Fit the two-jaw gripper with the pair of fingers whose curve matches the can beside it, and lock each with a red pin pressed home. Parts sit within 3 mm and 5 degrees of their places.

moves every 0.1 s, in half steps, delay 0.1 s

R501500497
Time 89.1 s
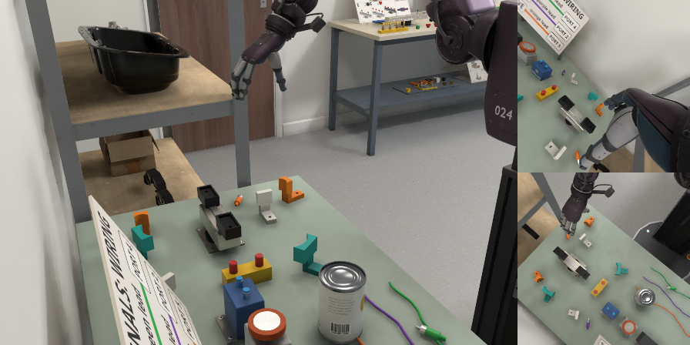C526 R497573496496600500414497450081t513490603i518589604m503590605r489590602l476588586e565486520

R501504497
R502516499e498518501
R502532499e500534500
R502546499e499548503
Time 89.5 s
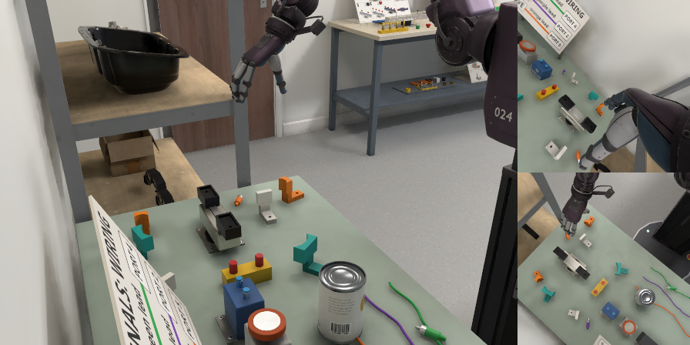C526 R497576496496600500414497450081t513490603i518589604m503590605r489590602l476588586e565487520

R499552498e496552506
R501554497e495554507
R501548497e497548504
R501544497e498544501
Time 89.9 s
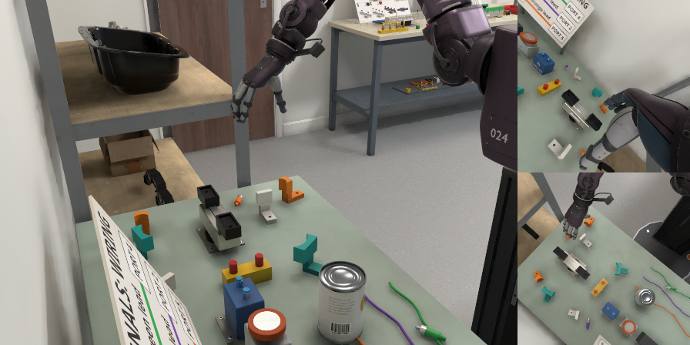C526 R497586496496600500414497450081t513490603i518589604m503590605r489590602l476588586e564498521

R501540497e500542500
R502540499e500544500
R502538499e502542499
R501530497e504538496
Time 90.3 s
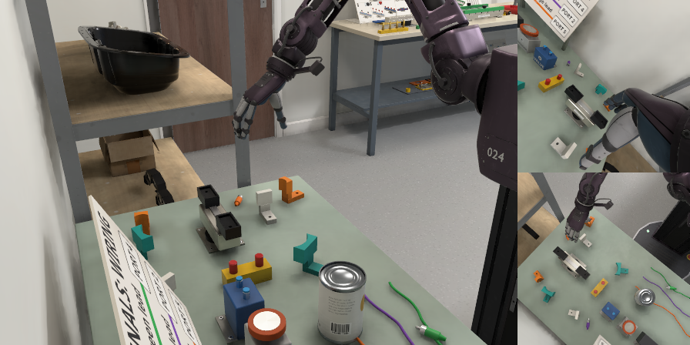C526 R497595496496600500414497450081t513490603i518589604m503590605r489590602l476588586e564506521

R501516497e506524495
hold
hold
hold
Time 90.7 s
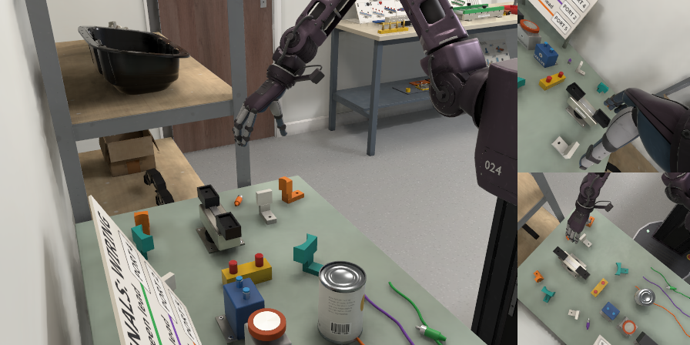C526 R497598496496600500414497450081t513490603i518589604m503590605r489590602l476588586e565511519

hold
hold
B501498502
B503492512
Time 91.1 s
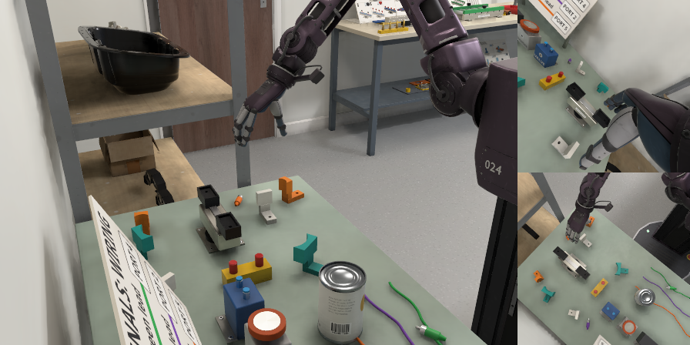C526 R497598496496600500414497450081t513490603i518589604m503590605r489590602l476588586e565511520

B508481528
B513470544
B518461557
B521456565
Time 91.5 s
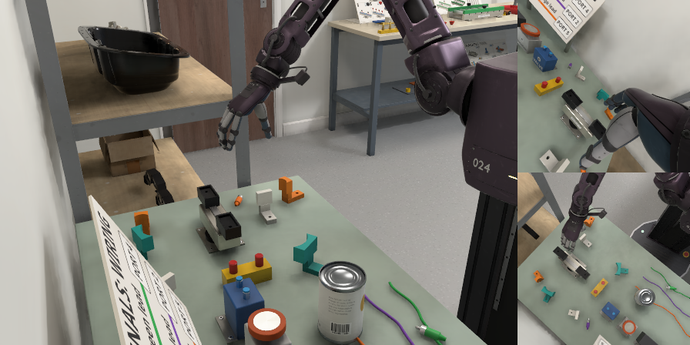C526 R487598490496600500419497442081t513490603i518589604m503590605r489590602l476588586e555511520

B523452571
B523453571
B521455568
B518461559
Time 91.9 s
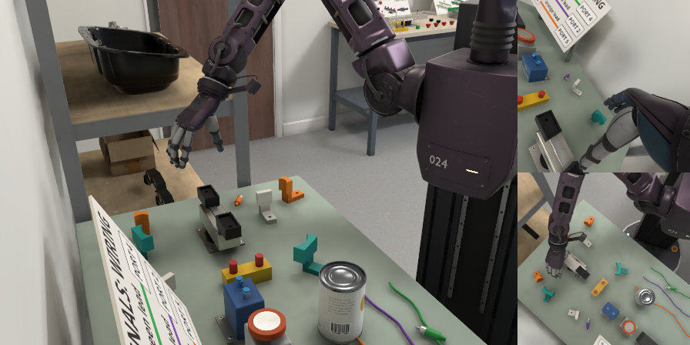C526 R464598472497600499432497426081t513490603i518589604m503590605r489590602l476588586e526511515

B514469546
B510478532
B505489515
hold
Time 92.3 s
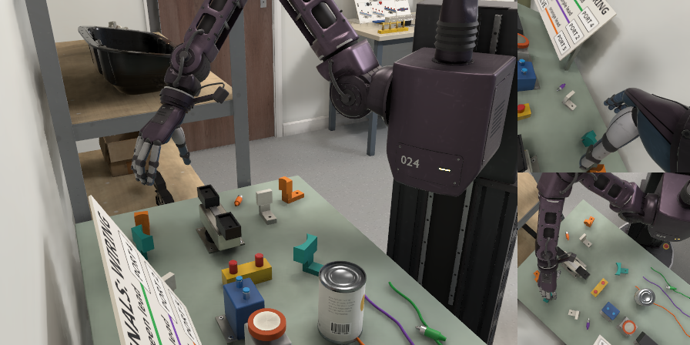C526 R452598459497600499442497419081t513490603i518589604m503590605r489590602l476588586e507511508

hold
hold
hold
hold
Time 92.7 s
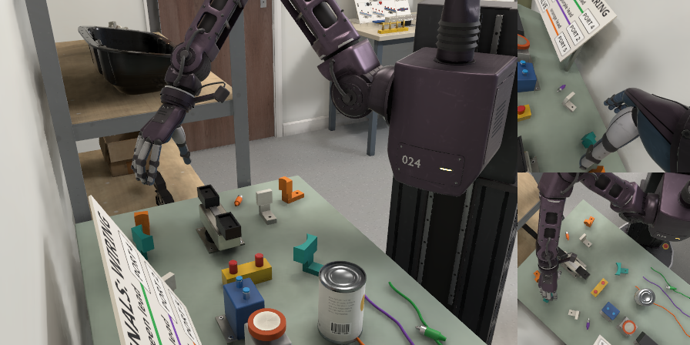C526 R453598459497600499442497419081t513490603i518589604m503590605r489590602l476588586e506511508

hold
hold
R500504500500494500500t500503501i500497501m500496500r500497500l500498501
R494510501500484500500t500504501i500495501m500495500r500495500l500497502
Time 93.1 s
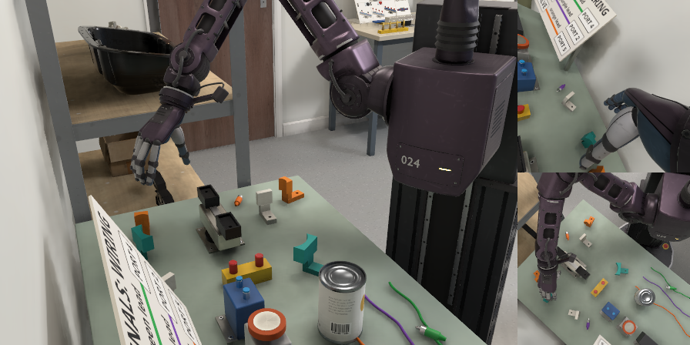C526 R453598459497600499442497419081t513490603i518589604m503590605r489590602l476588586e505511508

R486520503500470500500t500501500i500499500m500499500
R480528505500460500500t500511502i500494501m500497500
R476534505500450500500t500501500i500499500m500499500
R474536506500444500500m500498500
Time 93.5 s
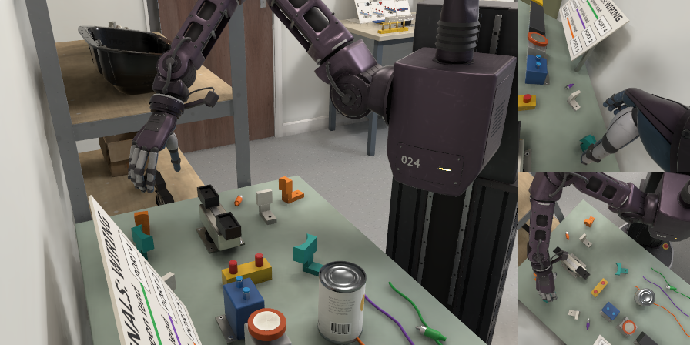C526 R450603459497600498462497408076t513496605i518584605m503585605r489585602l476585587e500517512

R473538505500442500500
R471536506500442500500i500501500
R471536506501444502500
R473536505501444502500
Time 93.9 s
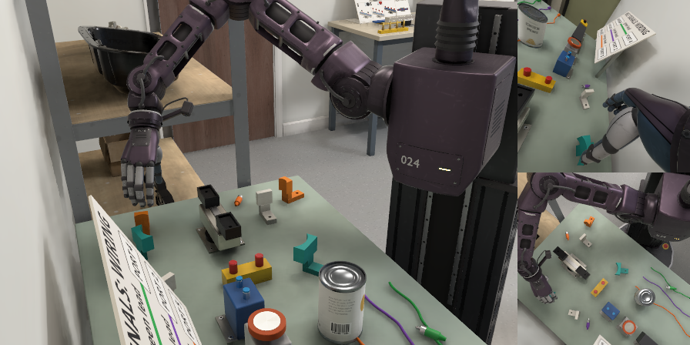C526 R444610461499600497502497400078t513494604i518584605m503584605r489585602l476585588e489530515

R473538505500442500500
R471538506500444500500
R473540505500450500500
R479538504498456501500
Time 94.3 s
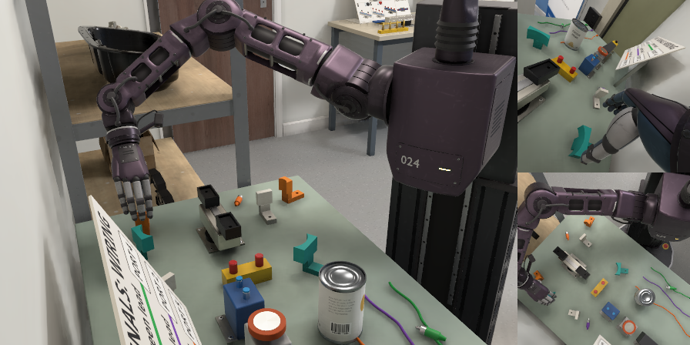C526 R439618462500600497541497409078t513494604i518584605m503584605r489585602l476585588e479544511

R489536501498470501500
R495536503500482500500
R501528502501492502500
R502520499
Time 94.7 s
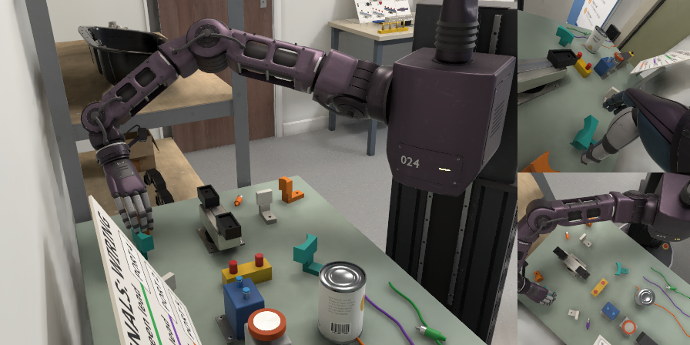C526 R436626463501600496558497419078t513494604i518584605m503584605r489585602l476585588e474554505

hold
R502502499
hold
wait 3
R506498499
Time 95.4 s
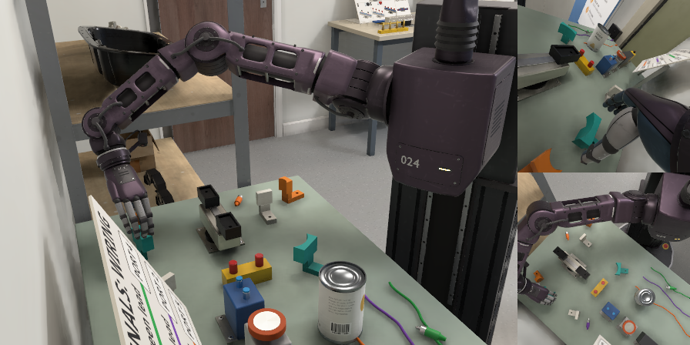C526 R436628462500600496558497419078t513494604i518584605m503584605r489585602l476585588e473555504

hold
hold
hold
R503504501
R505512502
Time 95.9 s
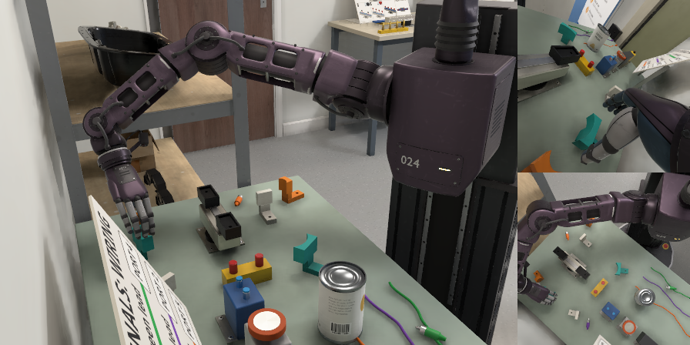C526 R437628462500600496558497419078t513494604i518584605m503584605r489585602l476585588e474555504

R505520502500498500500
R505526502
R504528500
R504526498
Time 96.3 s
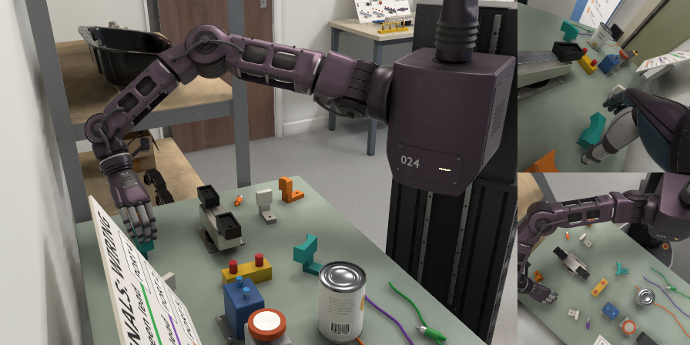C526 R437632463500600496559497419078t513494604i518584605m503584605r489585602l476585588e473557504

R504518498
R502510499
R503504501
hold
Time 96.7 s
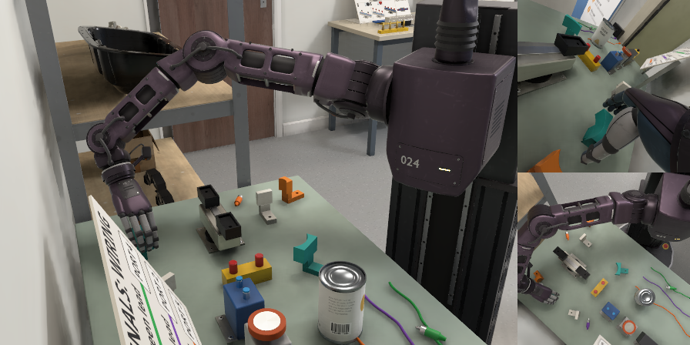C526 R437636463500600496559497419078t513494604i518584605m503584605r489585602l476585588e472559503

hold
hold
Rt500515500i500496500m500488500r500504500l500503498
Rt500516500i500491501m500486500
Rt500514500i500491501m500487500r500504500
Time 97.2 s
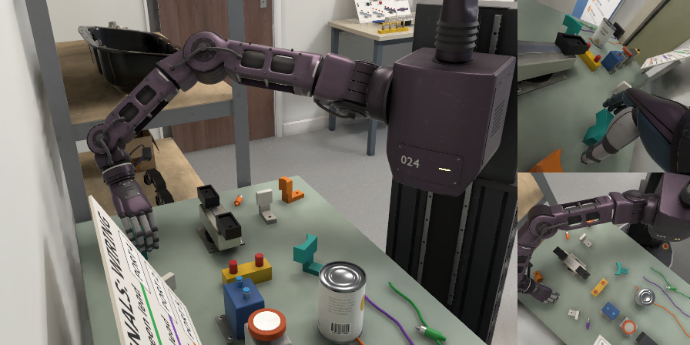C526 R437636463500600496559497419074t513497605i518583606m503582605r489586602l476585587e472559503

Ri500491501m500491500r500502500
Rt500504500i500493500m500491500
Rt499507500m500489499
Rt499510499i500496499
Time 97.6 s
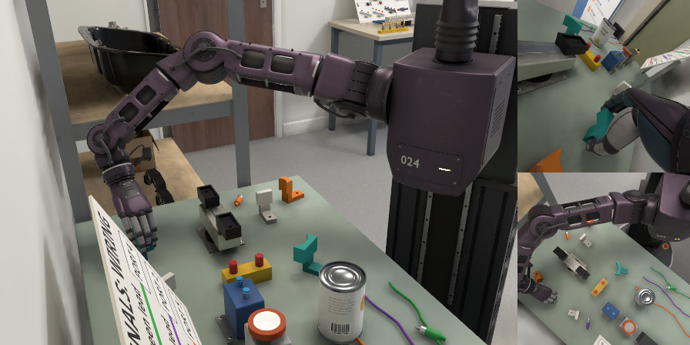C526 R437636463500600496559497419051t513507605i518572607m503570606r489590602l477585587e472559503

Rt498515498i500496499
Ri500496499
Rt497515498i500494499
hold
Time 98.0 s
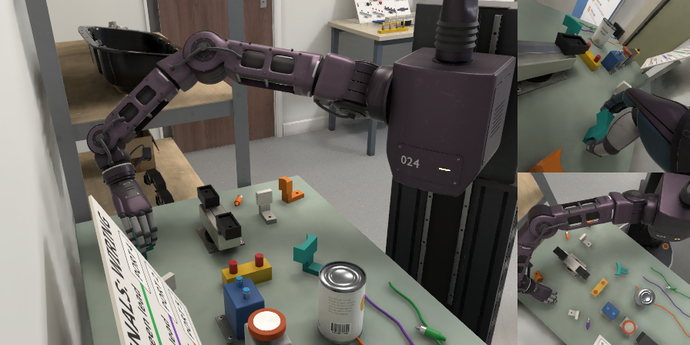C526 R437636463500600496559497419050t512508604i518570606m503569606r489590602l477585587e472559503

hold
hold
R504490498
R504476498
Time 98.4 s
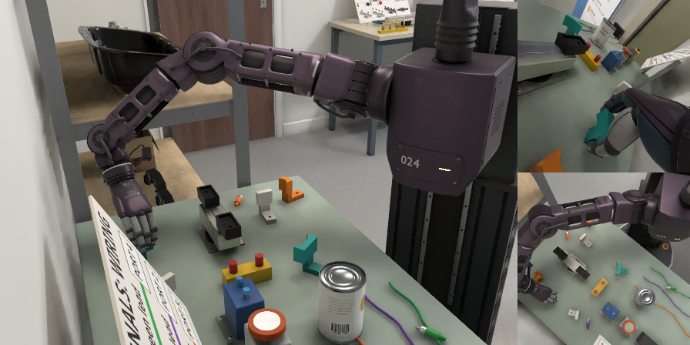C526 R437636463500600496559497419049t510507604i518569605m503569606r489590602l477586587e472559503

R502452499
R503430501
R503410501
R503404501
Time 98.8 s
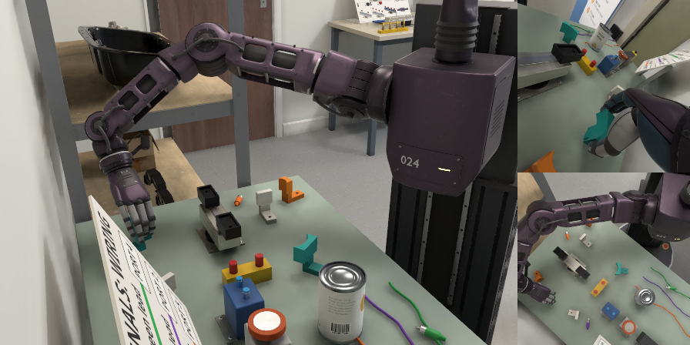C526 R437628463500600496559497419049t510507604i518569605m503569606r489590602l477586587e474554505

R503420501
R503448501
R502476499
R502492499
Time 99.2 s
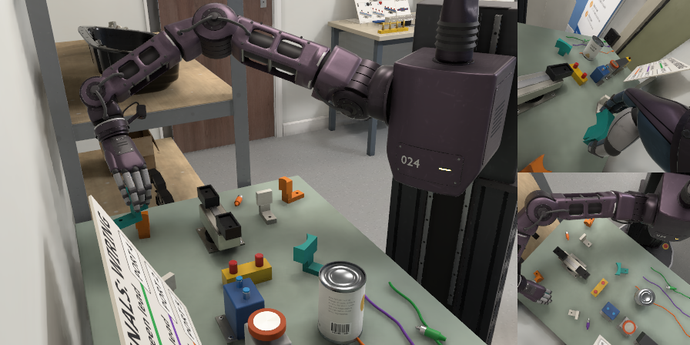C526 R437612463500600496559497419049t509507604i518570605m503569606r489590602l477586587e477547507

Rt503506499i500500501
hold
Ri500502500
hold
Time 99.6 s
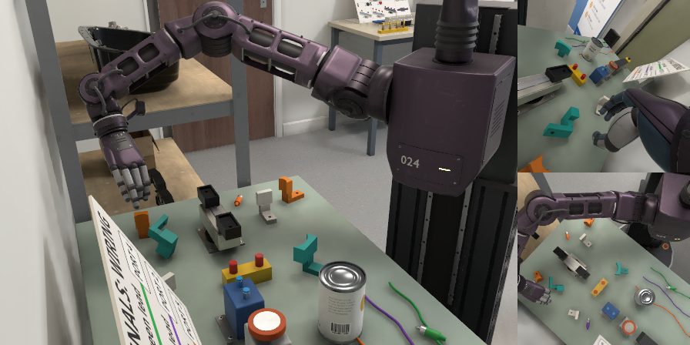C526 R437611463500600496559497419029t511522602i518566606m503561605r489590602l477587586e477546507

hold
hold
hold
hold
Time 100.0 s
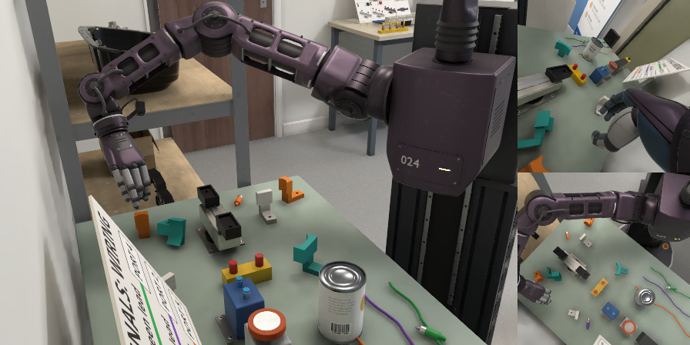C526 R437611463500600496559497419030t512522602i518567605m503561605r489590602l476587586e477546507

Rt500495502i500504501m500502501r500497501
Rt500485503i501511501m500511501r500480499l501491504
Rt500475502i502519500m501521502r501451484l504465502
Rt501474499i502518498m502525500r502449462l506448483
Rt501481498m502519499r502467458l504458462
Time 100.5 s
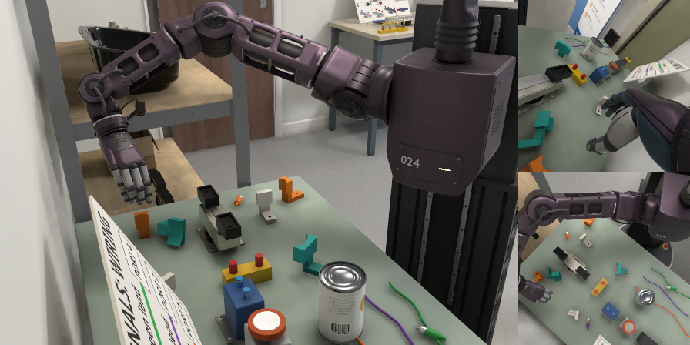C526 R437611463500600496559497419063t512504606i519582606m504576607r490554596l479563593e477546507

Rr501489471l502481463
Rt500496499r501499490l500499479
Rl500501493
Rr500501496l501500497 B500501499
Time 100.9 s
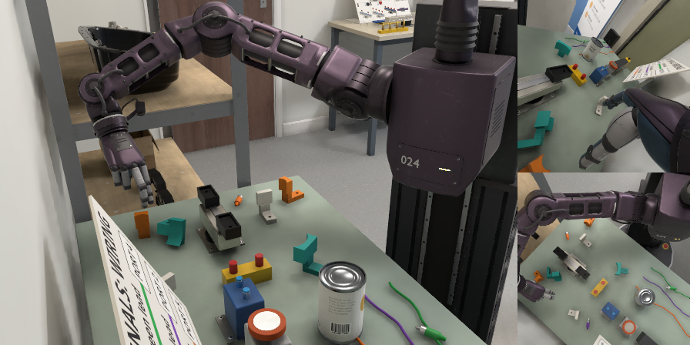C526 R437611463500600496559497419081t513490603i519586605m505590605r492533559l482533552e477546507

B502508497
Rl500500499 B504521492
B507534487
B510545483
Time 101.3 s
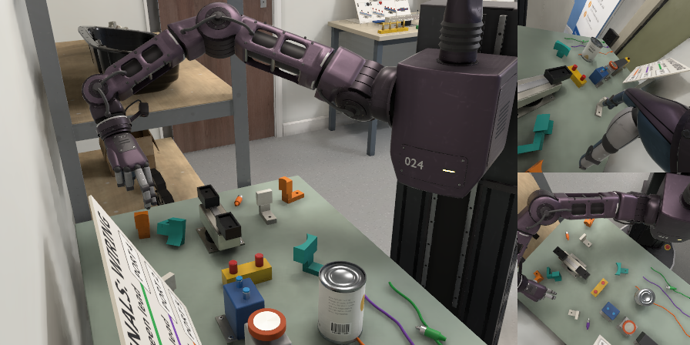C526 R440612462500600496558497418081t513489603i519586605m505590605r492534556l482533550e480546505

B512553479
B514560476
B515564475
B515564475
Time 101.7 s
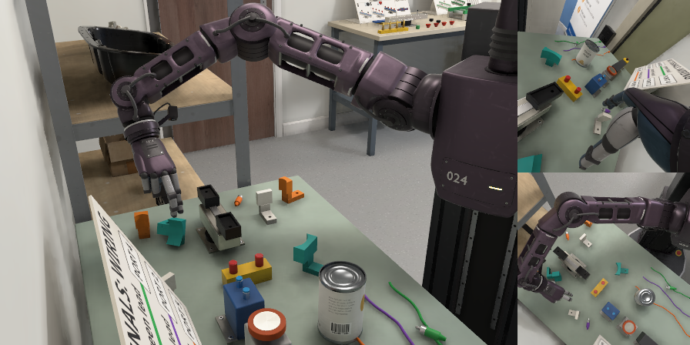C526 R455611453500600496553497415081t513489603i519586605m505590605r491534556l482533550e496546495

B513561476
B512556478
B510547482
B508537486
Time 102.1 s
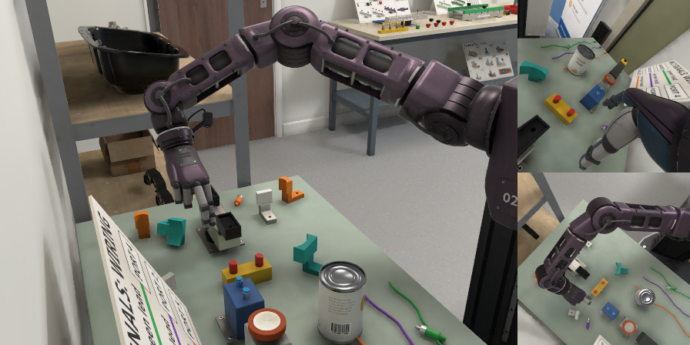C526 R471611442499600496547497412081t513489603i519586605m505590605r491534556l482533550e514546481

B506525490
B503512495
hold
hold
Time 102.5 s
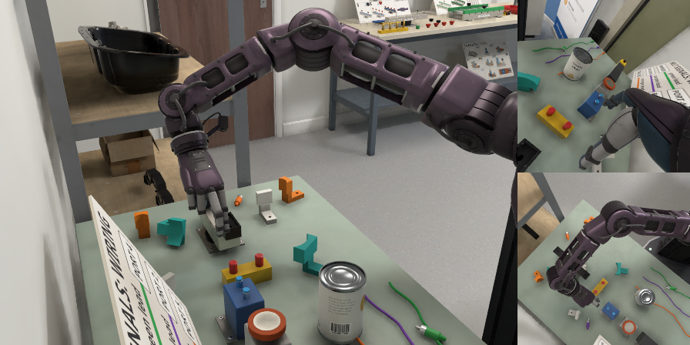C526 R476611438499600496545497411081t513489603i519586605m505590605r491534556l482533550e522547475

hold
R504496496
hold
hold
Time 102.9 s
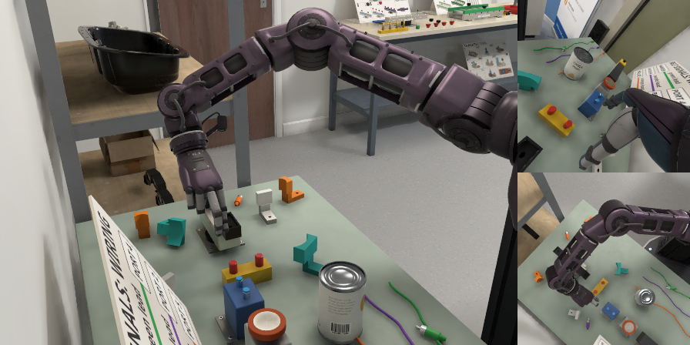C526 R475611438499600496545497411081t513489603i519586605m505590605r491534556l482533550e522546475

hold
R496502509497506504500t500505501i500499500m500496500
R489506519495512507500t500516501i500489500m500488500
R483512538490524512500m500488500
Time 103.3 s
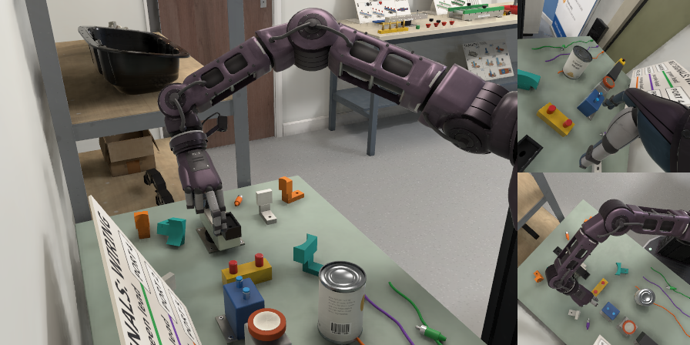C526 R475611439498600495542497409081t513492604i519584606m505588605r491534556l482533550e522546476

R477518552487534518500t500512500m500488500
R471524566485540523500i501493499m500489500
R465528574485544528500t500504500i501496500m500495500
R465530572487546531500i500495500m500496500
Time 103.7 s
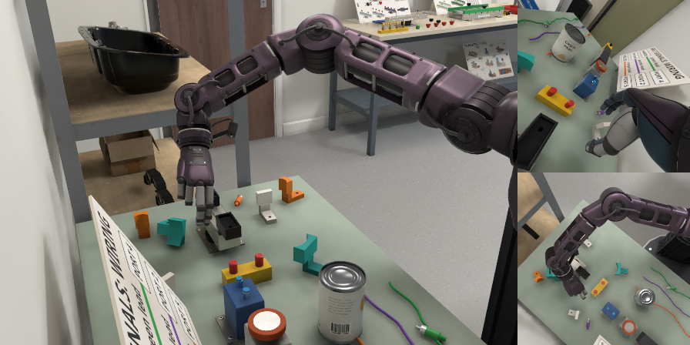C526 R468616451483598488520491402053t513507604i520572605m505572605r491534556l482533550e527551487

R464528570491546531500t500509500i500498500r500500499
R463528573494544532500t500501500i499500500m500499500r500499500
R462530575496544531500i500499500m500499500
R465534567499540530500
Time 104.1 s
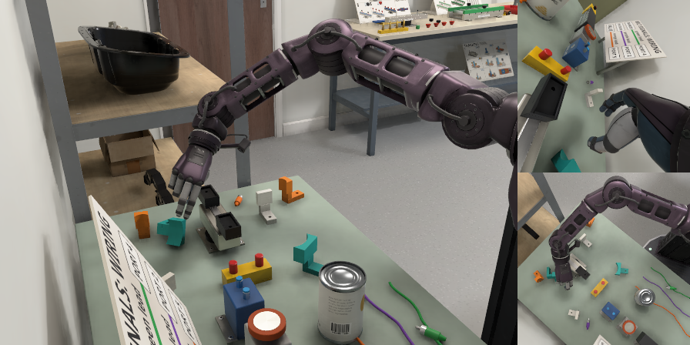C526 R460621466458590490491485402046t513512604i520570605m505570605r492534555l482533550e534555497

R468536557501534524500
R479538538503524519500r500501500
R489536523504516512500
R497528508
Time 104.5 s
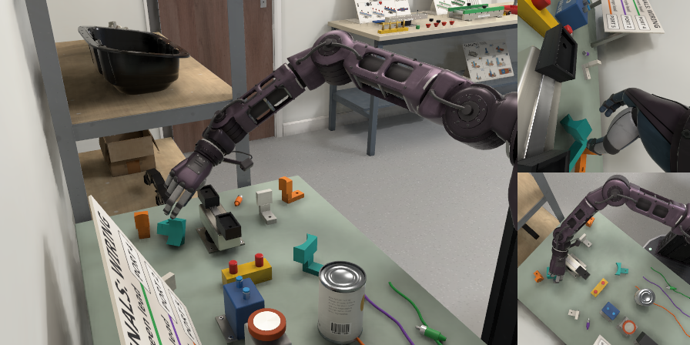C526 R453629476444583500473482405048t513509604i520569605m505570605r492534556l482533550e537561501

R498518501i500501500
R499508498
hold
hold
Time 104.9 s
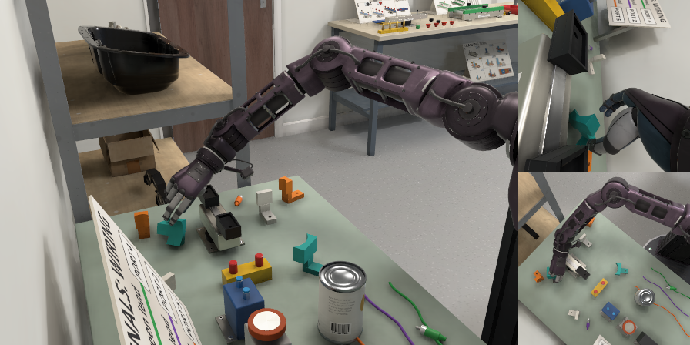C526 R453633477443582502471482406048t513509604i520570605m505570605r492534556l482533550e537564501

hold
R504502498
R502506499
R501510497
R501510497
R501510497
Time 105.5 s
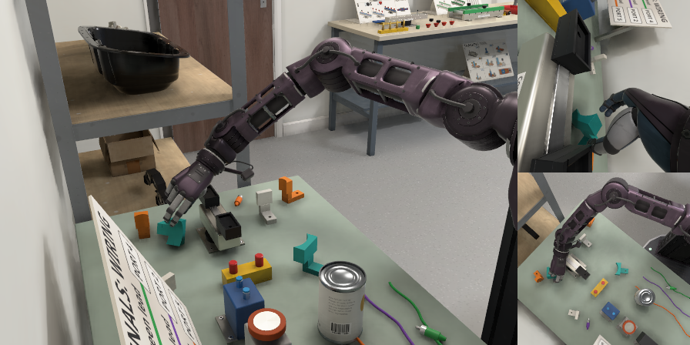C526 R453634477443582502472482406048t513509604i520570605m505570605r492534556l482533550e536565501

R502510499
R502512499
R502512499
R503510496
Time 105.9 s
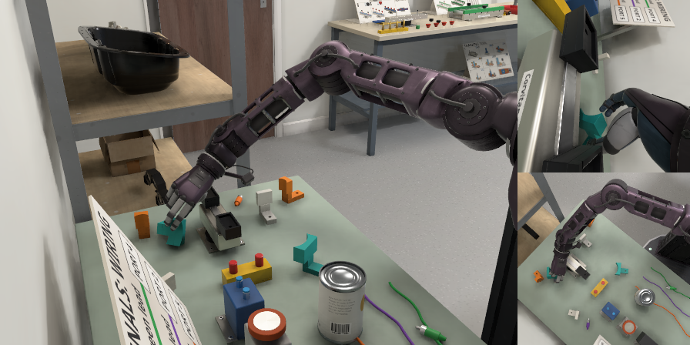C526 R453636477443582502471482406048t513509604i520570605m505570605r492534556l482533550e536566501

R503510496
R503510496
R501510497
R499508498
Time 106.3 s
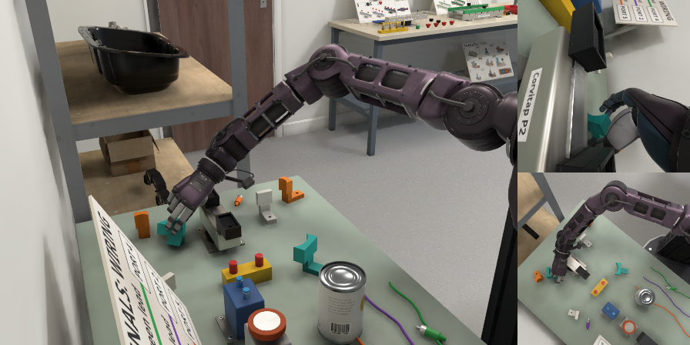C526 R453639477443582502471482406048t513509604i520570605m505570605r492534556l482533550e535568500

hold
hold
hold
Rt500505500i500495500m500495500
hold
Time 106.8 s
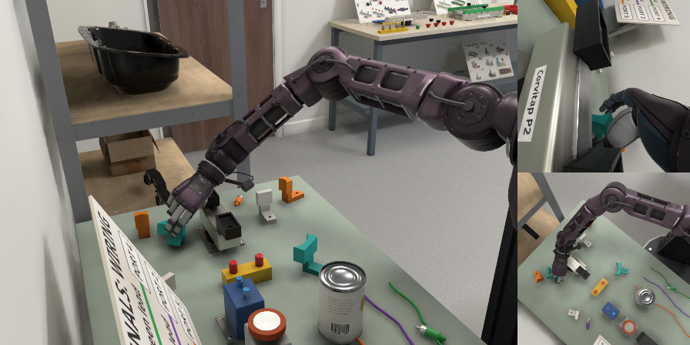C526 R453640477443582502471482406048t513509604i520570605m505570605r492534556l482533550e535569500

Rt500505500i500495500m500495500
Rt500504500i500495500m500495500
Rt500504500i500495500m500495500
Rt500504500i500495500m500495500
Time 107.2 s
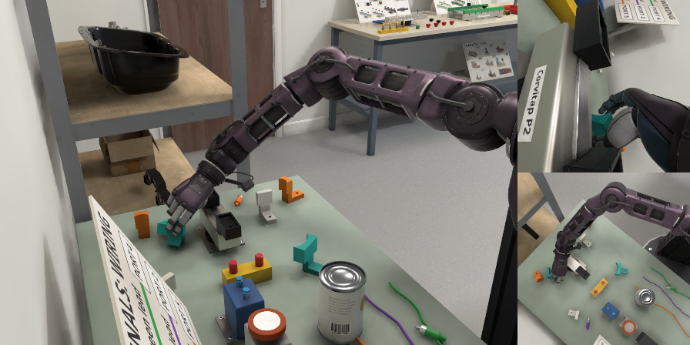C526 R453640477443582502471482406037t513515604i520564605m505564605r492534556l482533550e535569500

Rt500504500i500495500m500495500
Rt500504500i500495500m500495500
Rt500504500i500495500m500495500
Rt500504500i500495500m500495500
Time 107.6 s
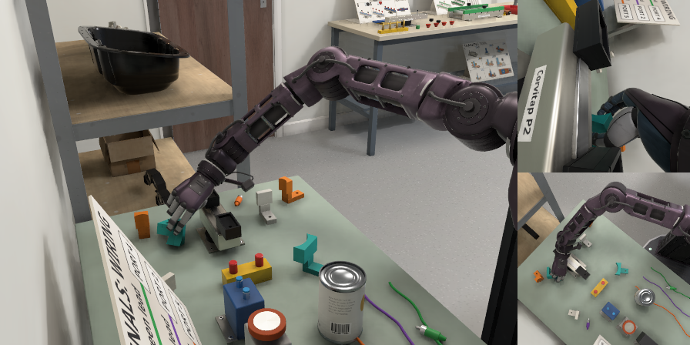C526 R453640477443582502471482406026t513519604i520558605m505558605r492534556l482533550e535569500

Rt499504500i500495500m500495500
Rt499504500i500494500m500495500
Rt500504500i500494500m500494500
Rt500505500i500494500m500494500
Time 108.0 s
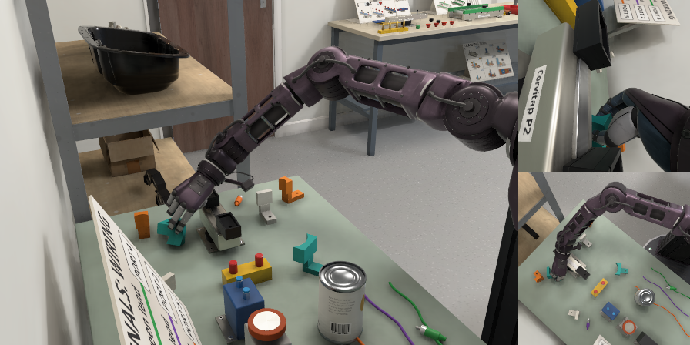C526 R453640477443582502471482406016t513524605i520552606m505552606r492534556l482533550e535569500

Rt500501500i500494500m500494500
Rt501506498i499497498m500497498
Rt502515495i498494497m500495496r500500498l501500498
Rt503523492i498492496m499493495
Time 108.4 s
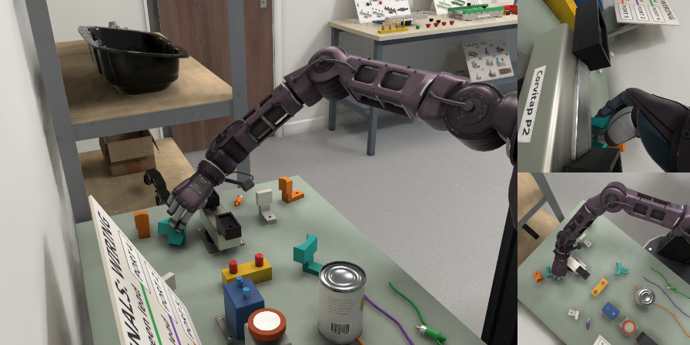C526 R453640477443582502471482406011t512524605i520547606m505547606r492534556l482533550e535569500

Rt502522492i498491496m499492495r500500497
Ri498490496m499490495l501500498
Rr500500498
Ri498489496r500500498l500500498
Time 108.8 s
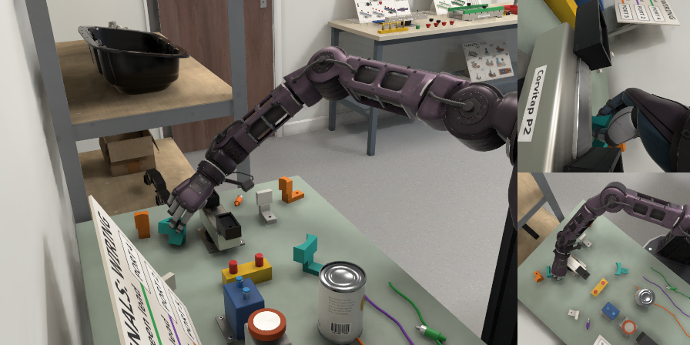C526 R453640477443582502471482406008t513527604i520548605m505548605r492534553l483533547e535569500

Rr500500498l500500498
hold
Rr500500498l500500498
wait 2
R502494499r500501498l500501499
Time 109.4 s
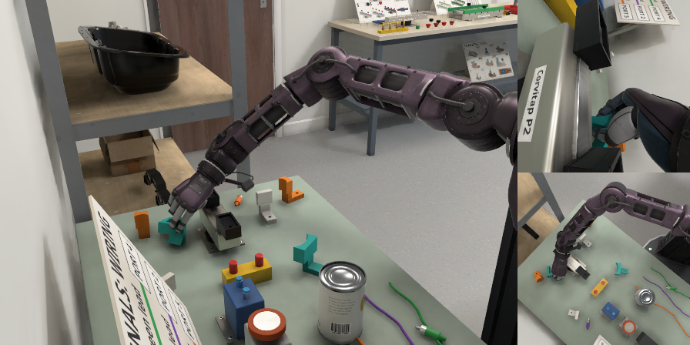C526 R453640477443582502471482406008t513527604i520548606m505548605r492534550l482533544e535569500

R501488497
R503474496
R504460496
R505442497
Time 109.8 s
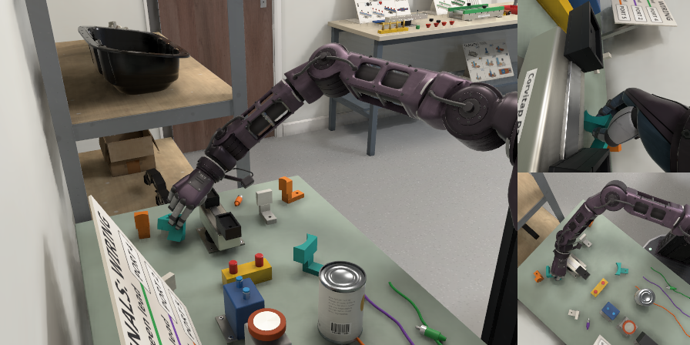C526 R453636476443582502471482406008t513527604i520548606m505548605r492535548l482534544e535567501

R504432496
R508430498500498500500t501520493r500501499l500501499
R516436501500496500500
R536446504498488501500
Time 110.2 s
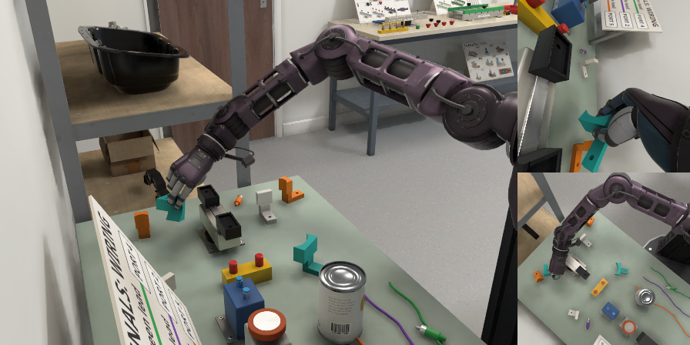C526 R454624476443582502472483406008t512527604i520548605m505548605r492535548l482535543e539558502

R558458509498480501500
R581470513500472500500
R594480517500468500500
R601488518500464500500
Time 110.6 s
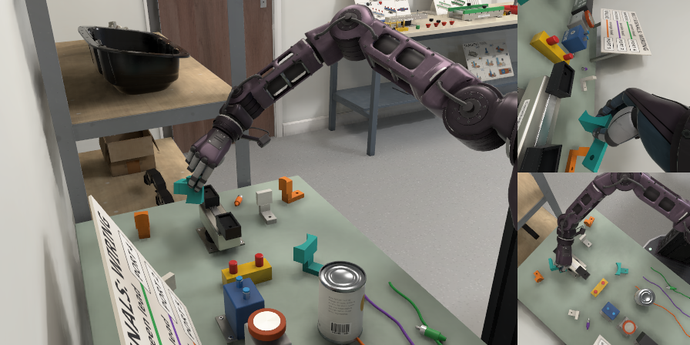C526 R467616478443582493486482403008t512527604i520547605m505548605r492535547l482535543e546550505

R603492517499464498500
R602494516500464496500
R599494515501464493500
R591496512503464487500
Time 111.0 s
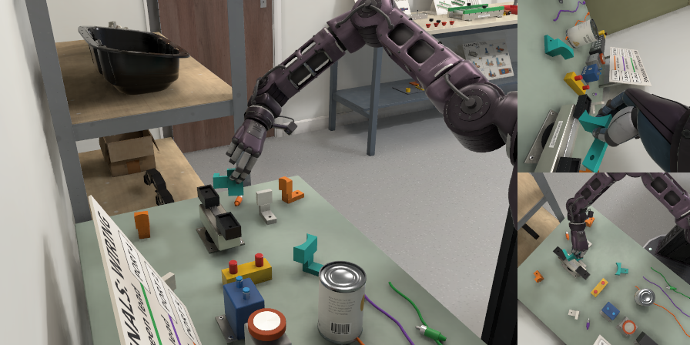C526 R488614482447582480510482402008t512527604i520547605m505548605r492535547l482535543e557544508

R584500507505466479500
R574506501509466469500
R568512497514466461500
R563514497518466460500
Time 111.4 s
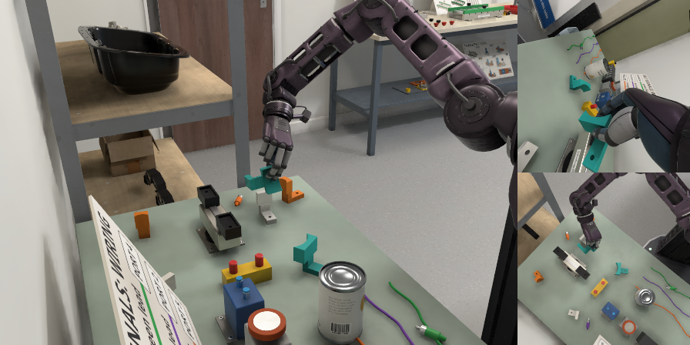C526 R505614484466590473530483406008t512527604i520547605m505548605r492535547l482535543e560539507

R563514497520466461500
R565514496521466462500
R562514493525466465500
R549514495528466466500
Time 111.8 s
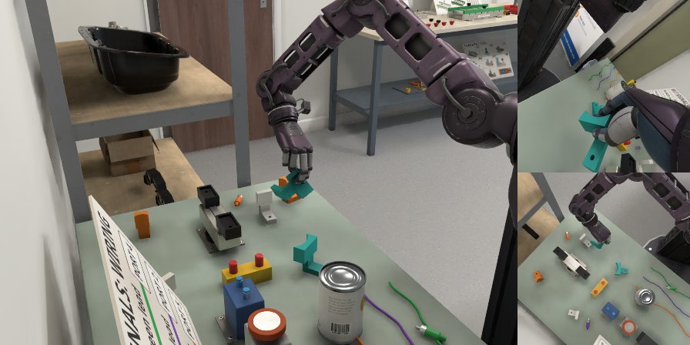C526 R518617484497598483548486413008t512527604i520547605m505548605r492535547l482535543e553534501

R535514498528464468500
R517516498529464469500
R504514498531464473500
R496512500533464477500t503520492m500491496r499501500e437514451
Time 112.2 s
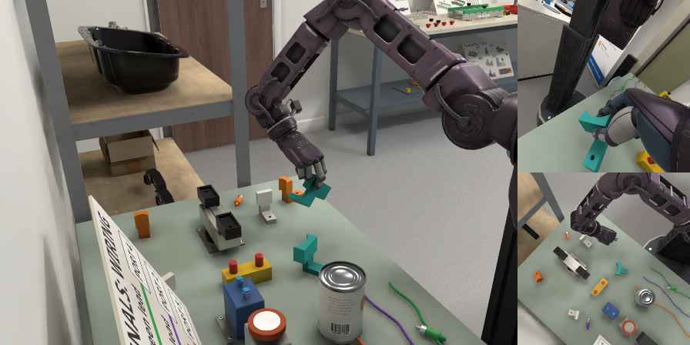C526 R525621485520598506566491425008t512527604i520547605m505548605r492535547l482535543e544534494

R494512501534462478500e433510433
R496514500537460479500e430510419
R495516498537460481500e432512406
R497516499537460484500e438514404
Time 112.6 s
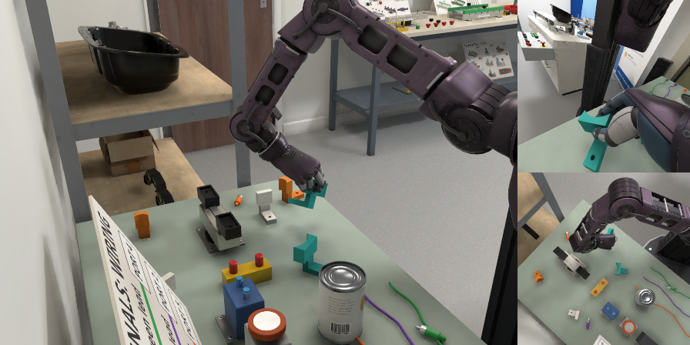C526 R524624486529589536583496444008t512527604i520547605m506548605r491536547l482535543e531536481

R500516500536462486500e449520412
R501520502533466490500
R501526502528472493500
R500528500519480497500
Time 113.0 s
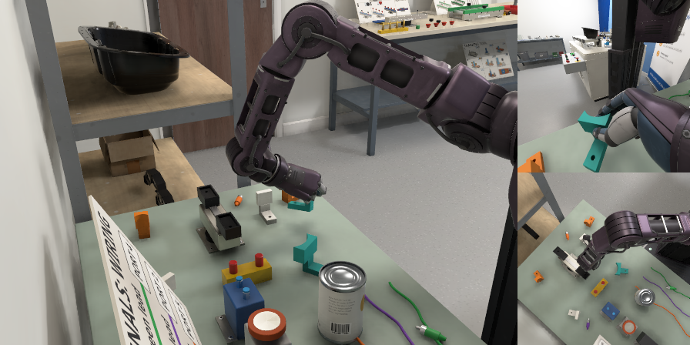C526 R524628487524574563594499467008t512527604i520547605m506548605r491536547l482535543e520539463

R502528499511488499500
R502522499m498489495
R502514499
R502506499
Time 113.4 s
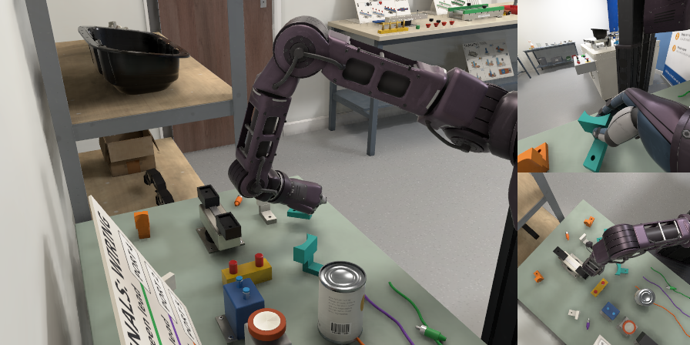C526 R524633487519569570596499474008t512527604i520547605m506548605r491536547l482535543e516545457

R502502499
hold
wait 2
R502500499502500499500
R504506500505500497500
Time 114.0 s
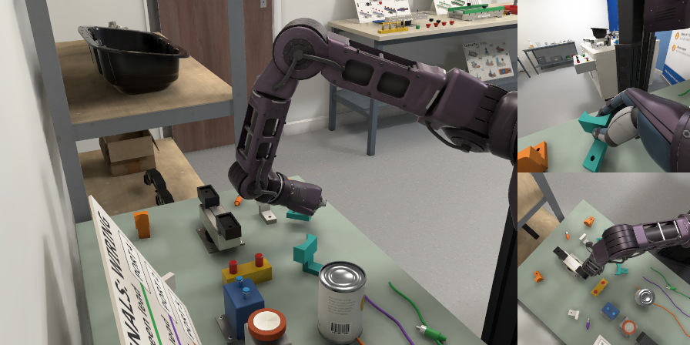C526 R523634487519569570596500474008t512527604i520547605m505548605r491536547l482535543e516546458

R504510500509500495500
R504512498509500495500
R502512499509500495500
R502510499507500496500
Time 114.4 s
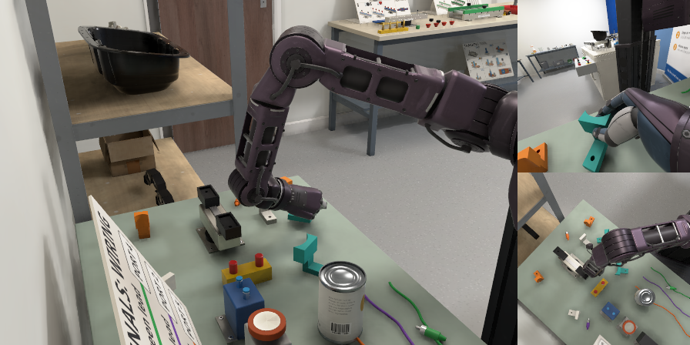C526 R524636487521565573596498473008t512527604i520547605m505548605r491536547l482535543e515550456

R502508499
R502506499
R502506499
R502504499
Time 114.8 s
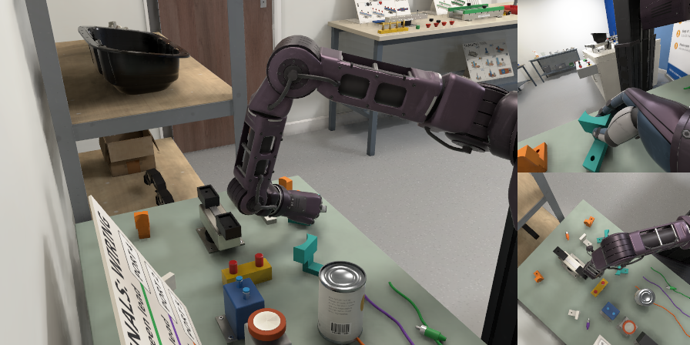C526 R524638487522562575596497473008t512527604i520547605m505548605r491536547l482535543e513553455

R500504500
hold
R503502501
R503498501
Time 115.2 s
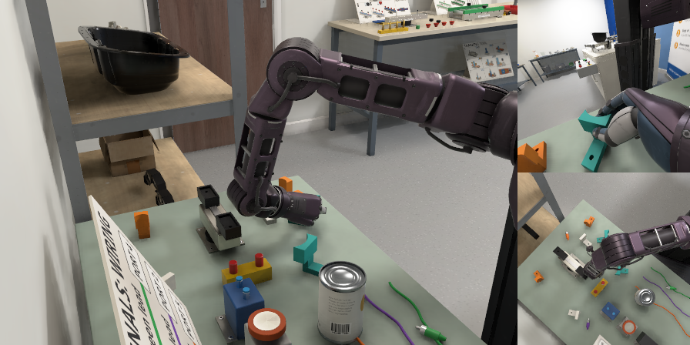C526 R524638487522562575596498473008t512527604i520547605m505548605r491536547l482535543e513554455

hold
hold
hold
hold
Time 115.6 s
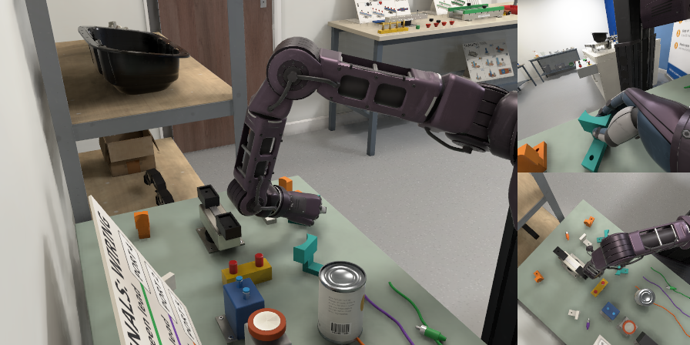C526 R524638487522562575596498473008t512527604i520547605m505548606r491536547l482535543e513553455

hold
R502500499t501511497i499494498m500494498
Rt500501500i500499500m500499500
Rt500498500i500502500m500502500
Rt500496500i500504500m500504500
Rt500492499i500511499m500511499r500500501l500500501
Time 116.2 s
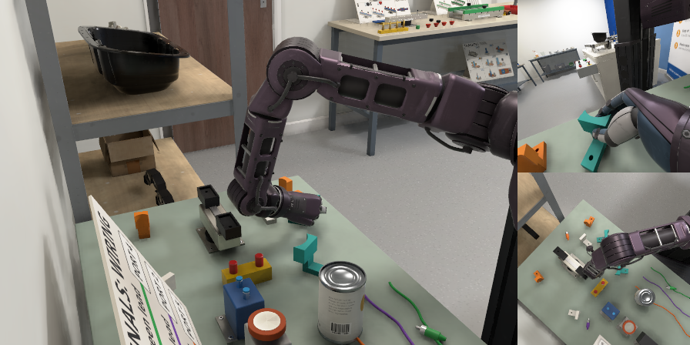C526 R524638487522562575596498473011t512525605i520548606m505549606r491536547l482535543e513553455

Rt501479499i500523499m500519499r500498503l500499503
Rt501482500i500522500m500521499r501497504
Rt500488500m500514500r500499504l501498504
Ri500505500r500500503l500500503
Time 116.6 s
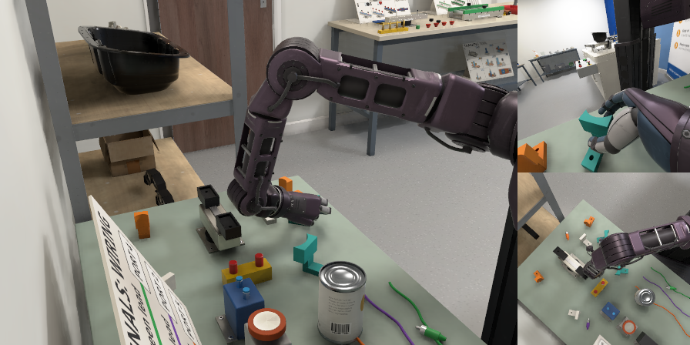C526 R524638487522562575596498473046t513509604i520568605m505567605r491534550l481534545e513554455

Rr500500502
Rr500500502l500500501
R502498499l500500501
R503494501r500500502
R503488501l501500501
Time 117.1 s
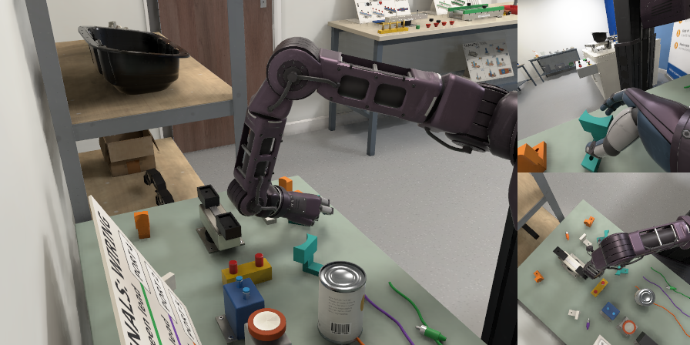C526 R524638487522562575596498473056t512505604i520573605m505573605r492534554l481534548e513553455

R502478499
R501466497498502501500r500500501
R502458499495506503500l500499501
R503458501488514504500
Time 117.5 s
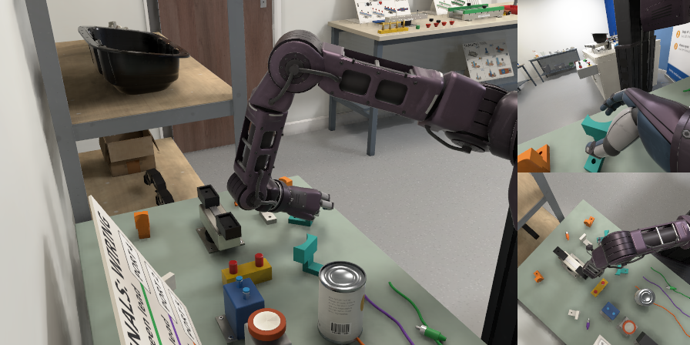C526 R524634487522563574596498473056t512505604i520573605m505573605r492534555l482534549e514550455

R502464504481524507500
R500476504473534509500e526472552
R501484506467542514500e527478554
R501486506467546519500
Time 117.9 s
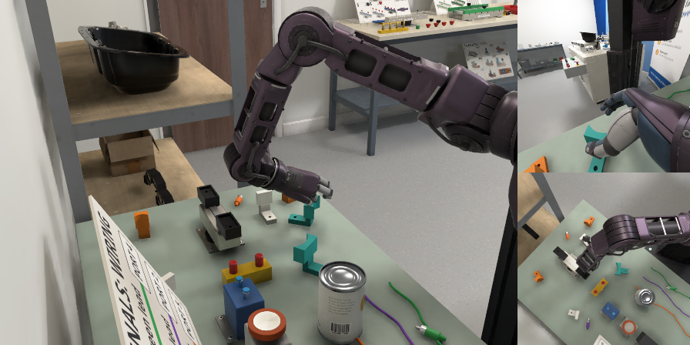C526 R524627487530573562591498459056t512505604i520573605m505573605r492534556l482533550e519542463

R503488505467546523500
R505490506470544524500
R505490506472544528500
R504490504474546529500
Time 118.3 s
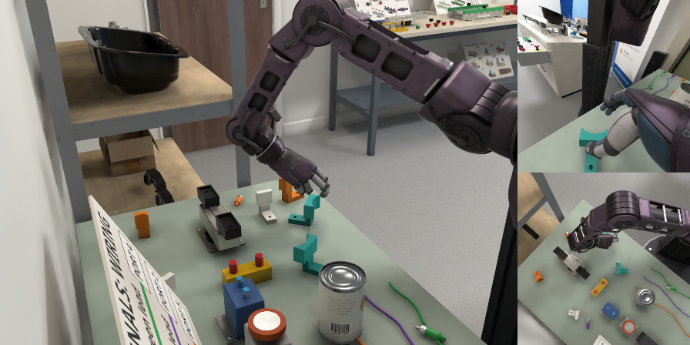C526 R524625488533589532574497433056t512505604i520573605m505573605r492534556l482533550e527537476

R504492503477548530500
R506494504482548527500
R504496504488552524500
R505500502492556520500
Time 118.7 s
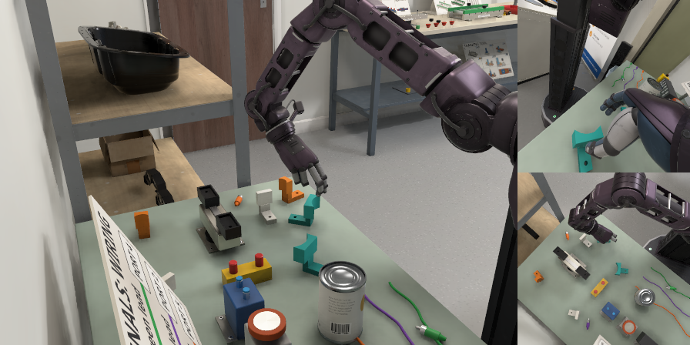C526 R524624489520598507548497412056t512505604i520573605m505573605r492534556l482533550e538532486

R504502500496558515500
R505502502498558514500
R505504502500558513500
R504504500500556513500
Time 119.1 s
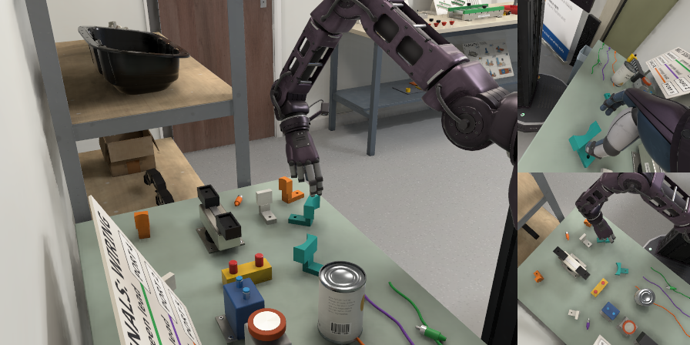C526 R524624489508600497510497401056t512505604i520573605m505573605r492534556l482533550e546529492

R504506498501552511500
R504510498503544510500
R502512499504530507500
R502510499502516504500
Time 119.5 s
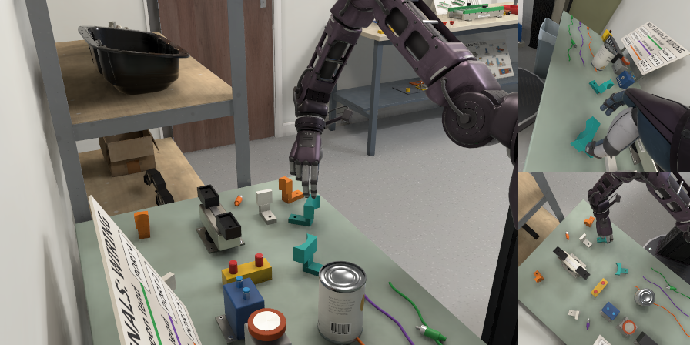C526 R524626490499600497474497404056t512505604i520573605m505573605r492534556l482533550e554527496

R501508497501508502500
R501504497
hold
hold
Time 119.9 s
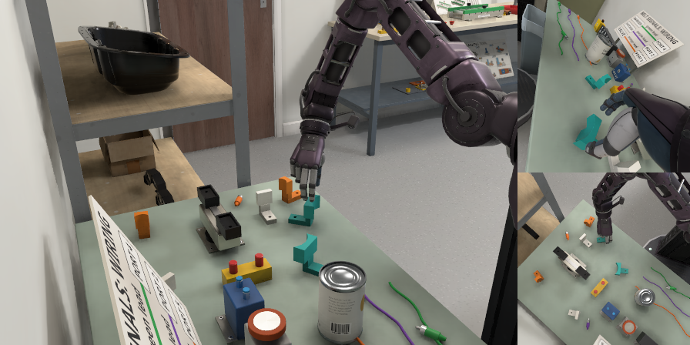C526 R524627490497600498466497406056t512505604i520573605m505573605r492534556l482533550e556528497

hold
hold
hold
R498500496
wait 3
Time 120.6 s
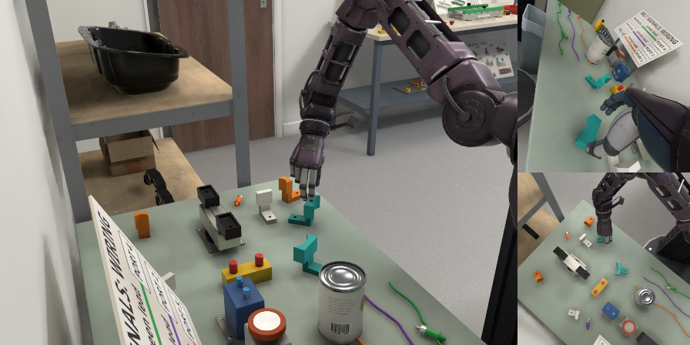C526 R524627490497600498466497406056t512505604i520573605m505573605r492534556l482533550e556528497

Ri500501500
Rt500497501i500504501m500503500r500500502
Rt500491501i499510501m499508501r500500518l501498509
Rt500487500i498511500m499513501r498519541l500506530
Rt501488498i498509498m498513499r497542544l495532540
Ri499506498m499509499r497552528l493551528
Rr500540507l493549507
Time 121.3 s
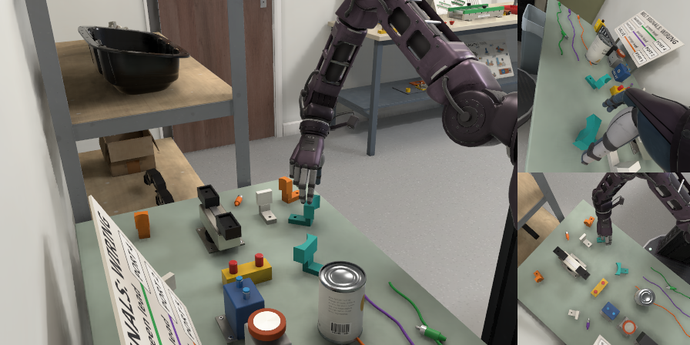C526 R524627490497600498466497406080t512493604i518585606m504585606r490548595l482538580e556528497

Rr501519499l498528495
Rr501508498l500511495
Rl501504498
hold
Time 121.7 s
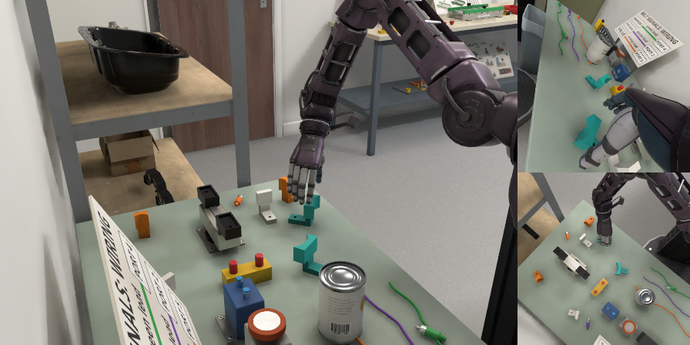C526 R524627490497600498466497406081t513490603i518587605m503589605r490588602l476586587e556528497

Rr500501500
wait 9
R502506499500498500500t500505502i500497501m500497500r500496500l500498501
R503514501m500495500r500495500l500497502
R504522503500498500500i500498500m500499500l500497502
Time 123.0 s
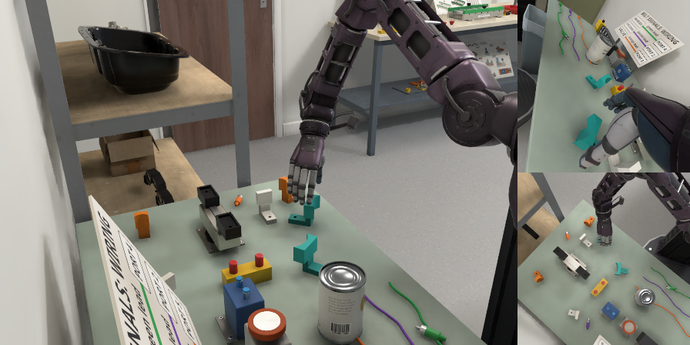C526 R524628490497600498467497406081t513491604i518586605m503588605r490588602l476587586e556528498

R504526503t500509501i500499500
R503528501t500501500m500498500
R502528499502498499500t500507501i499500500
R501522497t500515502i500496501m500493500
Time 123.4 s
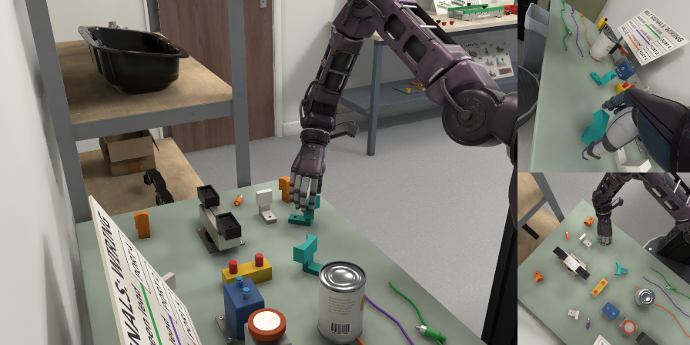C526 R524634491497600497467497406073t513498605i518581607m504586605r490585602l476584588e554532500

R498514496t500496499i500503499m500499500
Rm500501500
hold
hold
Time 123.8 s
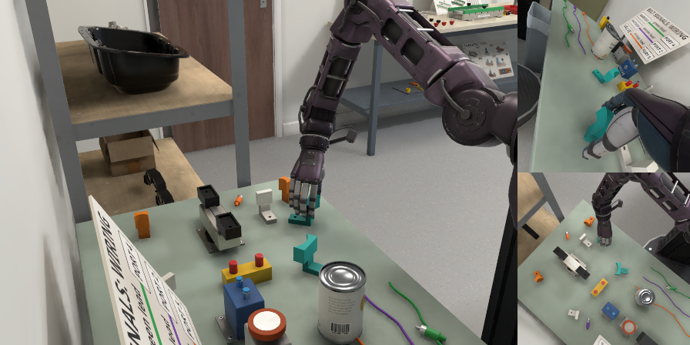C526 R524636491497600498468497405073t513497605i517580607m504584605r490585602l476584588e553535501

Rt500513500i501506498m500487500r500504500l500504498
Rt500516500i501504499m500486500
Ri501503499m500487500r500504500
Rm500492500
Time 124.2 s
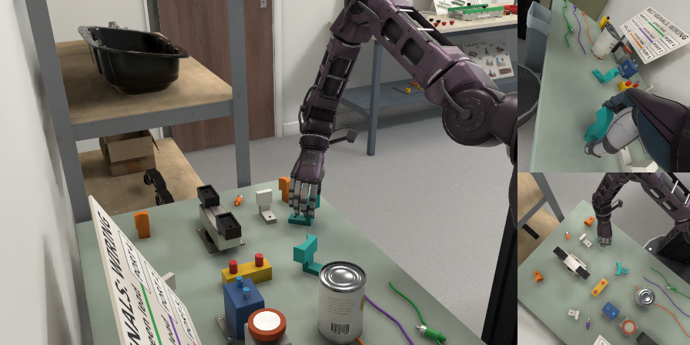C526 R524636491497600498468497405058t513507605i518582606m504573606r490589602l476588586e553535501

Rt499505499m500491499
Rt499508499m500489498
Rt498511499
Rt499514499m500491499
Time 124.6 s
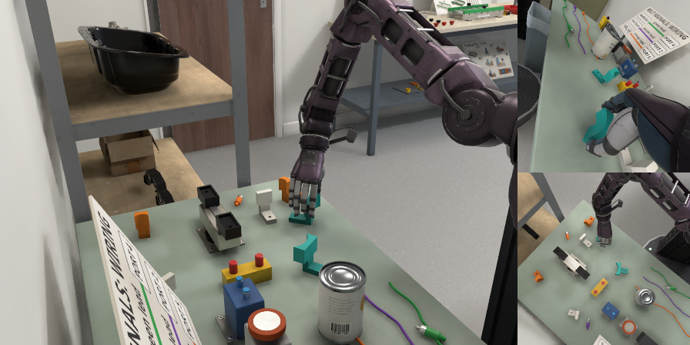C526 R524636491497600498468497405055t513508604i518580607m503570606r490590602l476588586e553535501

Rt499517499
Rt499519499
hold
hold
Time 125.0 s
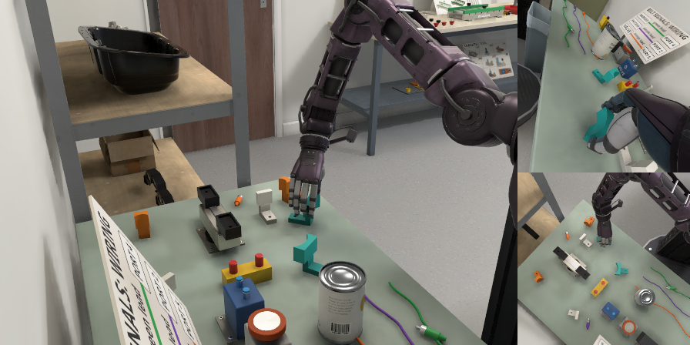C526 R524636491497600498468497405053t513511605i518580607m503572606r490590602l476588586e553535501

R501492497
R498480496
R494462496498504501500
R486446498496508502500
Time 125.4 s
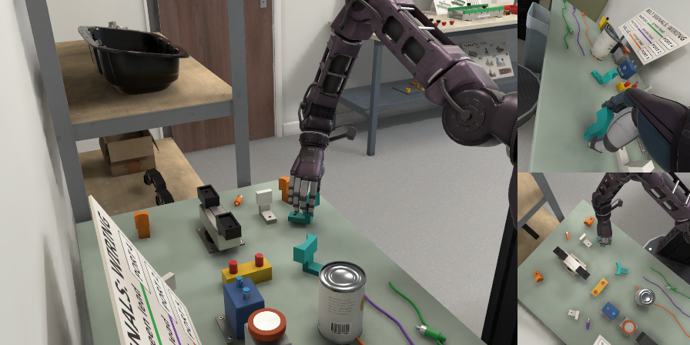C526 R524634491497600498468497405053t512512605i518581607m503573606r490590602l476588586e553533500

R469432500494514501500
R447428502491522500500
R424438505487532500500
R405452503483540502500
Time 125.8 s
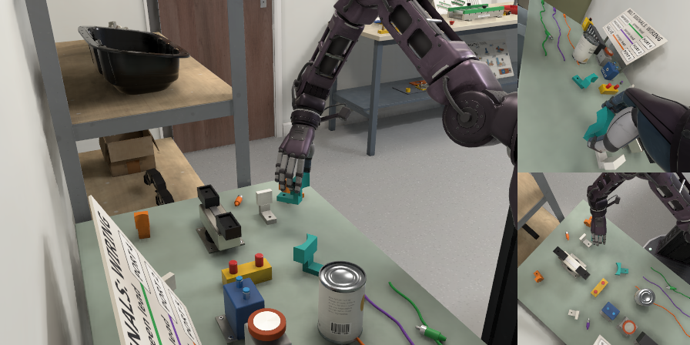C526 R516620491496600493457492410053t512512605i518581607m503573606r490590602l476588586e556526496

R393466501480546505500
R386472501479550508500
R386474500480552510500
R388472501480552510500
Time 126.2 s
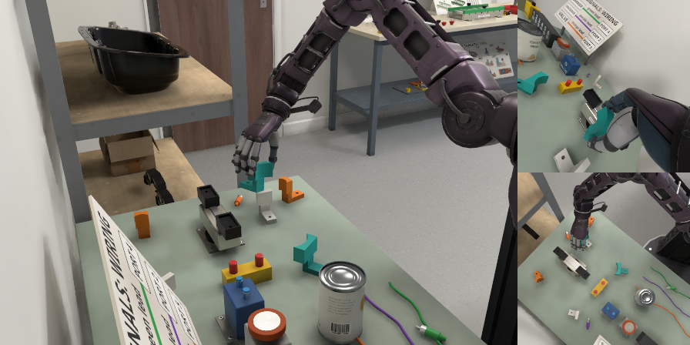C526 R493613492489598482431480431053t512512605i518581607m503573606r490590602l476588586e552528496

R402478498485546510500e479520502
R419486499488540511500
R445500497493528508500
R467512497496518506500
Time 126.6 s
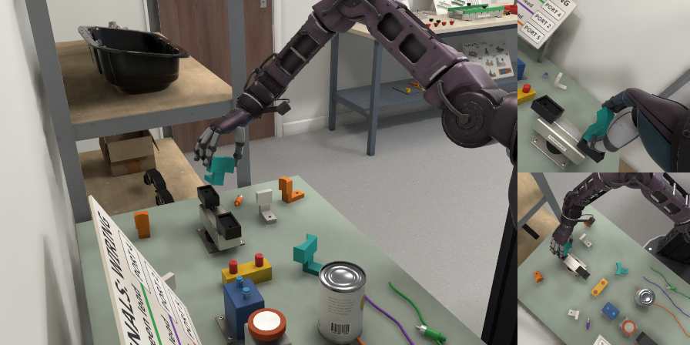C526 R474609493477594476415469457053t512512605i518581607m503573606r490590602l476588586e548532496

R487516496
R496514497
R501508497
hold
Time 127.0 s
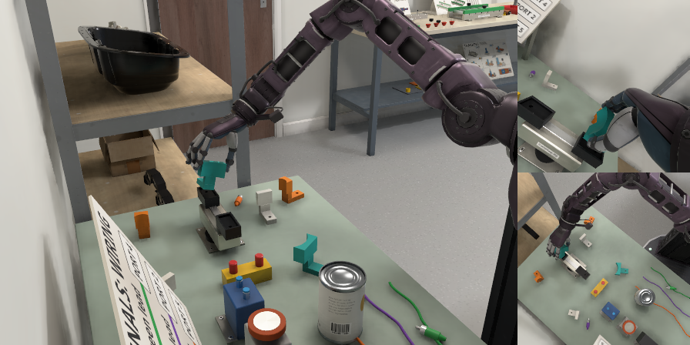C526 R471612492475594477414467462053t512512605i518581607m503573606r490590602l476588586e547535498

hold
hold
R503506501502500499500
R504512504503500496500
R504516504
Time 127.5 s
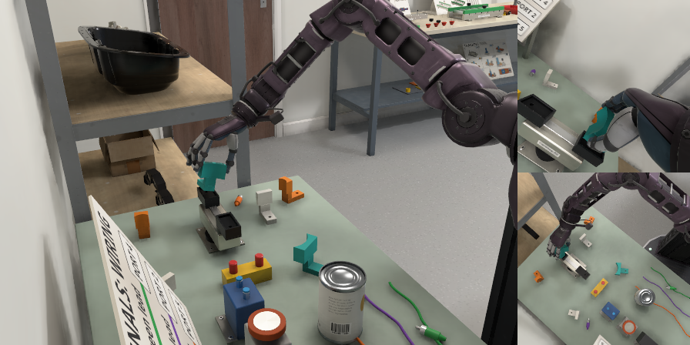C526 R471613493475594477414468461053t512512605i518582607m503573606r490590602l476588586e547536498

R503512501
R501506502
R501502506502500499500
R499500503506500495500
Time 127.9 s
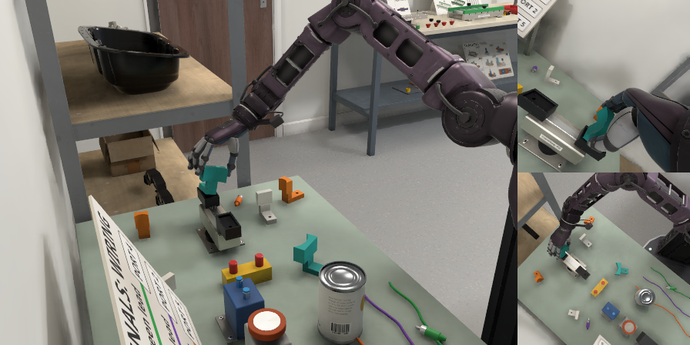C526 R472615494476594478413469461053t513512605i518582607m503573606r490590602l476588586e546537498

R497502495514500488500
R493504490520500486500
R491508487523500484500
R489508488523500484500
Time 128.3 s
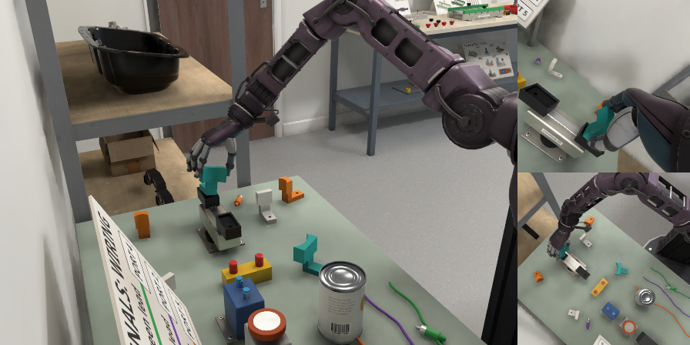C526 R471616493483598487411479458053t513513605i518582606m503574606r490590602l476588586e543535494

R489512488522500482500
R492512488520500486500
R493512490517500489500
R497508495510500493500
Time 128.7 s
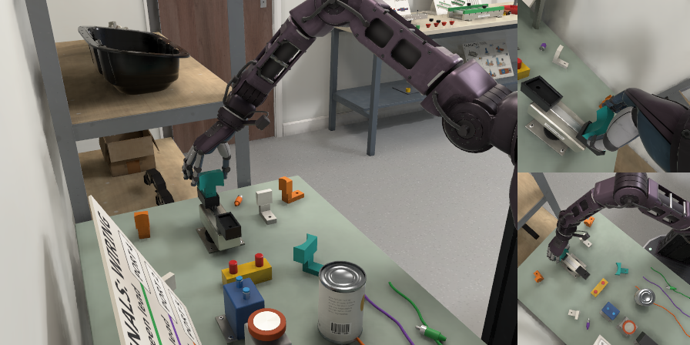C526 R469618490494600502410495456053t514513605i518582606m503574606r490590602l476588586e537532485

hold
Rt498496499
Rt497496498
Rt497499498
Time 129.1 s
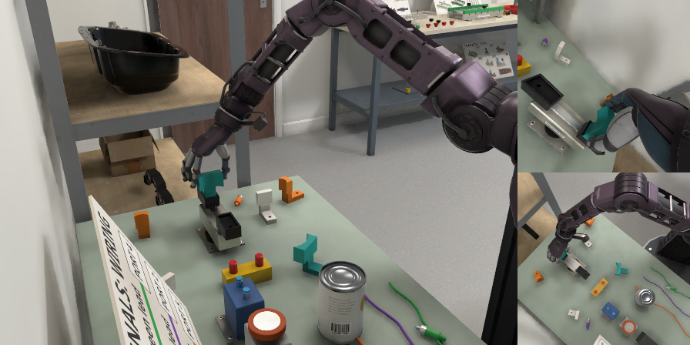C526 R468618490496600505410499456055t513510605i518582606m503572606r490590602l476588586e535531482

Rt497504498
Rt497505498
Rt499502500i500501500m500495500
R503498501t500499501i500501500m500499500
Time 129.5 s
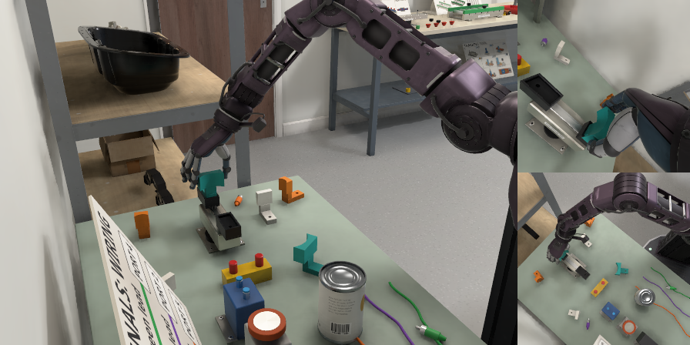C526 R468619490496600505410498456056t512509603i518582606m503571606r490590602l476588586e535531482

R503496501t501496501i500502500m500501500
R504496500t501495501m500504500
R504492498t500487500i500502499m500515499
R501486497i500504499
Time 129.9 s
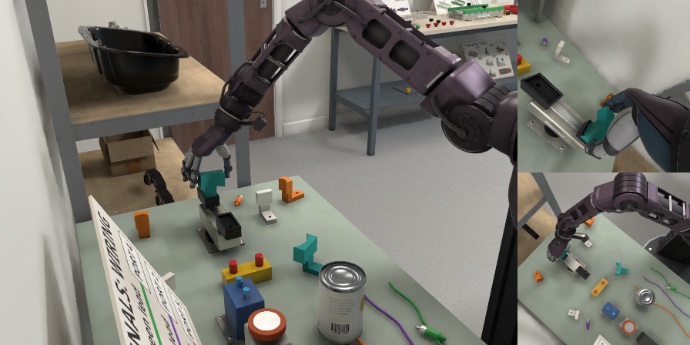C526 R468618490496600505410499456063t513503604i519584606m503573606r490590602l476588586e535531482

R501474497t500493500i499504499m500509499
R503462496m500502500
R514456488500496500500i499498500r500498500l500499501
R534456474500488500500i500496501r500495500l500497502
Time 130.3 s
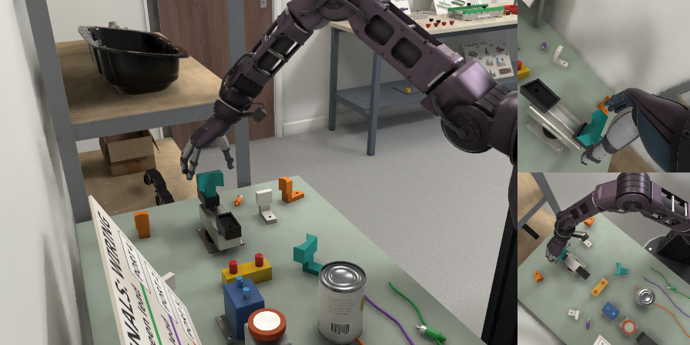C526 R469612490496600505410499456080t512494604i518588605m503585605r490590602l476588586e536528480

R556466456498480501500
R578482438497474499500i500499500l500497501
R590494425497468499500
R591498418497466499500
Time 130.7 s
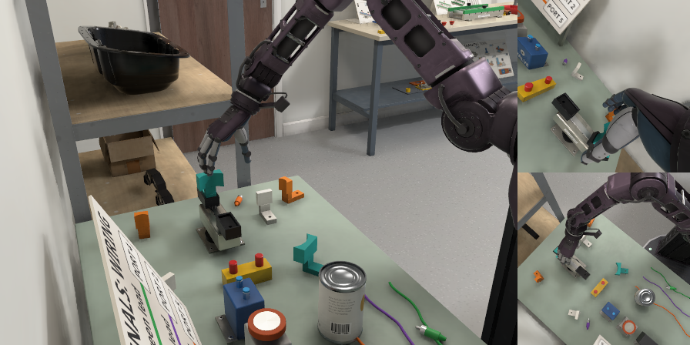C526 R481607480495600503418498443078t513494604i518584605m503585605r490585602l476584588e544519479

R590498416497466499500l501499501
R593500417496464497500e543478501
R591512423498466496500
R586528427498468496500l500501500
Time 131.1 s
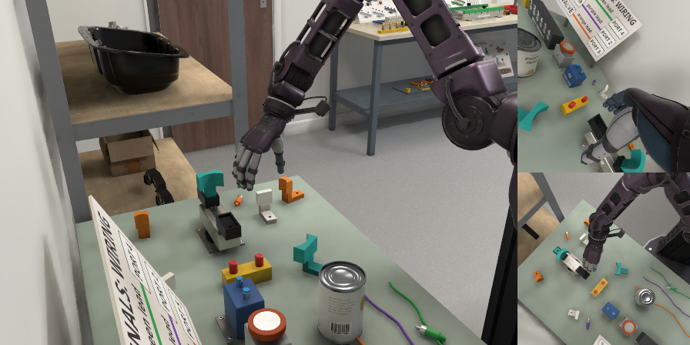C526 R500607464495600501433497425078t513494604i518584605m503585605r490585602l477583588e556514481

R576548437496474497500
R561568449497480499500
R545576464499486498500
R529570477499490498500
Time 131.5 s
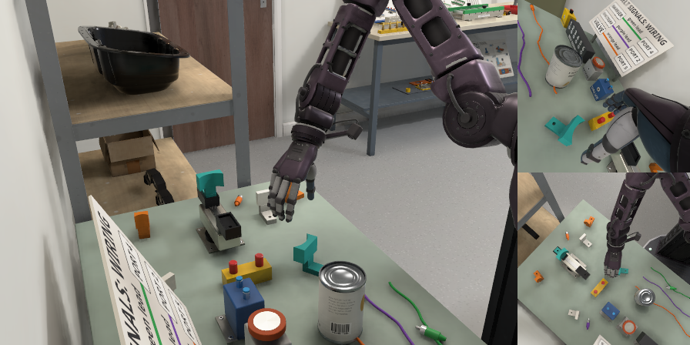C526 R514618452496600499447497415078t513494604i518584605m503585605r490585602l477583588e559519491

R516552487
R506534495
R501518497
hold
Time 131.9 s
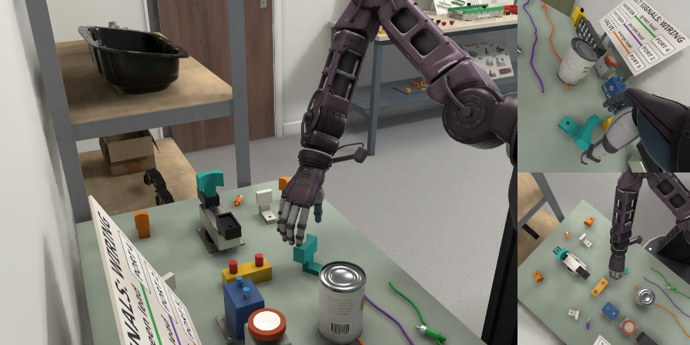C526 R517628450497600498449497414078t513494604i518584605m503585605r490585602l477583588e556532501

hold
hold
R501506497
R499512498
R499522498
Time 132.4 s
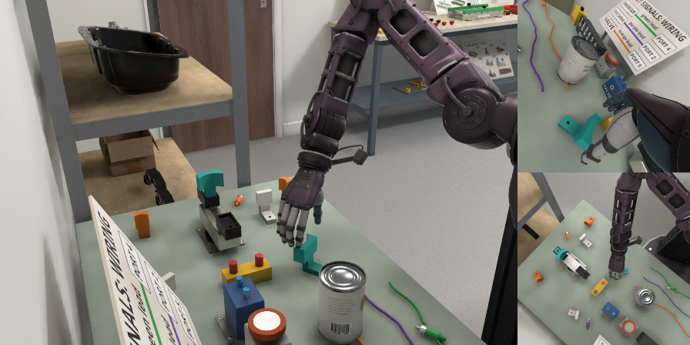C526 R517628450497600498449497414078t513494604i518584605m503585605r490585602l477583588e555534502

R497528499500502500500
R498530501
R498526501
R500520500
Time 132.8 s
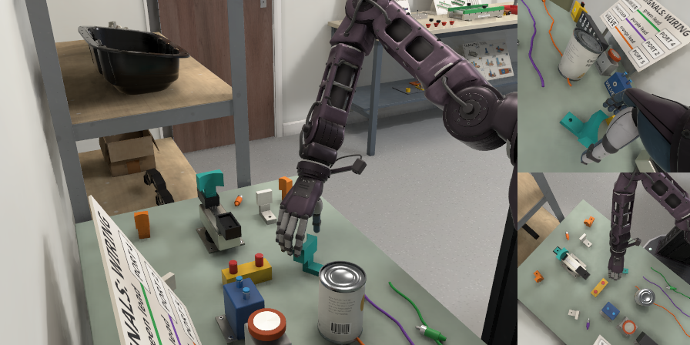C526 R517634450497600498449497414078t513494604i518584605m503585605r490585602l477583588e554540505

R502512499
R502506499
hold
hold
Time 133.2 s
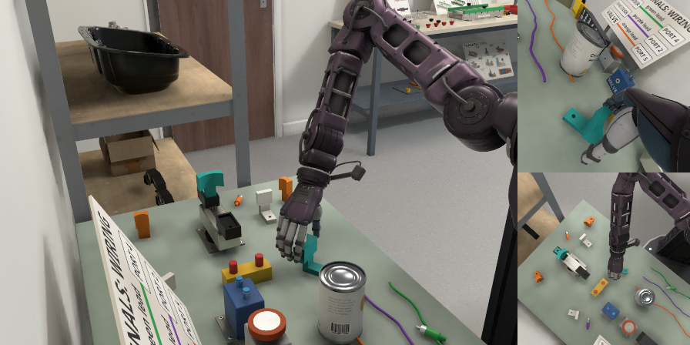C526 R516637451497600498449497414078t513494604i518584605m503585605r490585602l477583588e553544506

hold
Rt500514500i500493501m500487500r500504500l499505497
Rt500516500i500490501m500486500
Rt500514500i500490502m500486500r500504500
Ri500492500m500491499r500502500
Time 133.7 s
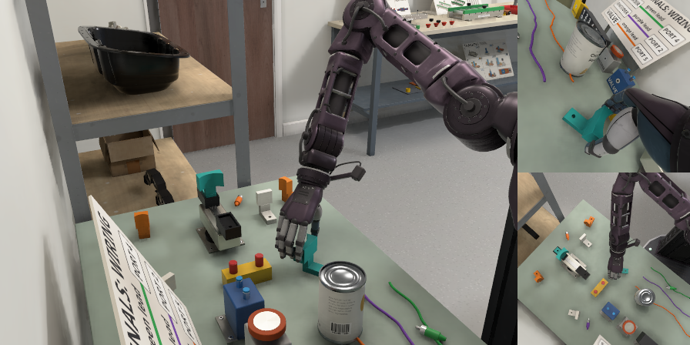C526 R516637451497600498449497414056t513507605i518577606m503573606r490588602l477585587e553544506

Rt500504500i500494500m500492500
Rt499507499i500497499m501489498
Rt499511499i500496499m501491499
Rt499515498i501496499
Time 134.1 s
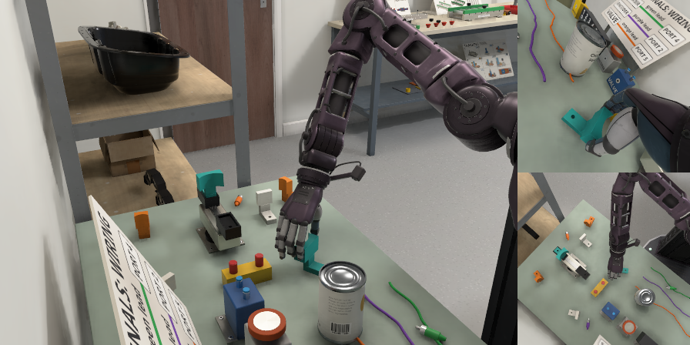C526 R516637451497600498449497414051t513507605i517571606m503569606r490590602l477586587e553544506

Rt499517497i501495499
Rt498517497i501493499
hold
hold
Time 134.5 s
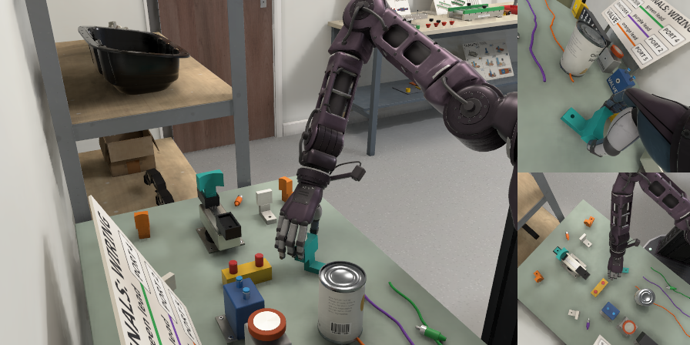C526 R516637451497600498449497414049t511508604i519570605m504570606r490590602l477586587e553544506

hold
R501490497
R499480498
R495464503503502501500
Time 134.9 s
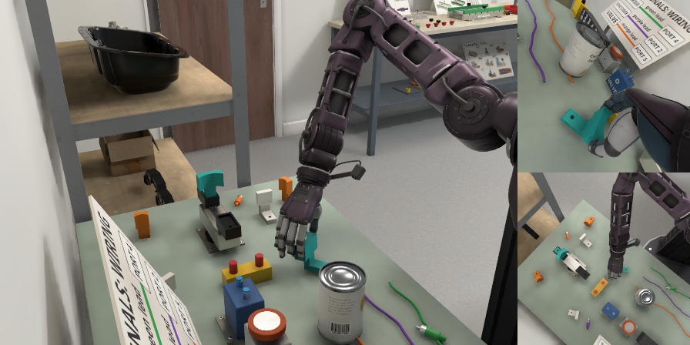C526 R516635451497600498449497414049t510508604i519570605m504570606r490590602l476586587e553543506

R485450505504506500500
R463438514508514498500
R441434521513524498500
R417438531518532495500
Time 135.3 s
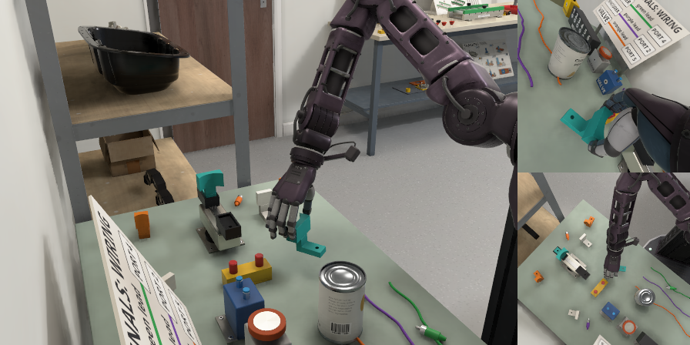C526 R511625454497600503443501418049t510508604i519570605m504570606r490590602l476587587e554531498

R402448536521538494500
R403458534520538495500
R412464529518534495500e448478388
R418466528515532495500e460498426
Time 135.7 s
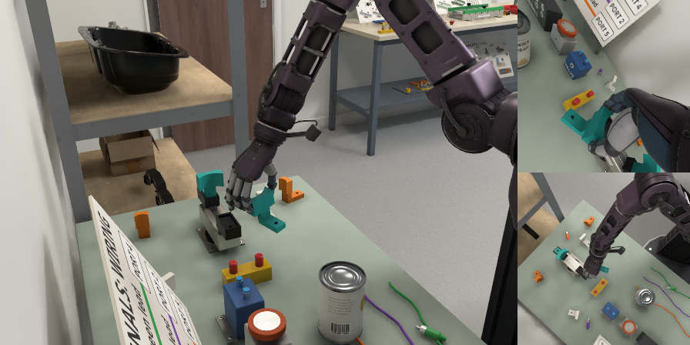C526 R492615460504599516425513436049t510508603i519570605m504570606r490590602l476587586e545516473

R416470529517532494500e464512455
R421478529514532493500e463522467
R440496519511526495500e461526472
R464512509507516496500
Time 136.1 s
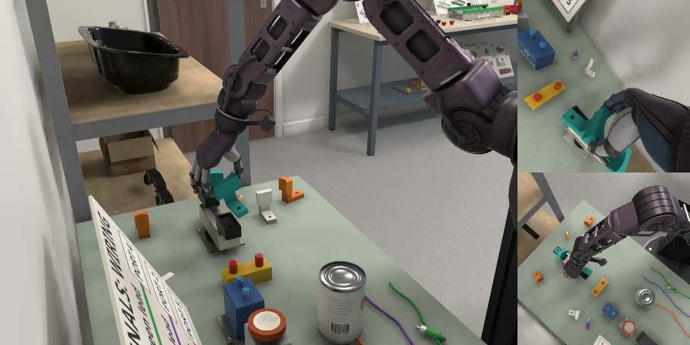C526 R475610466514596524414524455049t510508603i519570605m504570606r490590602l476587586e537517460

R486516503
R498514501
hold
hold
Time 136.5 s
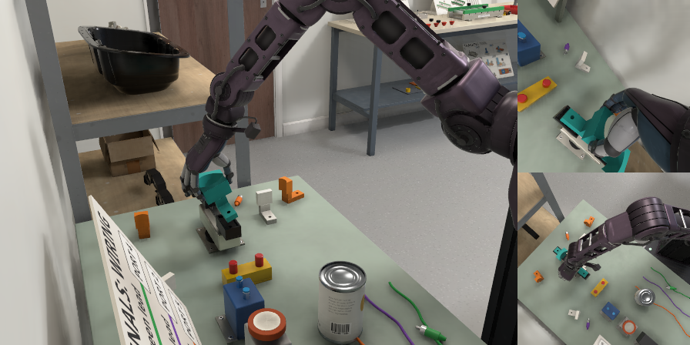C526 R472614467516595526412526459049t510508603i519570605m504570606r490590602l476587586e532521457

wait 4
R503498501
hold
hold
hold
R504504498506504508500
R505508497510506515500
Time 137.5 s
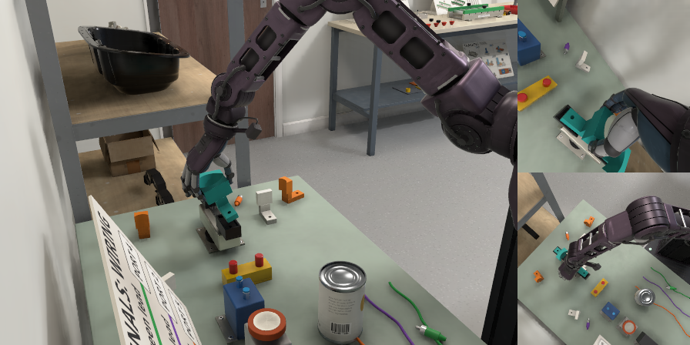C526 R472614468515595526412525459049t510508603i519570605m504570606r490590602l476587586e532521457

R507512496509504513500
R504512496
R504508494
R503502492
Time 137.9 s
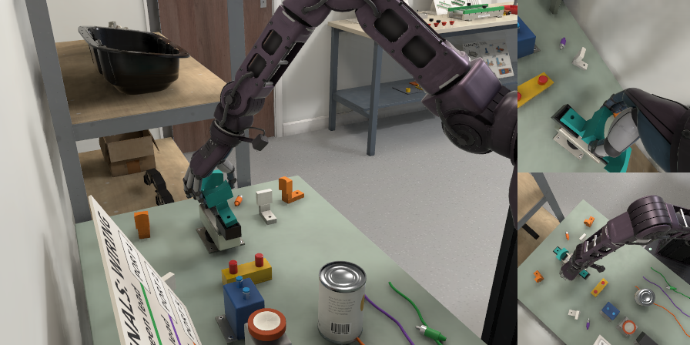C526 R473616467509595530409520463049t510508603i519570605m504570606r490590602l476587586e532520457

R504500496494500505500
R507500501486500512500
R511502508481500516500
R511502512480500517500
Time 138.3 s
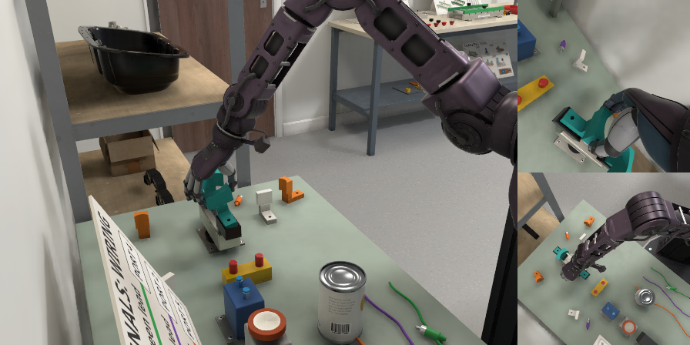C526 R473616466506596526409516462049t510508603i519570605m504570606r490590602l476587586e534520462

R511506512478500518500
R510508511477502516500
R509510509480502514500
R506512508486500512500
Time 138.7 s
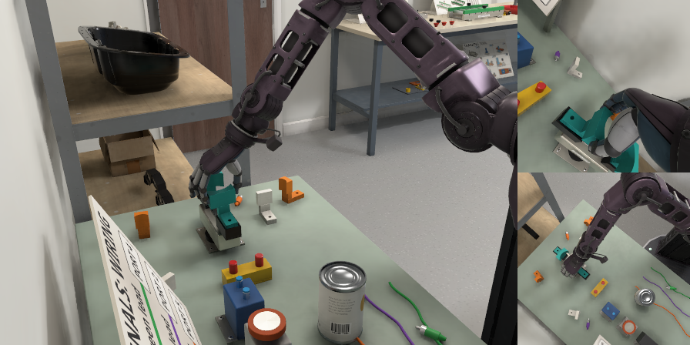C526 R475617469494599511408499461049t509508603i519570605m504570606r490590602l476587586e541525483

R505508502490500507500
hold
hold
hold
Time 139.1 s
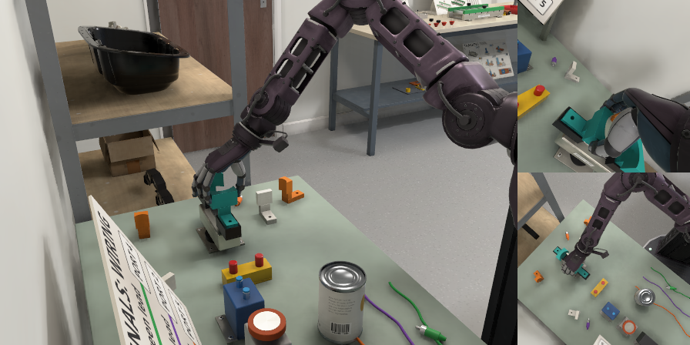C526 R476618470488599503408490462049t509508603i519570605m504570606r490590602l476587586e546531493

R499502498t502508499i499498500m500495499
R499500498t501500500i500500501m500499500l500501500
Rt500498500i500502500m500502500l500501499
R501498497t500495500i501504500m500504500l500501499
R503492496t500489500i500510499m500510499
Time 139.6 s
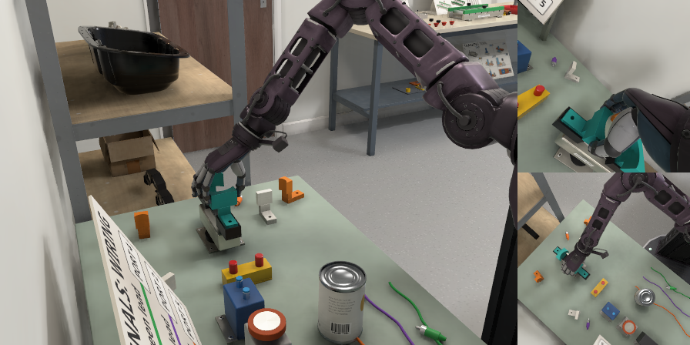C526 R476618470489599503408491462052t509507603i519571606m504571606r490590602l476587586e546530493

R503482496t502485500i499512500m500514499
R501468497t503490501m500510500
R499458494t503496501m500504500
R502454477501502497500t502501501
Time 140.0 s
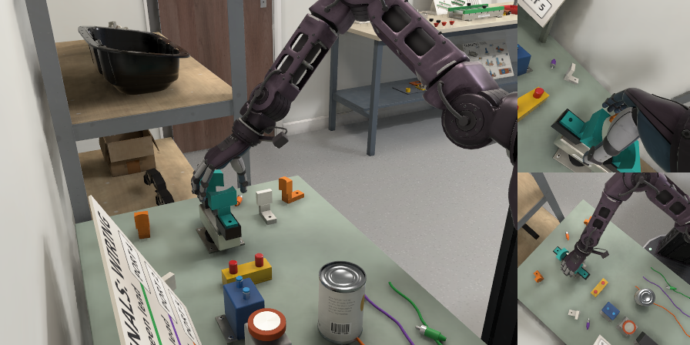C526 R476615470489599503408491462079t511493604i518584605m504584605r490590602l476588585e547528491

R508462453500504496500
R515480427497508495500r500499500l500499501
R520502416497510495500r500496500
R519526414497510495500r500495500l500498502
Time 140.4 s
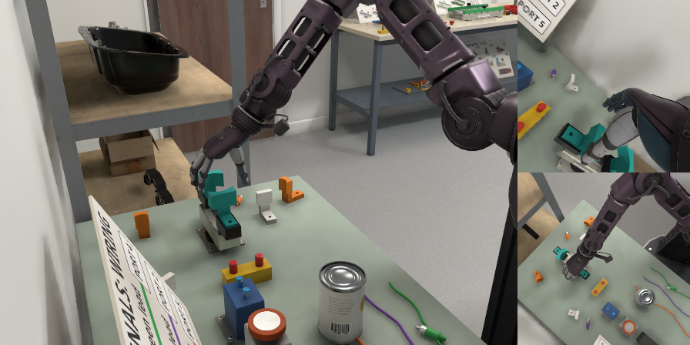C526 R477608462491600503407493465078t513494605i518584605m504584606r490590602l476588585e547520482

R513546419497508495500l500496502
R511564434497508495500e445536481
R512572449497506495500
R511566465l500502499
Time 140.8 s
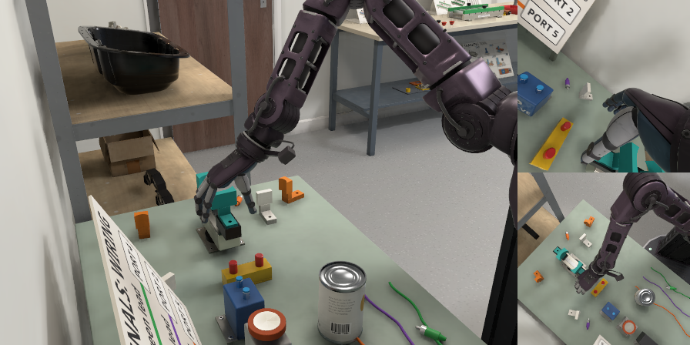C526 R480617446495600502404496471078t513494605i518584605m504584606r490585602l477583589e538522475

R506552477
R503534487
R502522495500502500500
R501510497
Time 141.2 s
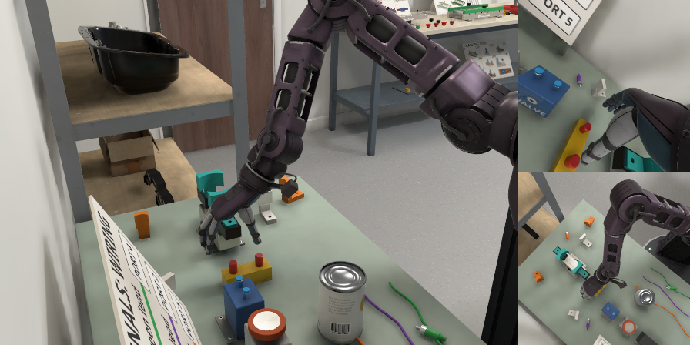C526 R482628441497600501404497473078t513494605i518584605m504584606r490585602l477583588e531531476

hold
hold
hold
R501506497t500511500i500488500m499489500r500488500l500490504
R500514496l500489504
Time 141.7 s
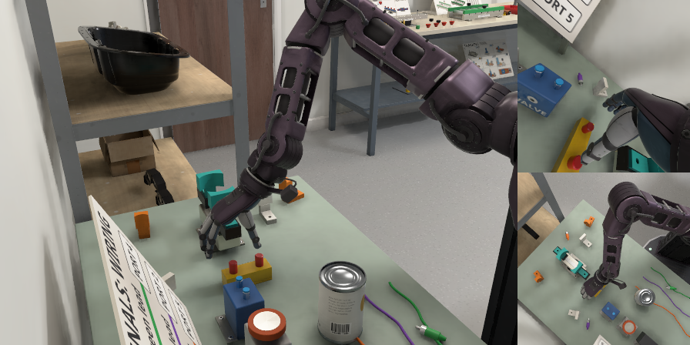C526 R482629441497600501404497474078t513494605i518584605m504584606r490585602l477584588e530533476

R500524496t500510500i500490500m500489500r500489500l500489503
R499530498t500508499i500490499m500488499r500488500l500489500
R500532500t500510500i500489500m500488500r500489500
R500526500t500510500i500495500m500495500r500495500
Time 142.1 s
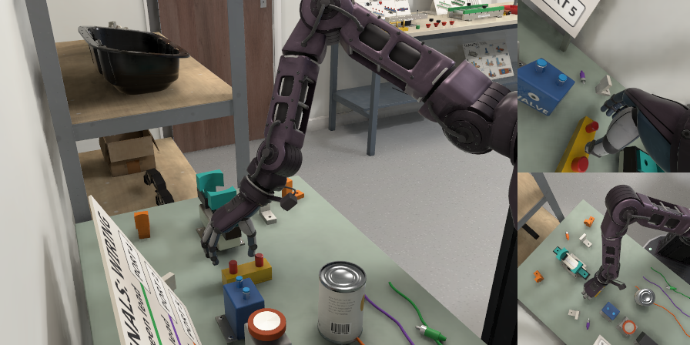C526 R481634440497600501404498474052t513506605i518571606m503571605r490571602l477568593e528537478

R502516499t500504500i500496500m500496500r500497500
R503508496t500503500
R503504496t500503499i500496499r500498500
Rt501513498i499492499m500495499
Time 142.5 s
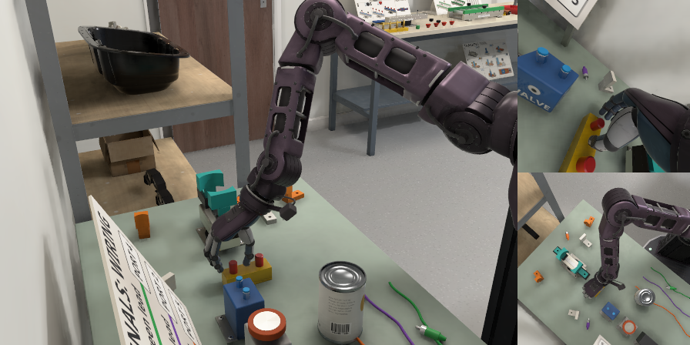C526 R481638440497600501404497474036t513514605i518563605m503563605r490564602l477564592e526541479

Rt500505499i500498500m500498500
Rt500498500i500502500m500501500
Ri500504501
Rt500510501i501494501m500493502r500512500l502501501
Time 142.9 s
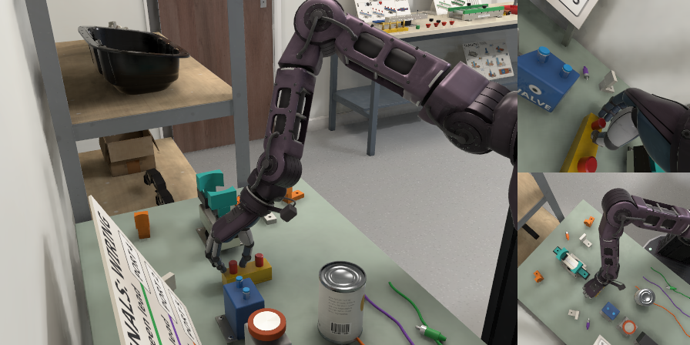C526 R481638440497600501404497474027t513521604i518559605m503560605r490563602l477564592e526542479

Ri501494501m500493502r500514501l502511498
Rt500512500i500494500m500493501r500514500l501512498
Ri499494500m500491499r500512499l500512497
Rt500505499i499494500m500492498r500510499l500507498
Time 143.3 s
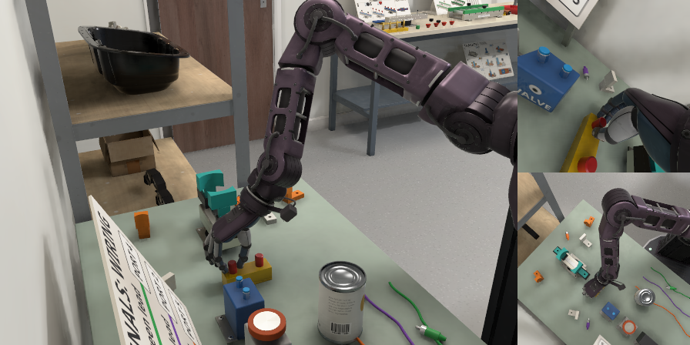C526 R481638440497600501404497474015t513528605i518555606m503555607r490576603l479572591e526542479

Rt500507499i500494500r500508500l500505499
Rt500510497i500493499m500497499r500505500l499504499
Rt500511496i500491499m500496499r500505500l499504499
Rt500510496i500491498m501494498l499505498
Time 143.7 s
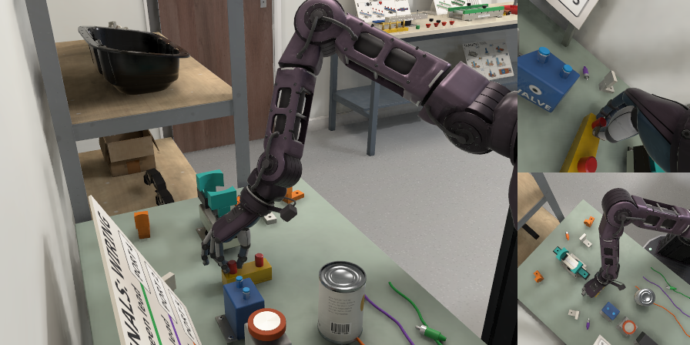C526 R481638440497600501404497474009t512529605i518552607m503549606r490587602l478581589e526542479

Rm501493498
Rt501511496m501493497l499504498
Rt502513496m500493497
hold
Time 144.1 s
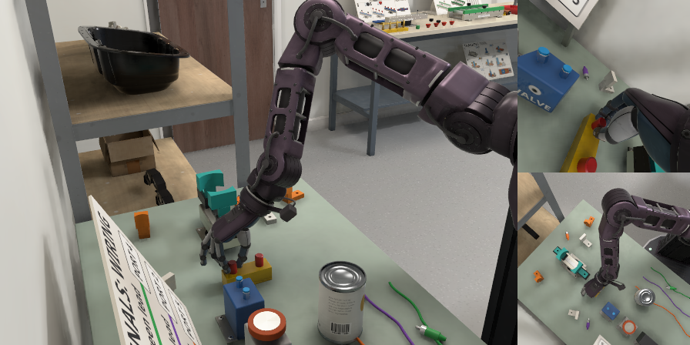C526 R481638440497600501404497474008t512528605i519551607m504546606r489590602l477586587e526542479

R502498499
R502490499
R502480499e506480490
R504464498e512462485
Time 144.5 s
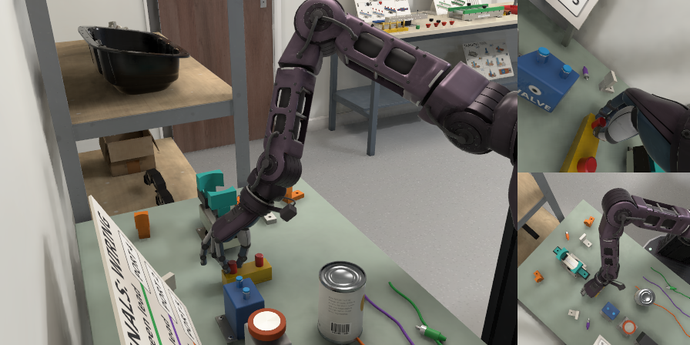C526 R481638440497600501404497474007t512529605i519551607m503545605r489590602l476588586e526541479

R502448499e520450483
R501436511500496500500e532442488
R499434525500494500500e542442494
R498434550500490500500e553446511
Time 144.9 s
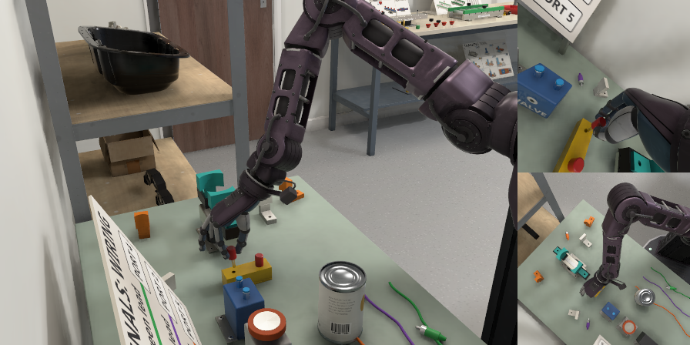C526 R481628441497600501404497473007t512529605i519551607m503545605r489590602l476588586e531532476

R499436570500486500500e559456524
R498444580500486500500
R494458577502486499500
R495482556502490499500
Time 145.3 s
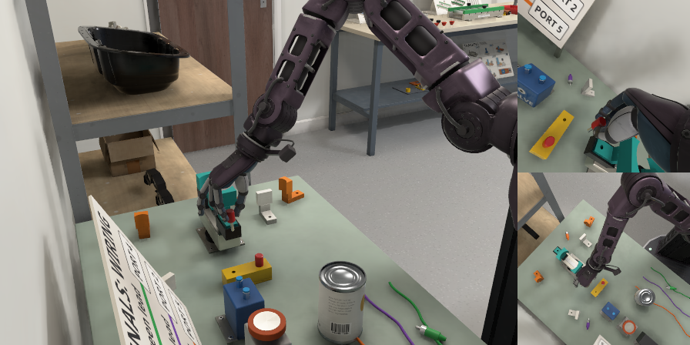C526 R481616453496600500407497465006t512529605i519551607m503545605r489590602l476588586e542523481

R497502533500494500500
R498514514
R500514504
R501508497503500501500
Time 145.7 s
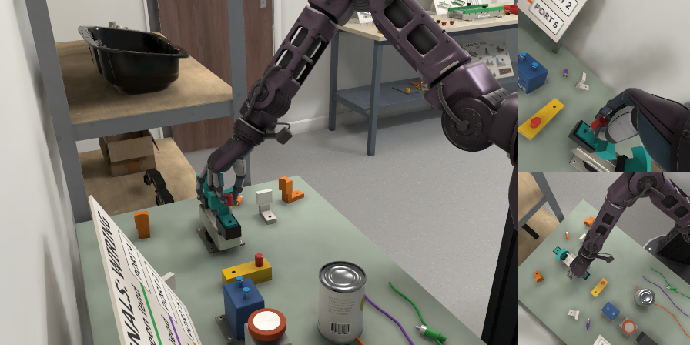C526 R479615462497600500409497460006t512529605i519551607m503545605r489590602l476588586e545524485

hold
hold
hold
R502500499498500501500
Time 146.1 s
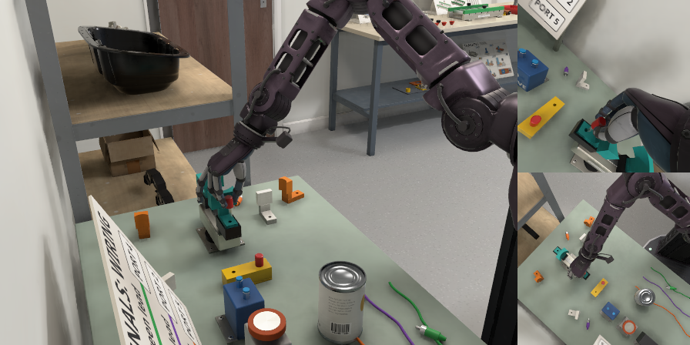C526 R479616462496600501409497460006t512529605i519551607m503544605r489590602l476588586e544525485

R502502499495500503500
R504502500491500505500
R504502500490500507500
R503504501490500507500
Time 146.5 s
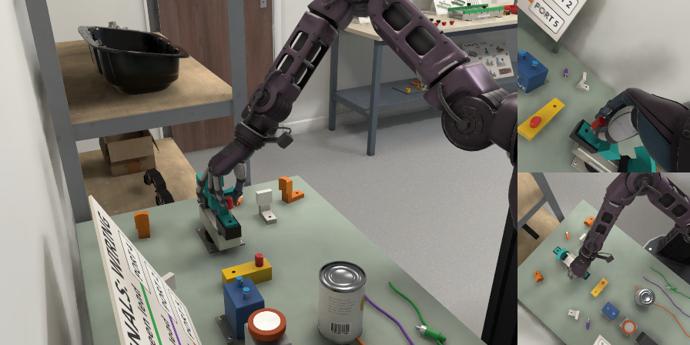C526 R480616462495600498409494460006t512529605i519551607m503544605r489590602l476588586e546527489

R502506499
R502508499
R501508497500500500500
R501508497
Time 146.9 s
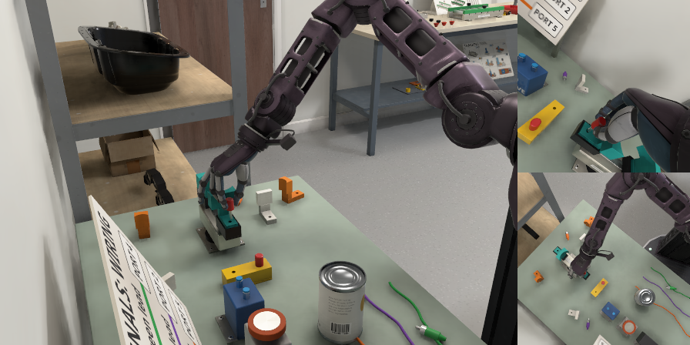C526 R480617462492599493409490460006t512529605i519551607m503544605r489590602l476588586e547530494

R502506499
R504506498
R504508498
R499500498
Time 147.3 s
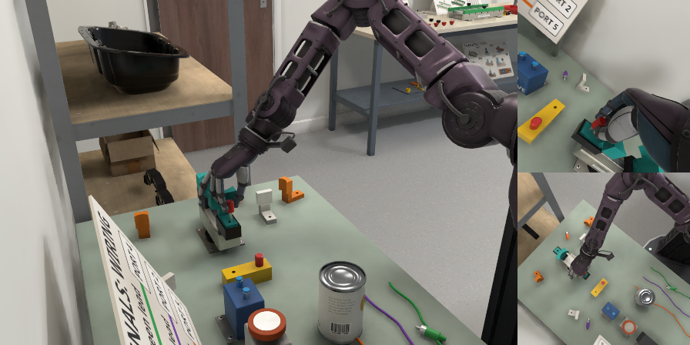C526 R480618462491599493409489460006t512529605i519552607m503544605r489590602l476588586e547532495

R500498500
hold
hold
hold
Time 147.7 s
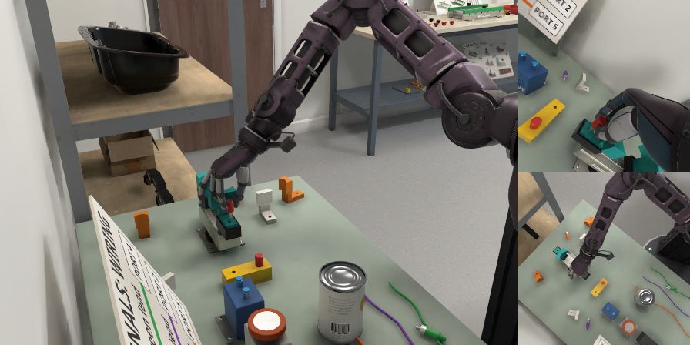C526 R480618462492599493409490460006t512530604i520552607m503544605r489590602l476588586e547531495

R501500497
hold
R501494497
R500490496
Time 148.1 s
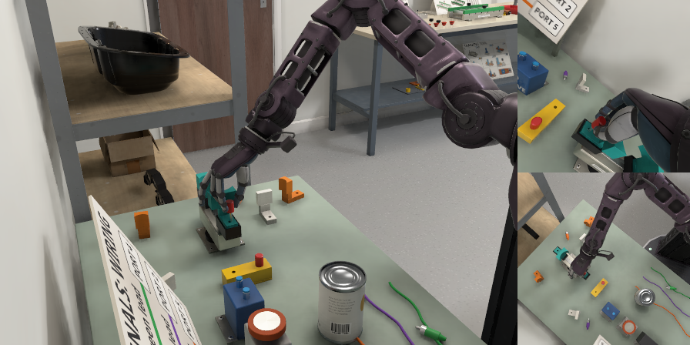C526 R480618462492599493409490460006t512530604i520552607m503544605r489590602l476588586e547531495

hold
R501496497
hold
hold
R501500497499500503500
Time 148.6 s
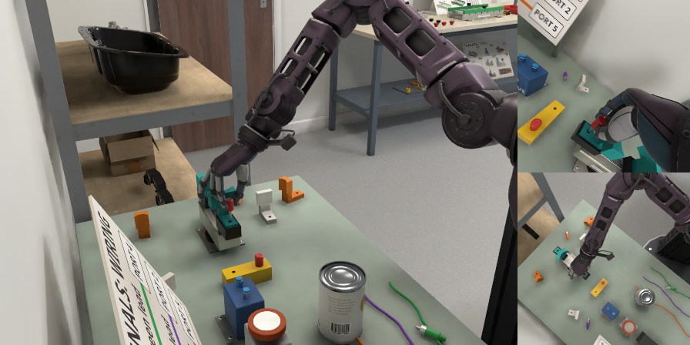C526 R480617462492599493409490460006t512530604i520552607m503544605r489590602l476588586e548530494

R501500497497500504500
R503502496
R503504496
R503506496
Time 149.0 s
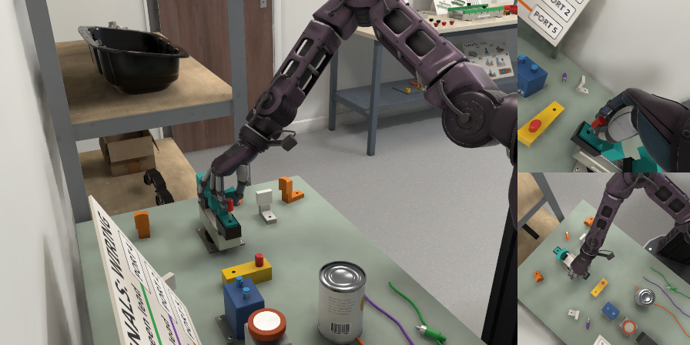C526 R480617462490599492409488460006t512530604i520552607m503544605r489590602l476588586e548532496

R501506497
R502506499
R499506498
R499508498
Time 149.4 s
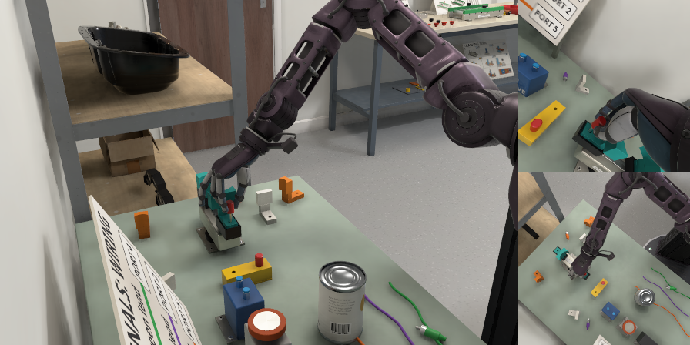C526 R480618462490599492409488460005t512530604i520552607m503544605r489590602l476588586e548533496

R499498498
hold
R501500497
hold
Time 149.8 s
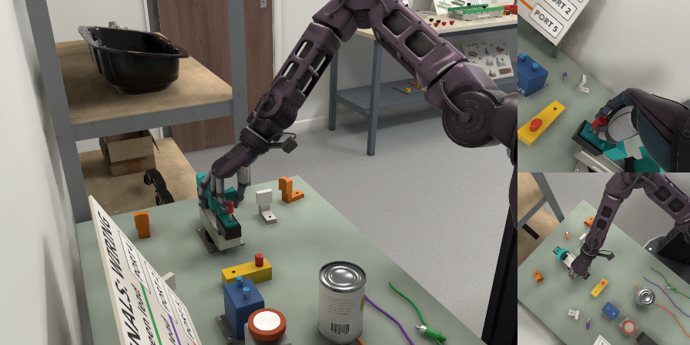C526 R480618462490599492409488460005t512530604i520552607m503544604r489590602l476588586e548533496

hold
hold
R499494498
R501490497
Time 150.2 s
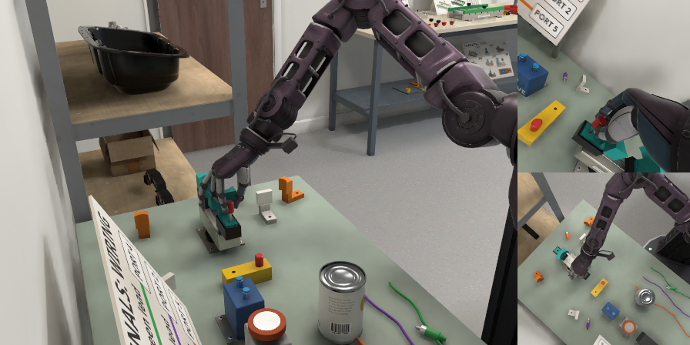C526 R480618462490599492409488460005t512530604i520552607m503544604r489590602l476588586e548533496

R502490499
hold
hold
hold
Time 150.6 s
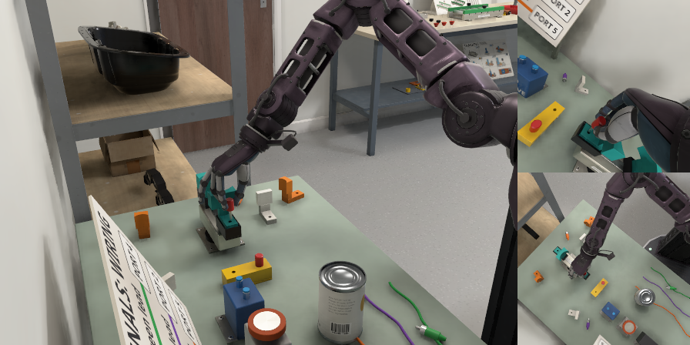C526 R480617462490599492409488460005t512530604i520552607m503544604r489590602l476588586e549531495

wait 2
R502500499499500503500
R503500501497500504500
R503502501496500504500
hold
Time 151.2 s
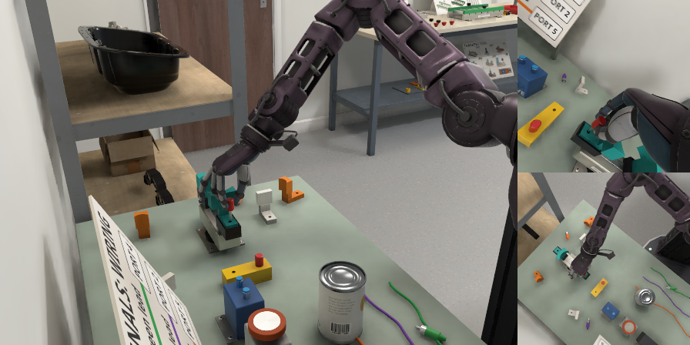C526 R480617462489599490409486460005t512530604i520552607m503544604r489590602l476588586e549532497

R502504499
R501506497
R499508498
R499506498
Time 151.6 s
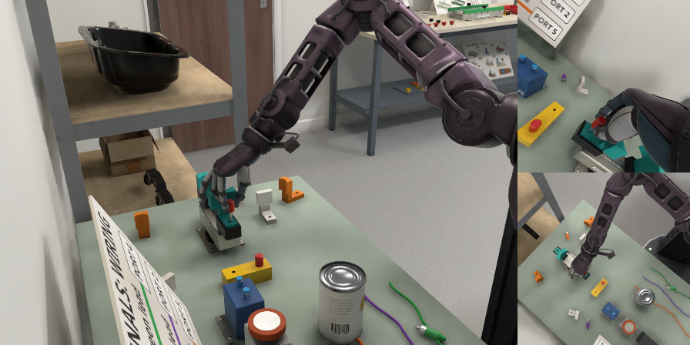C526 R480618462488599489409485461005t512530604i520552607m503544604r489590602l476588586e550534499

R500506500
R501508497
R501510497
R501510497
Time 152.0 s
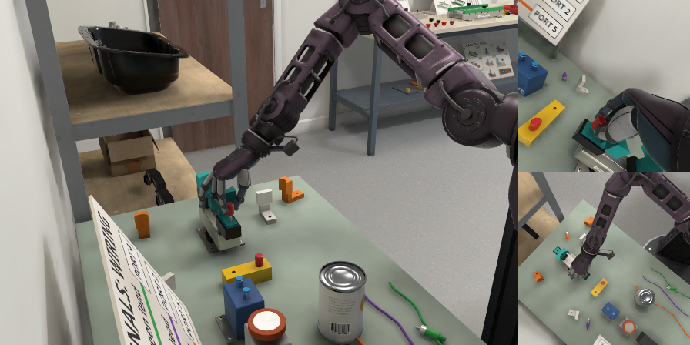C526 R480620462488599489409485461005t512530604i520552607m503544604r489590602l476588586e549536499

R501508497
hold
R501498497
hold
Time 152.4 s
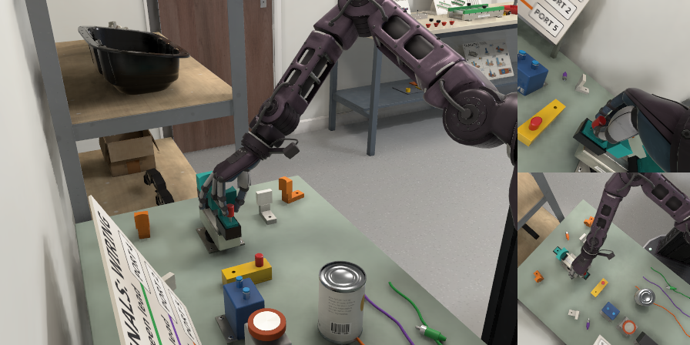C526 R480621462488599490409484461005t512530604i520552607m503543604r489590602l476588586e549537500

hold
hold
hold
hold
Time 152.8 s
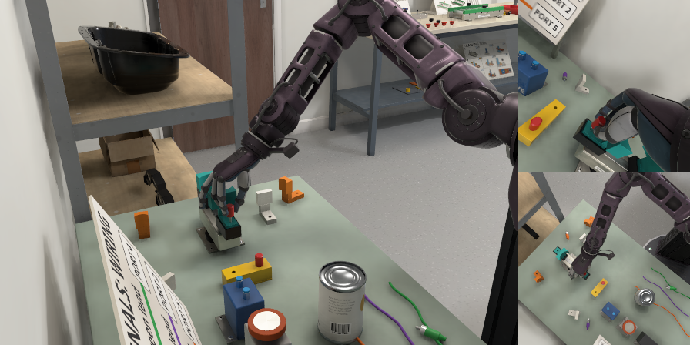C526 R480621462488599490409485461005t512530604i520552607m503543604r489590602l476588586e549537500

Rt501488500i501508501m500507500
Rt503484499i499506500
Rt505484499i498507500m501507500
Rt501487499i499507499m501507499
Rt498497500m500508500
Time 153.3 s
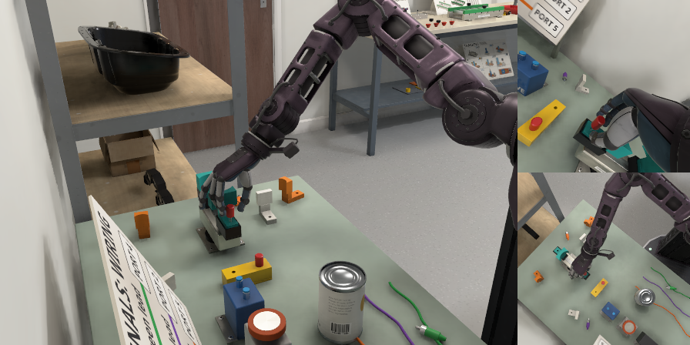C526 R480620462488599489409485461024t515517604i519558608m503550604r489590602l476588586e549537500

Rt496502501i500504499m499509501
Ri499500499m499508502
Ri499499499
hold
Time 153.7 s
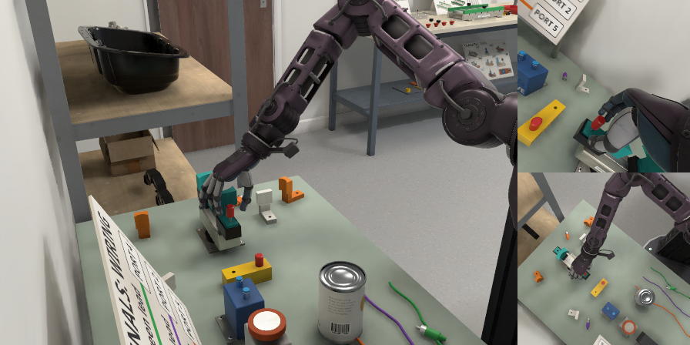C526 R480620462488599489409485461034t513515604i518563606m503559605r489590602l476588586e549537500

Rt500501500
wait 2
R500488500
R500474500
R491466496
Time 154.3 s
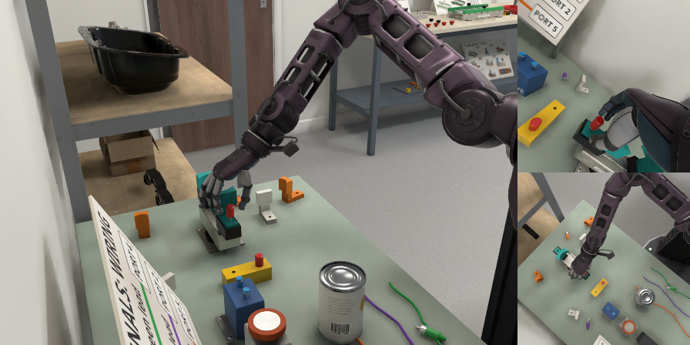C526 R480619463488599489409485461033t513516605i518562606m503562605r489590602l476588586e549536499

R483468488
R476482483
R478500482
R484514486
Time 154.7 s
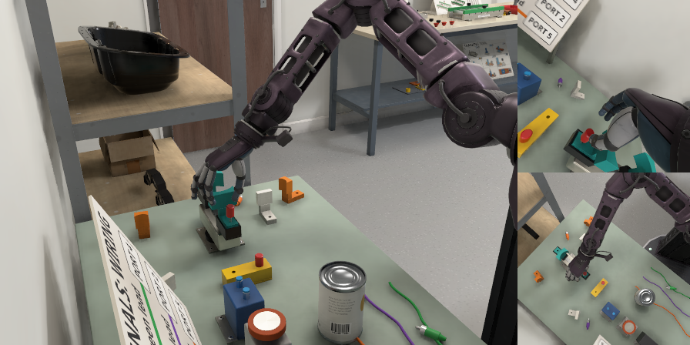C526 R477614460488599490409485460033t513516604i518562606m503562605r489590602l476588586e548531495

R492520493
R500522500
R501524502
R501526502t502497501
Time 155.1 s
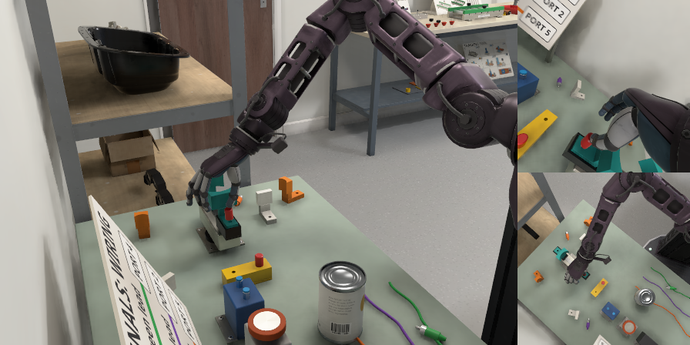C526 R475617460488599490409485461032t512518604i518562606m503562605r489590602l476588586e545534495

R498528501
R497524499t503496501
hold
R498518496t503498500
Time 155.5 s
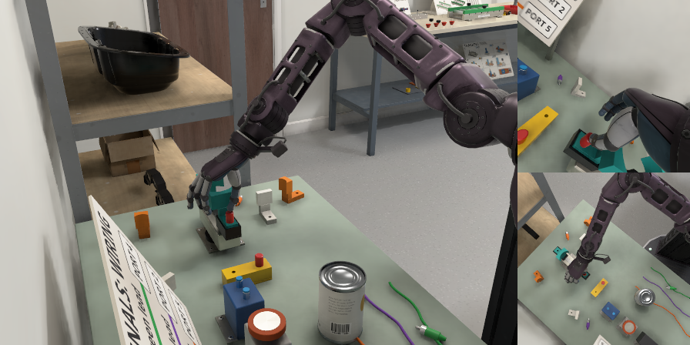C526 R475619460488599490409485461032t513517604i518562606m503562605r489590602l476588586e544536496

hold
Rt503499500
R500516496t502501500
Rt502502501
R500512496t501504501
R500504496t501505501
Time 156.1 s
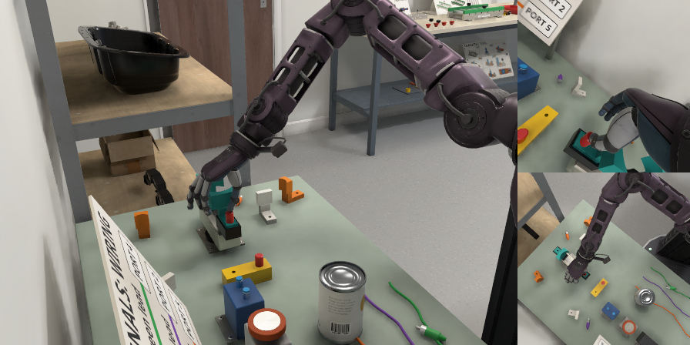C526 R475619460488599490409485460032t513517603i518562606m503562605r489590602l476588586e544536495

R500488496t501505501
R498464496
R504452491500500500500t499499501
R519458484504498498500t499496500
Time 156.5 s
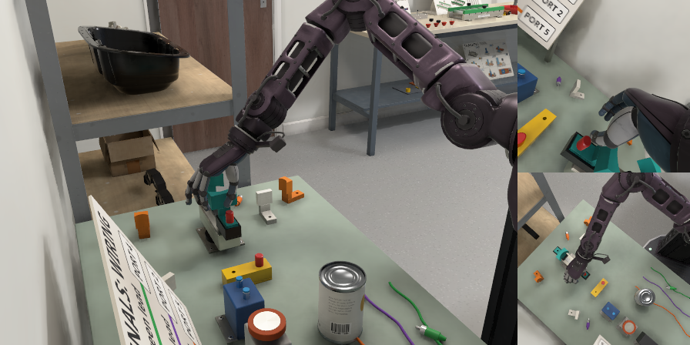C526 R474615460488599490409485460028t514522605i518562606m503562605r489590602l476588586e545533495

R537482470507498496500t499495500
R554512457510496493500
R566540449512496492500
R570556447512496492500
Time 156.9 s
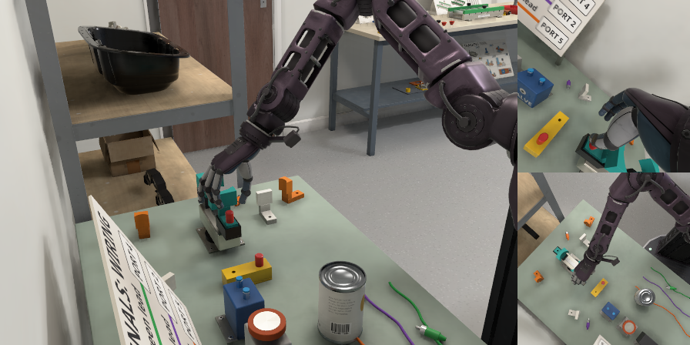C526 R483614454492600495410490458032t513517605i518562606m503562605r489590602l476588586e547526489

R560562454510496493500
R542558468506496495500e464534500
R523548479503498496500
R508530489
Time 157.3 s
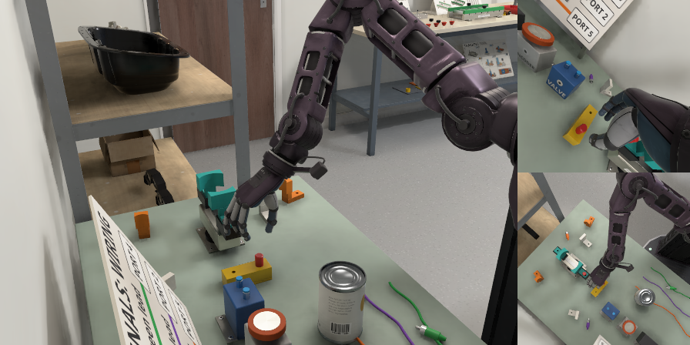C526 R493626446496600501410497456033t513517605i518562606m503562605r489590602l476588586e542530489

R502516495
R501506497
hold
hold
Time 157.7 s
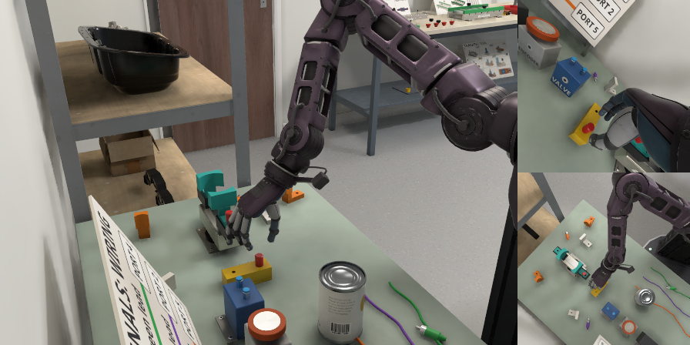C526 R494629445496600501410497456033t513517605i518562606m503562605r489590602l476588586e539534489

R501508497
R501516497
R499526498
R499530498
R501530497
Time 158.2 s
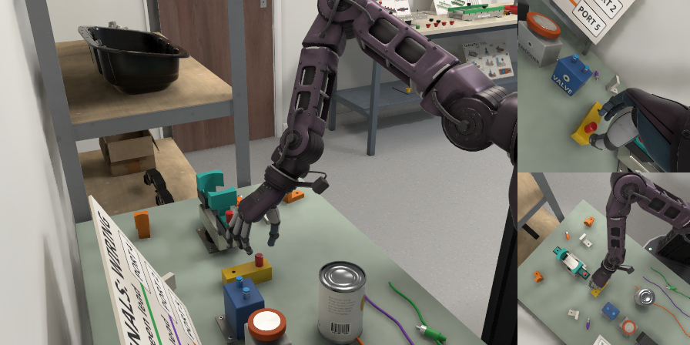C526 R494632445497600501410497456033t513517605i518562606m503562605r489590602l476588586e538537490

R503524496
R503516496
R501510497
hold
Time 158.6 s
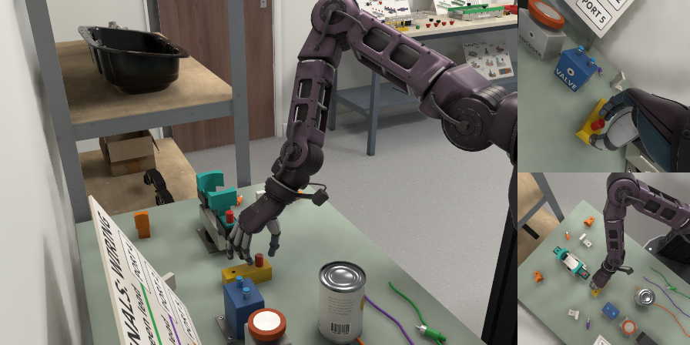C526 R494637445497600501410497456033t513517605i518562606m503562605r489590602l476588586e535543492

hold
hold
Rt500507500i500493500m500493501
Rt500514500i501494501
Ri501494501m500493501
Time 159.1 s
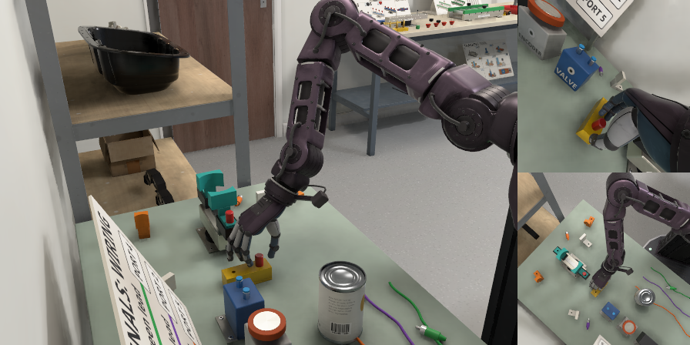C526 R494638445497600501410497456031t513518605i518561606m503561606r489590602l476588586e535543492

Ri500494500m500491499
Ri499491499m500492499
Rt500503500i499492499
Rt500506498i499491498m501493498
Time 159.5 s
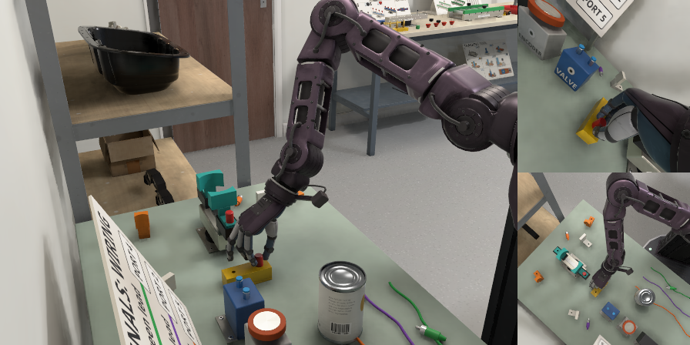C526 R494638445497600501410497456011t513529605i518553607m503551606r489590602l476588586e535543492

Rt499506498i499489497m501492497
Rt498505498
Rt498506497m500494498
Rt498509497m500495498
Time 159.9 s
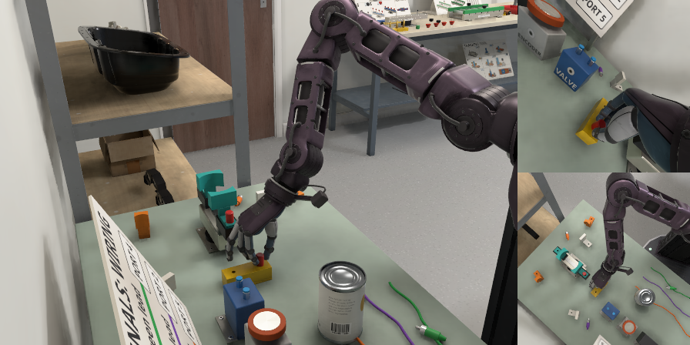C526 R494638444496600501410497456009t512526605i518549606m503547606r489590602l476588586e535543492

Rt499512496
hold
hold
Re507512514
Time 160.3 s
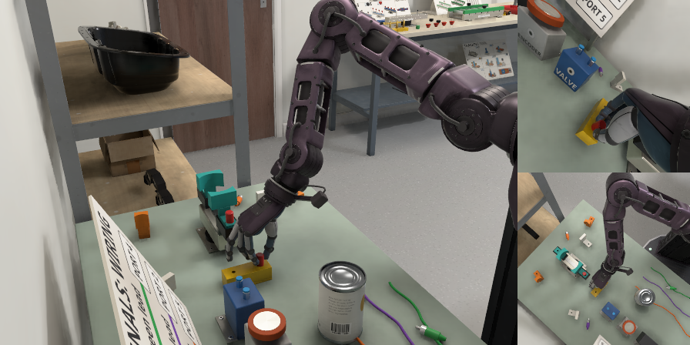C526 R494638444496600501410497456009t511527605i518549606m503547606r489590602l476588586e535543492

Re513522525
Re515528530
Re517528529
Re515528526
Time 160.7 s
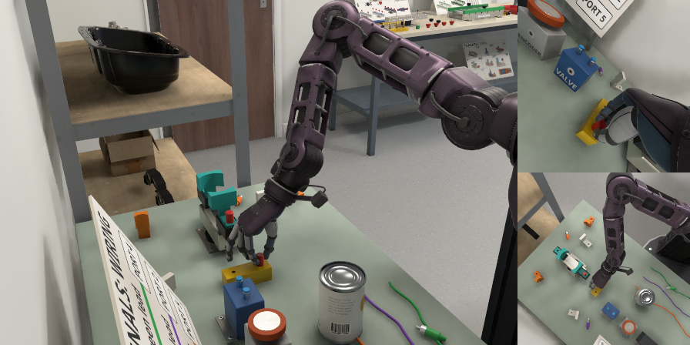C526 R494638444496600500410497456009t511527605i518549606m503547606r489590602l476588586e537547496

Re514528524
Re514528522
Re513530521
Re515530521
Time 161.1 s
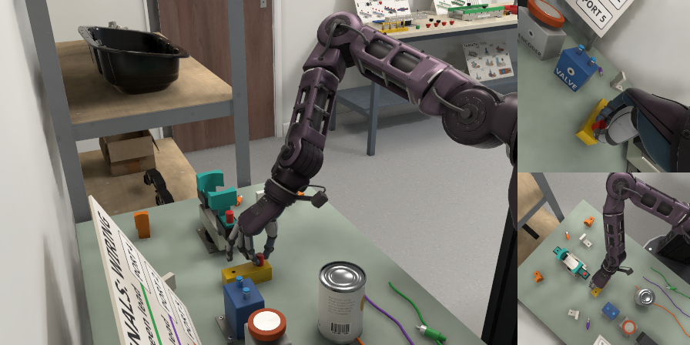C526 R494638444496600500410497456009t511527605i518549606m503547606r489590602l476588586e540553501

R503496501
R503488501e512506510
R503474501
R502456499
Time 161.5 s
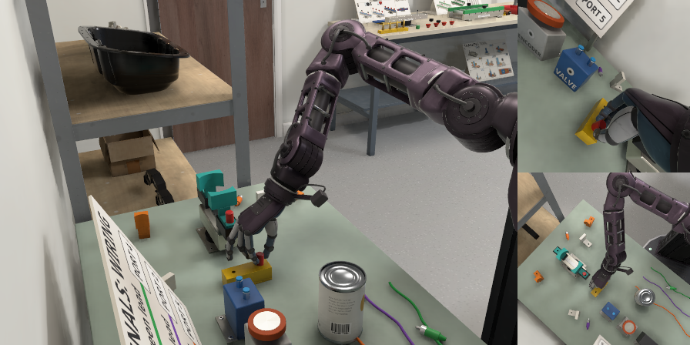C526 R494637445496600500410497456009t511527605i518549606m503547606r489590602l476588586e542557504

R500438500
R498420496
R499406494t503506500
R497388495t505510499
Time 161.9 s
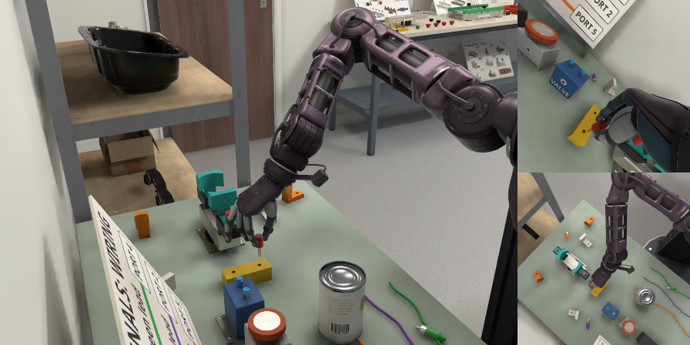C526 R493623445496600501410497456009t510527605i517549606m503547606r489590602l476588586e548546504

R495386507t507516497e549420486
R485398528t507520494e551428485
R469424554t504519495m500497499e545464500
R454456582499502498500t499517495m500498499e530504516
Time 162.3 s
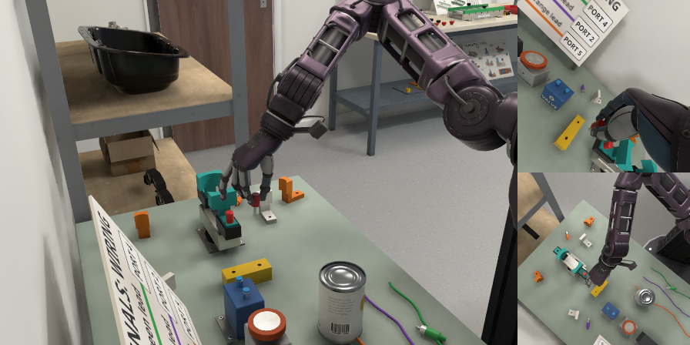C526 R492603447496600501410497456008t516527606i517550607m503546605r490590602l476588586e556534502

R445480600e517536529
R443496609500504500500
R443500614
R443498614503502501500
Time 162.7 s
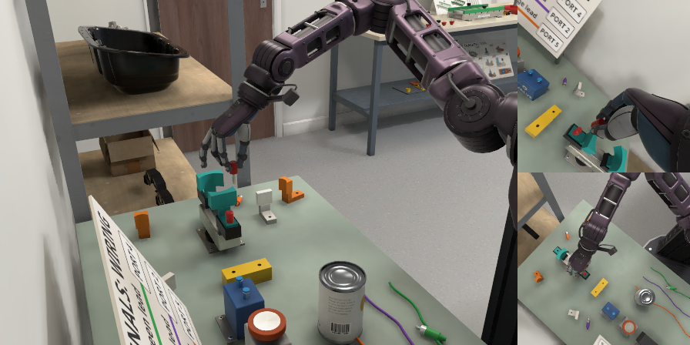C526 R481597466497600500410497457007t516529606i517552607m503547606r489590602l476588586e560538507

R443498609503502501500
R443504605
R452520587502502499500
R465546565
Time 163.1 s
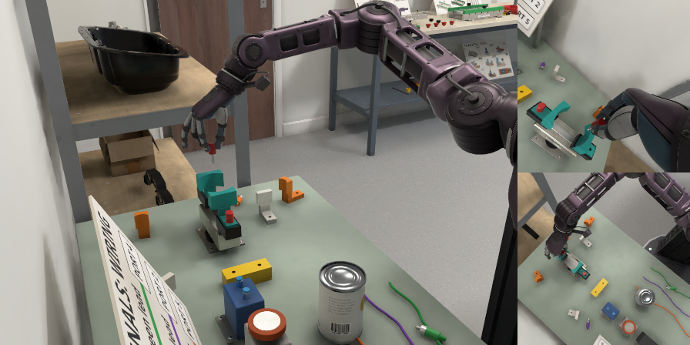C526 R469597489497600500409497459008t515529606i518552607m503547606r489590602l476588586e557550510

R481564539503502501500
R493570517
R500560504
R501542497
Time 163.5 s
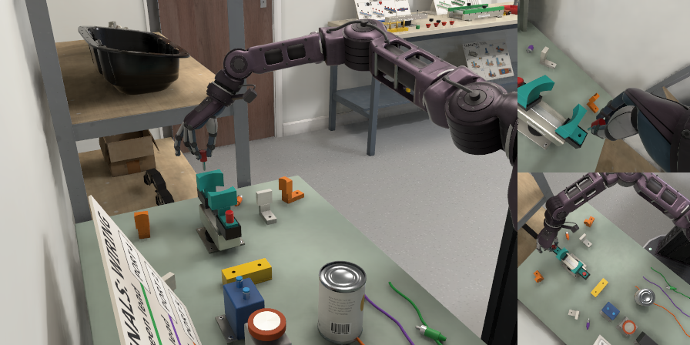C526 R464609499497600500409497460008t515529606i518552607m503547606r490590602l476588586e552557510

R501522497
hold
hold
hold
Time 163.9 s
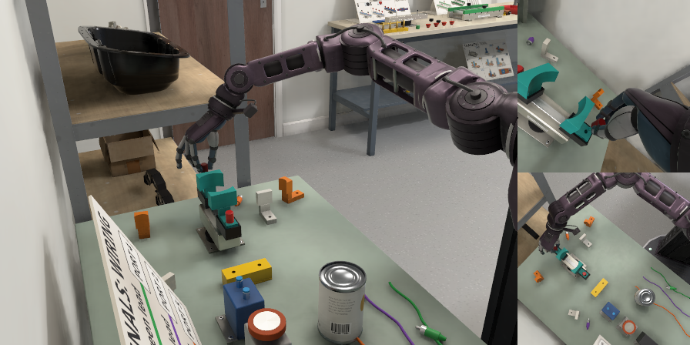C526 R464615499497600501409497459008t515529606i518552607m503547606r490590602l476588586e551559510

R501502497
R502506499499500498500
R500510500
R498510501
R497510499
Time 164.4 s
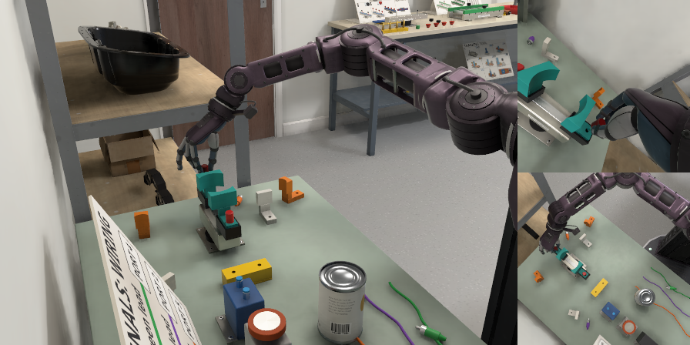C526 R464616499497600500409498460008t515529606i518552607m503547606r490590602l476588586e551560510

R499508498
R501506497
R503506496
R503506496
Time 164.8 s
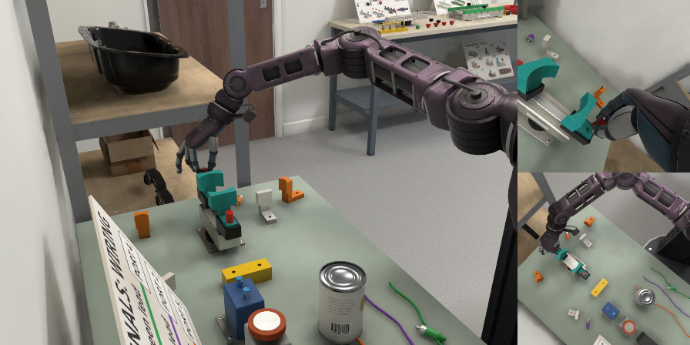C526 R464618499497600500409498459008t515529606i518552607m503547606r489590602l476588586e550561510

R502508499
R500510500
R502512499
R502512499
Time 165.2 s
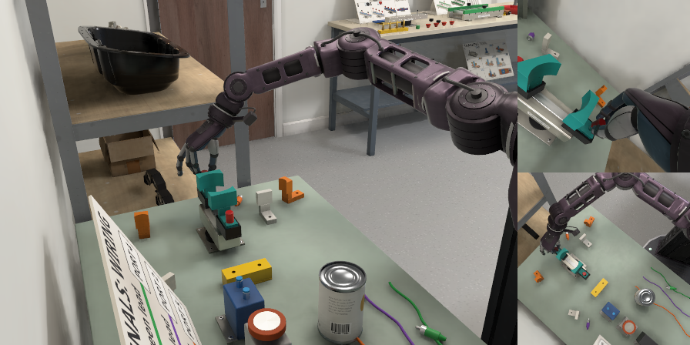C526 R464620499497600500409498459007t515529606i518552607m503547606r489590602l476588586e550561510

R499498498
R499494498
hold
hold
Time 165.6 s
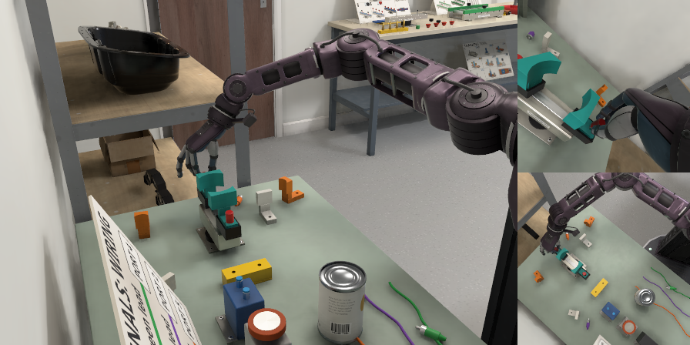C526 R464620499498600500409498459008t515529606i518552607m503547606r490590602l476588586e550562510

hold
hold
Rt497490500i500508501m500508500
Rt497486499i500506500m500507499
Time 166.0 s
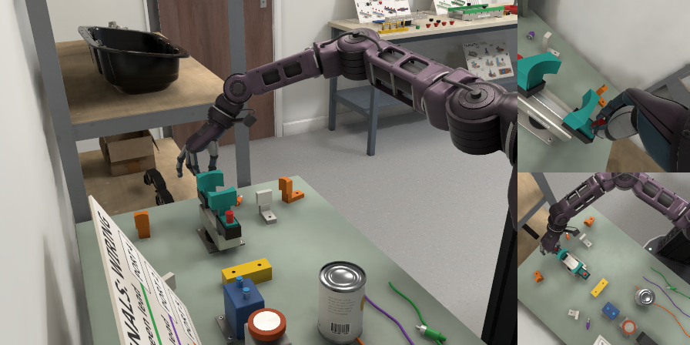C526 R464620499498600500409498459008t515529606i518552607m503547606r490590602l476588586e550562510

Rt498487498i499506500m501507499
Rt499486498i500506500m501507499
Rt500494499i500506499m500509500
Rt500499500i501505499m500507500
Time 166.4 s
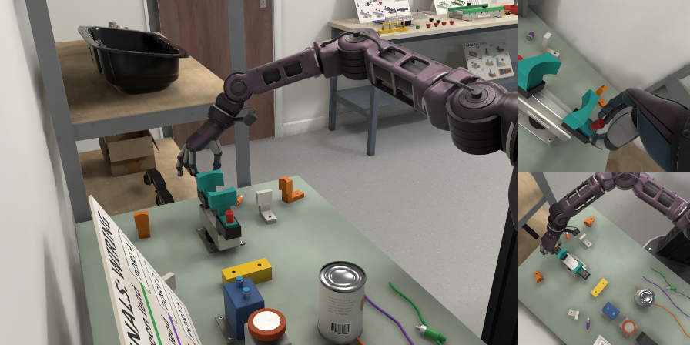C526 R464620500497600500409498460029t513516604i517559607m503556605r489590602l476588586e550561510

hold
Rt500503501i500500499m500501500
hold
hold
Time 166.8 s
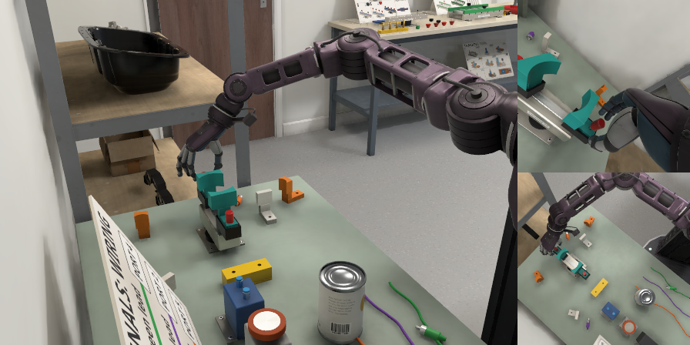C526 R464620500497600500409498460035t513515605i518563606m503562605r490590602l476588586e550561510

Rt500501500
hold
hold
R500498496
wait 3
R499486498
R496476497
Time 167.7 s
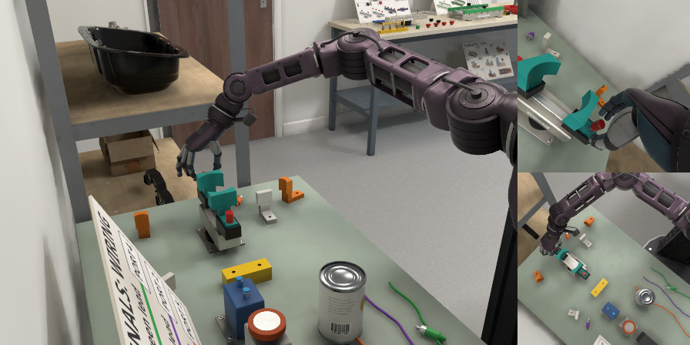C526 R464620499497600500409498459033t513516605i517562606m503562605r490590602l476588586e550561510

R483476493
R469484487
R470502486
R481516489
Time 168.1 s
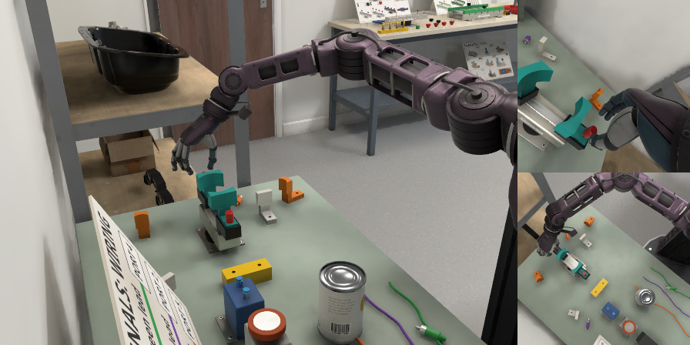C526 R460616498497600500409498460033t513516605i517562606m503562605r489590602l476588586e547562509

R495522494
R503522496
R503526496
R498530496t498502500
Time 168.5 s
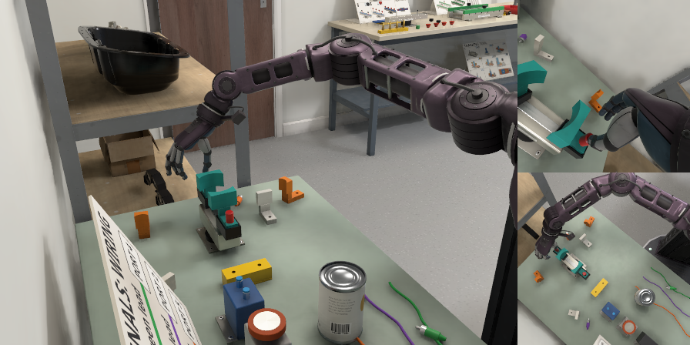C526 R458618497497600500408498460035t513515605i517562606m503562605r489590602l476588586e545564507

R498526496t497502500
R500518496
Rt496503500
hold
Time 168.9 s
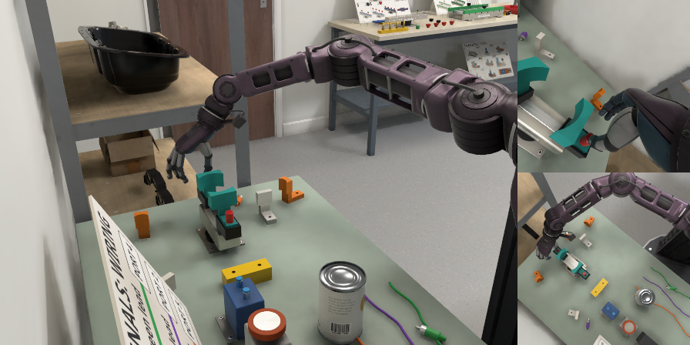C526 R459620497498600500408498460035t512515604i517562606m503562605r489590602l476588586e544564507

R499518498
Rt498502500
hold
R498514496t501486500i500514500m500513500r500487500l501490505
R496506497t501474499i500525499m500523500r500498500l500499501
R498488496t502468497m500521501r500503500l500502499
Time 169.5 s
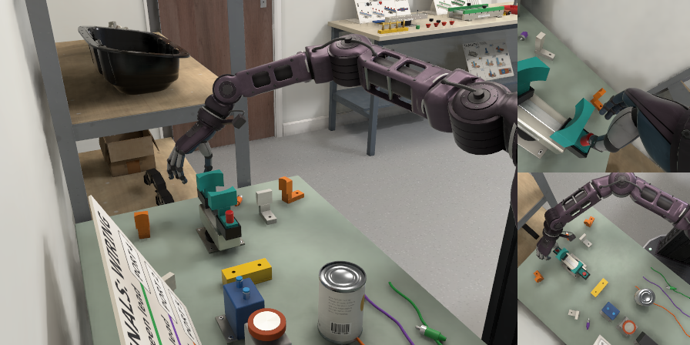C526 R458620497498600500408498460043t512514604i518569606m503569605r490583603l477583588e544564507

R504466496t502467494m500516500r500507499
R512438487t500489497i500505499r500504499
R519428475t499502500m500504499
R527428460t499507503
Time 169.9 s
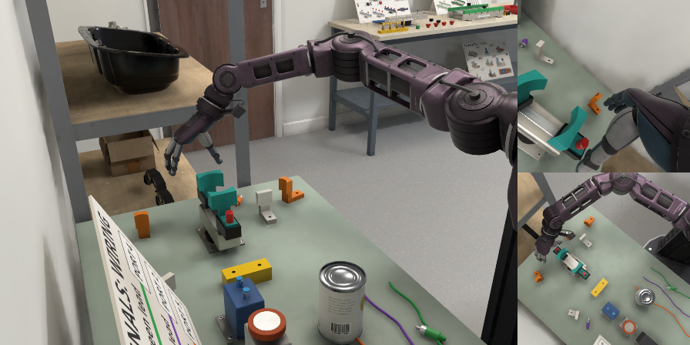C526 R459612496497600500409498460081t514483601i518588604m503589606r489590602l476588586e546562508

R538430443t499505502
R550434430
R554438426501500502500
R546450436
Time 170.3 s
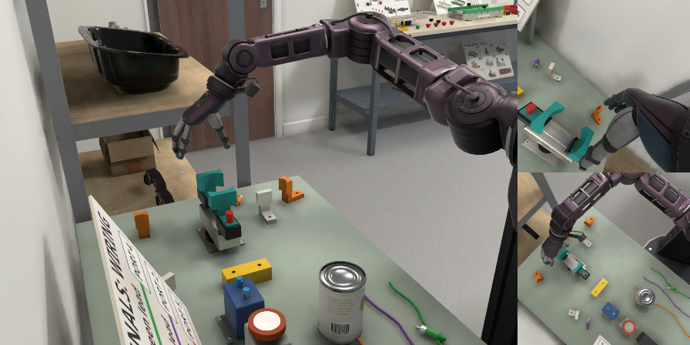C526 R467598484497600501409498460081t513489603i518589604m503589605r489590602l476588586e553553510

R533464454
R516480474
R507492487
hold
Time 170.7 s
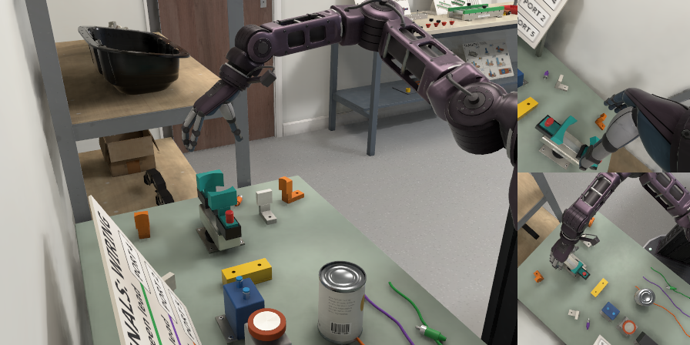C526 R473592476496600501409497460081t513489603i518589604m503589605r489590602l476588586e558547510

hold
hold
hold
hold
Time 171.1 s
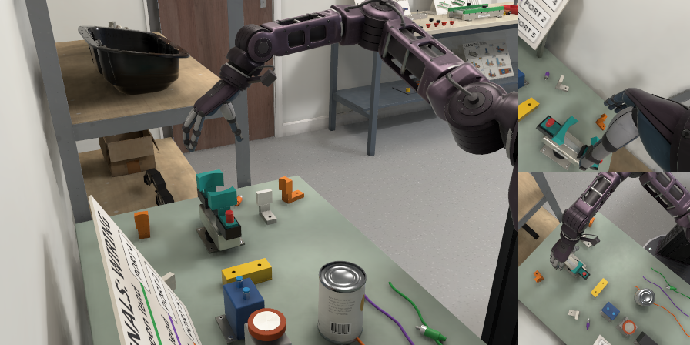C526 R473592476496600501409497460081t513489603i518589604m503589605r489590602l476588586e558547510

hold
hold
hold
hold
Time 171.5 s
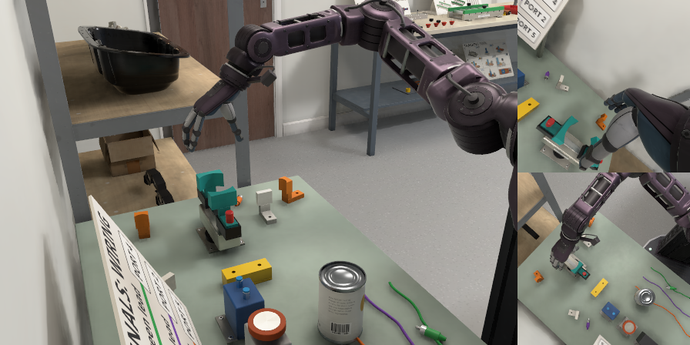C526 R473592476496600501409497460081t513489603i518589604m503589605r489590602l476588586e558547510

done
